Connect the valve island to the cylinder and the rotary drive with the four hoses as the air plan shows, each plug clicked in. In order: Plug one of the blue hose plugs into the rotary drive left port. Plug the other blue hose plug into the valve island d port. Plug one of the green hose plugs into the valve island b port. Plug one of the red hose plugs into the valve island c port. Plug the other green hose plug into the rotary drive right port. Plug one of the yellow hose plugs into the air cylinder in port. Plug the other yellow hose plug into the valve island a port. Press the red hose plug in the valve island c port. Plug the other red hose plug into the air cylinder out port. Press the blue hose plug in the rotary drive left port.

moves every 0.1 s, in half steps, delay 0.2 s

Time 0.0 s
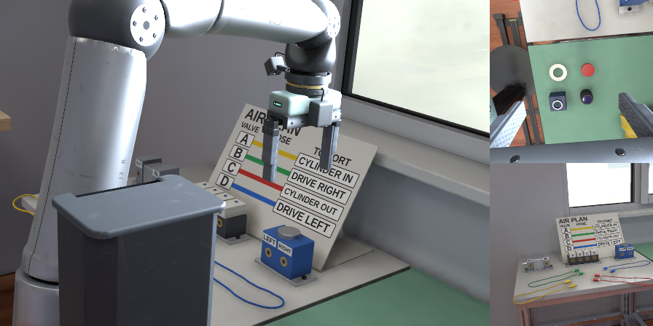C518 R525580493501600503579497561110e465518424

hold
B504500500
B514500500
B528500500
B540500500
B550500500
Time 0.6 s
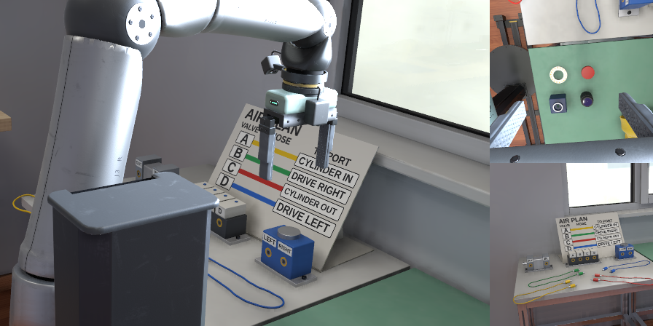C518 R523580496501600503580497561110e463518426

B557500500
B560499500
B560499500
B557500500
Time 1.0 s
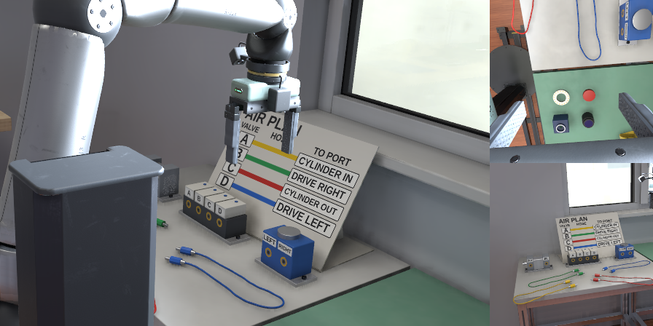C518 R509580514501600503579497561110e450518442

B550500500
B540500500
B528500500
B515500500
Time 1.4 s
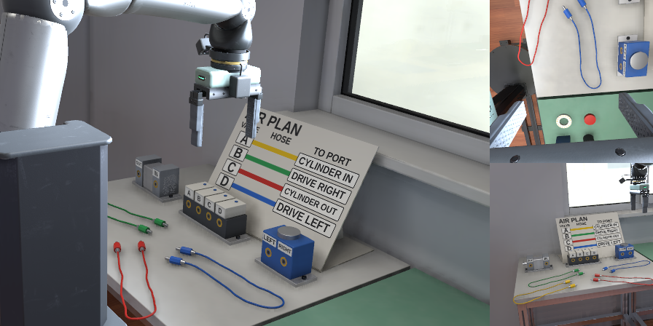C518 R494580533501600503579497561110e434518462

hold
hold
hold
hold
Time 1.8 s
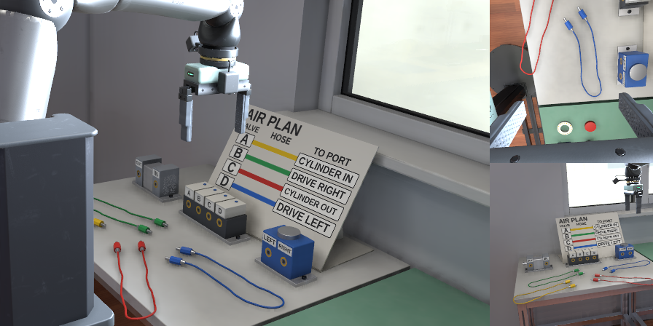C518 R490580538501600503579497561110e429518468

hold
R499510506502496502495
R497522514502492502487
R497534522503490505500
R494542529505486505492
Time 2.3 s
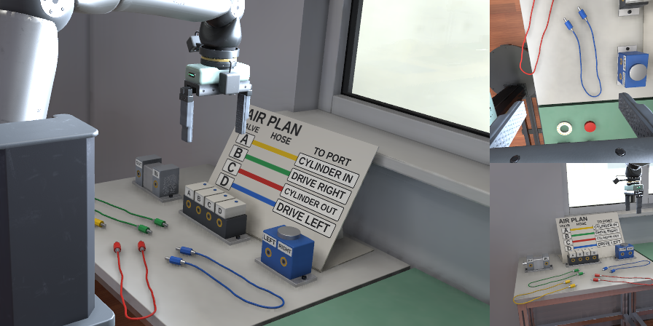C518 R490581538501600503579497562108e430518468

R492554537505480507500
R491564545506478509493
R494568548508478510500
R494568546508476510492
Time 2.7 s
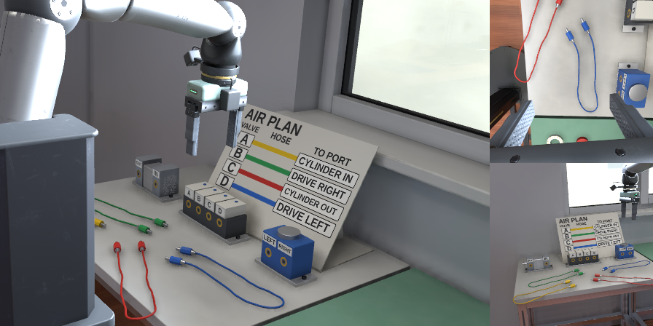C518 R489590545496600506571499570089e431520474

R490568547506476509500
R490568547507478508492
R490570547509478508500
R493572545509480508493
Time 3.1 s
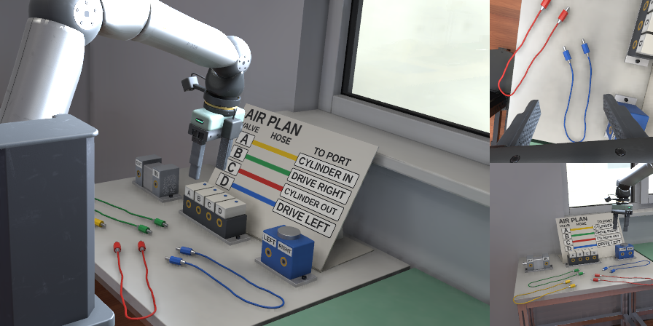C518 R487606556487599509558500582074e436525484

R491574541507482508500
R484574536505482507492
R482574527503486505500
R481574521504492503493
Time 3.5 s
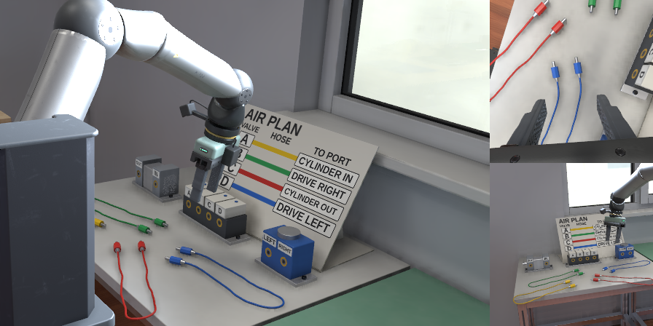C518 R484622566479597511544499590059e442531494

R483566513
R486554507502500500492
R491540504
R496528501500500500500
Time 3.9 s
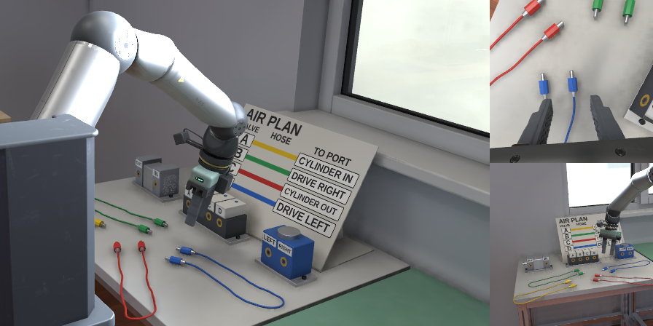C518 R480638571476596512538498593044e445537501

R498514502
hold
hold
R498508500500500500496
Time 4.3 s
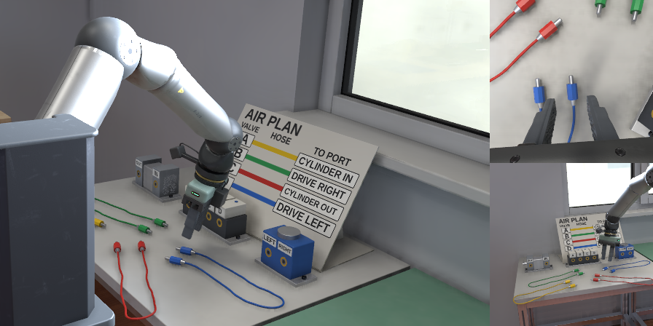C518 R479644571476596512538498593036e446539503

R496518501
R496526501500498500500
R494532501
R491538502
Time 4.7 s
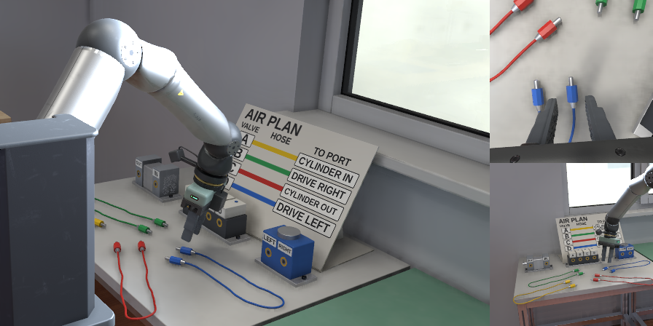C518 R479647571476596512538498593032e446540504

R491538502
R495530503
R498520502
R498508502
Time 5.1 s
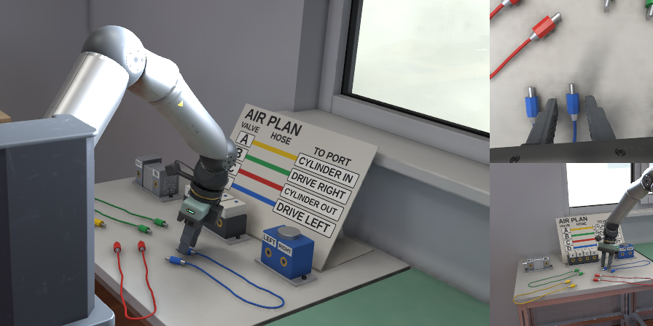C518 R477655572475596512537498593032e448543507

hold
R500500500
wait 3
R502502502500500500494
R502502502500500500488
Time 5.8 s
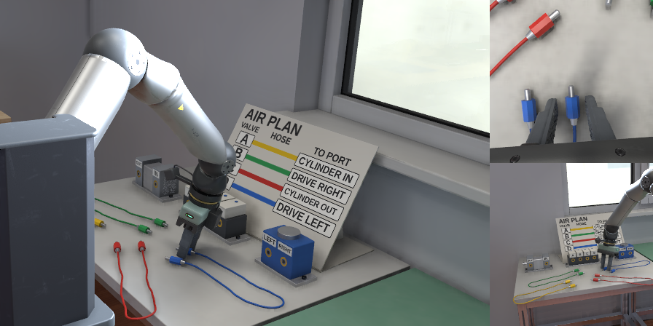C518 R477657572475596512537498593032e448544508

hold
R500502502500500500480
hold
hold
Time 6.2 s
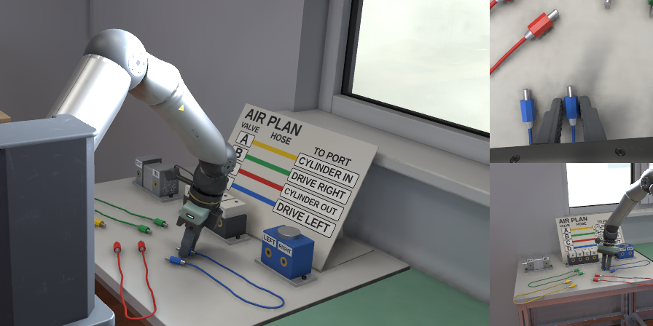C518 R477657572475596512537498593020e448544508

hold
R500492500500502500500
R500482502500506500500
R500470500500510500500
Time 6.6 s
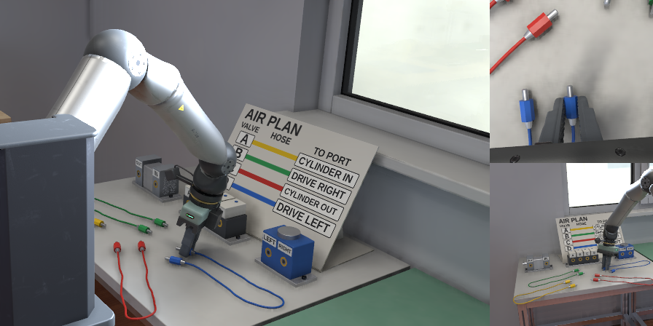C518 R477657572475596512537498593014e448544508

R503462496500514500500
R508462493500522500500
R512468492500530500500
R515476489500534500500
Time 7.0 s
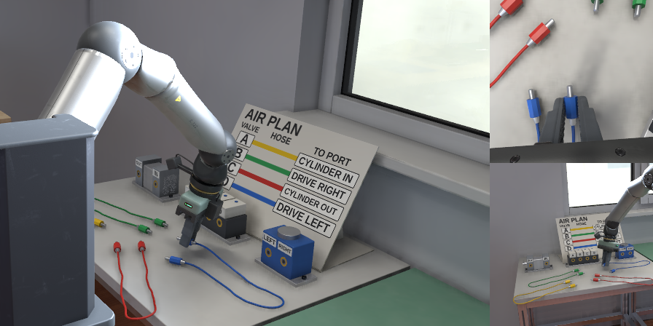C518 R477650572477596514546498589014e446541505

R517482487500534500500
R517490485500534500500
R519492486500534500500
R519494486500534500500
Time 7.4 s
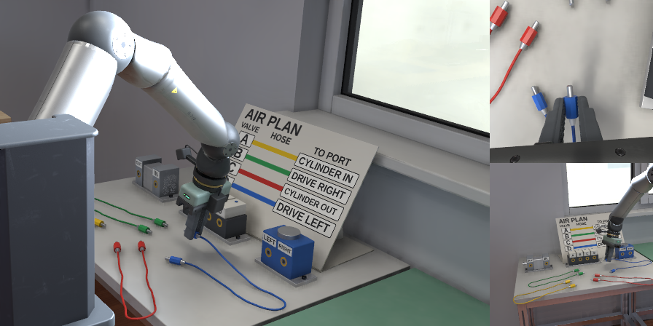C518 R481645569481596520567498574014e444537501

R519494488500534500500
R519494486500534500500
R521494486500534500500
R519496486500534500500e486494497
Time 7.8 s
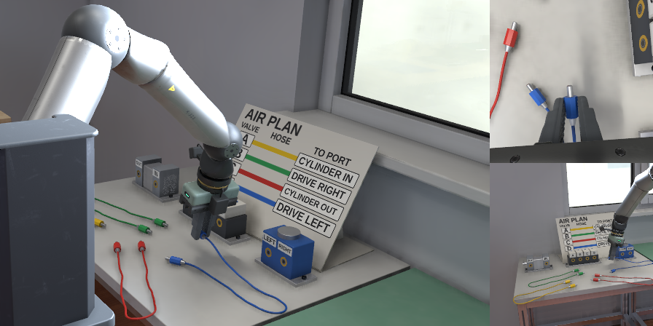C518 R485644565487596524584498554014e443534498

R517498485500534500500
R517498487500534500500
R519498486500534500500
R519498486500534500500
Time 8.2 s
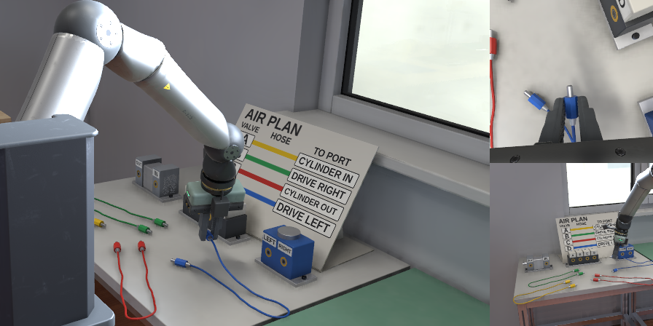C518 R490643561493596527595498530014e440533497

R519500486500534500500
R517502487498534500500
R519500490498534500500
R519502488500534500500
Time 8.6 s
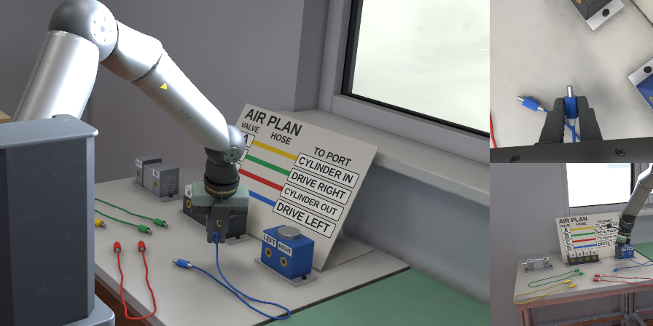C518 R494643558500596528600498504014e438532496

R519506488500534500500
R519506488500534500500
R517506487500532500500
R517506489500532498500
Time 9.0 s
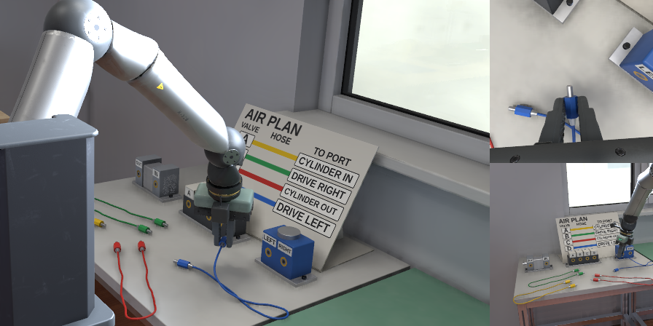C518 R498643555508596526597498478014e436532497

R517508489500534498500
R517508489500534500500
R517508489500534500500
R518508492500534500500
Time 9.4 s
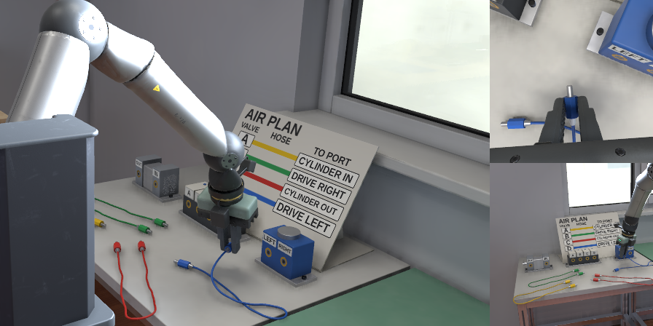C518 R501645551515596524589498454014e434532499

R520510492500534500500
R522510494500534500500
R524510495500532500500
R526510503500526500500
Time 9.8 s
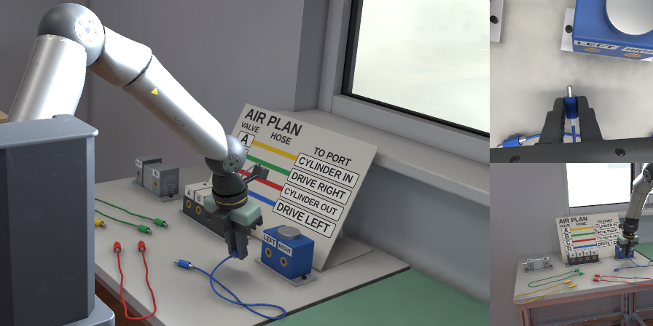C518 R505647549520596519573498432014e432535503

R528510512500518500500
R524508513
R518504510
R511502506500500500500
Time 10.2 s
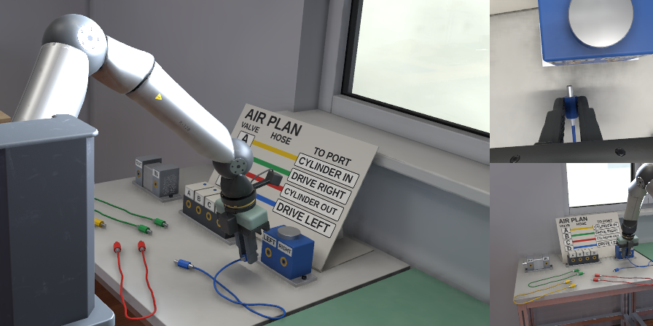C518 R510649550523596515560498420014e432539508

R504502503
hold
hold
R502498500
R506494501498502502500
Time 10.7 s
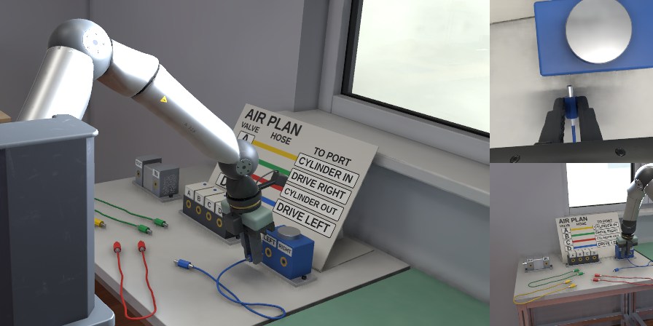C518 R512650551523596515560498420014e434541510

R508492502498504502500
R507496504
R509500504e500508508
R509500506
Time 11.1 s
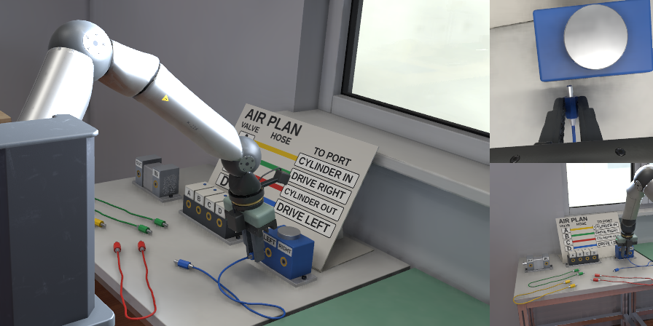C518 R513649552522596514559498419014e434542511

R507498508
R507498506
R507500506
R509500508
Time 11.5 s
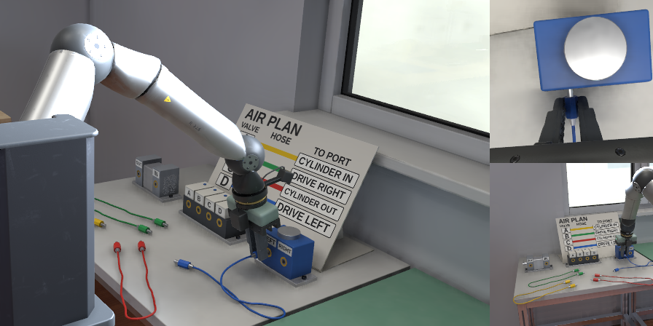C518 R515648553522597514559498419014e434543512

R500500500500500500500
hold
hold
hold
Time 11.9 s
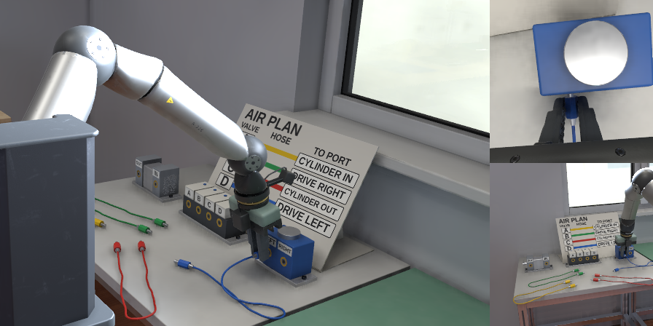C518 R515649553522597513559498419014e435544513

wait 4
R500500500502500498500
R502502502
R504500503500500500500
hold
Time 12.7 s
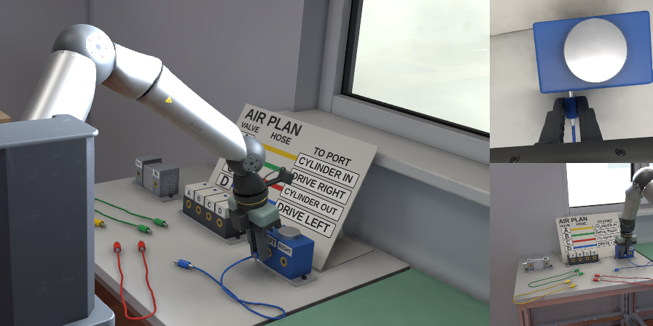C518 R515649553522596514559498419014e435544512

R504500503
R505500503
R505500505
R505498505
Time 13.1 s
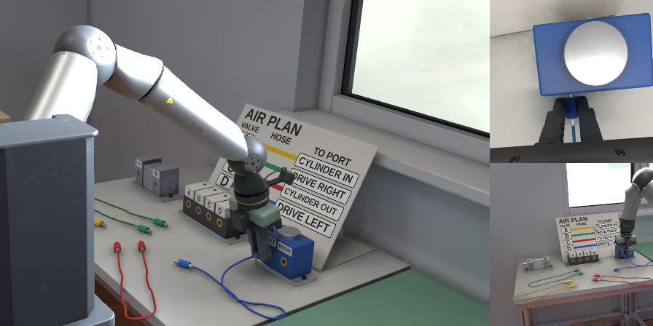C518 R515649554522597514559498419014e435544513

R505498503
R507498504
R507498506
R507498506
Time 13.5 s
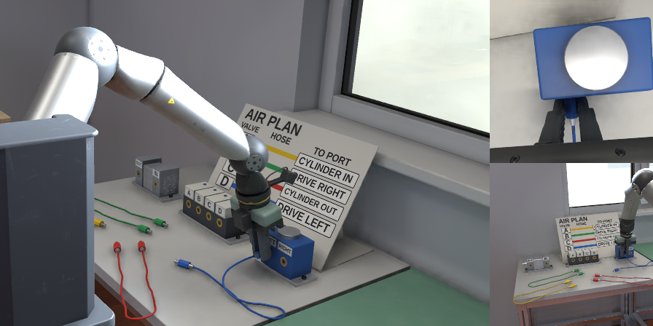C518 R516649554522597513559498419014e435545513

R509500508
R511500508
R511500508
hold
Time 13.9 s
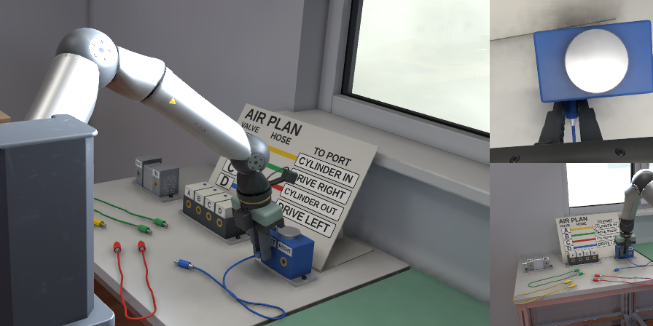C518 R516649554521597513559498419014e436545514

hold
R505500505
R503500505
hold
R502500502
hold
R502498500
hold
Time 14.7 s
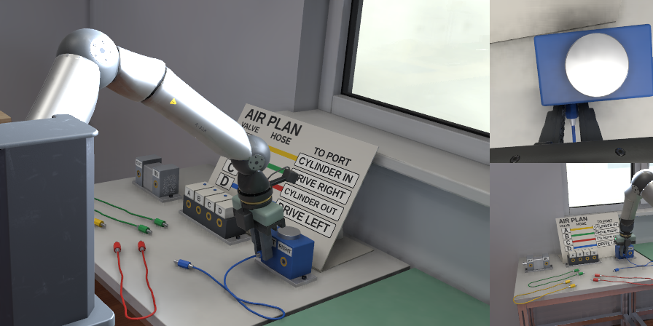C518 R517649555522597513559498419014e436545514

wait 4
R500498500
R498498500
R496498497
hold
hold
hold
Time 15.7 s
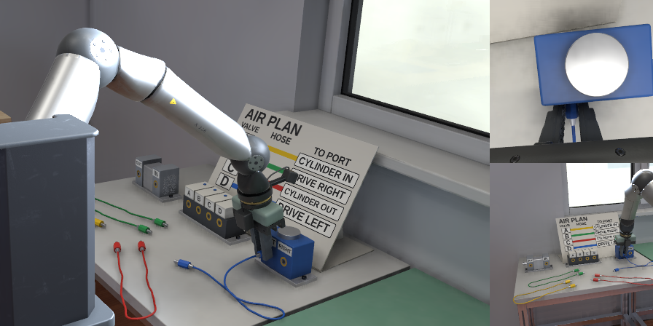C518 R517649555522596514559498419014e436545513

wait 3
R498498498500500502515
R498498498500500502511
R498500498500500500500
R500500500
R498490500
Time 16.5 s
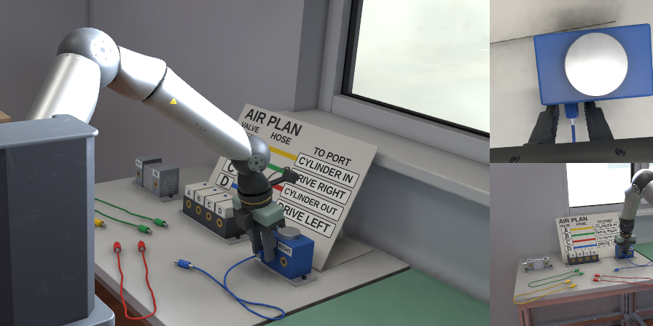C518 R517649555522597514559498419027e436545513

R493476494
R488462491500496500500
R481454492500490500500
R475458495500478500500
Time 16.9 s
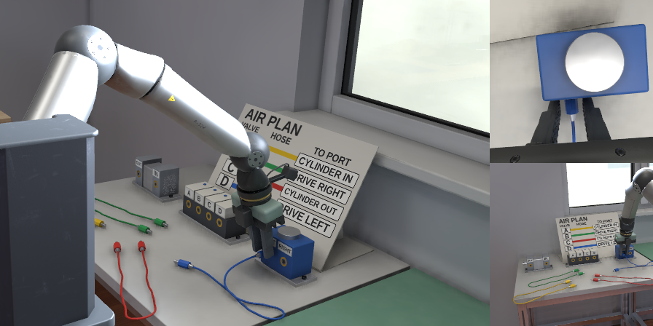C518 R516646554522597514559498419025e435543512

R472468498500468500504
R471478500500466500500
R471484502500464500500
R473488503500464500500
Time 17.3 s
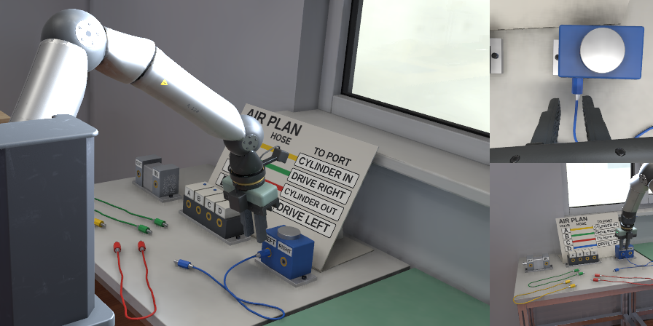C518 R511637553520596518571498429027e433536505

R471490500500464500500
R471492502500464500500
R473492503500464500500
R471494502500464502503
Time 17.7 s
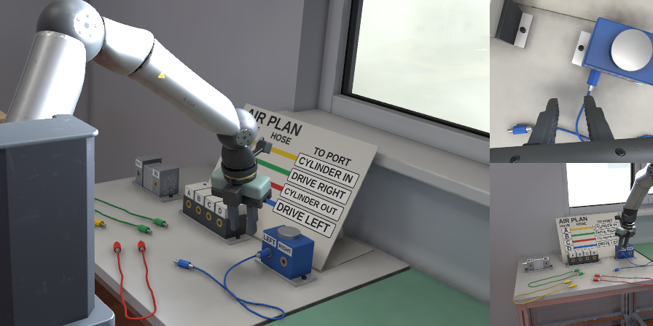C518 R506635554515596522588498452029e433532498

R471494502502464502500
R473498501500464500500
R475498501500464500496
R473500503500464500500
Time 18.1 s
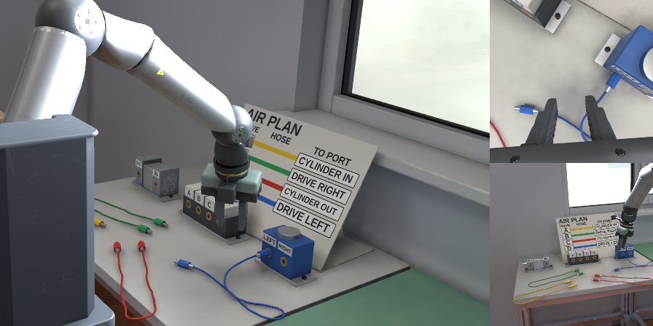C518 R500633555507596526597499478032e434529494

R475502503500466500500
R475504503500466500500
R478506499500464500500
R475508501502464500500
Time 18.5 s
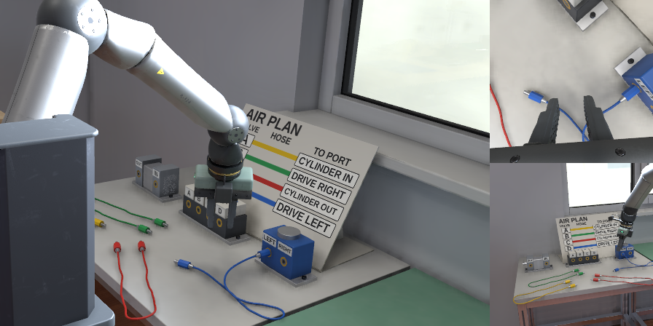C518 R494633556500596527600498505028e436528492

R475508501502464502505e504502503
R477508501500464502500
R479512502500464500497
R480514500500464500500
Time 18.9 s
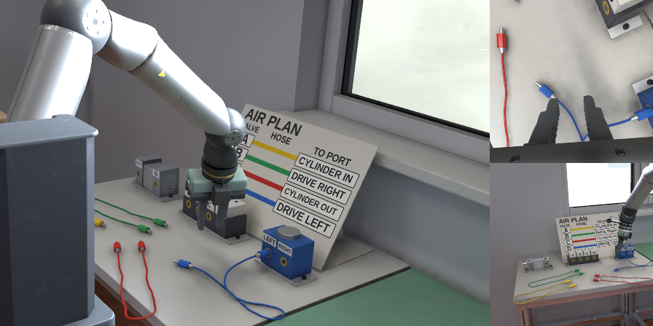C518 R489635557492596527595499532033e437528491

R478514499500464500500
R479514502500466500500
R481514502500466500500
R481514502500464500500
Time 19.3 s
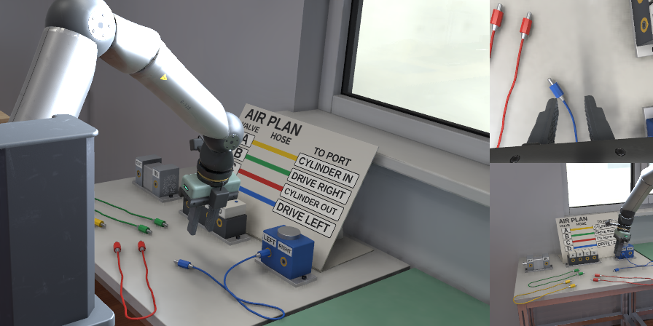C518 R484637557485596523582498557030e439529492

R482514500500464500505
R482516500500464500500
R483516503500466500500
R485514501500470500500
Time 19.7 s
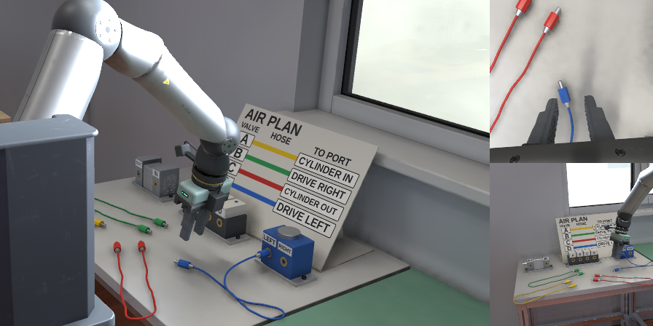C518 R480641558480596519563498577032e440531494

R486512499500474500500
R490508500500480500500
R494506501500488500500
R496502501500494500503
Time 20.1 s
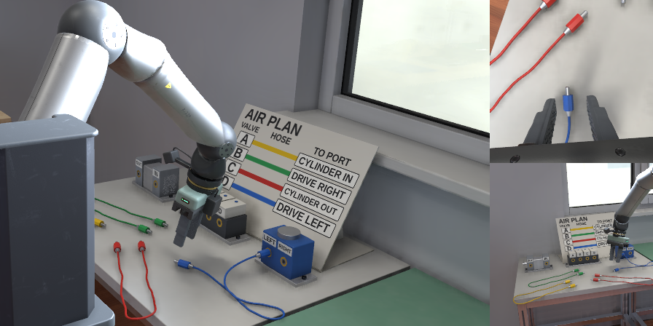C518 R476644559476596513543498590035e442533496

hold
R500500500500500500495
R500500500
hold
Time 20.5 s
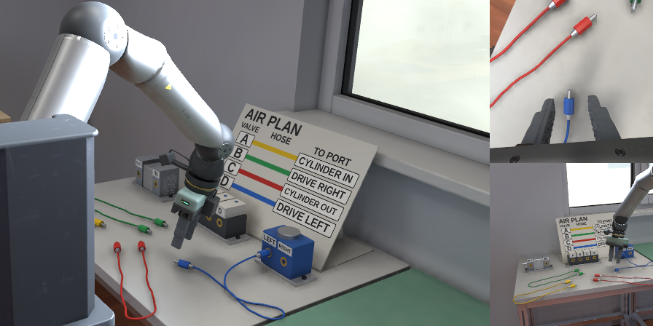C518 R475644559475596512538498593038e442533497

hold
hold
R504508499500502500496
R507516495500506500500
R510526490500510500500
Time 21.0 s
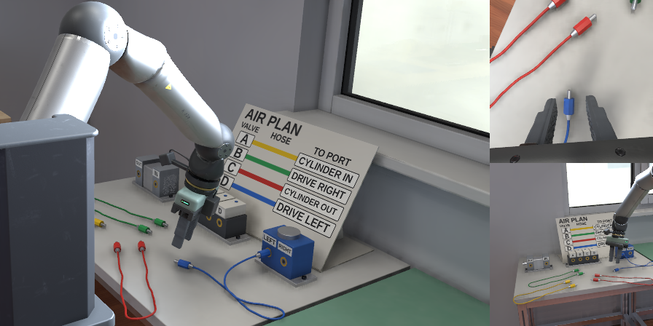C518 R475645559475596512538498593029e442533497

R511534488502512500500
R508540491500512500500
R503536495500508500500
R500530498500504500500
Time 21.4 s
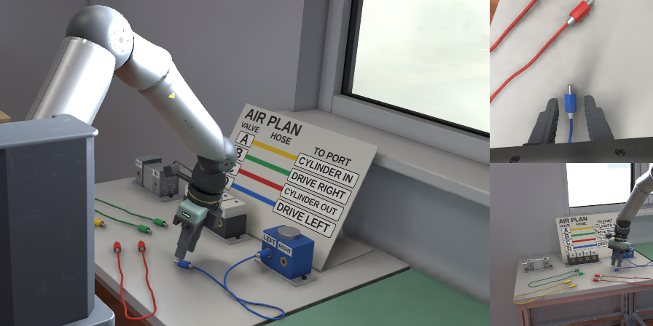C518 R477651557476596514545498589030e444534498

R498522502
hold
R500502500
R500500500500500498491
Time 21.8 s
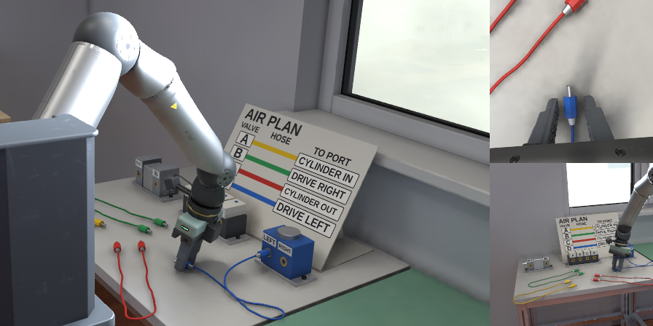C518 R477657557476596514547498588030e446537501

R500500500
hold
R502500500500500500479
R500500500
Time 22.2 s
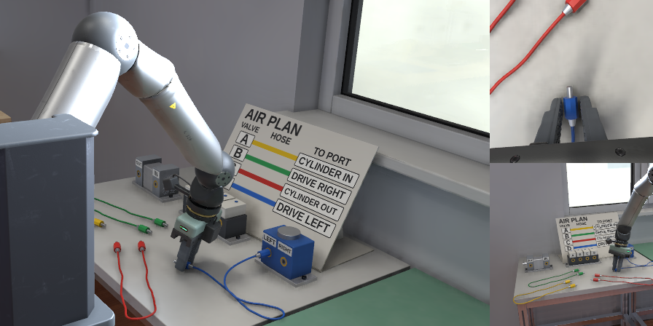C518 R477657557477596515547498588021e446537501

hold
hold
R500490502500502500500
R498480502500506500500
R495468503500512500500
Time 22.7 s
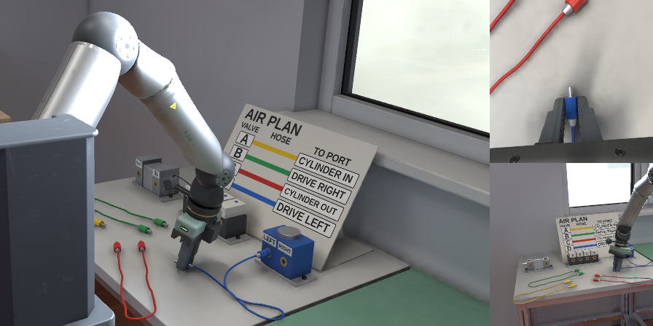C518 R477657557477596515548498588014e446537501

R495464505500516502500
R496464511500522502500
R497470516500530500500
R496478518500534500500
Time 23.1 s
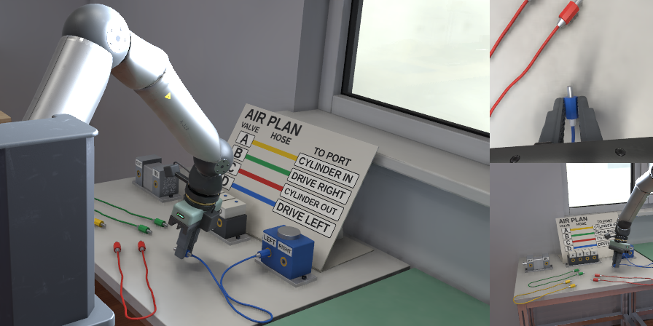C518 R477650558478596517556498583014e443534498

R496486518500534500500
R498490518500534500500
R496492518500534500500
R496494518500534500500
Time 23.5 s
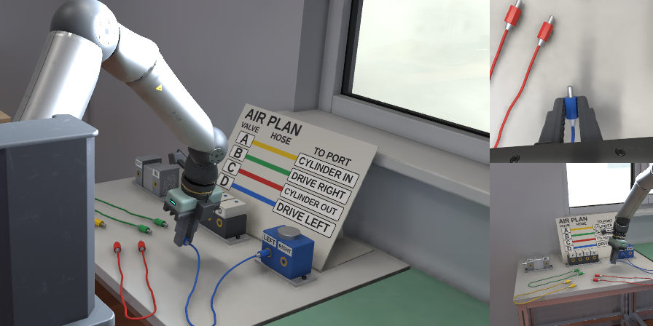C518 R476645561483596522575498566014e439532496

R497496516500534500500
R497496516500534500500
R497496516500534500500
R499496516500534500500e474502509
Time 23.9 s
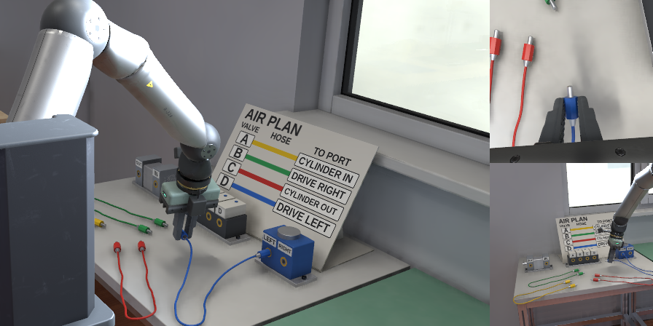C518 R475644564489596525590499543014e435531496

R501498516500534500500
R501500516500534500500
R503500515500536498500
R501500516500534500500
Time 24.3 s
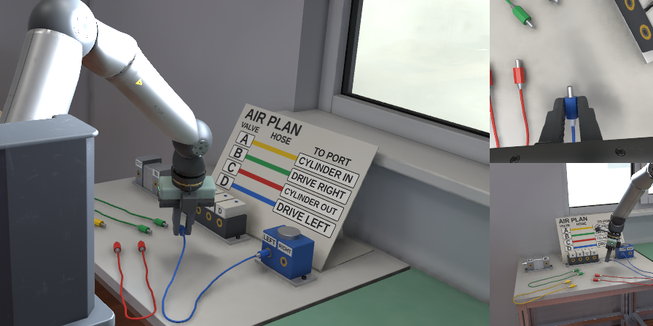C518 R475643567496596527598499518014e430531498

R501500516500534500500
R505502517500534500500
R505502517500534500500
R507502518500534500500
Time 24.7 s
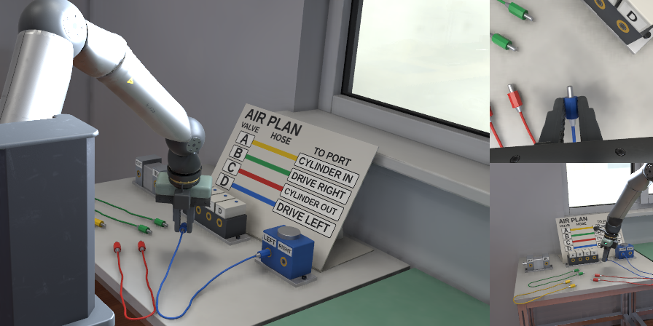C518 R475644570504596527600499491014e426533501

R507504518500534500500
R507504518500534500500
R507506518500534500500
R509508516500534498500
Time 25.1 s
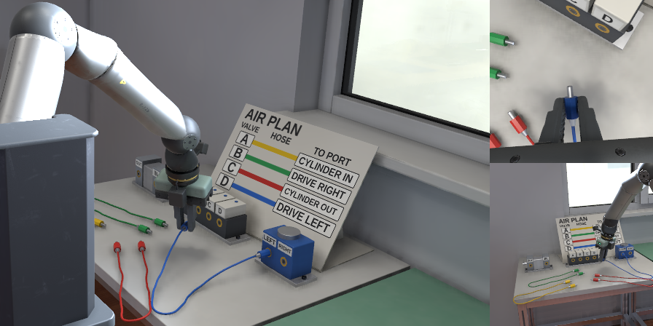C518 R476644573510596525594499466014e421535505

R511508517500534498500
R510508519500534500500
R510510519500534500500
R514510519500534500500
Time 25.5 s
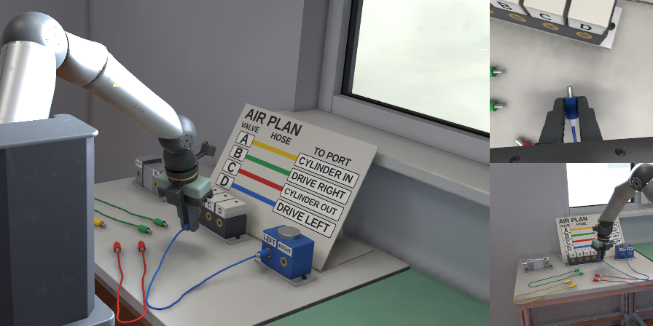C518 R478646577517596522582498442014e416540510

R518508522500532500500
R523508525500526500500
R525508526500516500500
R524504521500508500500
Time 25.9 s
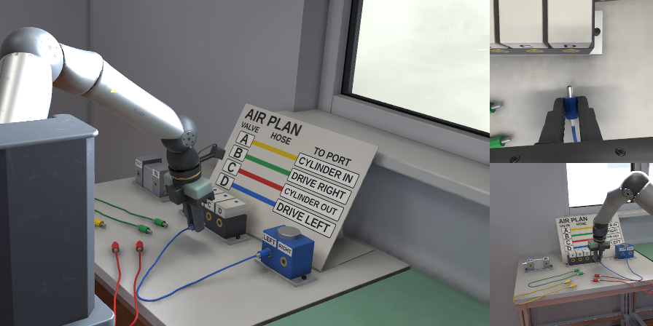C518 R481648581522596516565498424014e412547517

R518502514
R509502508
R504500503
hold
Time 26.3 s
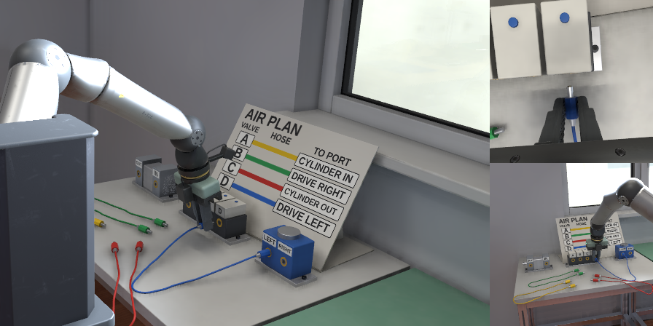C518 R485649585523596515560498420014e414552521

hold
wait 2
R504500501
R508500502
R507500504
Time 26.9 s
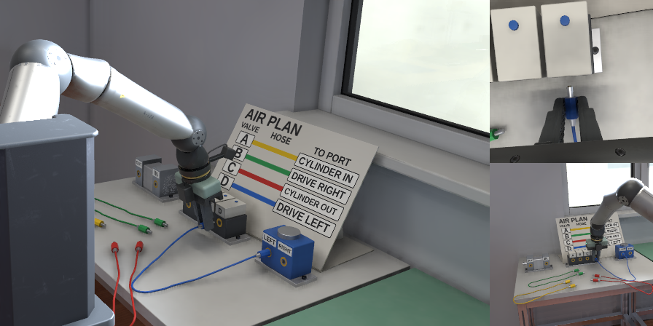C518 R485649585523596515560498420014e415552522

R507500506
R505500505
R505502503
R505502503
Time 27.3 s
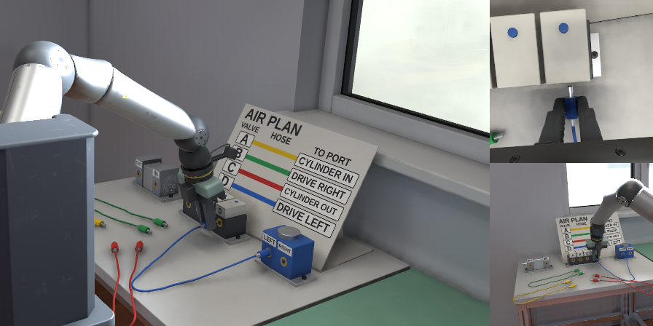C518 R487649586523596515560498420014e416553522

R507502504e501508506
R505500503
R505498505
hold
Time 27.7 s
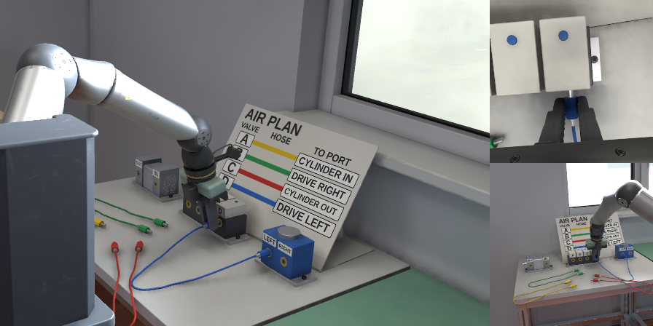C518 R488649587522596515560498420014e416554523

hold
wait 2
R504498503
R505498505
R507498506
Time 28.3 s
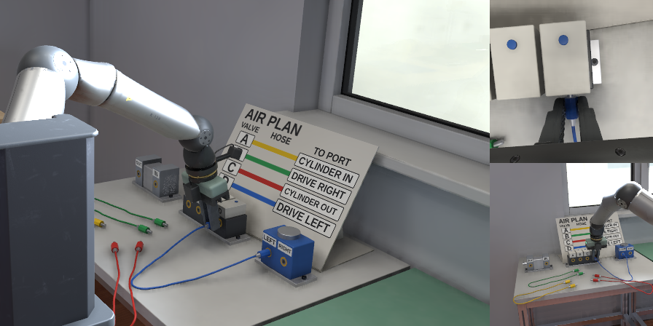C518 R489649587522596515560498420014e417555524

R507498506
R507498506
R507498506
R509498508
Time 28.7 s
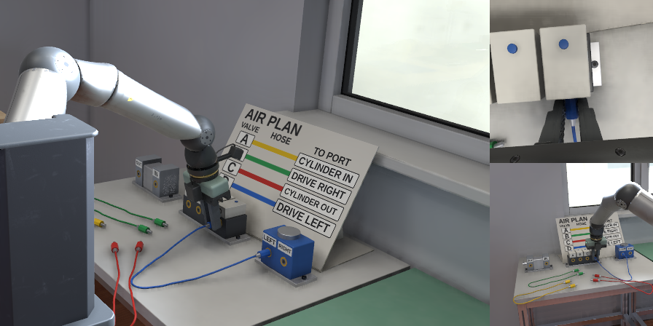C518 R489649588522596515560498420014e418556524

R511498508
hold
hold
hold
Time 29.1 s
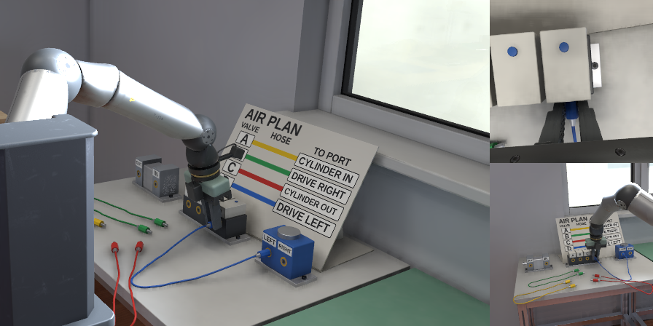C518 R490649588522597514560498420014e418556524

hold
hold
hold
R507498506
R509498506
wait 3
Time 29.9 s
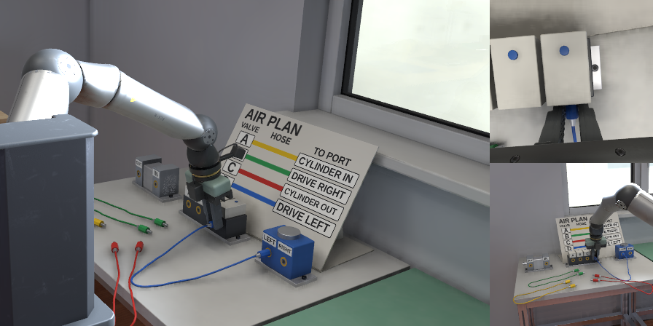C518 R490649589522597514560498420014e418556525

R504498503
R502498500
R500498498
R498498498
R496498497
hold
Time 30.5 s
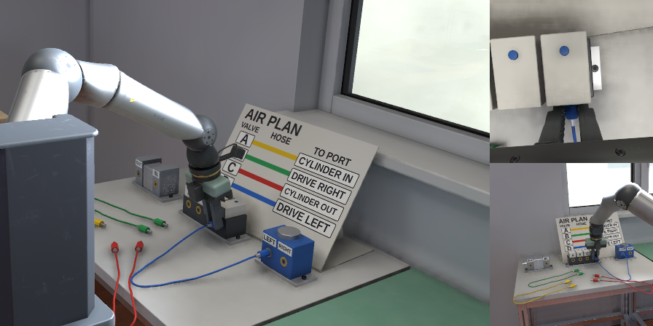C518 R490649589522596515560498420014e418556524

hold
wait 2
R498498498500500500514
R500498498500500500512
hold
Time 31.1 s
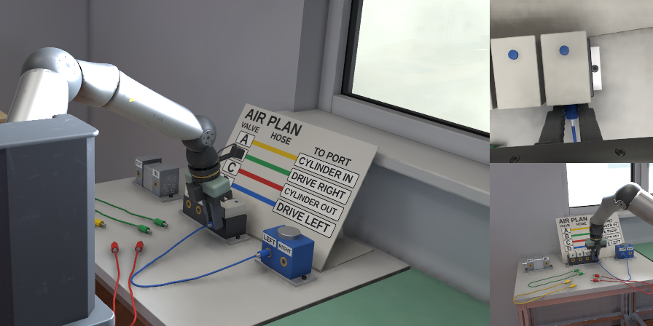C518 R490649589523596515560498420014e418556524

R500498500
R498492500
R496484497
R493472494
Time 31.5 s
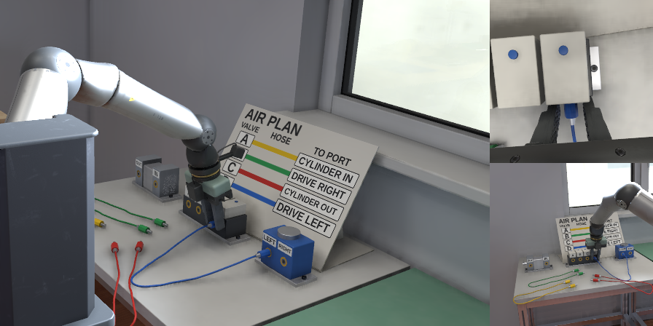C518 R490648589523596515560498420026e418556524

R491466496
R493470496
R495480497
R496488497
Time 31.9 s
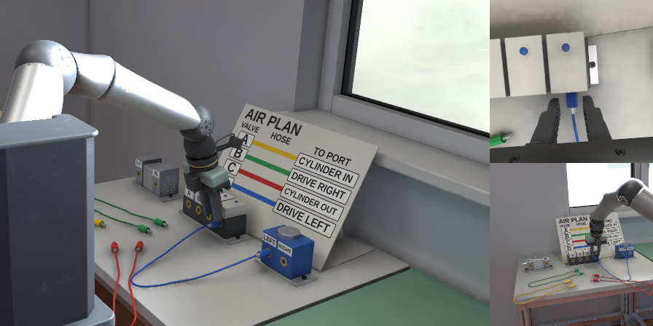C518 R489642588523596516561499420026e416553522

hold
hold
hold
R495500503500506500500
R491498504500512500500
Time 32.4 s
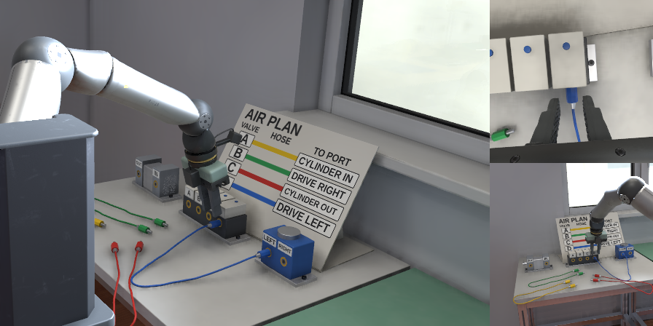C518 R488640587523596515560498420026e416551521

R484496507500516500500
R480492506500520500504
R472492508500526500500
R467492511500532500500
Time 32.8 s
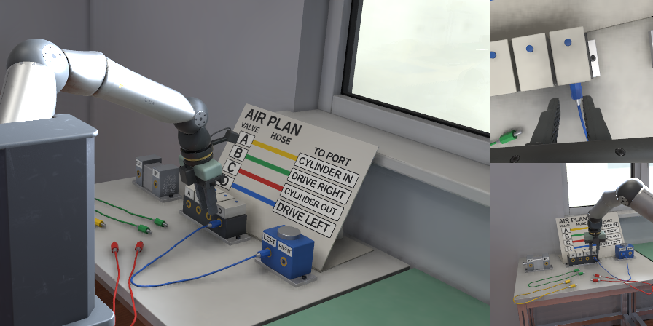C518 R485640588524596513552498415026e413552521

R467492511500534500500
R469492512500534500500
R467494511498534500500e468530514
R467496513498534500500
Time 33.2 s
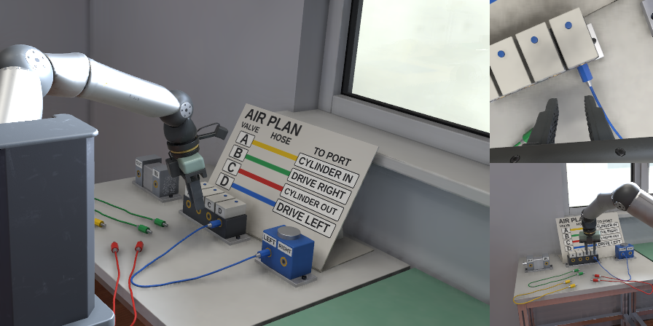C518 R478637590527596507530499405030e406555523

R467498513500534500500
R468500514500534500500
R468504516500534500500
R470508516500534500500
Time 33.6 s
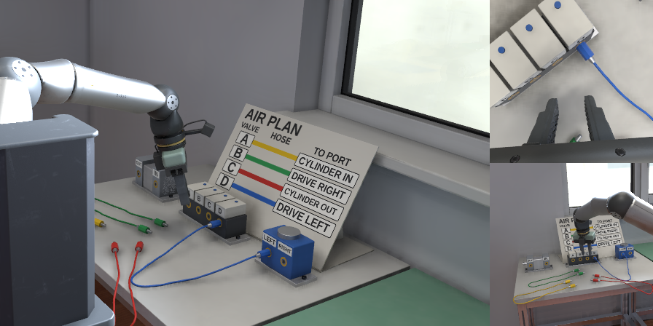C518 R470637593527596499504498400030e400561525

R472510519500534502500
R473512521500534502504
R476516519500534500500
R476516519500534500500
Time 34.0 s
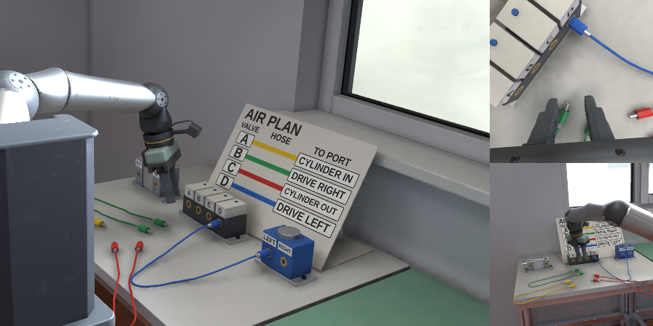C518 R462638598526596492478498403030e398568529

R476518519500534500500
R477518520500532500500
R478516518500528500500
R483512515502524500500
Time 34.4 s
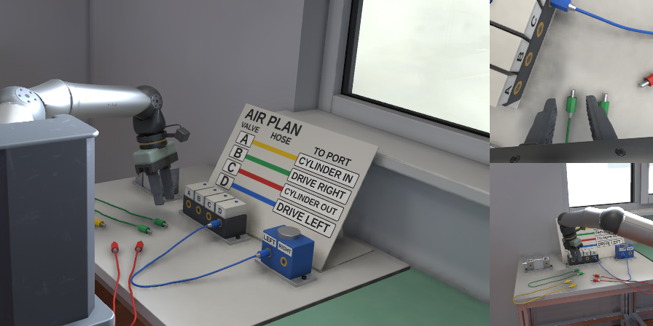C518 R457642602523596485453498412034e399576533

R485510511502518500500
R490506508500512500500
R495504505
R498502502500502500500
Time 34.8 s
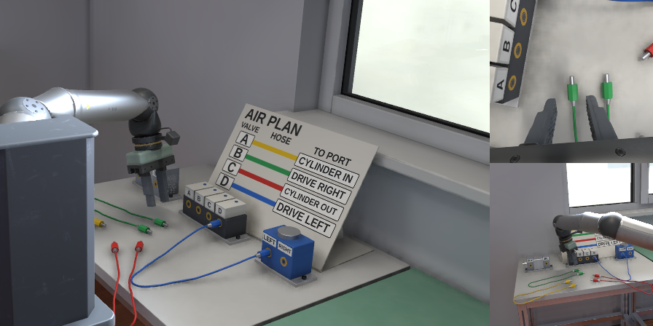C518 R453645606520596482439498421034e402581535

hold
hold
R502506498500500500496
R503516496
R506526493500498502500e491512502
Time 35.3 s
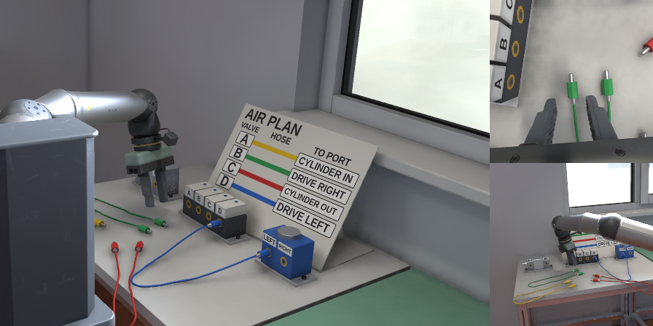C518 R452645606520596481438498422034e402582535

R508532493
R508536493
R508536493
R505528495
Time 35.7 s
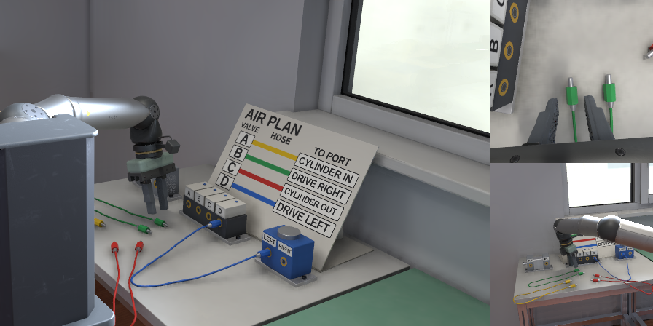C518 R453650605520596482438497421030e401584536

R505520495
hold
hold
R500500500500500500491
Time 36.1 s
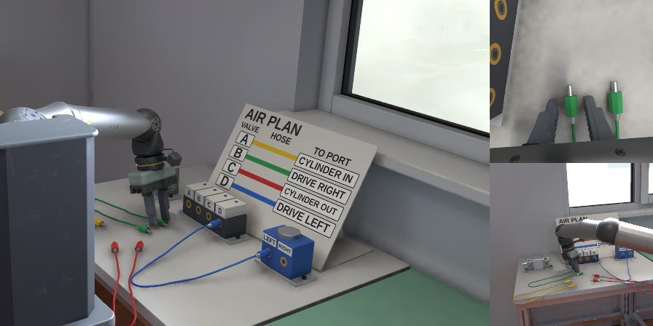C518 R455656604520596481438497421030e401586536

hold
hold
hold
R500500500500500500479
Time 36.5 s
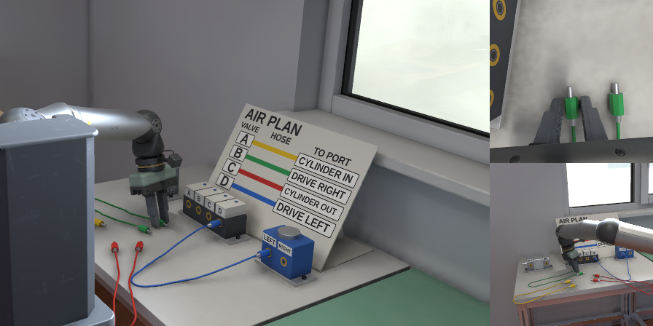C518 R455657604520596481438497421021e401586536

hold
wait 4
R500492500500498500500
R500482498500494498500
R501470494500488498500
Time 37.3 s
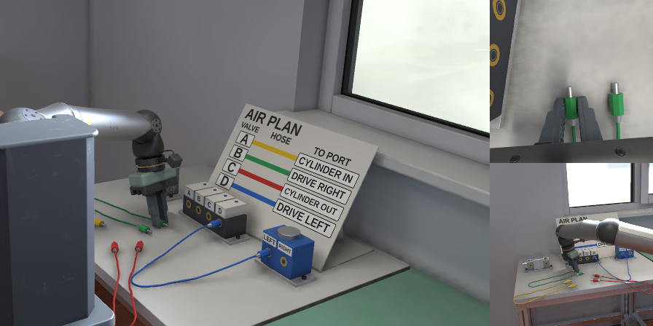C518 R455657604520596481438497421014e401586536

R501466494500484500500
R506470493500476500500
R509478494500468500500
R508484493500466500500
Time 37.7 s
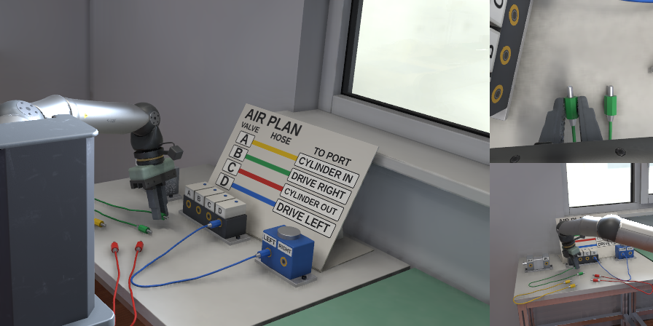C518 R455651603522596484445498417014e399582535

R508490493500466498500
R509494494500464498500
R511496494500464500500
R509498496500466500500e494482491
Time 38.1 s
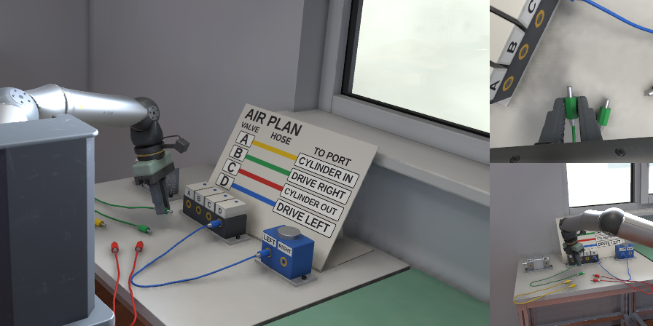C518 R457648601525596490468498405014e396575532

R507498495500466500500
R509498496498466500500
R511498494500466500500
R511502496500464500500
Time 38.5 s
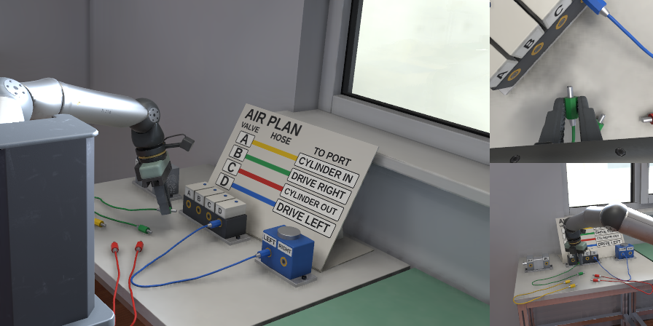C518 R460647599527596497494498400014e395571529

R511500496500464500500
R513500499500466500500
R514500501500466500500
R517504506500466500500
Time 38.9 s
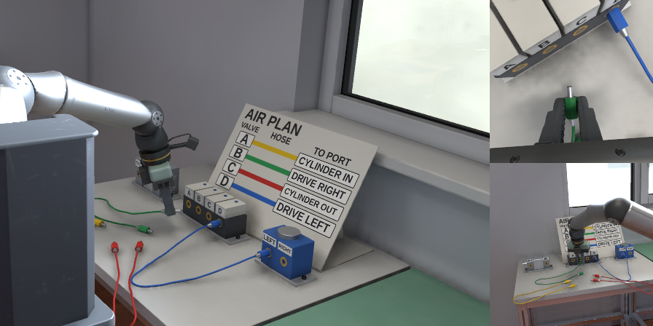C518 R463647598527596504522498402014e397565527

R521506508500466500500
R520506510500470500500
R518504510500474500500
R515504507500482500500e518502504
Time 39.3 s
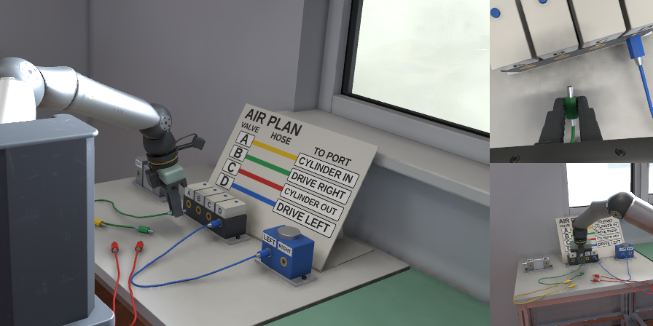C518 R467648599525596511546498411014e402561526

R511502506500488500500
R505502503500494500500
hold
hold
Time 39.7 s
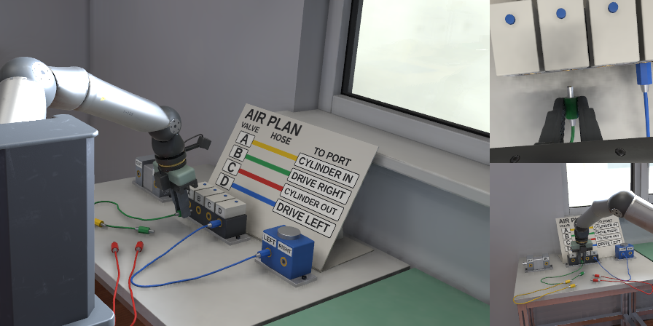C518 R471649601523596515559498419014e407561527

R500500500
R504500501500498500500
R506500501
R507500504
R509500508
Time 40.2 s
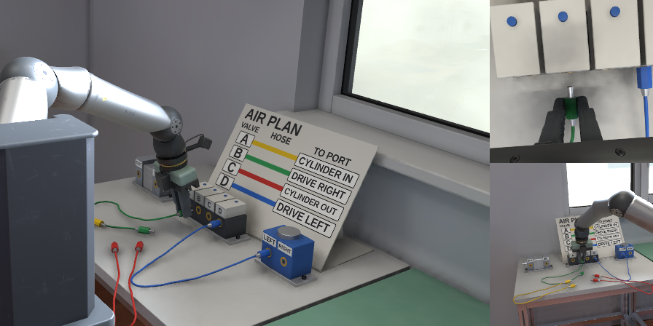C518 R472649601523596515560498420014e407561527

R511500508
R509500506
R505498505
R503498505
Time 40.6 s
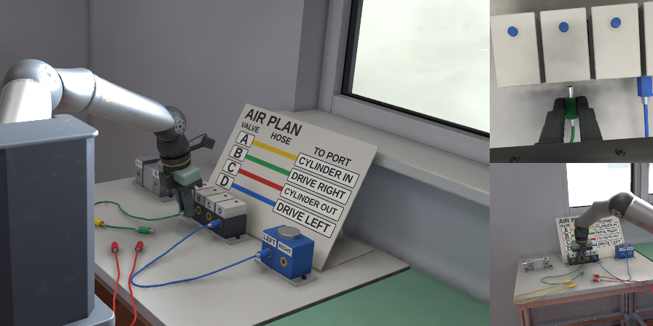C518 R474649602523596515560498420014e409562528

R505500505
R505500503
R505500503
hold
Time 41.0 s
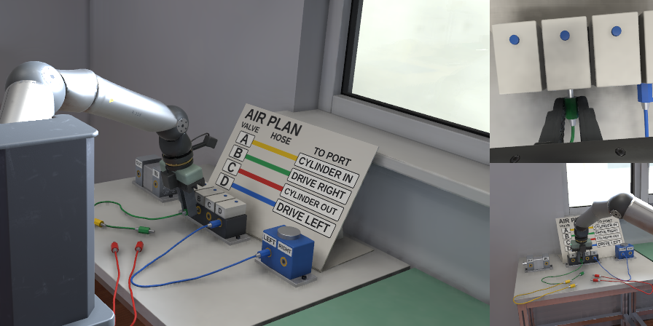C518 R475649604523596515561498420014e410563528

hold
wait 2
R504498503
R505498505
R505498505
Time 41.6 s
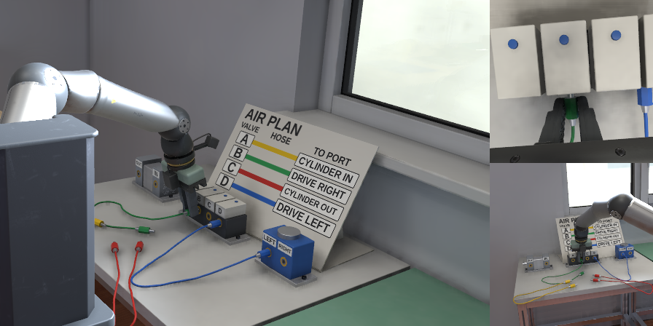C518 R475649604523596515560498420014e411564529

R505500505
R505500505
R505500505
R507498506
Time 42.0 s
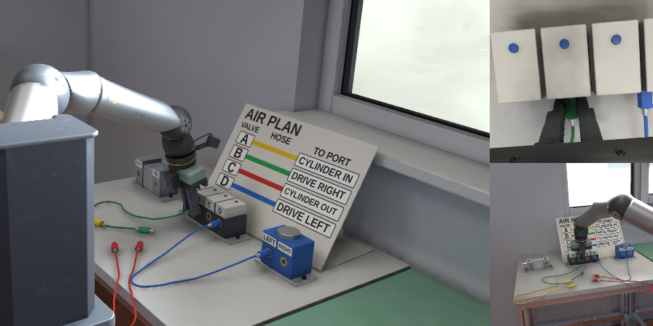C518 R476649604523596515560498420014e412564529

R507498508
R509498508
R509498508
R511498508
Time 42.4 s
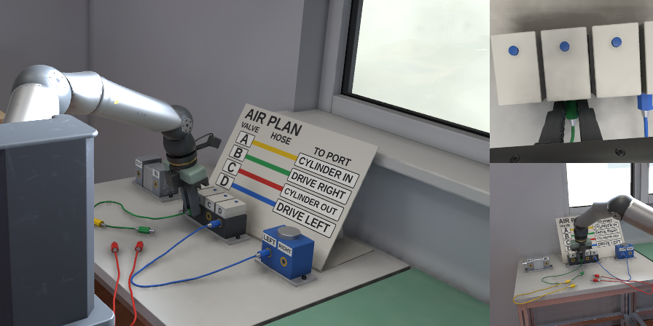C518 R476649605522596514560498420014e412565529

R511498508
hold
R507498506
hold
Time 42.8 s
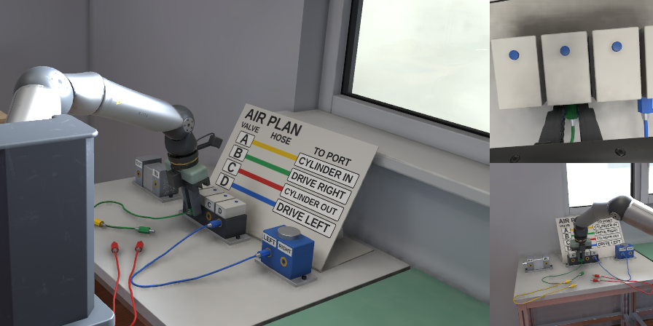C518 R477649605522596514560498420014e413565530

hold
R504498503
R502498502
R500498500
R498498500
hold
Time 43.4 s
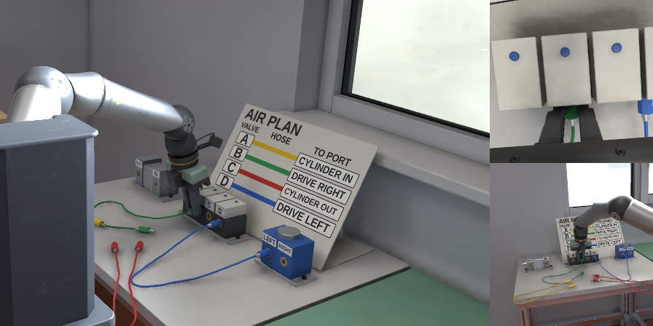C518 R477649605523596514560498420014e413565530

hold
hold
R496498497
hold
hold
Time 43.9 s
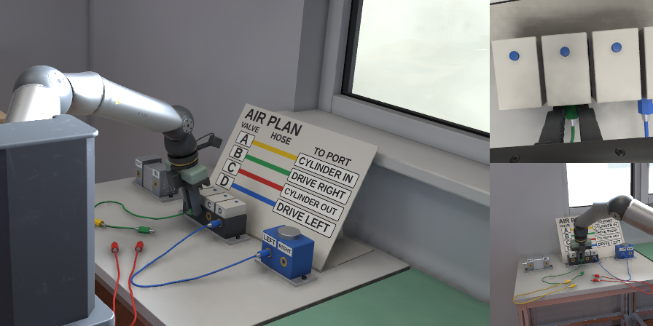C518 R477649605523596515560498420014e413565529

R498498500500500502514
R498498500500500502512
R500500500
R500500500
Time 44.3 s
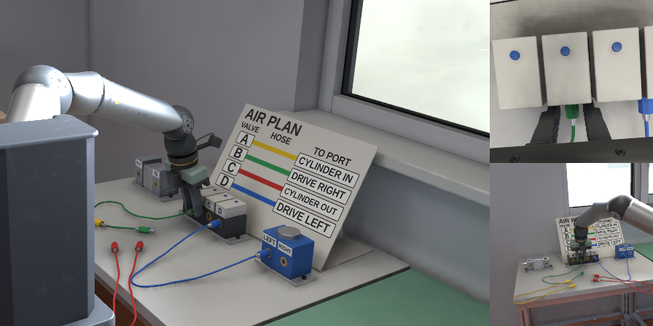C518 R477649605523596515560498420027e413565529

R498492500
R496482497
R495474495
R493468494
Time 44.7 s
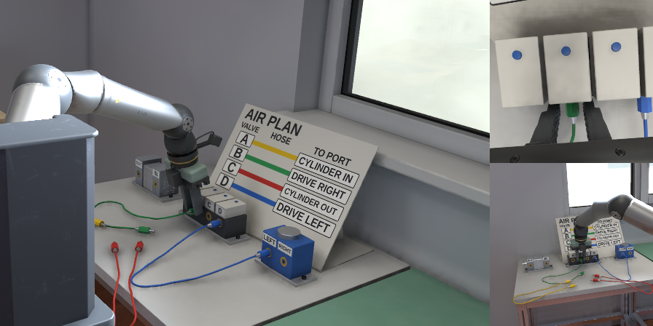C518 R477647605523596515560498420026e413564529

R493470496
R496478497
R498490498
hold
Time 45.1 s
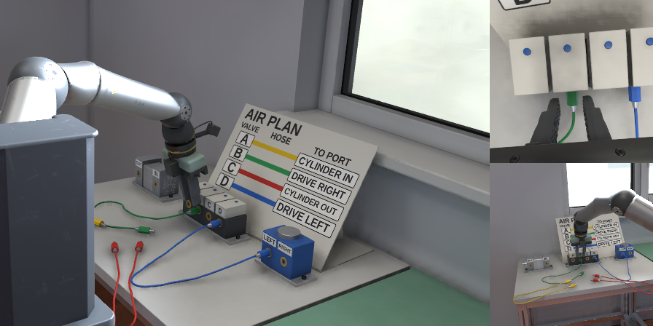C518 R475641604523596515560498420026e411561527

hold
hold
R495498493500494500500
R491496486500490500500
R486492479500484500500
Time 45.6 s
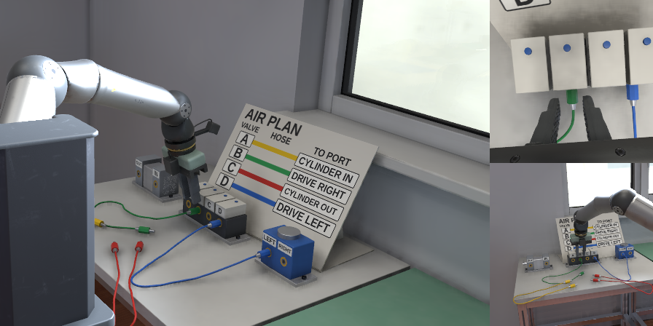C518 R475640604523596515560498420026e411560526

R483492474500480500505
R478488469500474500500e486462470
R473488464498468500500
R472490459500468500500
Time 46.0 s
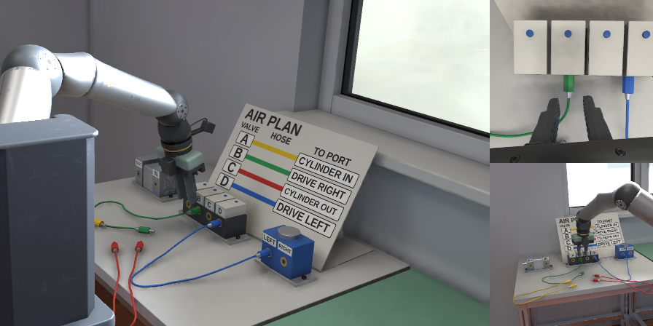C518 R473639600521596518569498428031e410554522

R472492457500468500500
R470494457498468500500
R467498454498468500500
R466504450500468500500
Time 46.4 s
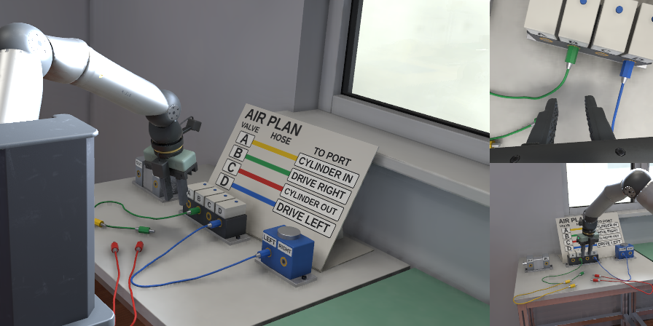C518 R467637591516596523585498447031e408544514

R464512448500466500500
R464520446500466500500
R467524444500468500505
R469524451498474500500
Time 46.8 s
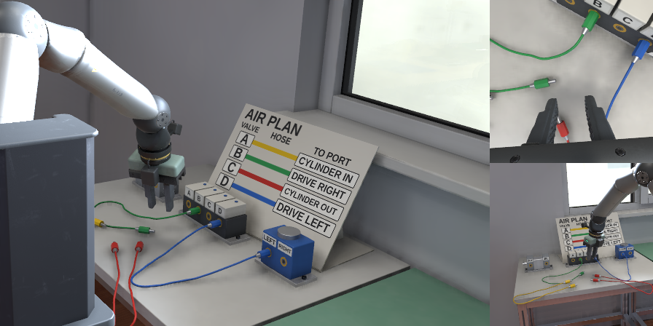C518 R460638581510596526595498470031e410535504

R474522458498478500500
R480518469500482502500
R488514477500488502500
R494506489
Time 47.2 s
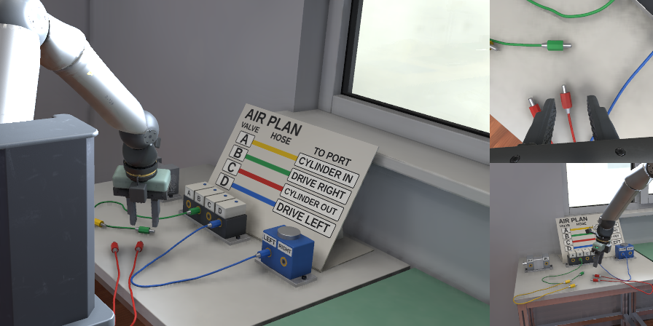C518 R454643570505596527600497491036e413530496

R496502497500498500503
hold
R500500500500500500496
hold
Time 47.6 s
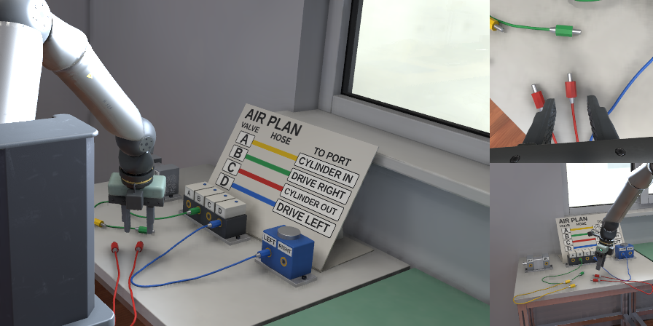C518 R452645567503596527600498497038e414529495

hold
hold
R502508502500500500496
R501518506
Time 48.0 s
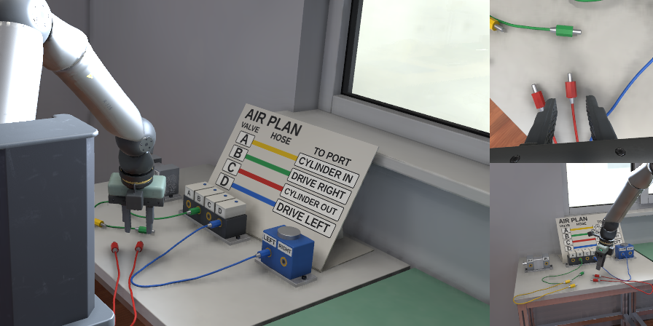C518 R452645567503596527600498497034e414529495

R502528511
R499534512
R500538510
R500534510
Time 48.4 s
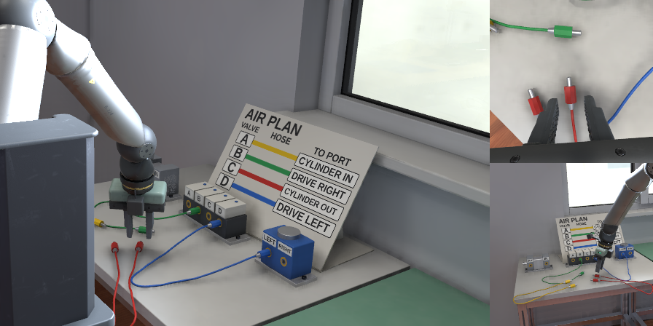C518 R452649569503596527600498497030e415530498

R500526508
R501518506
R502510502
hold
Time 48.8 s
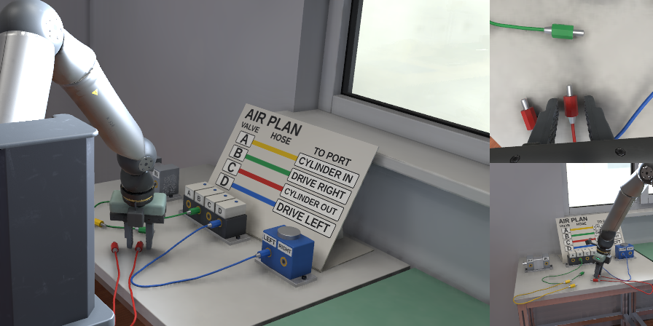C518 R452656571503596527600498497030e416534503

hold
R500500500498498500491
hold
R500500502500500500500
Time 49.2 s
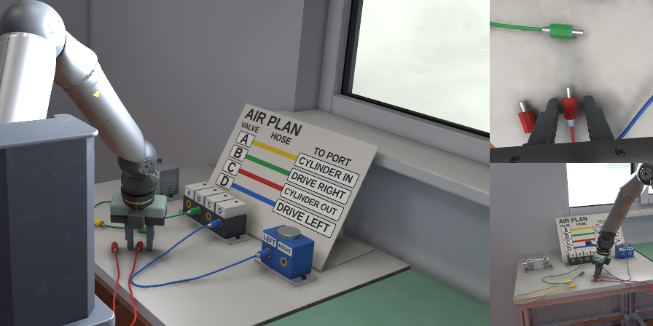C518 R452657571503596527600498497027e417535504

hold
R500500500500500500479
hold
hold
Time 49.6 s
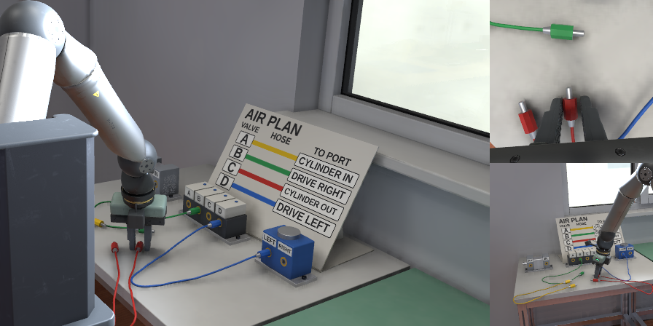C518 R452657571503596527600498497015e417535504

hold
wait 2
R500490500500502500500
R502480502500504500500e488494491
R504468503502508500500
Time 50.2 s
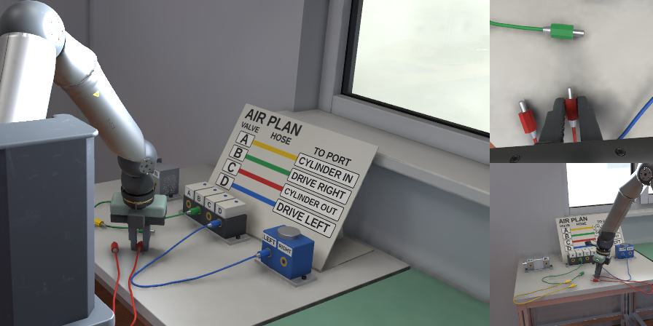C518 R452657571503596527600498497014e417535504

R505462503502512502500
R514460509500522500500
R523466519500530500500
R528478524500534500500
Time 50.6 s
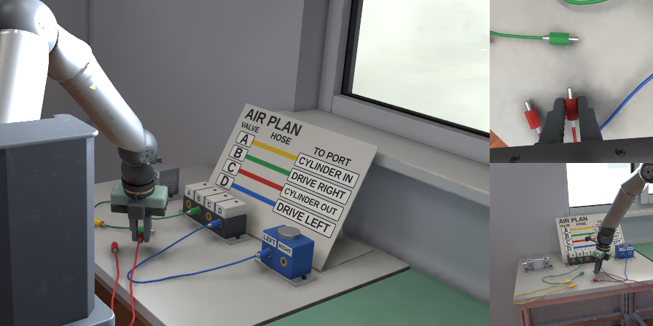C518 R453650572504596527600498491014e414533501

R532490525500534500500
R529498527500534500500
R531500529500536500500
R531502529500536500500e478534536
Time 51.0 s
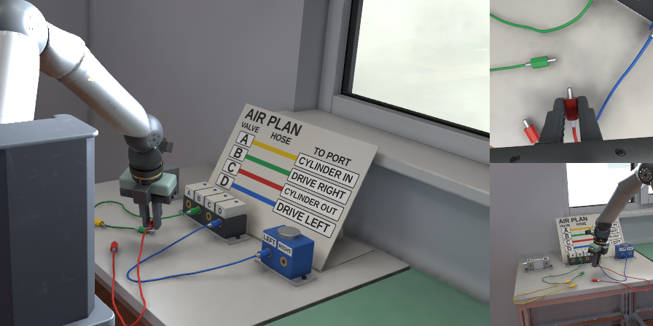C518 R458645576510596525595498467014e410535504

R533502529500534500500
R535502530500534498500
R539504529500536498500
R541506531500534500500
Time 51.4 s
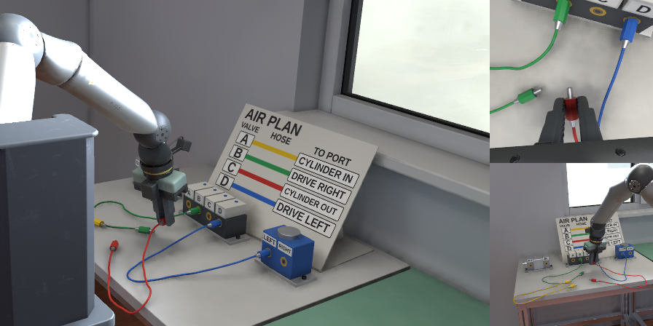C518 R465645582516596521582499443014e406542511

R544508534502530500500
R542512531502522500500
R535512526500512500500
R526510520500506500500
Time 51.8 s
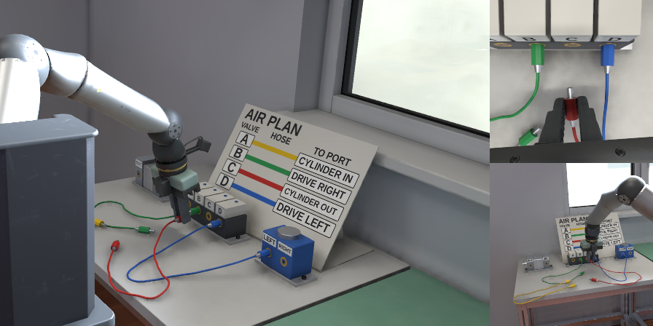C518 R473647589522596516565498424014e406552520

R517506516
R509504508
hold
hold
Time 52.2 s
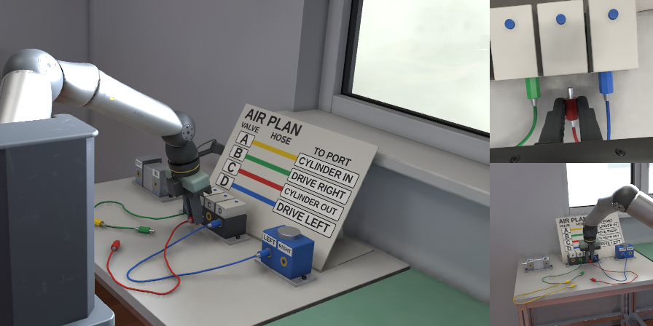C518 R479649593523596515560498420014e410557525

hold
R502500500
R504500501
R505500503
R507500506
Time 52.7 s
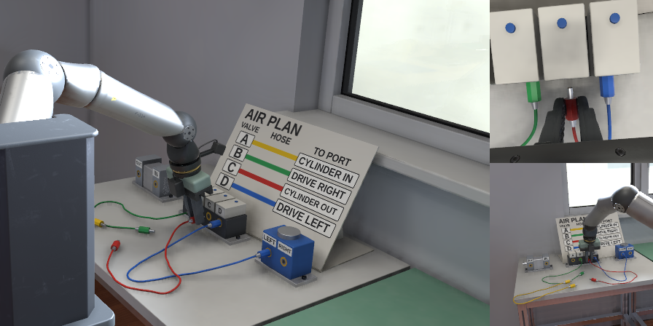C518 R479649594523596515560499420014e411558525

R509500506
R507500506
R505500505
R505498505
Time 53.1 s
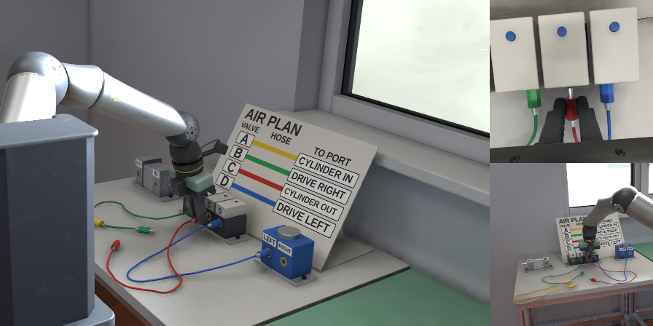C518 R481649595523596515560499420014e412558526

R505498503
R505500503
R505500503
hold
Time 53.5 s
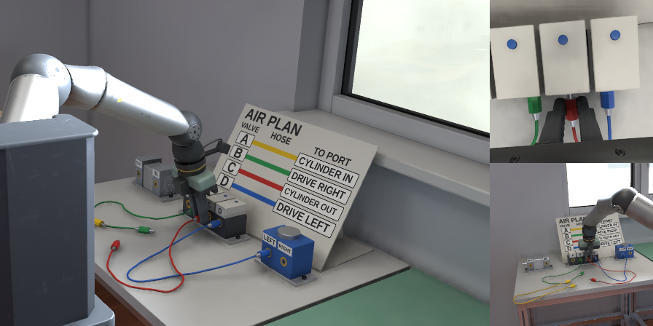C518 R482649596522596515560499420014e413559526

R504500503
hold
hold
R500500500
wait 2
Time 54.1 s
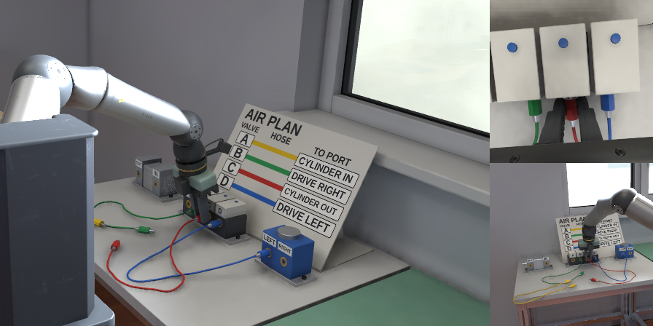C518 R482649596522596515560498420014e413560527

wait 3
R502500500
hold
R504500503
R505500503
R507500506
R507500506
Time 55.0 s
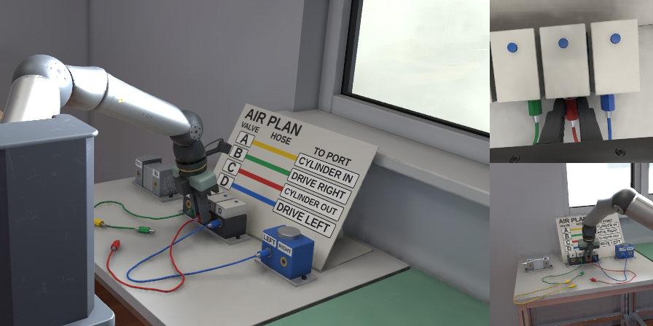C518 R483649596522596515560498420014e413560527

R507500506
R507500506
R509500506
R511500506
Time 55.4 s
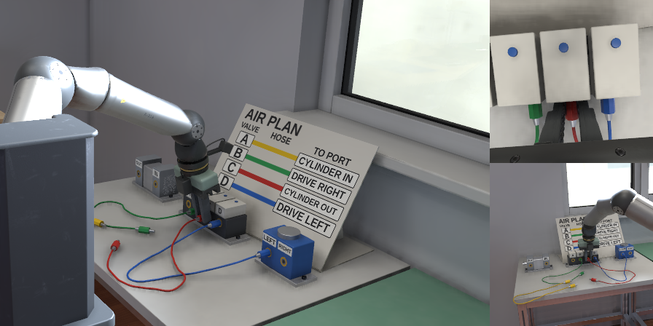C518 R483649597522596515560498420014e414560527

R511502508
R512502509
R511500508
hold
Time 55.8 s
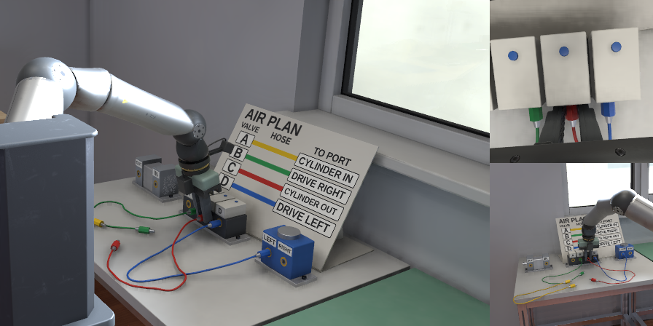C518 R484649597522597515560499420014e415561527

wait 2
R507502504
R506502501
R502502498
R498502498
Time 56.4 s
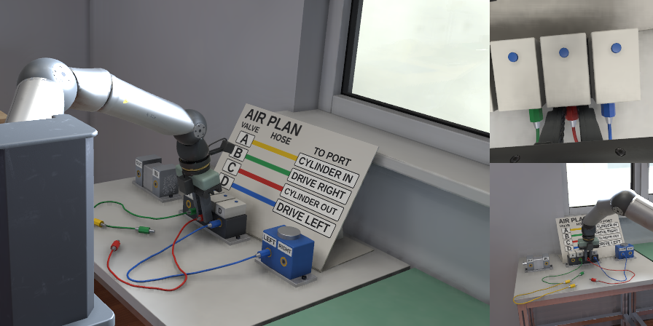C518 R484649597522597514560498420014e415561527

hold
hold
hold
hold
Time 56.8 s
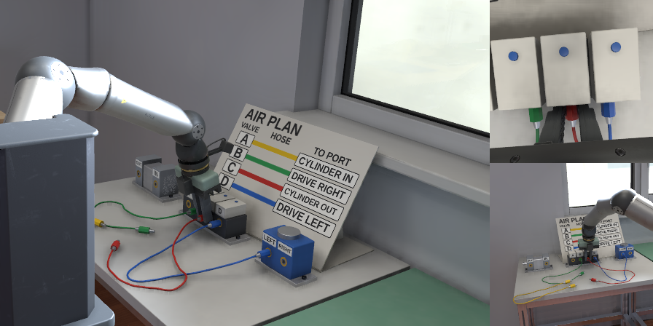C518 R484649597523596516560499420014e414560527

hold
R497502495
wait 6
R496502497498502502515
R498502498498502502511
R500500500
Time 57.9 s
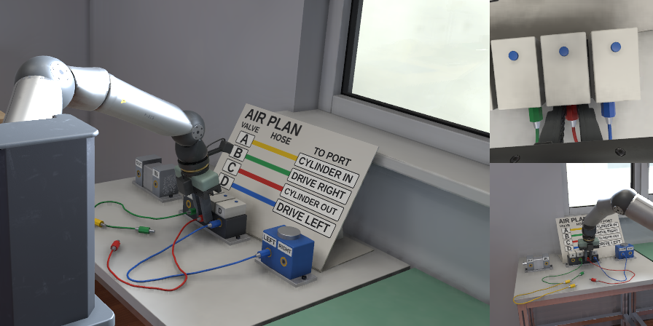C518 R484649597523596516560499420014e414560527

hold
R498494500
R496484497
R495474495
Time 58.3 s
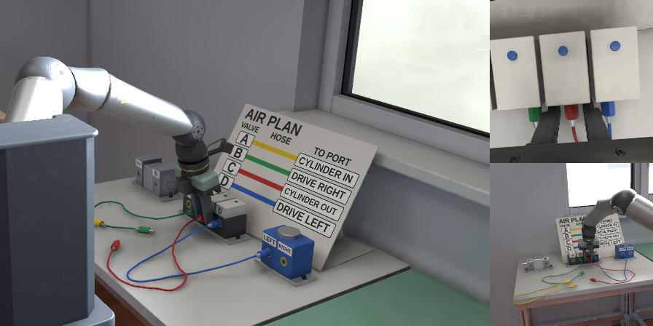C518 R484649597523596515560498420025e414560527

R493468492
R493470492
R495478495
R498488500
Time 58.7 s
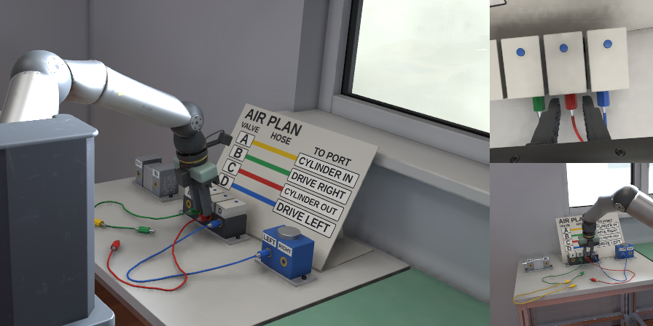C518 R482643596523596515560499420025e413557525

R500496500
hold
hold
R492498500500504500500
R484494501500510500505
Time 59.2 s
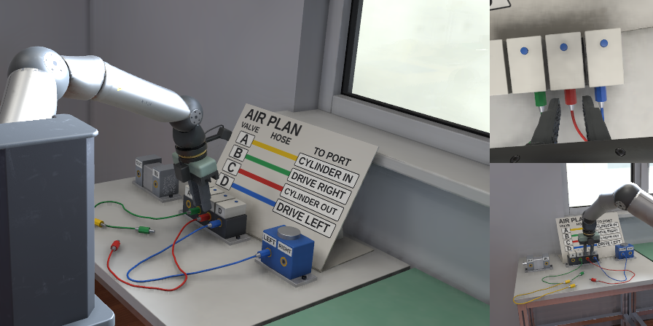C518 R482641595522596515560498420025e413556524

R474492499500518498500
R468490495500524498503
R457488493500528500500
R448490493500534500500
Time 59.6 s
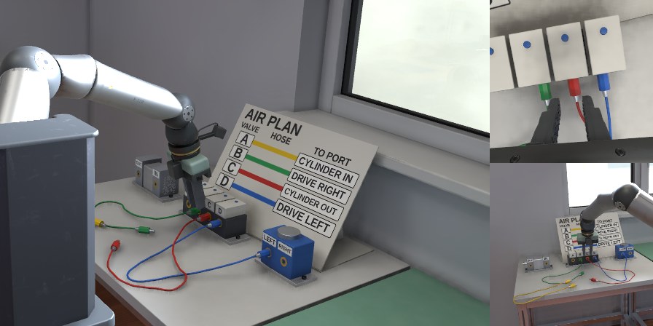C518 R477639595524596513551498414025e409556524

R446494495500536500500
R448500495500536500500
R450508494500536500500e453524502
R446516493498536500503
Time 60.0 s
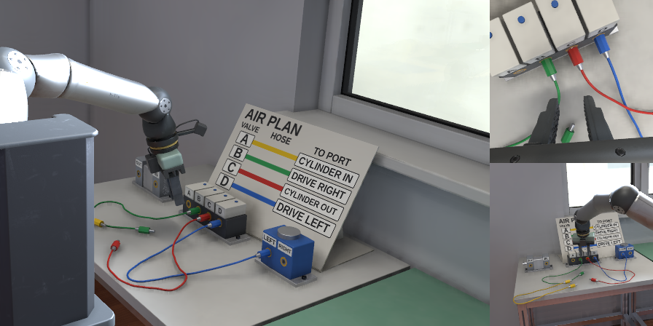C518 R466637593527596506528499404028e399557522

R446522495498536500500
R447524497500536500500
R454522496500532500500
R462518496500526500500
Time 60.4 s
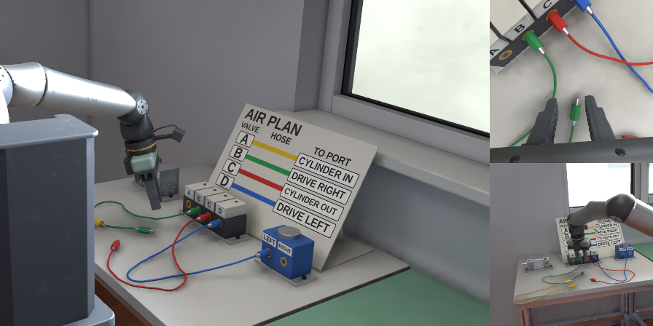C518 R453641592528596498500498400031e389562523

R472514498500518500500
R480508500500512502505
R490502498500508502500
hold
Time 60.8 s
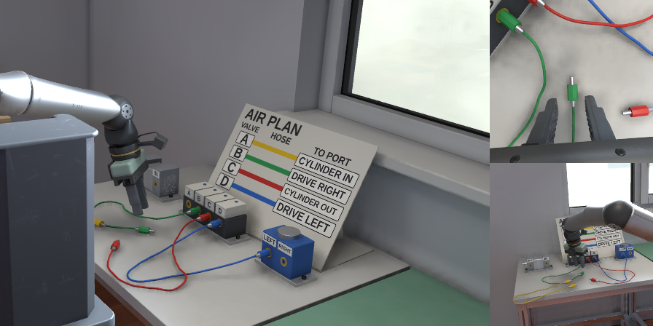C518 R445645592527596493482498402035e383567523

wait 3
R500500500500500500503
hold
R500500500500500500496
hold
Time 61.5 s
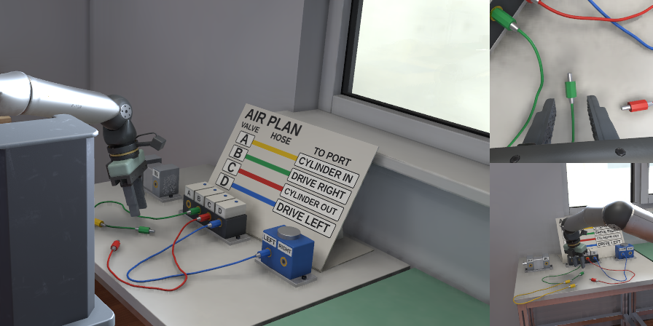C518 R444645592526596493480498402038e383567523

R502504500500500500496
R504512501
R504522501500502500500
R506530501
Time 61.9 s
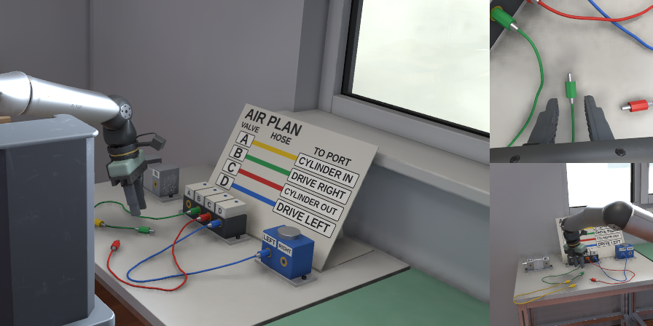C518 R445645592526596493480498402030e383567523

R508534502500502500500
R510536500
R511532498
R509524498
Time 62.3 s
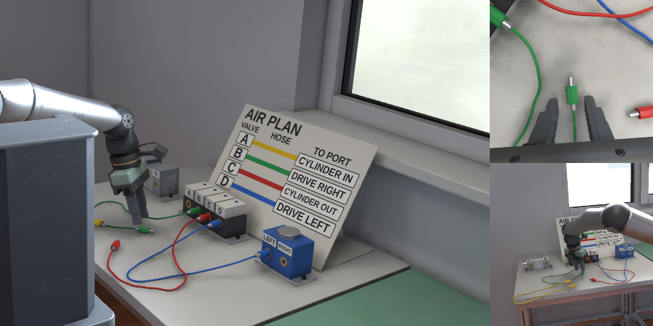C518 R446651592526596492478498402030e384570525

R504514499
hold
hold
R500500500502502500491
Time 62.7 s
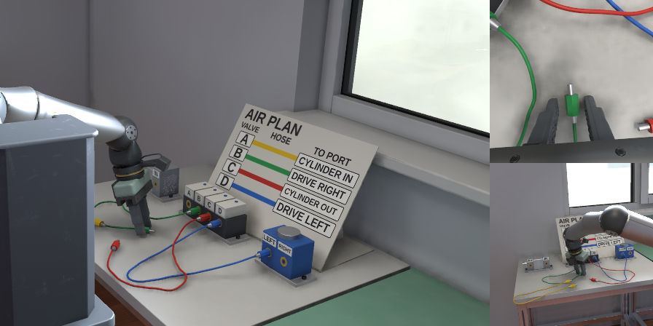C518 R448657592526596492478498402030e384573526

hold
R500500500500500498500
hold
hold
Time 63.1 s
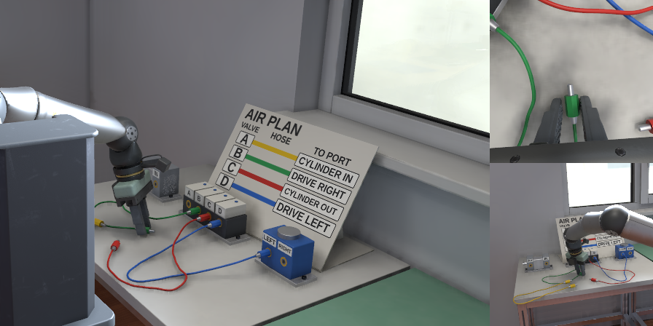C518 R448657592526596493477499403021e384572526

R500500500500500500479
hold
hold
hold
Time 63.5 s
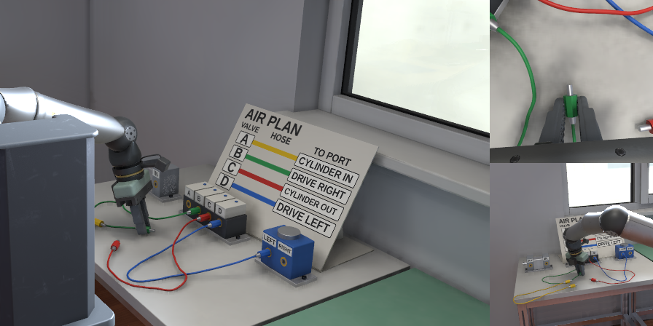C518 R448657592527596493478499403014e384573526

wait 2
R500490498e498500500
R503478496500498502500
R503466496
R507454495500498500500
R510440490500494500500
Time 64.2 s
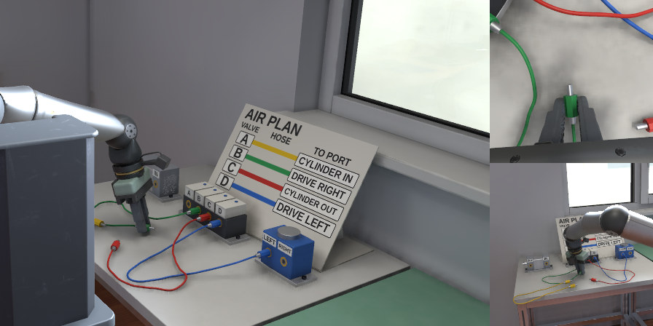C518 R448655591526596493478499402014e384572526

R516434481498490500500
R524440472498488500500
R534452466500486500500e507458477
R542466458500482502500
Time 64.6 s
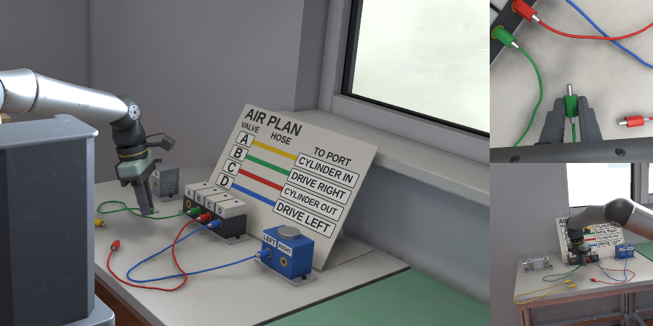C518 R450642589526596494483498402014e385564522

R545476452498480500500
R548484447498480500500
R546488446500480500500
R550492445500480500500
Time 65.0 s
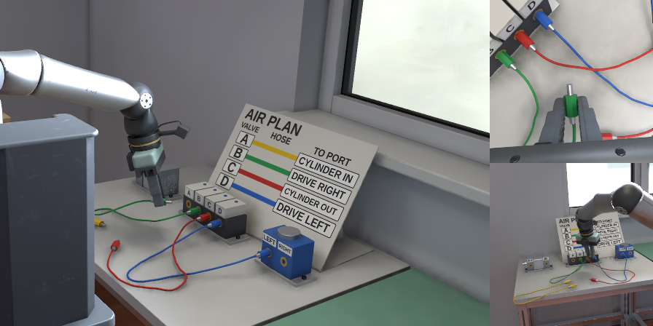C518 R459634580527596497496498400014e388554517

R552494446500480500500e527464477
R554498448500480500500
R552500448500480500500
R551500449500480500500
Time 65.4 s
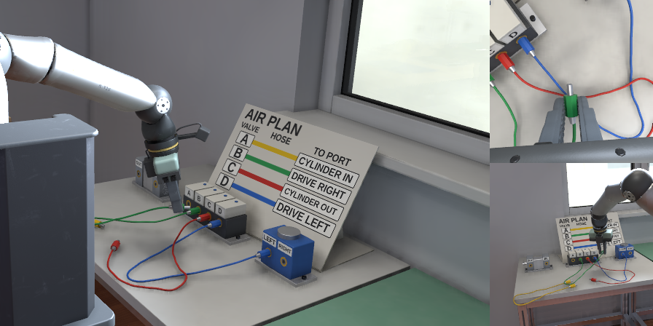C518 R471632568527596501512498401014e394545511

R551500451500480500500
R553504452500480500500
R555506452500480500500
R557508453500480500500
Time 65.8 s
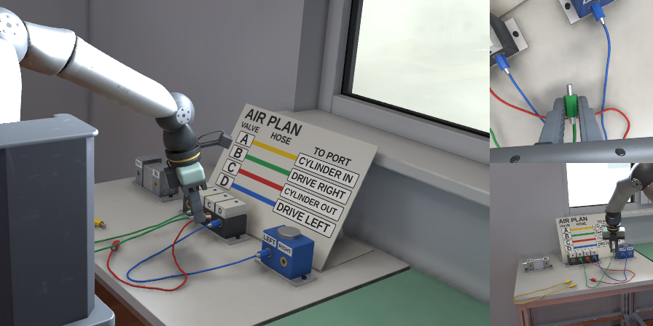C518 R483632556526596506527498404014e403538506

R555512454500480500500
R556514457500482500500
R558518459500482500500e552498497
R560524466500482500500
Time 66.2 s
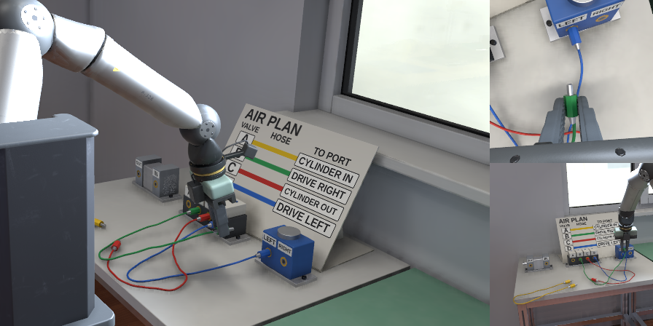C518 R496634546525596510542498409014e415533501

R559528473500482500500
R554536485500484500500
R547544498500488500500
R538540512500492498500
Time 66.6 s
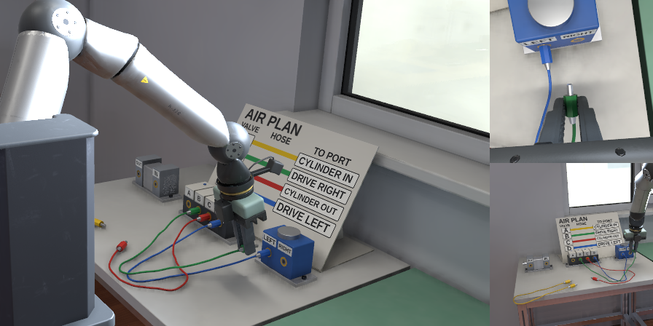C518 R509640538523596513554498416014e427533502

R531530519500496498500
R525518519500498500500
R519508516
R511502508
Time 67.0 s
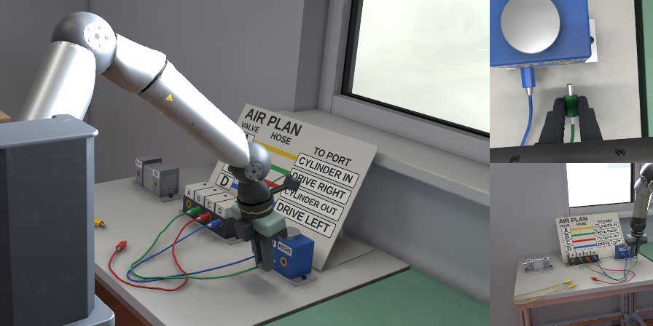C518 R518648540523596514560498420014e437539506

hold
hold
hold
R500498502
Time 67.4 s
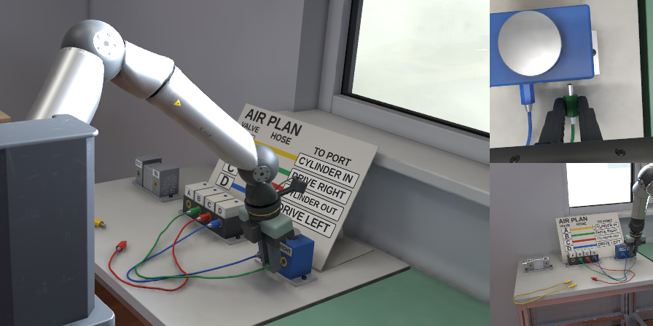C518 R521649542522596514560498420014e439541508

R502498502
R504500503
R502500502
R502500502
R504498503
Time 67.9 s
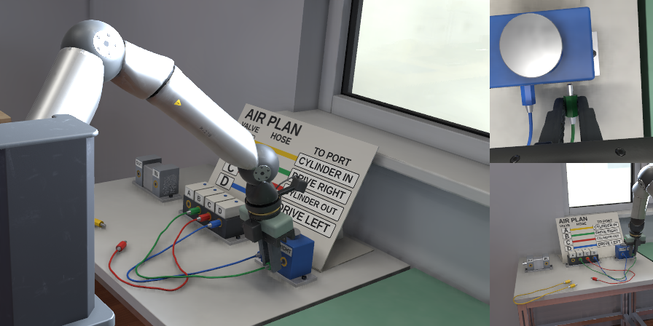C518 R521649543522596514560498420014e439541509

R503500505
R503500505
R505500505
R505500503
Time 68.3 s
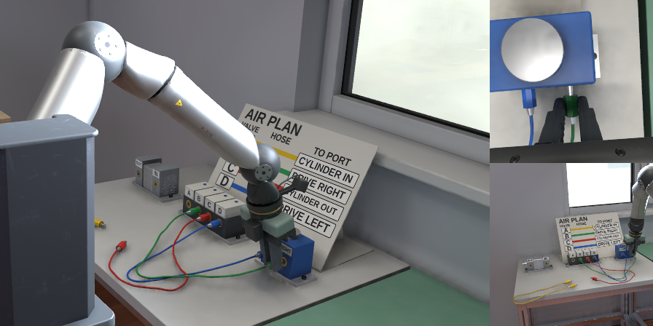C518 R522649543522596514560498420014e440542509

R505502503
hold
hold
hold
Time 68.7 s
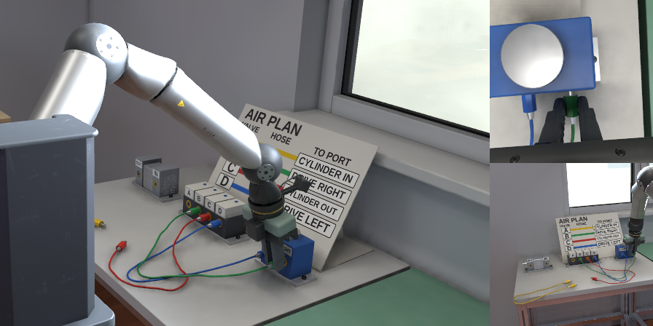C518 R523649544522596514560498420014e440543510

R502500502
R504500503
R505500505
R505500507
R507500508
hold
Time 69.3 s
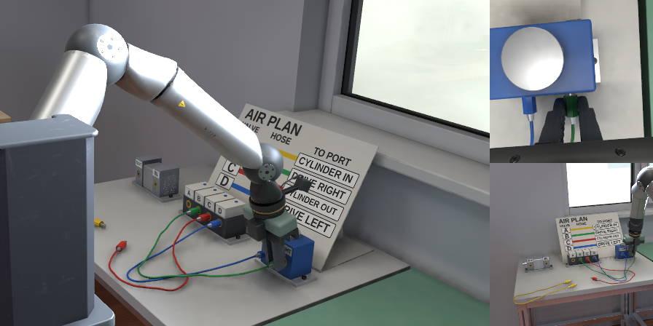C518 R523649544522597514560498420014e441543510

R507500508
R507500508
R507500508
R509500508
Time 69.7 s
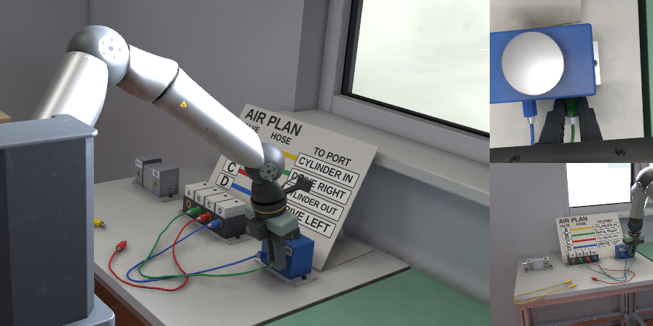C518 R524649545522597514560498420014e441543510

R510500510
R512500511
hold
hold
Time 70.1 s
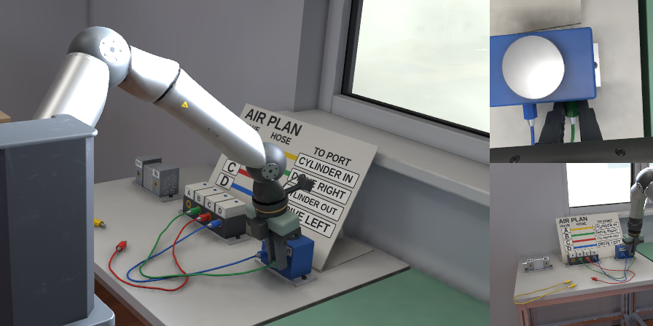C518 R524649545522597514560498420014e441544511

hold
R503500505
R502500502
R500500502
R498500500
hold
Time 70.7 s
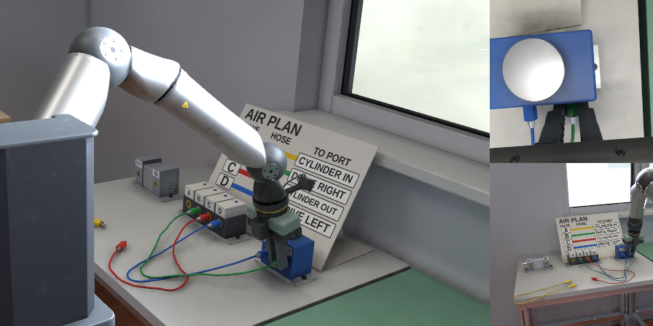C518 R524649545522597514560498420014e442544511

hold
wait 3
R498500500500500500515
R500500502500500500511
hold
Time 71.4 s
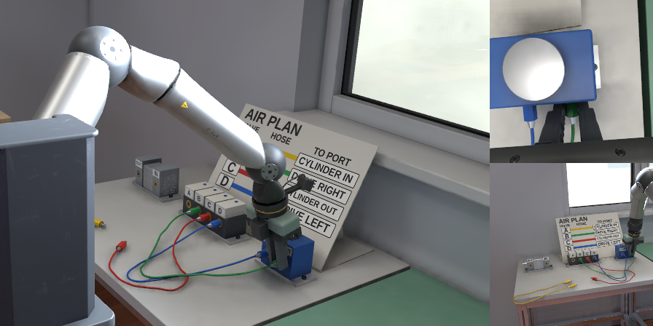C518 R524649545523596514560498420014e441544510

R500498500
R498492498
R497484495
R495474495
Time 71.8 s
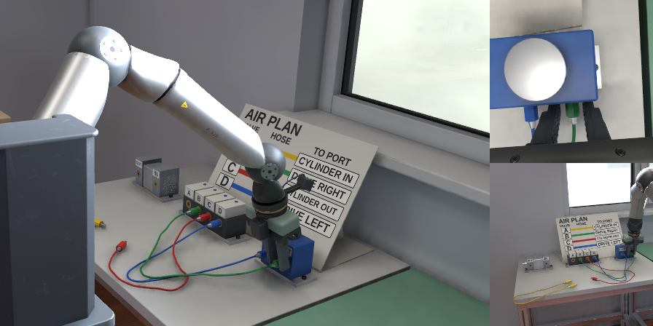C518 R524649546523596514560498420025e441544510

R495466495
R495470495
R495478497
R496490499
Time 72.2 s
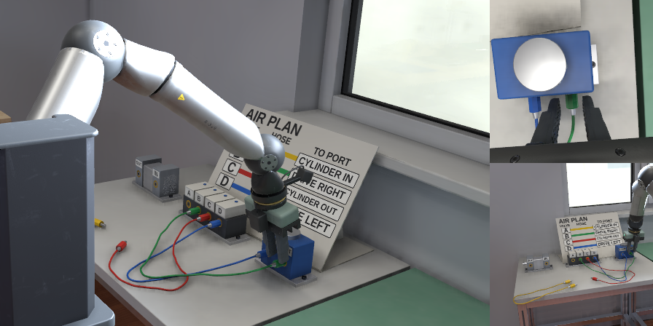C518 R523643545523596514560498420025e439541508

hold
hold
hold
R489496504500502500500
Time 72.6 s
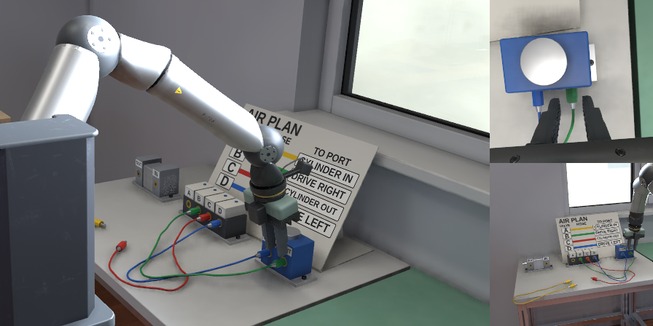C518 R523641544523596514560498420025e438539507

R478490508500504500504
R467482513500508500500
R457478520500510500500
R443476529500514500500
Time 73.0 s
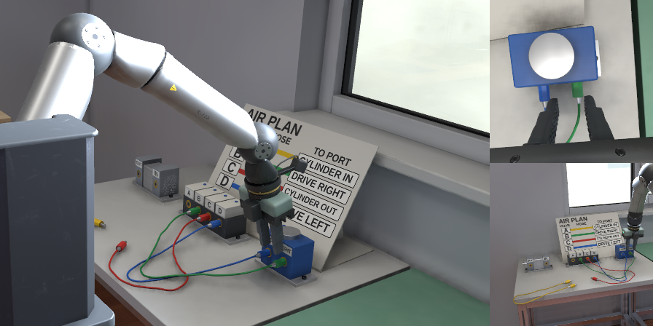C518 R519639545523596514558498419029e436539507

R434476533500518500500e434496505
R429480534500522500500
R428486532500524500503
R428492534500524500500
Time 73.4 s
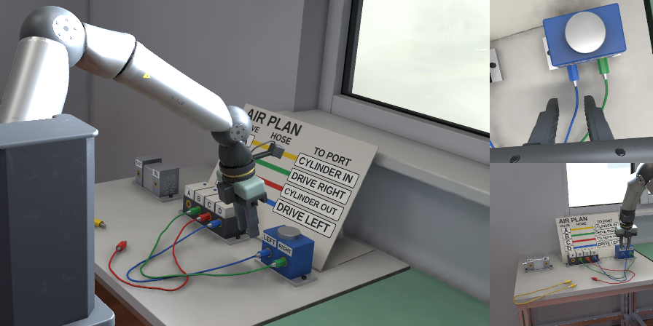C518 R506634552524596511548498412029e424537506

R425496537500524500500
R426498540500526500496
R430498541500528500497
R430500543500528500500e437534519
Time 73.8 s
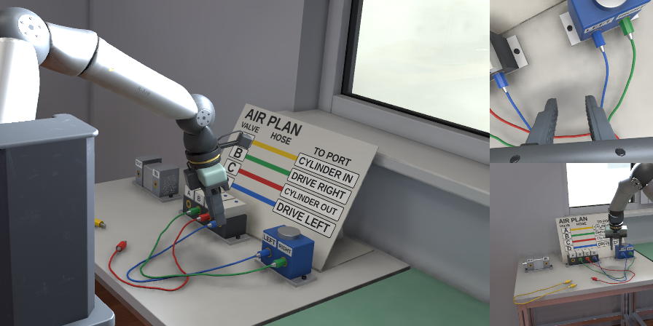C518 R489632559526596507530498405031e410538508

R428504542500528500500
R426504540500528500500
R429502538500530500500
R427504538500530500500
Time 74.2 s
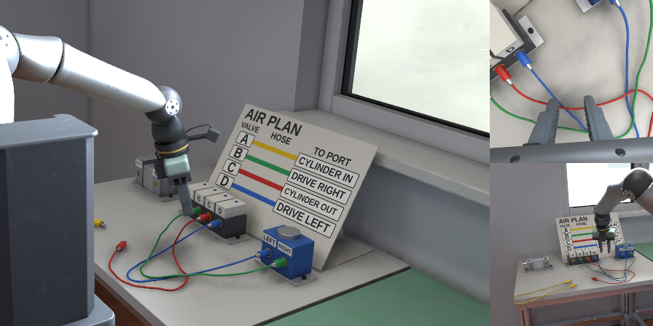C518 R473632569528596501509498400029e396545512

R424506539500528500504
R424506539500528500500
R426506542500528502500
R430508543500528502500
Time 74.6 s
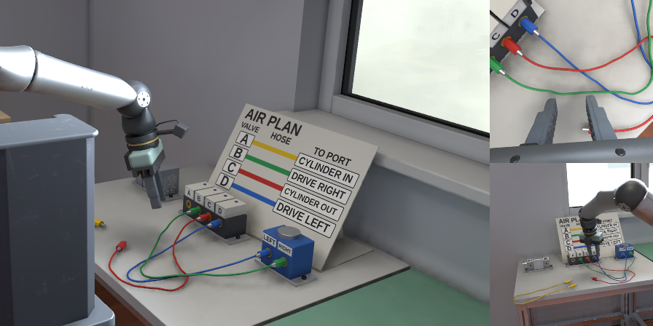C518 R456633577527596495486498401033e385553514

R434508543500528500500e476546519
R430512543500528500500
R426518542500526500500
R429524538502526500500
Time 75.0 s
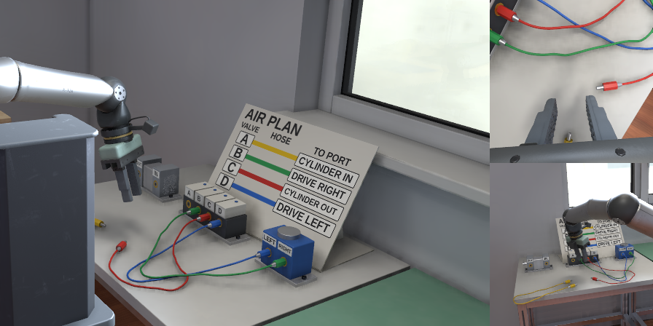C518 R440634587525596489465498406033e379562518

R431530535502524500500
R443532529500520502500
R454528523500516502500
R466522517500512500500
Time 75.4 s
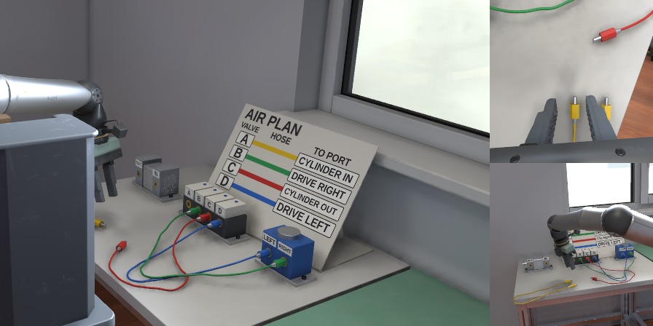C518 R423640595523596484448499415033e376571522

R475514511500508500500
R489508506
hold
R500500500
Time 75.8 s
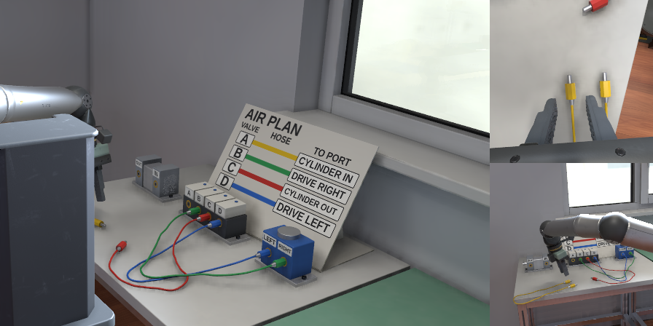C518 R417644599521596482441498419033e376577524

hold
R500500498500500500503
R495502493
R491502486500500500496
R484504478
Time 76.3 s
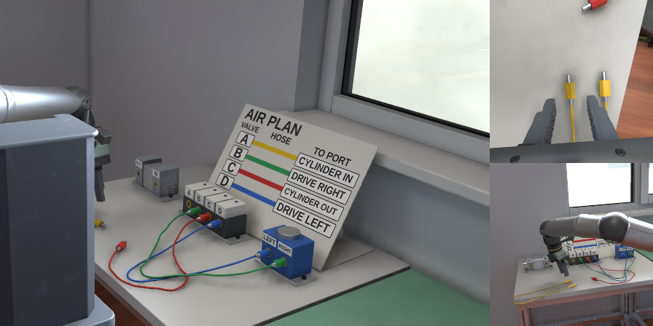C518 R416645599521596482441498419036e376577524

R481508472e468494477
R482510470
R482514470
R487520473
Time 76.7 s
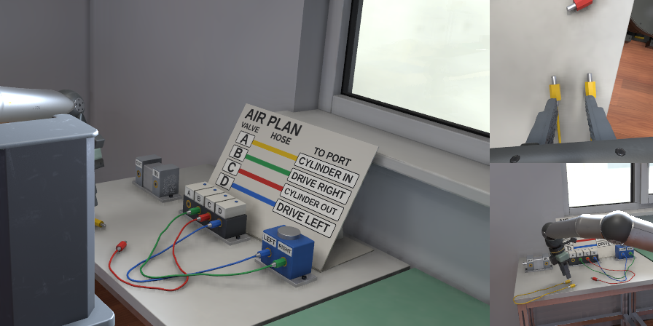C518 R413646593521596482441498419032e371575521

R492528478
R501534486
R504536493
R505528497
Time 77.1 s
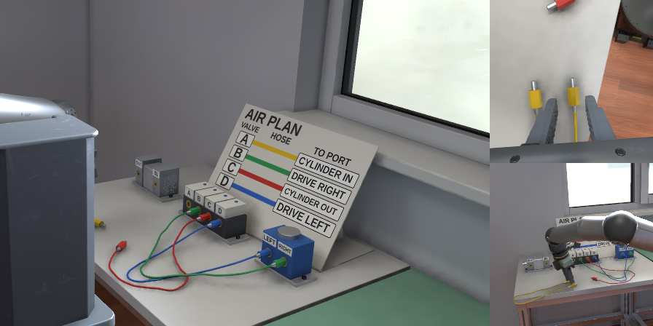C518 R411651588521596482441498419032e366574517

R505518497
R502510498
hold
hold
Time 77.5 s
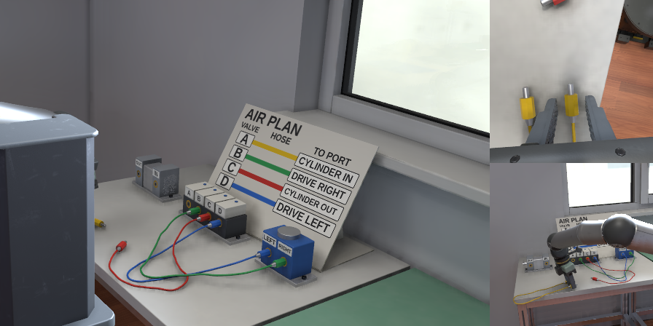C518 R412657587521596482441498419032e365577517

R498500500502502500489
hold
R500498500500500500500
hold
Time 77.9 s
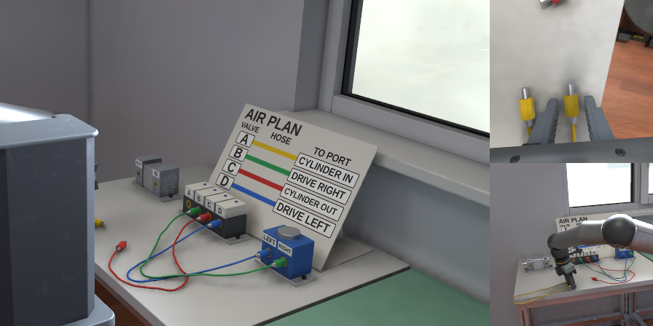C518 R412657587521596483440499420021e365577517

hold
R500500500500500500479
hold
hold
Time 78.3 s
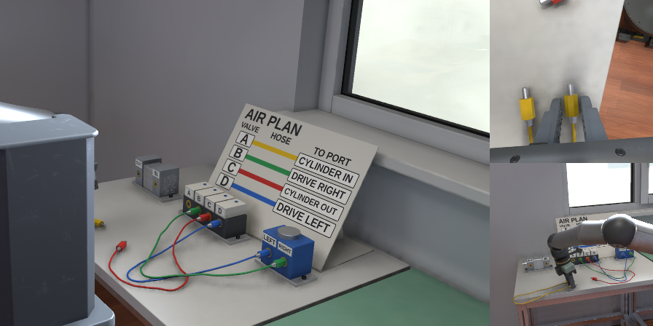C518 R412657587521596483440498420015e365577517

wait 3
R502492500500498500500
R502482502
R503470505500496500500
R505462507500492500500e505488497
R511452517500486500500
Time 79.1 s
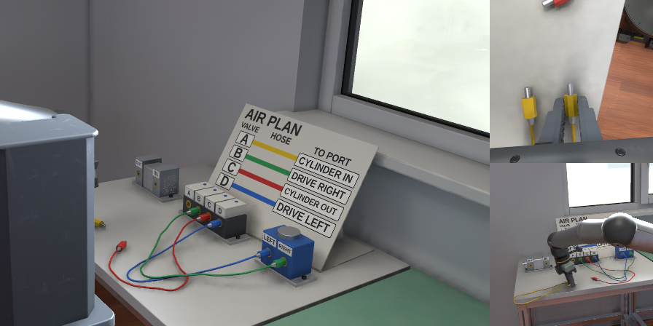C518 R412655587521596483441498419014e365576517

R513450525502478498500
R517460536506474499500
R517476544509470498500
R519488547509468498500
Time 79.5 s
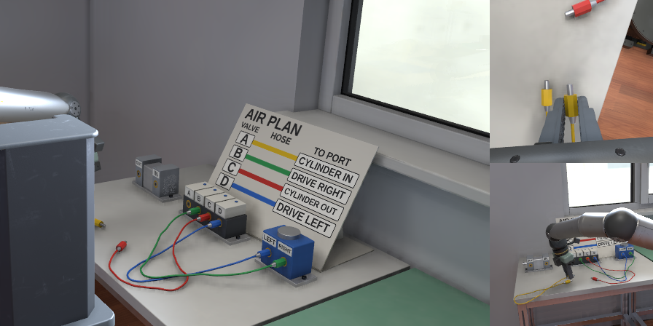C518 R414645591523596486450499413014e368572517

R515492546511466498500
R517496546511466498500
R517498546511468498500
R516500548510468500500
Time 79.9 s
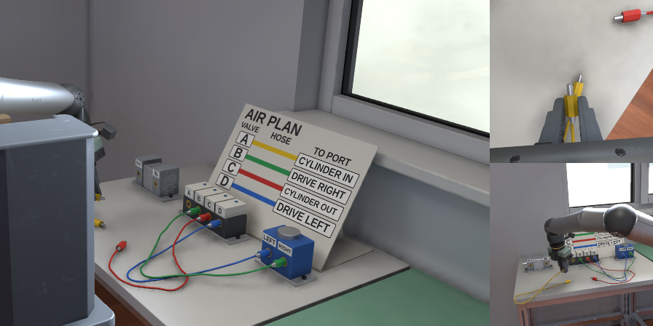C518 R418641600526597498473506404014e372570518

R518498549510468500500
R517500546512468501500e520498512
R518502543512468501500
R520504541510468500500
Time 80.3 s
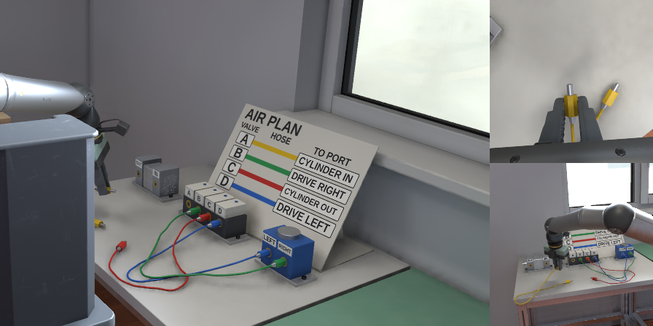C518 R423641610525596512497513401014e377569521

R520504543510468502500
R518506543512466502500
R520510543511466504500
R520516541511468504500
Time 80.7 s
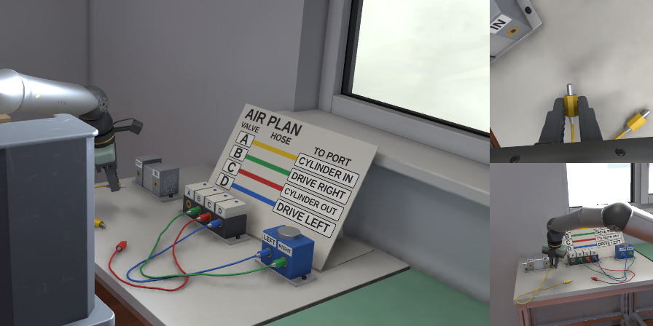C518 R427642620520595525522521405014e384568524

R524518542511470504500
R526518542511470506500
R530518541511470506500
R531514535507478504500
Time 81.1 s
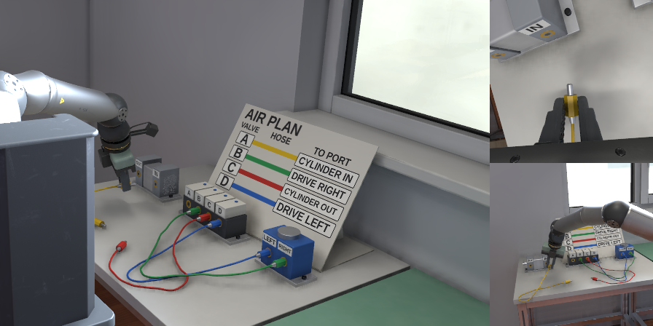C518 R432646629510592537544529415014e395568528

R530510531504488501500
R524506523
R516504513
R509500506
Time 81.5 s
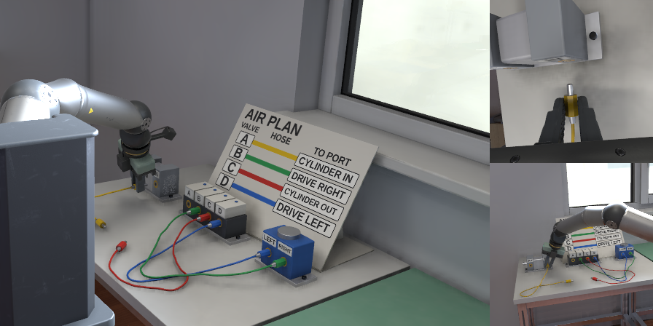C518 R439649637501591543556535425014e407573533

hold
hold
hold
R500500502
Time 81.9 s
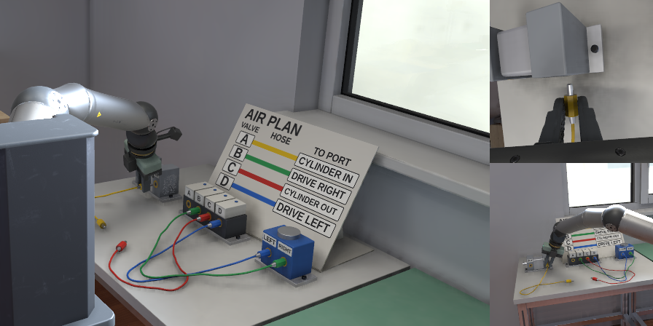C518 R442649639500590543556535425014e410575534

R499502504500498500500
R503502505
R505500505
R505498505
hold
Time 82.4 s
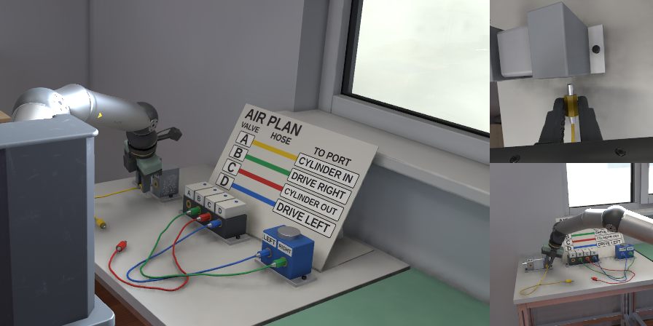C518 R442650640500590543557535426014e410576535

R505500503
R507500504
R507500504
R504500503
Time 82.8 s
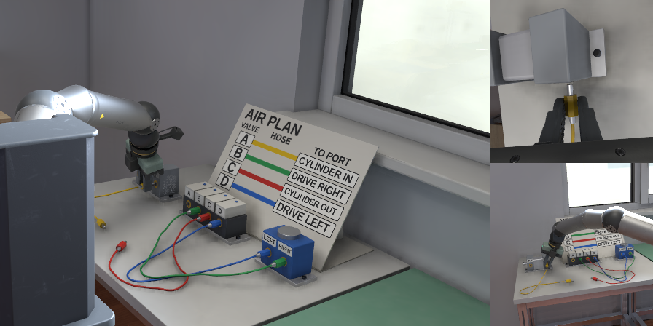C518 R443649641500590543557535426014e412577535

R504500503
hold
hold
hold
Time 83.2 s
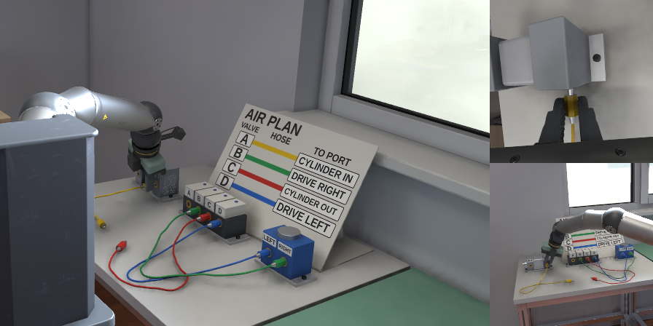C518 R444649642500590543557535426014e413578535

hold
R504500503
R505500503
R505500503
R507500504
R507500506502500500500
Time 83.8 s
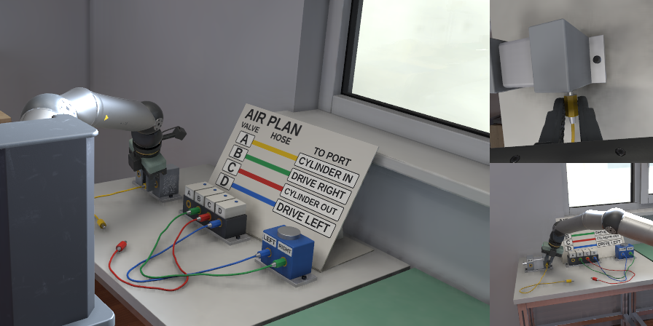C518 R444649642500590543557535426014e413579536

R507500506
R507500504
R509500506
R509500506
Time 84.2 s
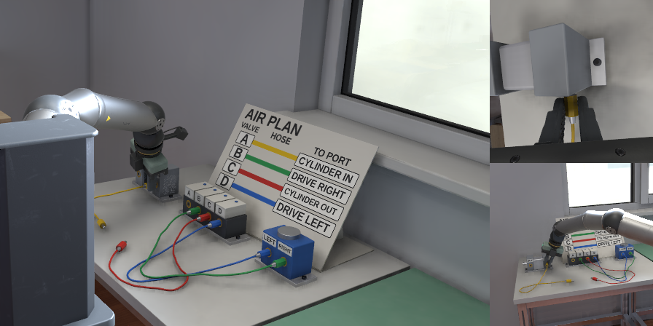C518 R445649642499590543557536426014e414579536

R509500508
R511500508
hold
hold
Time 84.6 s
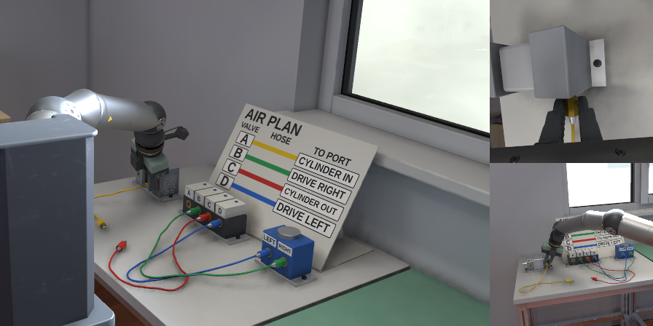C518 R445649643499591542557536426014e415580536

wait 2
R507500506
hold
R509500508
hold
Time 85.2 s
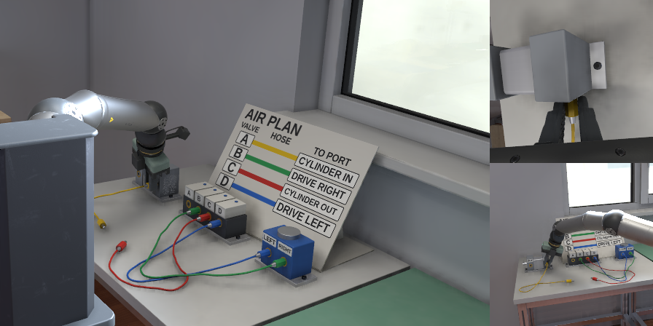C518 R446649643499591542557536426014e416581537

hold
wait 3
R505500505
R502500502
R500498500
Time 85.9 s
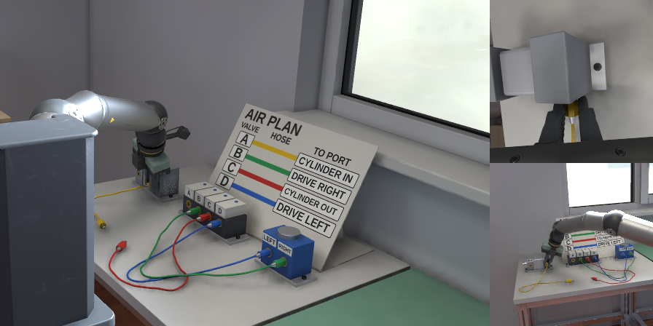C518 R446649643499591542557535426014e416581537

R498498500
hold
hold
hold
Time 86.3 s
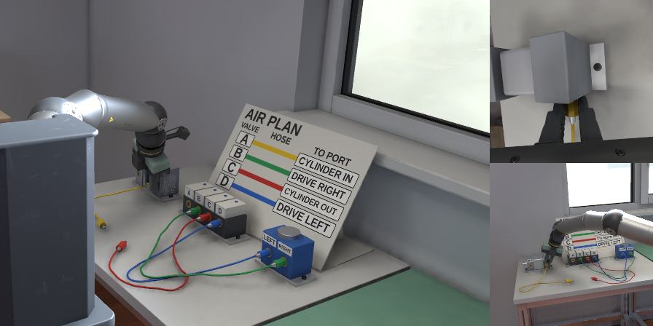C518 R446649643500590543557536426014e416580536

hold
hold
R496498497
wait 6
R496498497498500500514
R498498498498500500512
hold
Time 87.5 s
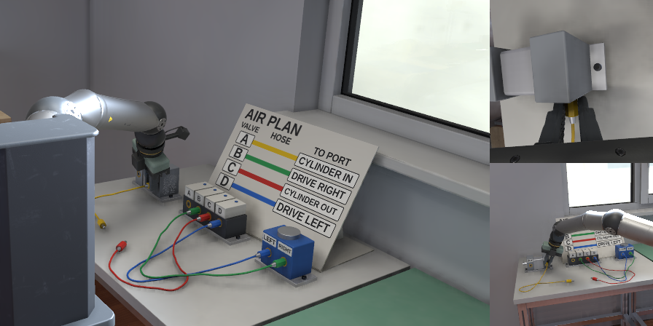C518 R446650643500590543557536426014e415580536

hold
R501494496
R499486494
R501476488
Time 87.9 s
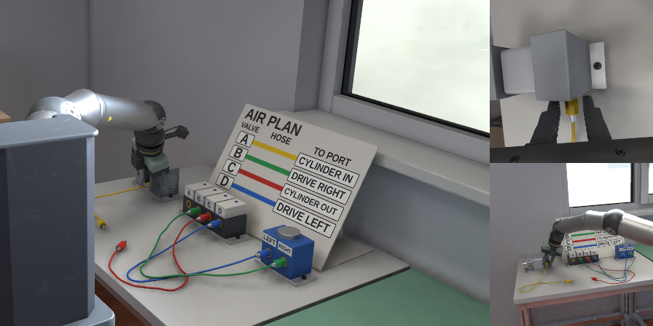C518 R446649643500590543557535425026e415580536

R501470484e488474489
R501472486
R500480490
R501490494
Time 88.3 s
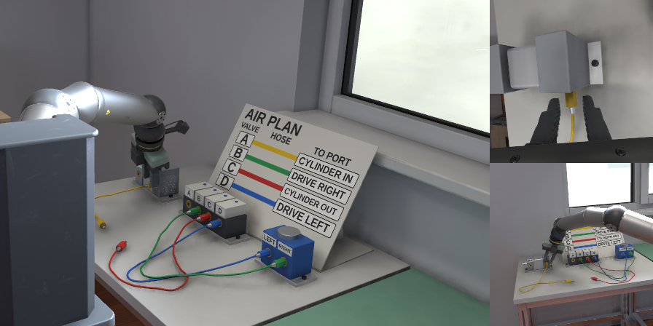C518 R446644641500590543557535426026e413575534

hold
hold
hold
R497498495500504500500
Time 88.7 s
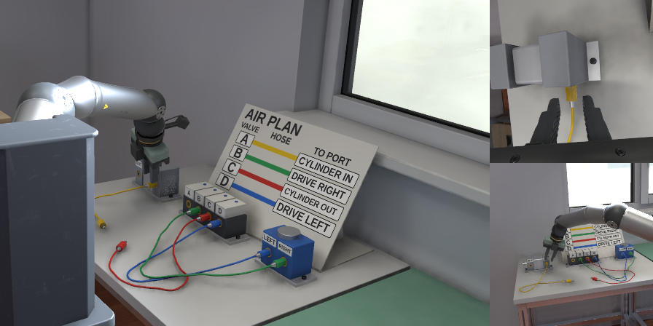C518 R446642639500590543557535425026e413573533

R494496491498510500500
R489492483496516499500
R486492477494522499500
R481490472493530496500
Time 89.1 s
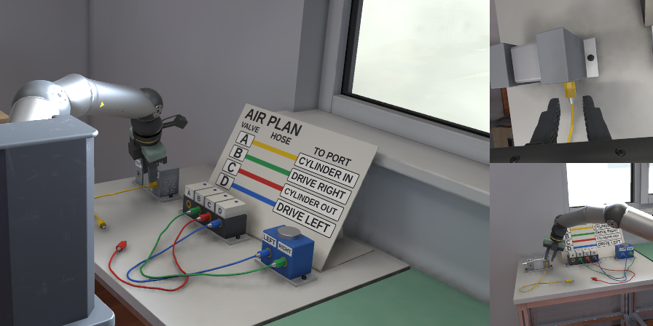C518 R445641638503591542553534422026e411572533

R480488469491534496504
R480486469491534496500
R482488468490536498500
R482492468490536498500
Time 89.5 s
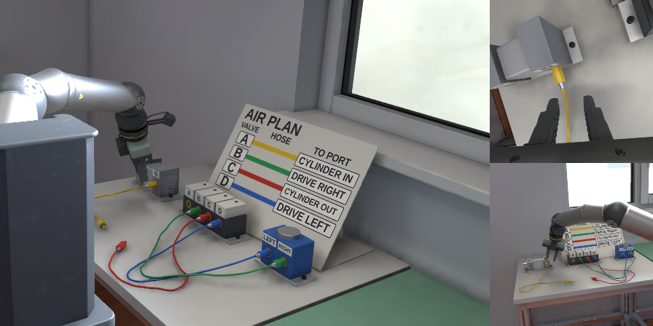C518 R440638631513593535534529410030e401569530

R484496468490536498500
R486498470490536500500e468516497
R486500470492536500500
R486504470492534500503
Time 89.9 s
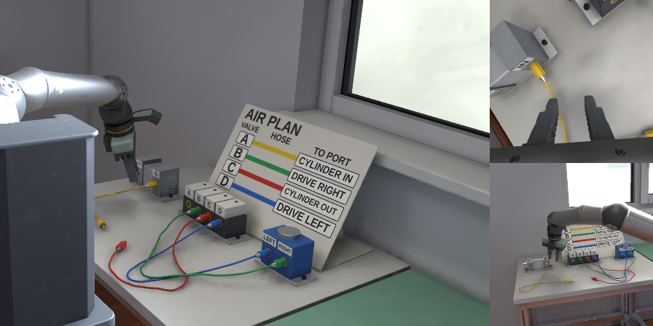C518 R436636624522595523508522403030e392570528

R486506470492534500500
R485508472491536502497
R487508475493536503500
R489510475493536503500
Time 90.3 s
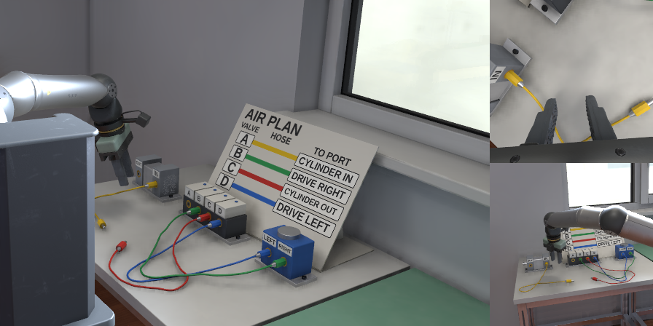C518 R432637618526596511482516403033e387573528

R487510475493536503507
R487510475493536503500
R487510475493536505500
R485510476493536505500
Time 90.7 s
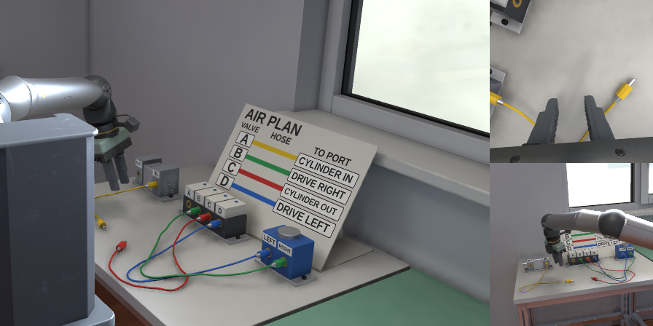C518 R429639613526597499455511411030e385576528

R483512476493536503500
R483512476493534503505e495516503
R485512476493534505500
R487512475495536505500
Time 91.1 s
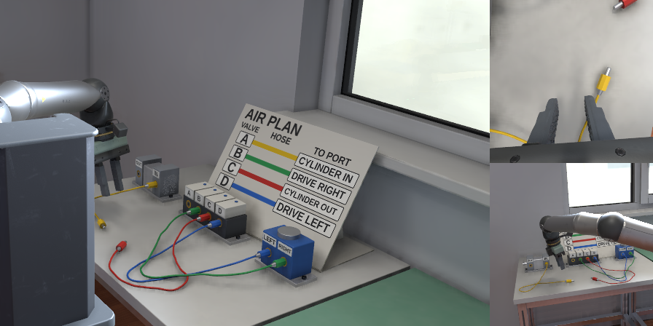C518 R425641608521597487432505427035e385578529

R485512474495536503500
R486510479493530503500
R489508483495524503500
R493504486498520502503
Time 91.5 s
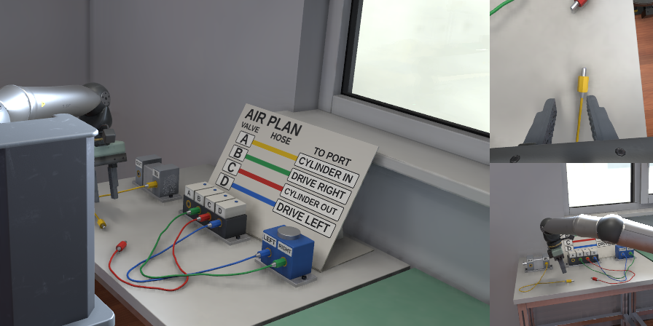C518 R422644603514597479415500447035e385580530

R494502491498514502500
R499502496498506502496
hold
hold
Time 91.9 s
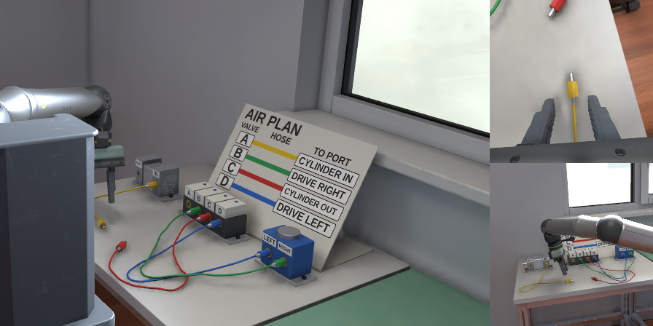C518 R420645601509596475409498459036e385580530

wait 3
R500508498500500500496
R501518496
R499526496
R501532494500500498500
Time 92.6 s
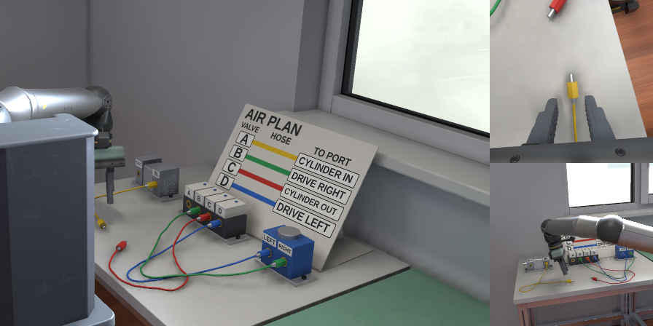C518 R420645601509596475409498459030e385581530

R502534492
R502532490e488518499
R504528493
R503522495
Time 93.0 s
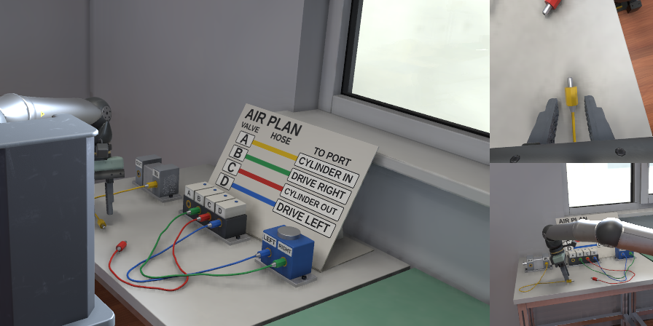C518 R421652599510596475409498459030e383583530

hold
R500502500
R500500500500500500491
hold
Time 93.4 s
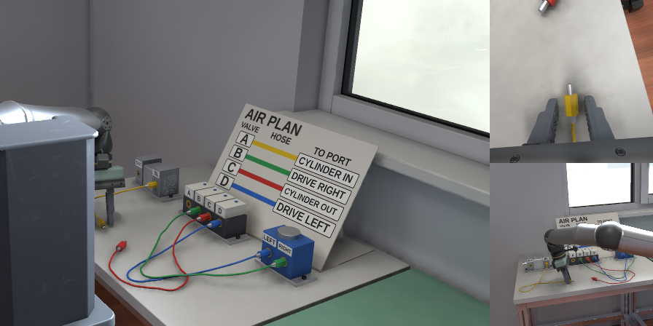C518 R421657598510596475409498459030e381585530

hold
hold
R500500500500500500479
hold
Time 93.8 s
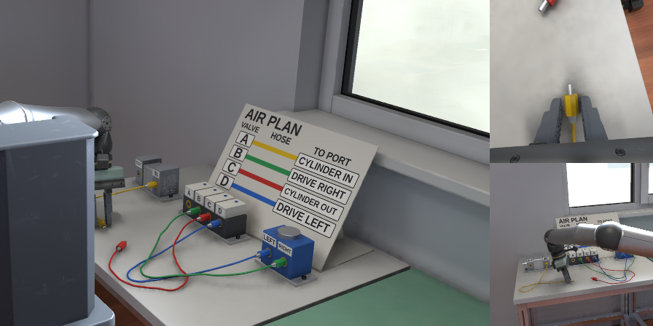C518 R421657598510596475409498459021e381585530

hold
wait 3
R502492500500498500500
R504482501500494500500
R506468499500488500500
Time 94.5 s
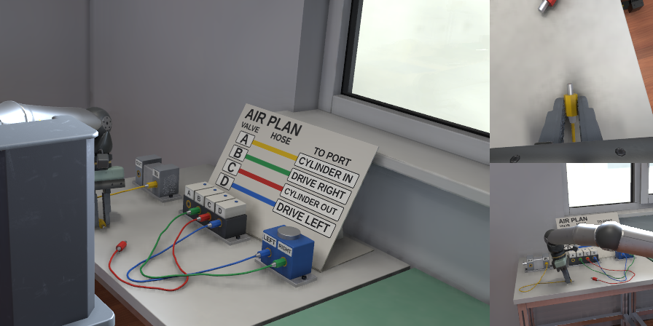C518 R421656598510596475409498459014e381585530

R509460498500484500500
R515460499500476500500
R518466500498468500500
R522478501498466500500
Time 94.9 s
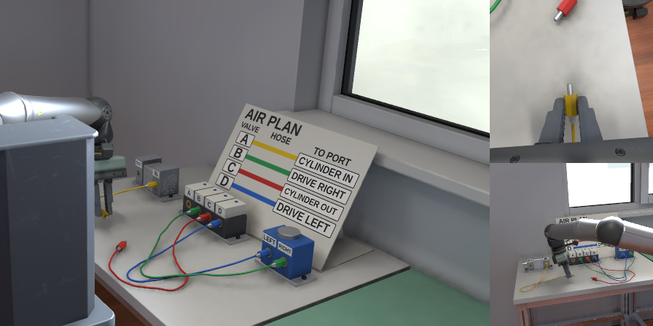C518 R423649598512596476414498449014e382581529

R526486501500466500500
R528492502500464500500
R527494499500464500500
R524496501500466500500e495488495
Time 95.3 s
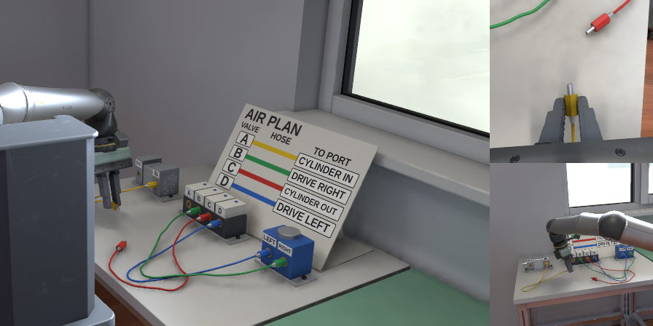C518 R428645597518596479430498429014e382577527

R522498501500466500500
R522500503500464500500
R524500501500466500500
R526500503500466500500
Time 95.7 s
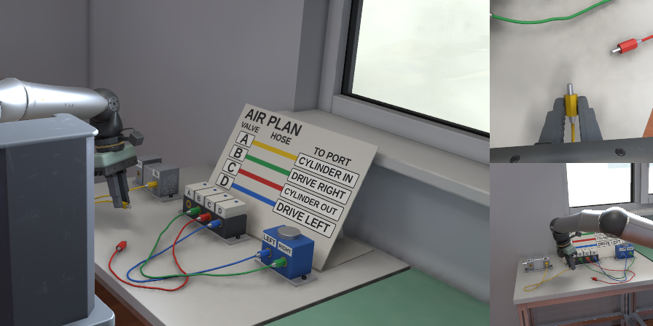C518 R434644597523596485452498412014e382574526

R525500505500466500500
R525500505500464500500
R524500503500464500500
R526502503502466500500
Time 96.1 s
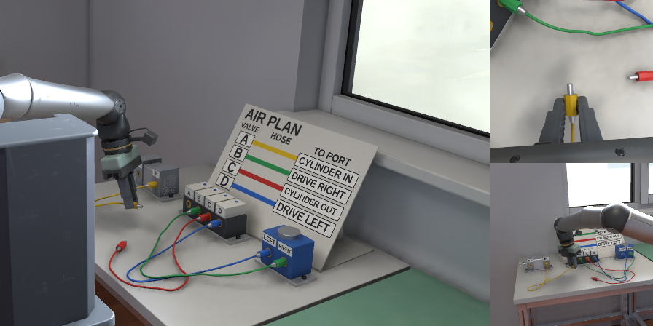C518 R440644597526596491477497403014e384570525

R525502505502466500500
R527502508500466500500e514492501
R524504511500466500500
R524506513500464500500
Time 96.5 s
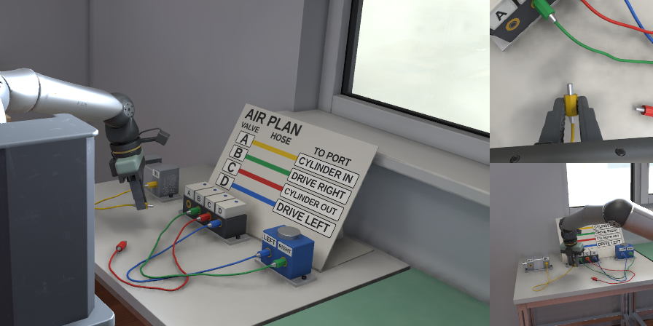C518 R446644598527596499504498400014e387566524

R526506514500464500500
R526508514500466500500
R527506516500466500500
R529506518500464500500
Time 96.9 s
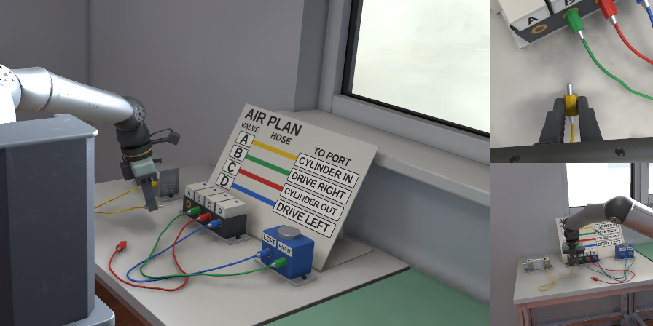C518 R453646601526596506531498405014e392564525

R532510521502466500500
R534510521502474500500
R532506523500482500500
R525504519500490500500
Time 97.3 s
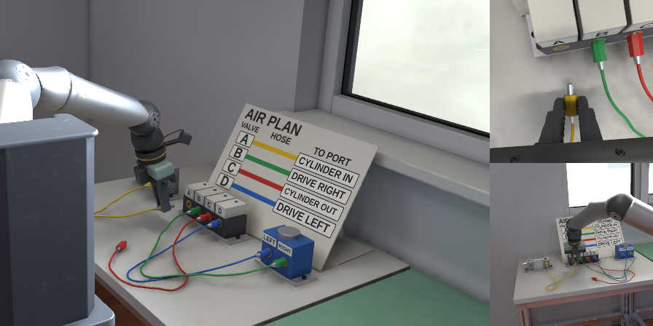C518 R460648605524596513554498416014e400563526

R518504514500496500500
R511500508
hold
R500500500
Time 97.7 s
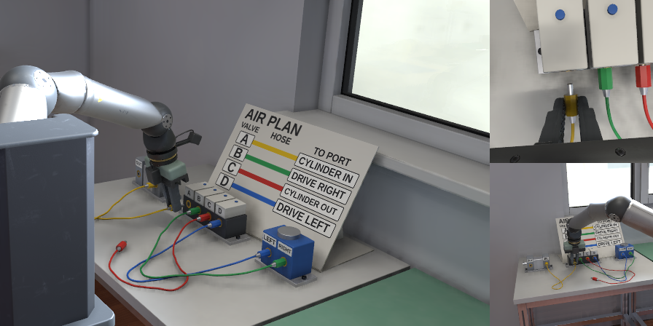C518 R465649609523596514560498420014e406565529

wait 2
R500500500500498500500
R502500502
R505500505500496500500
R507500506
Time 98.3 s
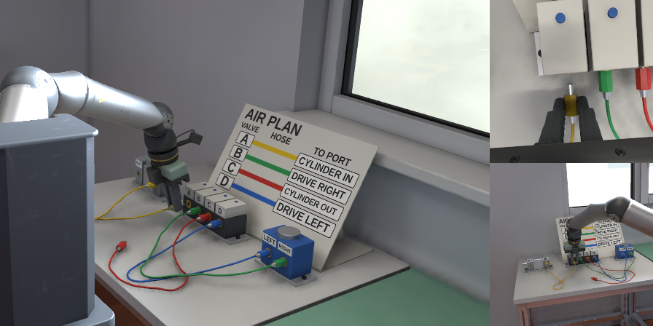C518 R465649609523596515560498420014e407565529

R509500506
R507502506
R505502505
R505500505
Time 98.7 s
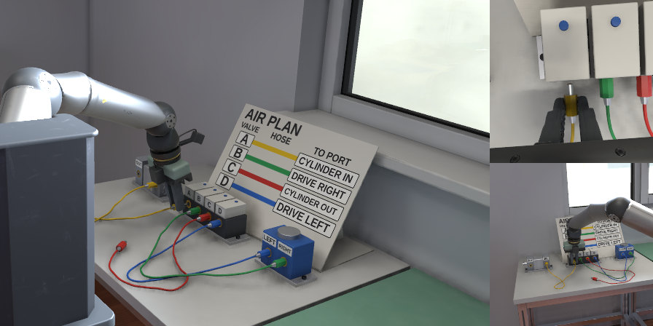C518 R467649610523596515561498421014e408566530

R505498503
R505498503
R507498504
R500502500
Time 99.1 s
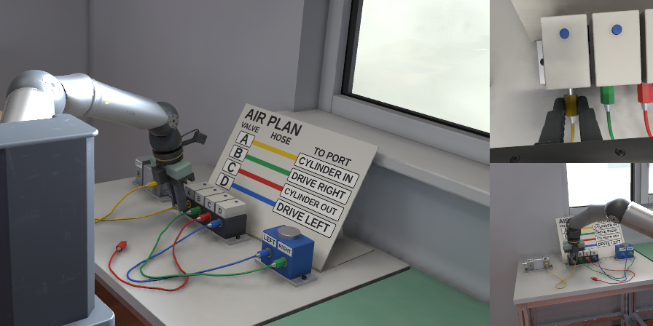C518 R468649611522596515561498421014e409567531

hold
hold
hold
hold
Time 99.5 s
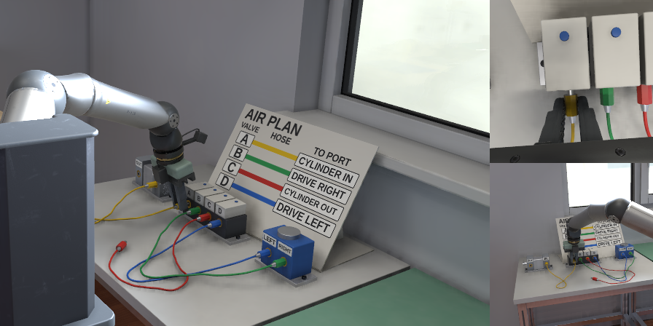C518 R468649611523596515561498421014e409567531

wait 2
R502502500
hold
R505502503
R507502506
hold
R505502505
R507502506
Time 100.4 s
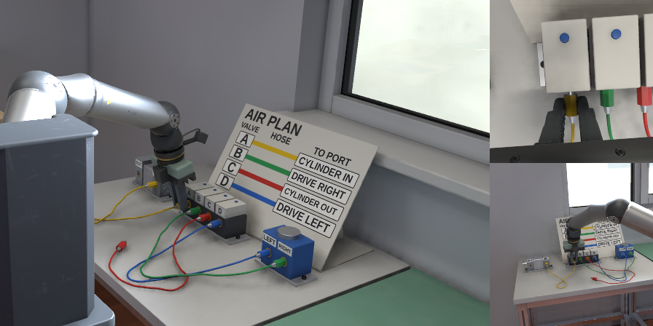C518 R469649612523596515561498421014e410568531

R507502506
R507502506
R509502506
R511502508
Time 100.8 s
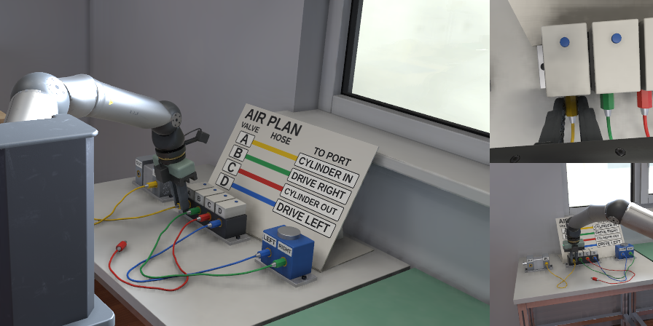C518 R469649612522596515561498421014e411568531

R511502508
R510502510
R511502508
R509502508
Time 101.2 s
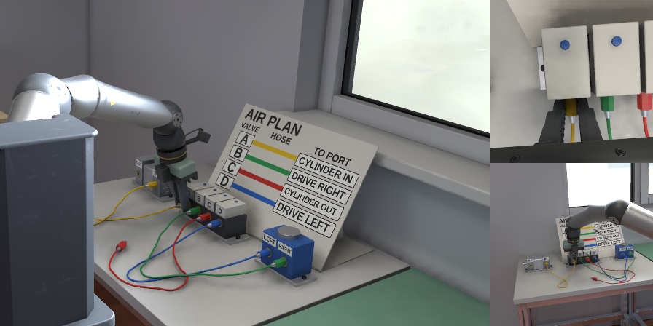C518 R470648613522597514561498421014e412569532

hold
hold
R504502503
R502502502
R498502500
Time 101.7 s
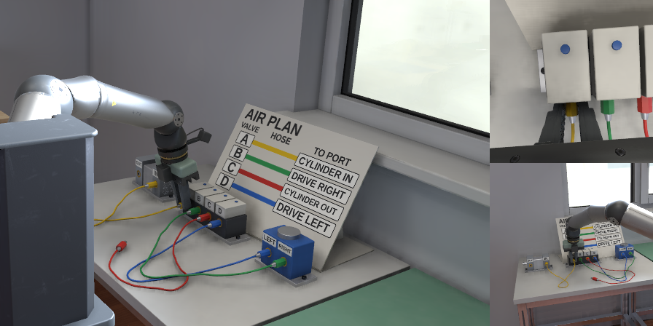C518 R470648613522596514561498421014e412569532

R496502497
hold
hold
hold
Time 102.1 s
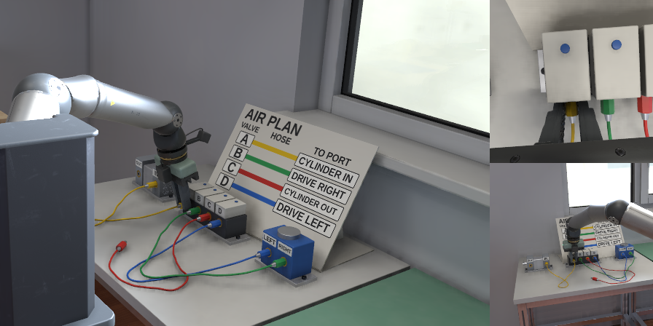C518 R470649613523596516561498421014e411569531

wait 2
R498502500498500502514
R498502500498500502512
R500500500500500500500
R500498500
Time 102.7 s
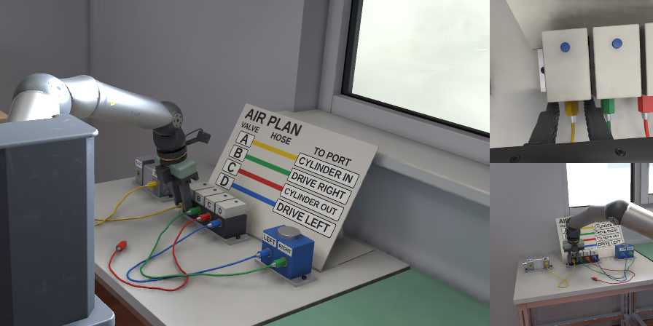C518 R470649613523596515561498421027e412569532

R498492500
R496484497
R495476497
R495472497
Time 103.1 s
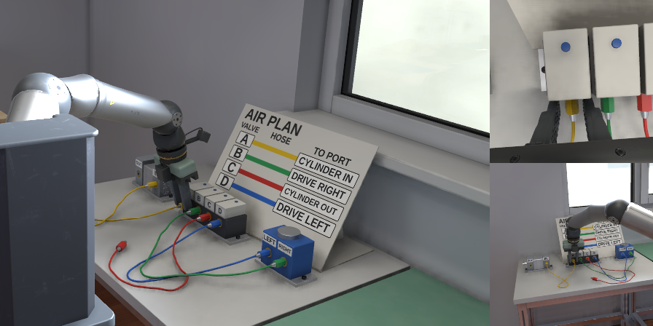C518 R470648613523596515561498421026e411568531

R495474497
R496482497
R498492498
hold
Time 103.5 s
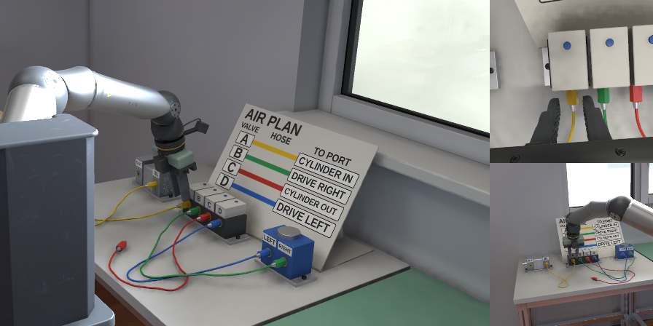C518 R469642612523596515561498421026e410565530

hold
R502500500
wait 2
R506500491500500500503
R514500481
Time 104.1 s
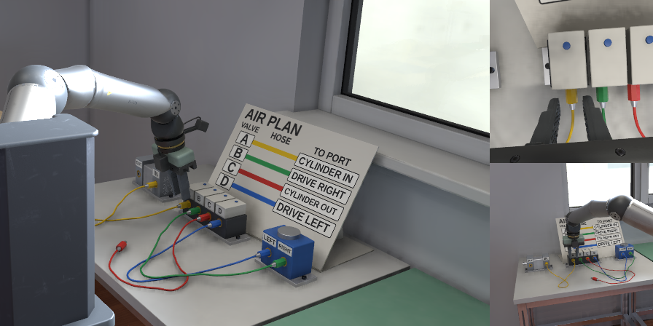C518 R469642612523596515561498421026e410565529

R523498470
R526498463
R529498461500502500500
R531500461
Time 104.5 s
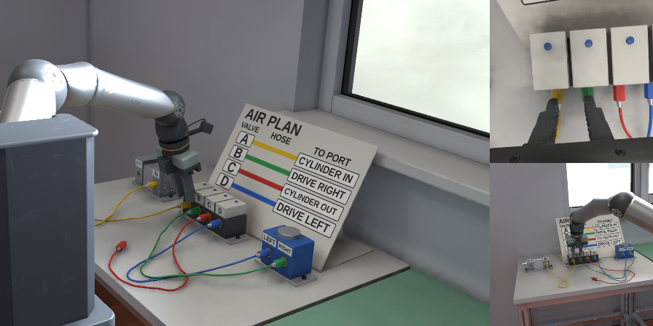C518 R472641607523596515561498421029e411562528

R533500462
R530506463
R523520476e506502501
R519534490
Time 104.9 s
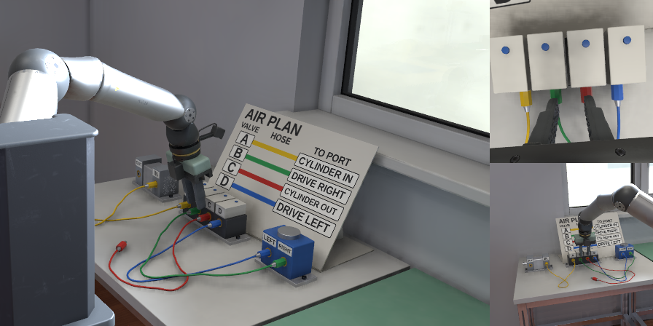C518 R479641598523596515561498420029e413557525

R513536499
R510526502
R504514503
hold
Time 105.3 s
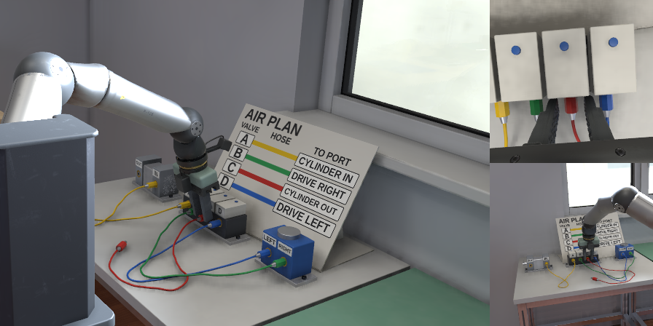C518 R483648596523596515560498420029e414558526

hold
R500500500500502500492
hold
R500500502500500500500
hold
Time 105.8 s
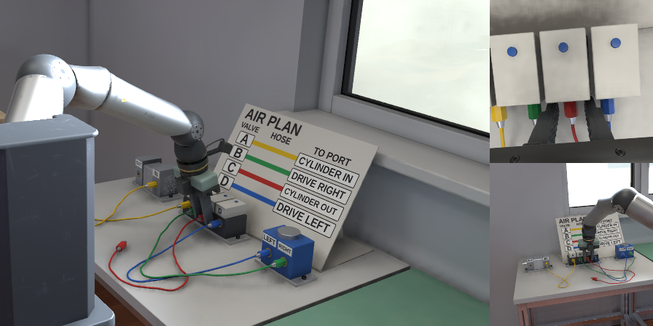C518 R483649596523596515560498420022e415559526

hold
R500500500500500500479
hold
hold
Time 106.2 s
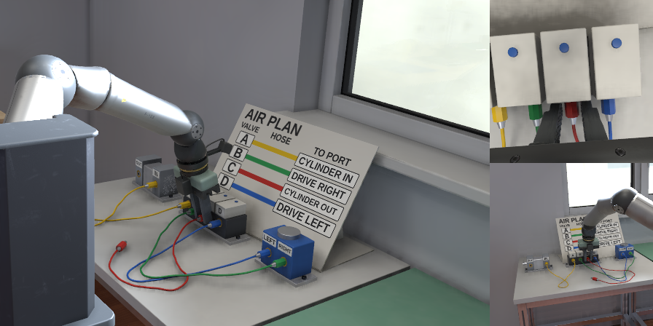C518 R483649597523596515560498420021e415560527

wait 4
R502500500
R504500503
R505500503
hold
R507500506
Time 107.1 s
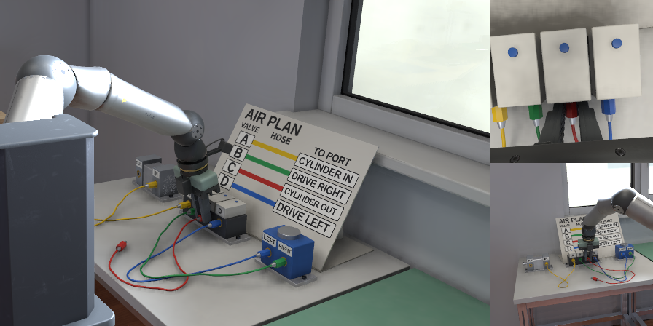C518 R483649597522596514560498420014e415560527

hold
R507500506
R507500506
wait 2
R504500503
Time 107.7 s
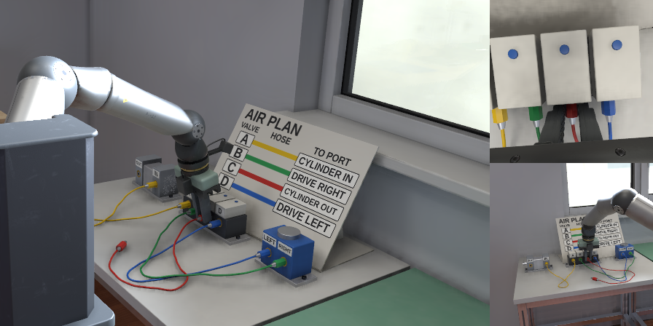C518 R483649597522597514560498420014e416560527

R502500500
R500500498
R498500498
R496500497
hold
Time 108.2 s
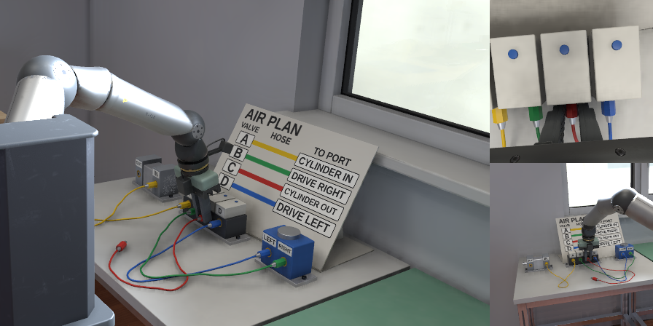C518 R483649597523596515560498420014e415560527

hold
hold
hold
R498500498500500500515
R500500498500500500511
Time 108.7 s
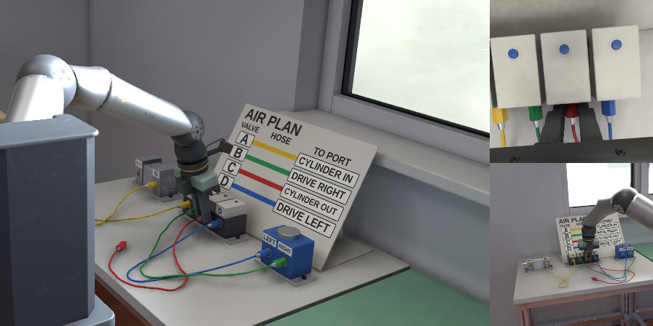C518 R483649597523596515560498420014e415559526

hold
hold
R498492498
R496484497
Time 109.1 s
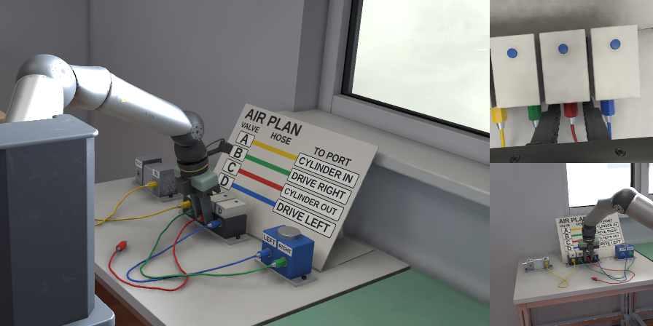C518 R483649597523596515560498420025e415559526

R495472497
R493466496
R493468494
R497478495
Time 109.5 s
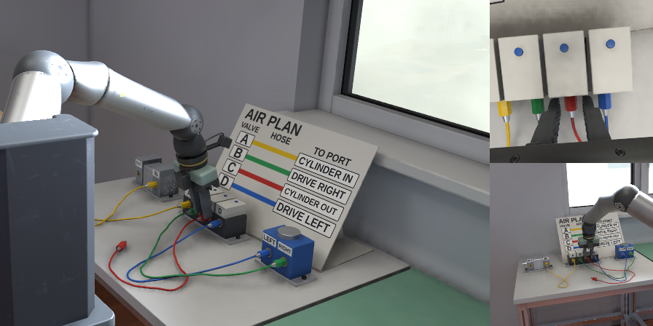C518 R483645596523596515560498420025e414557525

R498490498
hold
R500500500
hold
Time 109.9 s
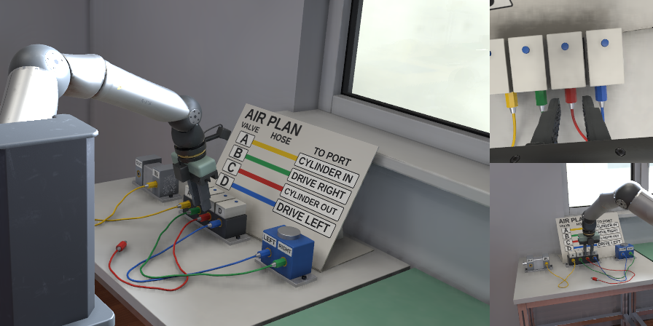C518 R482641595523596515560498420025e413555523

R500500498
R491498494500496500500
R482494490500494498504
R472490486502490498500
R465488480502486498500
R455488470503482496500
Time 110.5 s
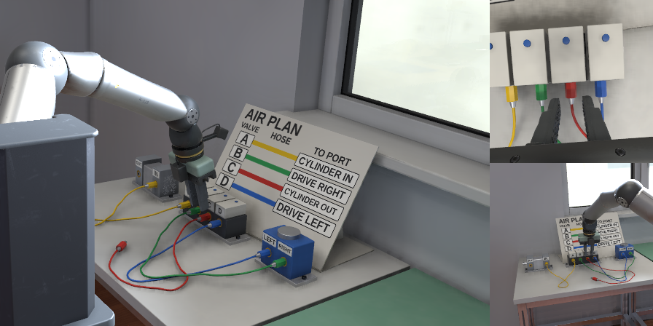C518 R480640594523596516562498422027e412553522

R444490464505478495500
R443492461505476495500
R443498459505476495500e476454448
R445506458507476495500
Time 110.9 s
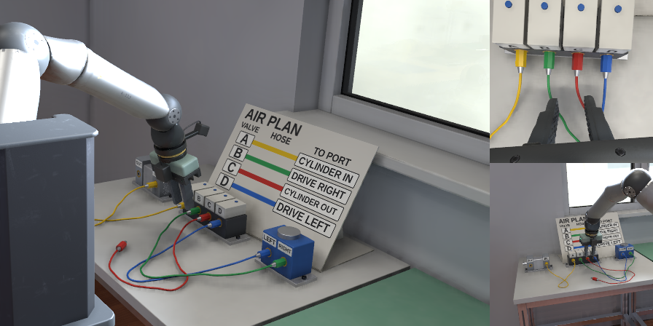C518 R471638588523595522572499431029e407543513

R446512456507476497504
R448516456507476497500
R447518458507474497500
R447518458507474497500
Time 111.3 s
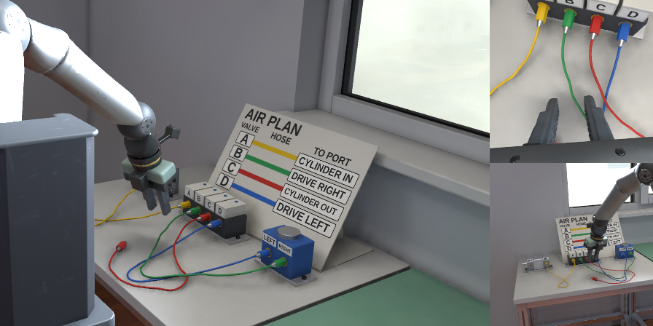C518 R459639579521593531584499445029e404533501

R449520459505476497500
R455518462505478497500
R462516467504482499500
R472510476504488499500
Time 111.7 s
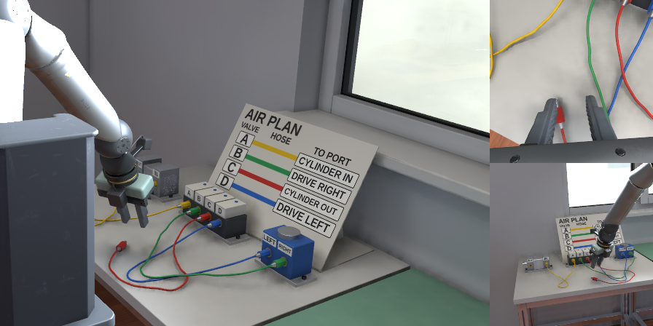C518 R448643570517590540593499463033e408526491

R479506483502492498500
R489504492500494500500
hold
hold
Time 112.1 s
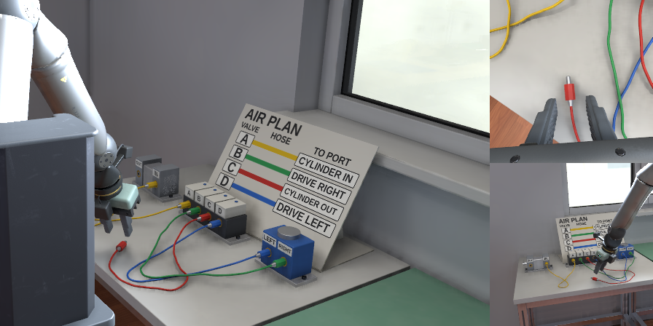C518 R441645564514589544596498472033e413524486

hold
R499506504500500500496
R500514508
R504522511502502500500
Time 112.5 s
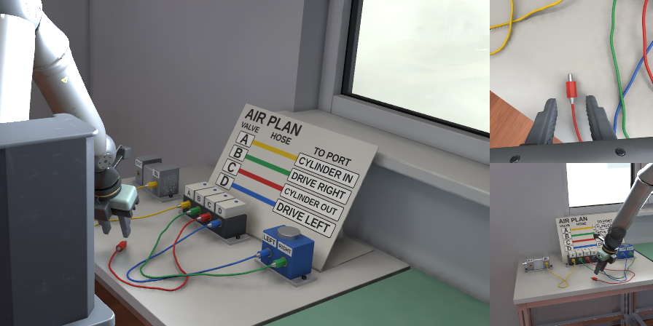C518 R441646564513589544596499474033e413523486

R505528513
R505532517
R503532517
R503526513
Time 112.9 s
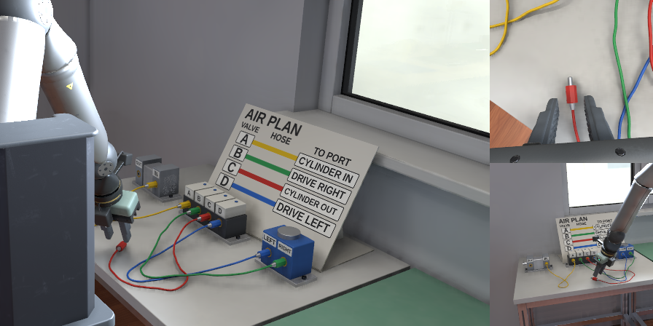C518 R441650566513589545596499473029e417526490

R502518511
hold
hold
hold
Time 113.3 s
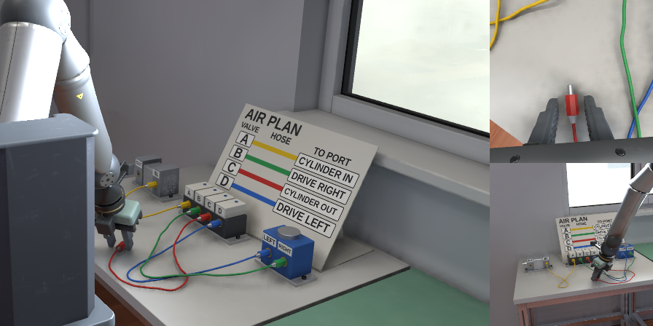C518 R442656570513589545596499473029e421529496

R500500500500500500491
hold
hold
hold
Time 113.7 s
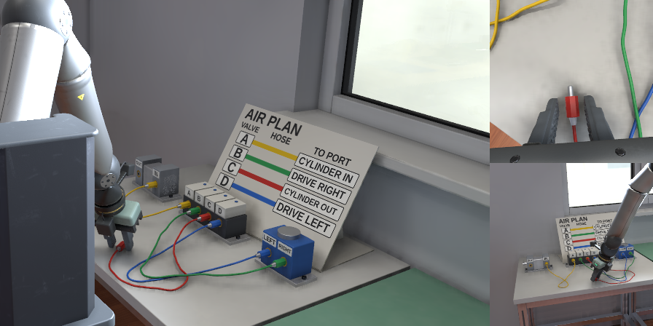C518 R442656570513588545596499473020e421529496

R500500500500500500479
hold
hold
hold
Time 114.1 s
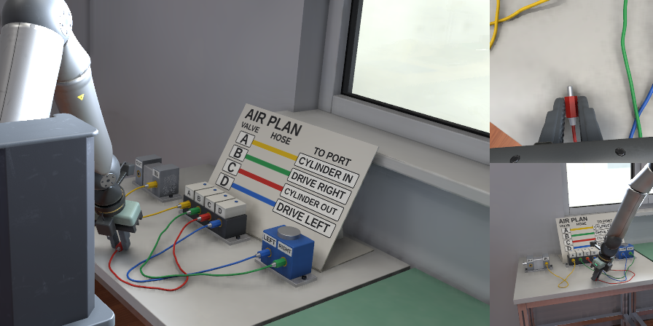C518 R442656570513588545596499473014e421529496

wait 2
R498494500
R498484502
R495472505
R494462511
R488456518
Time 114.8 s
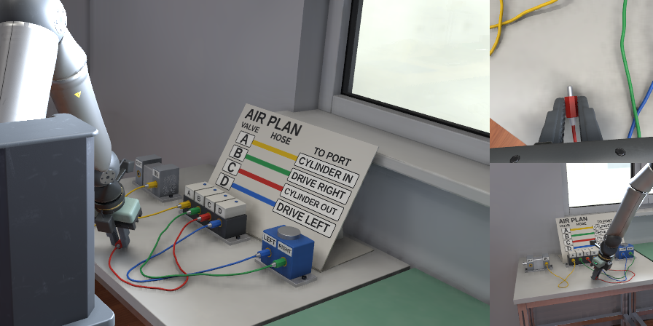C518 R442654570513588545596499473014e420528495

R482456527502502502500
R474466537501504504500e455506499
R470476547501504506500
R467484552503504507500
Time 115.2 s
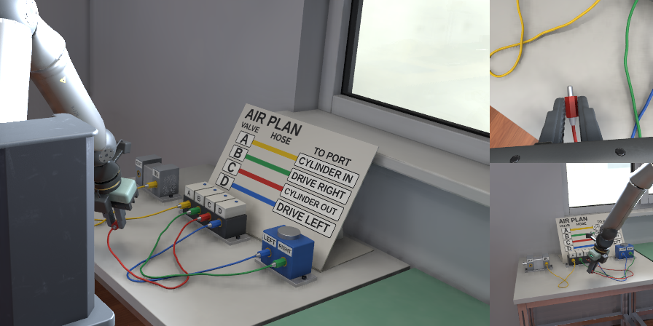C518 R438644575513588545596501472014e410527491

R470488553505504507500
R469492553505504507500
R469494553502506509500
R470496553502506509500
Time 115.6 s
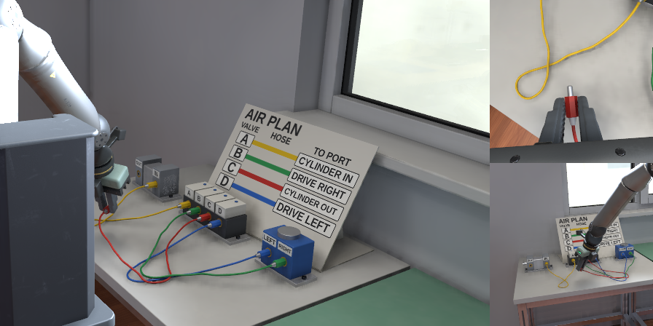C518 R431641586509588546595506469014e404530495

R472498553504506509500
R472498555506508509500
R472498555506510509500
R474498558506512511500e477530530
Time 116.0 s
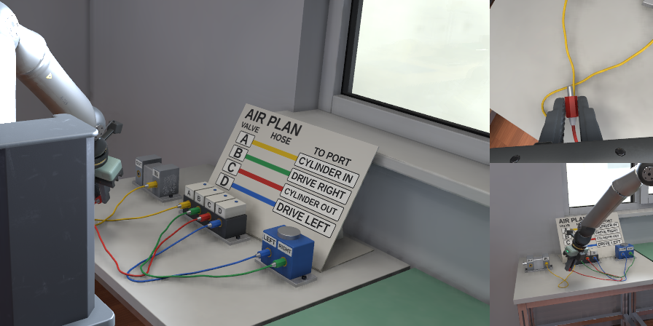C518 R425641598506588548593513464014e400535501

R478498559506514511500
R479500559506516511500
R481502559508516512500
R482500557508516512500
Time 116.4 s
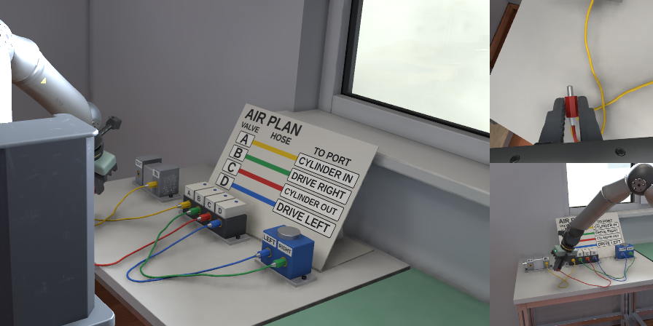C518 R419641611504586551587522456014e395541508

R484500558508520512500
R486502558508520512500
R489504561510520512500
R495506562510520510500
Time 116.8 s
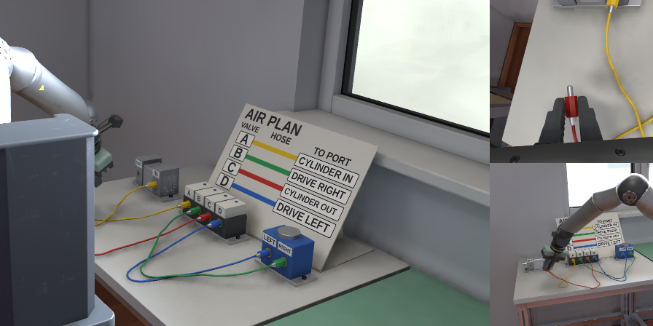C518 R414641623503584555578532446014e392549514

R497508561508520510500
R504510558508518510500
R514510558508518510500
R523514554509516508500
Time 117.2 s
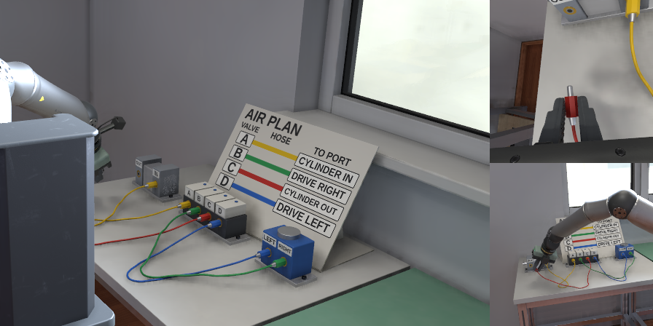C518 R413643637505581559565542437014e390560522

R533516548507514506500
R540516543505512505500
R540516541503510505500
R536512534504506503500
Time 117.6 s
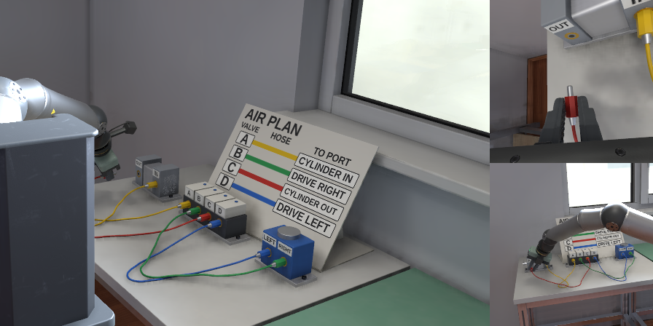C518 R419646648508578562555548432014e393571529

R531508527
R525506519
R518504514
R511502506
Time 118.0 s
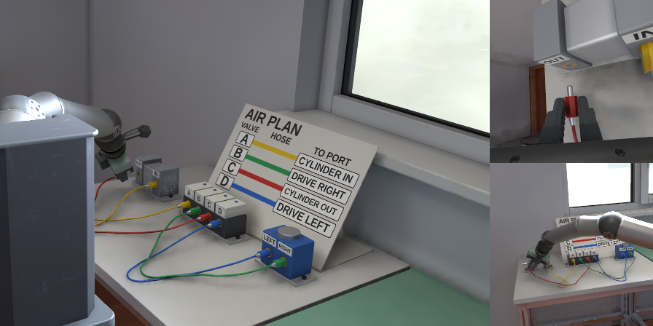C518 R426649655509577563552550431014e399580534

hold
R500500500
hold
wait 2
R502500502500502500500
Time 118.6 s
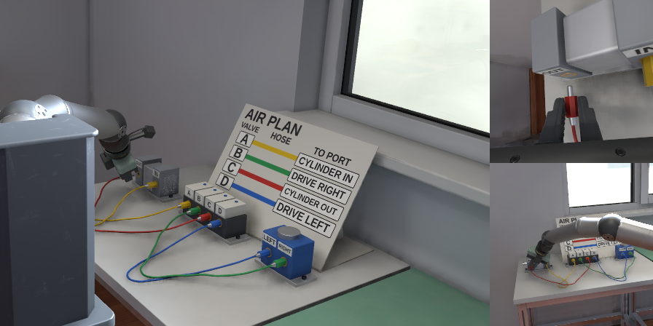C518 R428649657509577563552550431014e402582536

R505500505
R507500506
R509500506
R509500506
R507500508
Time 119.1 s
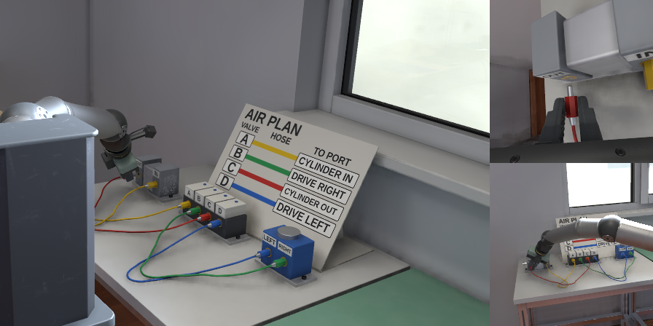C518 R429649657510577563551550430014e403584536

R505500505
R505502505
R505500505
R505500503
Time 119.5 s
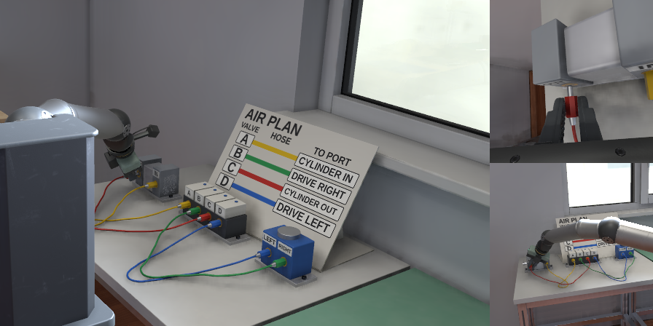C518 R430649659510577563551550430014e405586537

R498500500
hold
hold
hold
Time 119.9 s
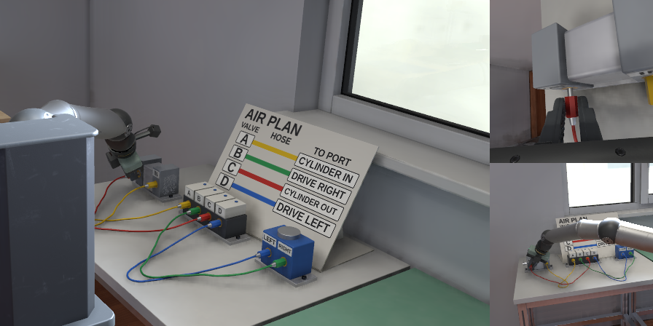C518 R431649659510577563551550430014e406586537

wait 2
R502500500
R504500503
R505500503
R505500503
R505500505500502500500
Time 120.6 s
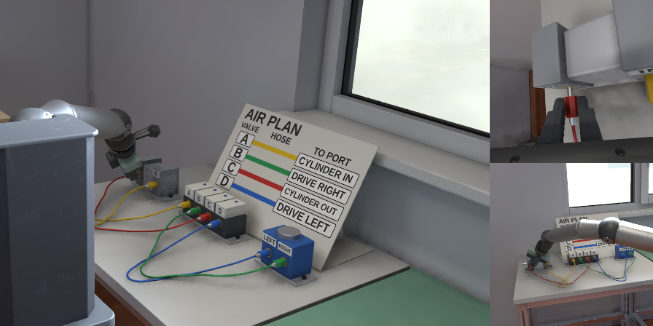C518 R431649659509577563551550430014e406586537

R507500506
R507500506
R507500504
R509500506
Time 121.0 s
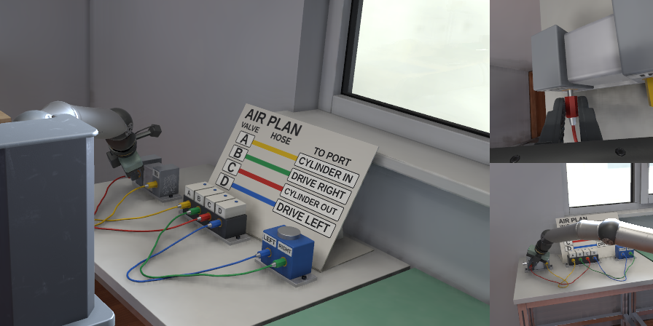C518 R431649660510578562551550430014e407587538

R509500506
R511500506
R511500508
R512500509
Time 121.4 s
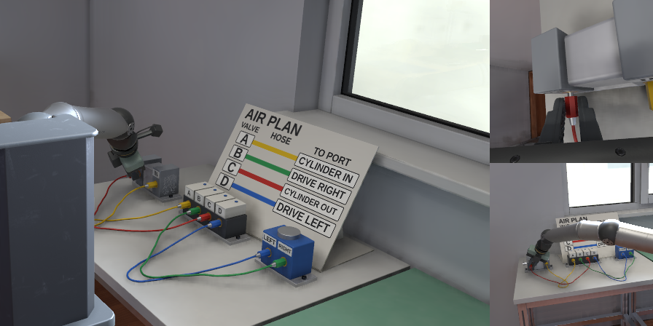C518 R432649660509578562551550430014e408588538

R512500509
R514500511502500498500
R511500508
hold
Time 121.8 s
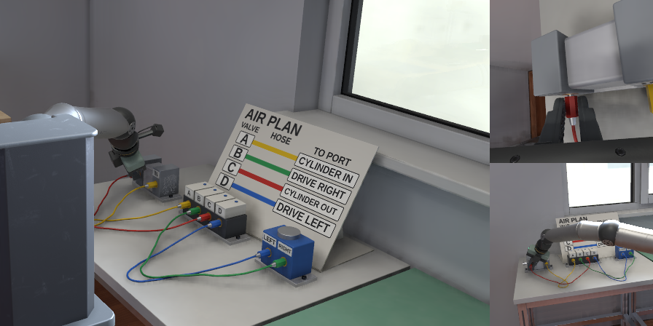C518 R432649661509578562550550430014e409589538

R500502500500500500500
hold
hold
hold
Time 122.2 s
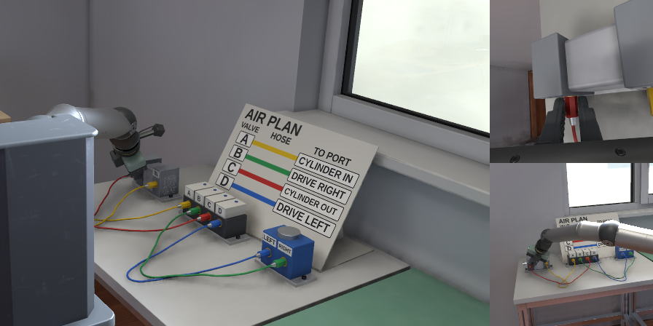C518 R433649661509578562551550430014e409589539

hold
hold
hold
R498502500
hold
R496502497
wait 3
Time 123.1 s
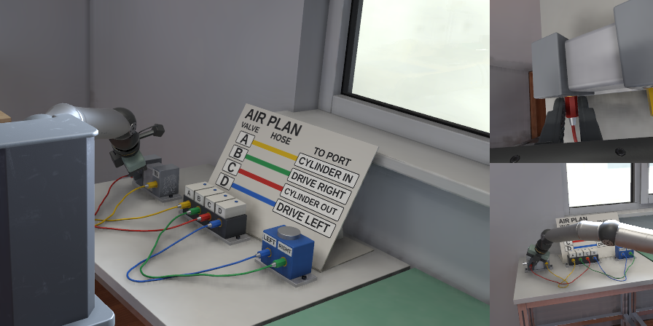C518 R433649661509578562551550430014e409589538

hold
hold
R498500498498500502514
R500500500498500502512
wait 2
R499492494
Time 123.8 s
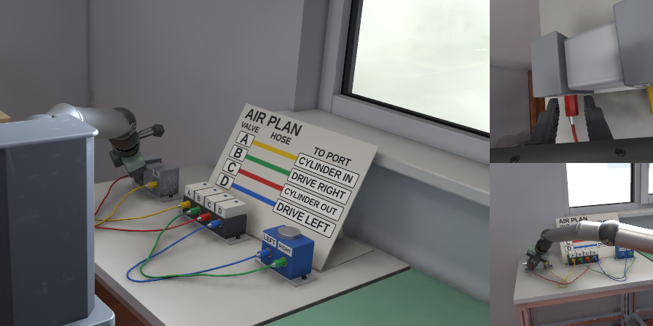C518 R433649661509578562550550430028e409589539

R499484487
R496474479
R496466473
R492458461
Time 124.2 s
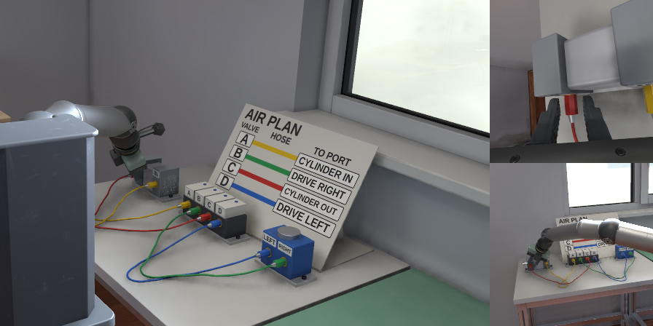C518 R433648659509578562551550430026e408587538

R487456454
R482456449
R479460446500500500513
R473464445
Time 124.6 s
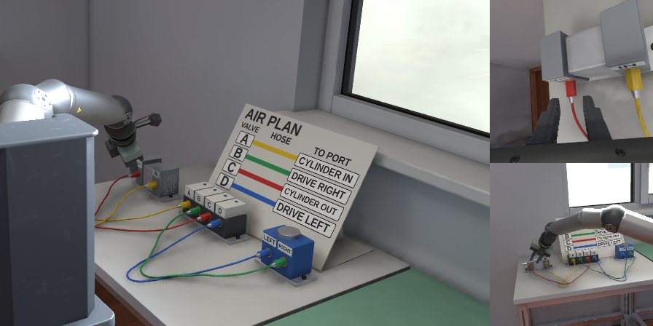C518 R431639651509578562550550430026e402572532

R469466444498500500514
R469468442
R469470442500500500514
R469472444
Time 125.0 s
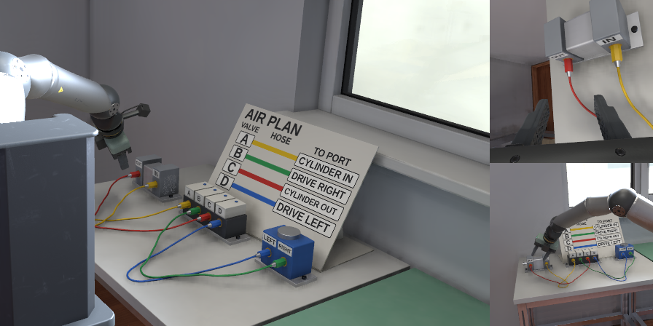C518 R425631639508578562551550430054e396557522

R469472444498500500514e469460451
R471470445
R468472446500500500514
R475474452
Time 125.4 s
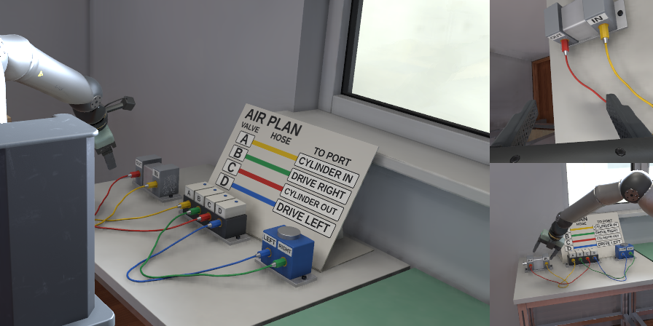C518 R418624627508578562551550430082e390546510

R480478461498502500514
R485486472
R488490481
R496496491
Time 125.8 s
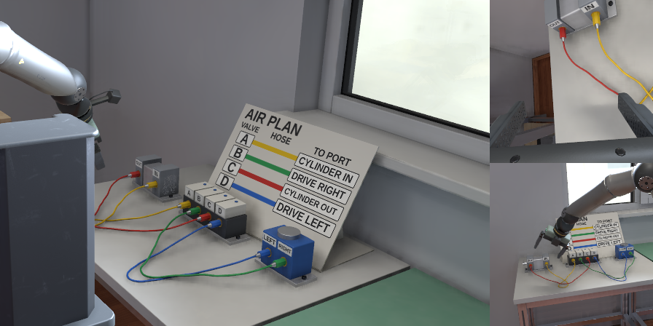C518 R413618616509578562550550430110e386538500

R498498498
hold
hold
R509500496500498500495
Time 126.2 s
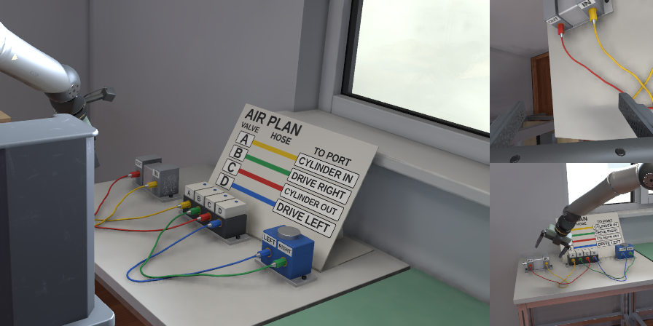C518 R411617613509578562550550429110e385537497

R519502490498498500487
R528502481496500499500
R534504476495500497491
R547504471493500496500
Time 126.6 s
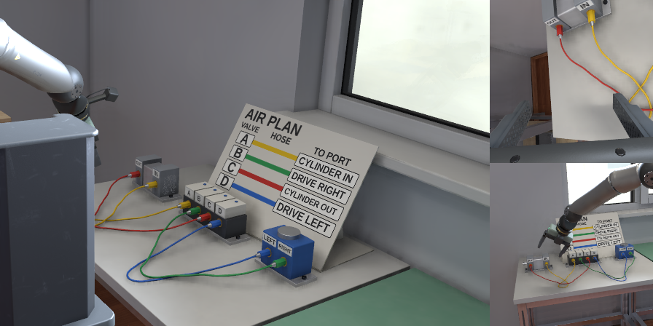C518 R413617612509579561551549429097e387536497

R556508467490498498492
R565510463490498498500
R570508457489500496492
R573508454489498496500
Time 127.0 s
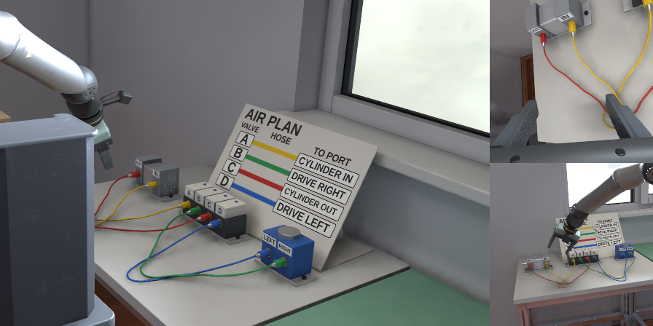C518 R423618606510582557552544427080e392533496

R575510454489498496492
R577508453487500495500
R576510450487498495492e520496500
R577508453489498496500
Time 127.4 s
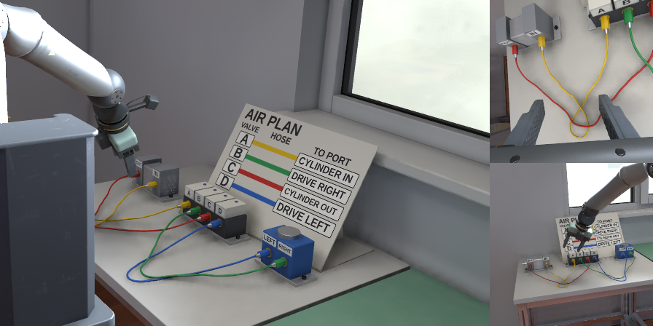C518 R439620596512586550554537425064e399530494

R575508454489500496492
R575508454487500495500
R573506452486498497491
R575506452488498498500
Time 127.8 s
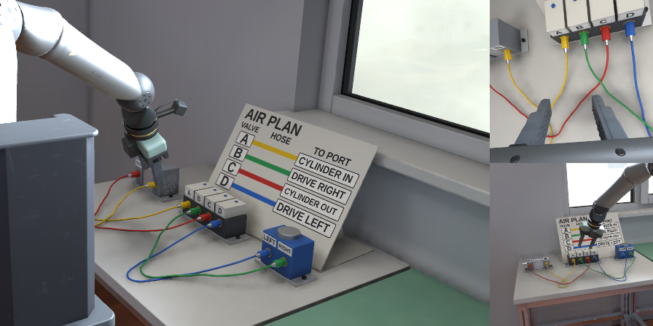C518 R456621586515589542556528422048e404529494

R579508453489498496492
R579508455489500496500
R577508455489500496500
R577510453487498495500
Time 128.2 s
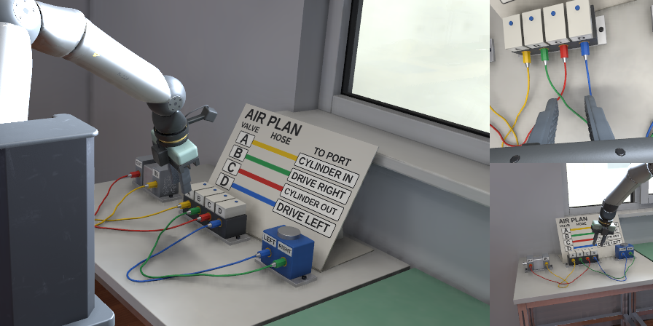C518 R473623575516593534558519421031e411529495

R577512453487498495500
R575512452489500496500
R575512454489500496500e528514520
R575516456489498496500
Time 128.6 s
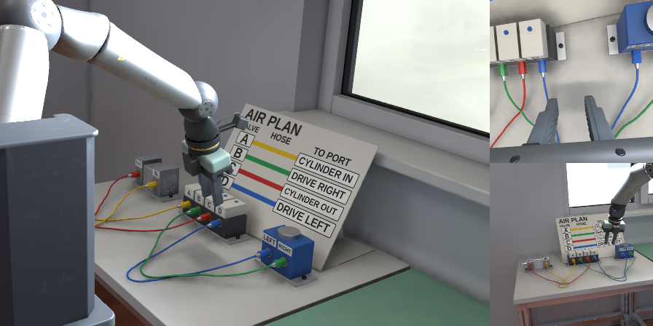C518 R491625565519595526559510420031e418531498

R572524460491498496500
R563540470493500496500
R550554484492500498500
R531562496
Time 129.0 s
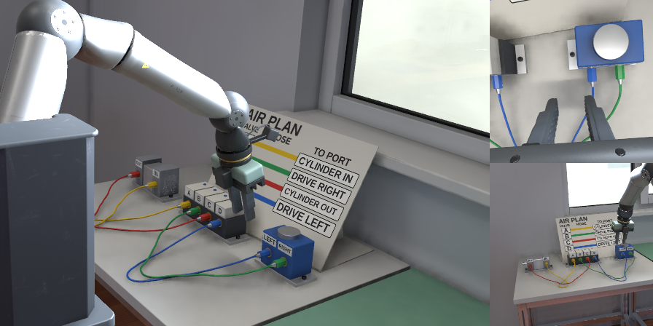C518 R507628555522596518560501420031e426534503

R517562506
R511554508
R509544506
R507532504
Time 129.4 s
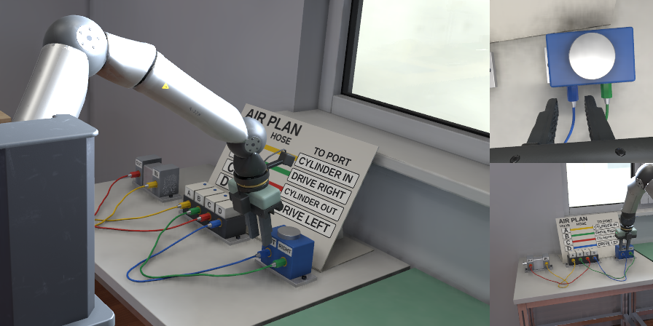C518 R515641554522596515560498420031e433541510

R505522505
R504510503
hold
R500500500
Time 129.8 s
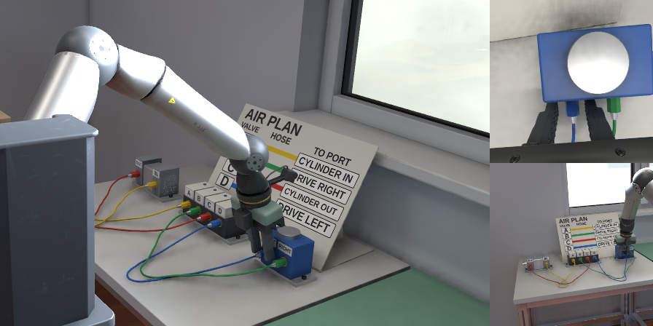C518 R517649555522596515560498420031e436544513

hold
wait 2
R500500498500500498490
R500500498500500498469
R500500498500500500500
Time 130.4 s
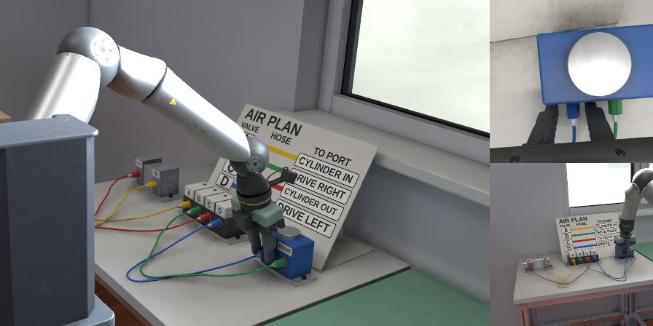C518 R517649555523596515560498420031e436545513

hold
R500500500
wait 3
R504500503
Re498506508
R505500505
R507500506
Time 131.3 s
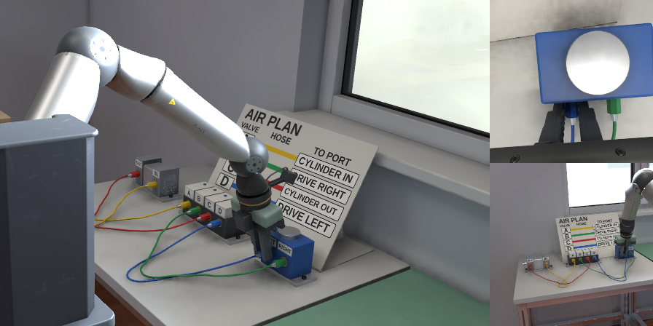C518 R517649555523596515560498420014e436545513

R509500508
R509500508
hold
hold
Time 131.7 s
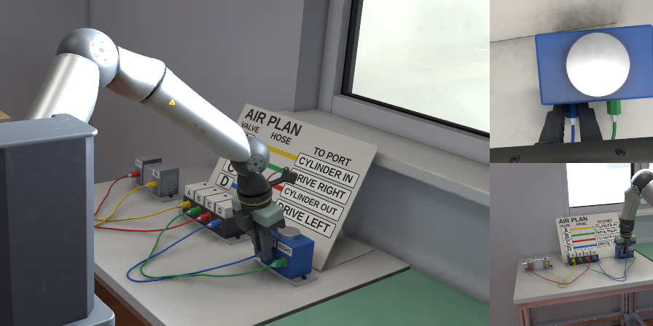C518 R517649555522596514560498420014e436545514

hold
R505500505
R503500505
R502500502
R500500500
R498500500
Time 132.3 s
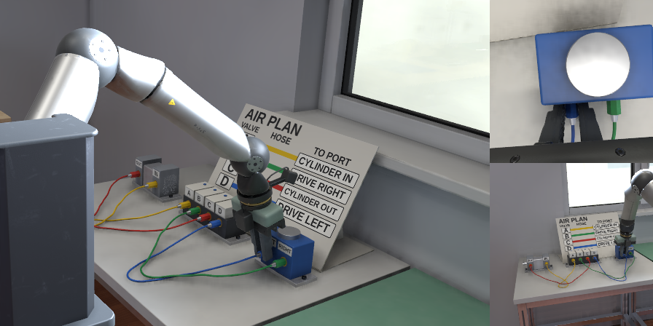C518 R517649555523596515560498420014e436545514

hold
hold
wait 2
R498500500500500500514
R500500500500500500512
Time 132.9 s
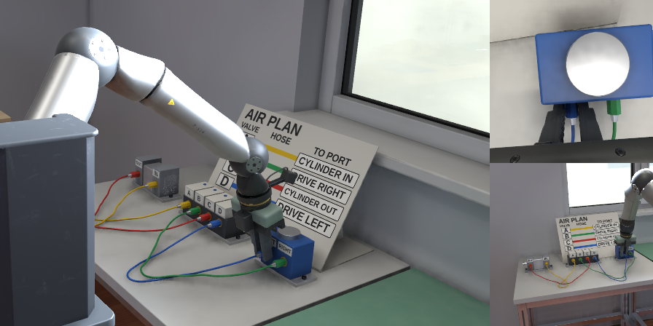C518 R517649555523596515560498420014e436545514

hold
hold
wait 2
R498494500
R496486497
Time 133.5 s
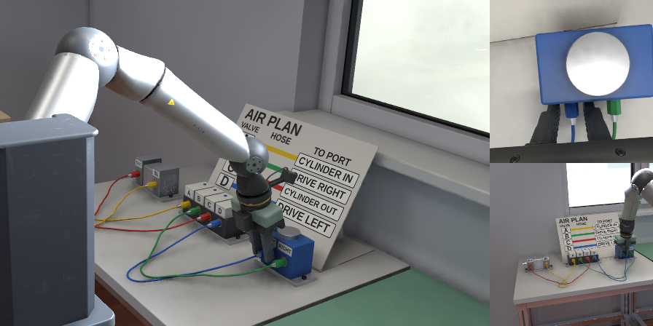C518 R517649555523596515560498420026e436545514

R495474495
R493462494
R488450491
R482440490
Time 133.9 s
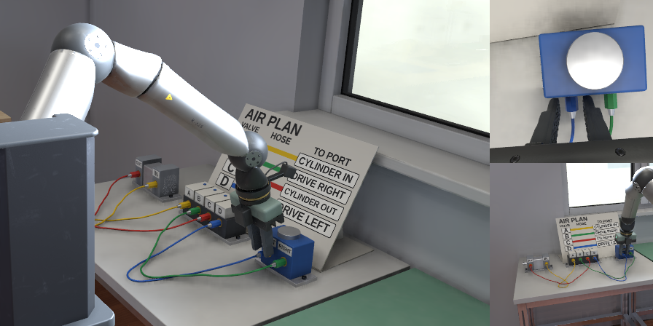C518 R516645554523596515560498420026e434543512

R473438492
R465444493
R454452494500500502513
R445458499
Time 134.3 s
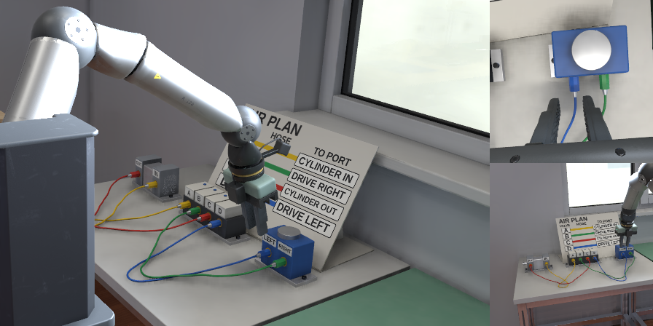C518 R511632552523596515560498420026e429537506

R441462500500500500526
R438464501
R440466502498500500514
R442466504e459484469
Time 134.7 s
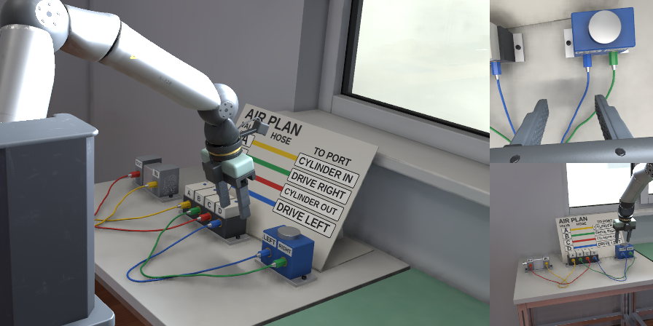C518 R499623552523596516560499420054e420530498

R442468504500500500514
R442468504
R446470503500500502514
R451476502
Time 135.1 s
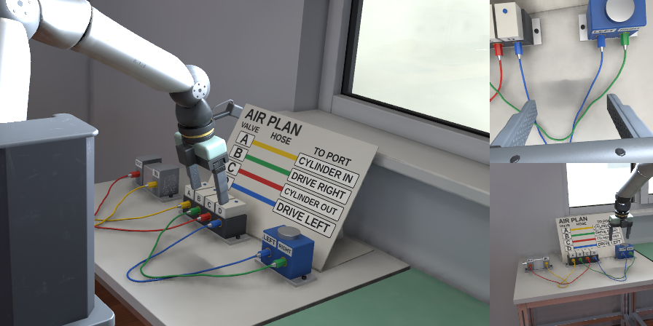C518 R486615553523596516560498420082e412526490

R461482502500500500514
R471486504
R483492503
hold
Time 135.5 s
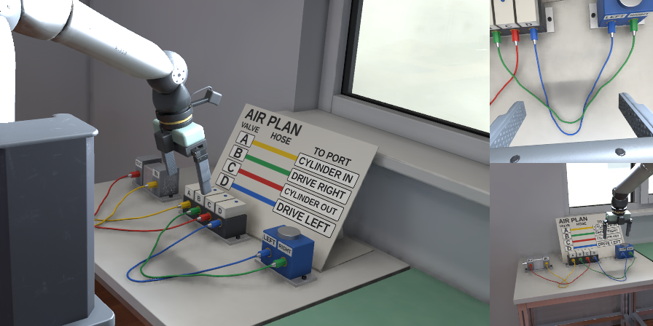C518 R476610553523596516560498420110e407523483

hold
R500500502
hold
hold
hold
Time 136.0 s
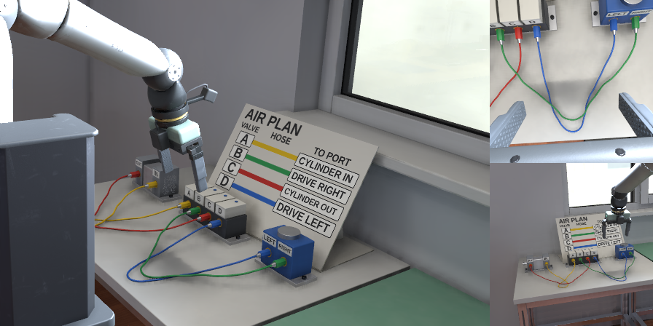C518 R474610553523596516560498420110e406522481

hold
hold
hold
hold
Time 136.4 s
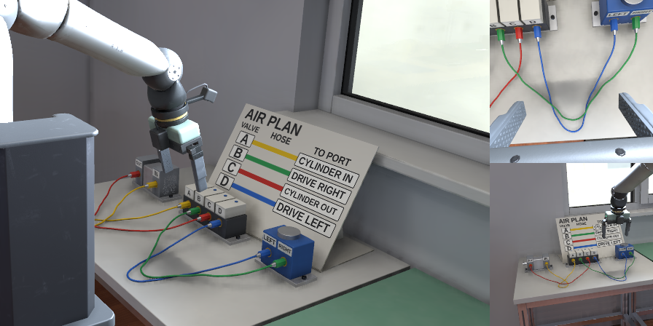C518 R474610553523596516560498420110e406522481

hold
hold
hold
hold
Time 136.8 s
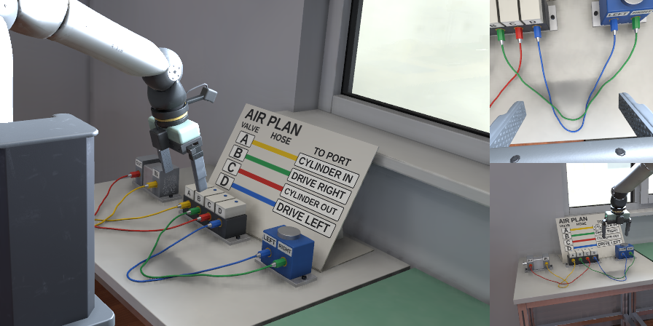C518 R474610553523596516560498420110e406522481

done
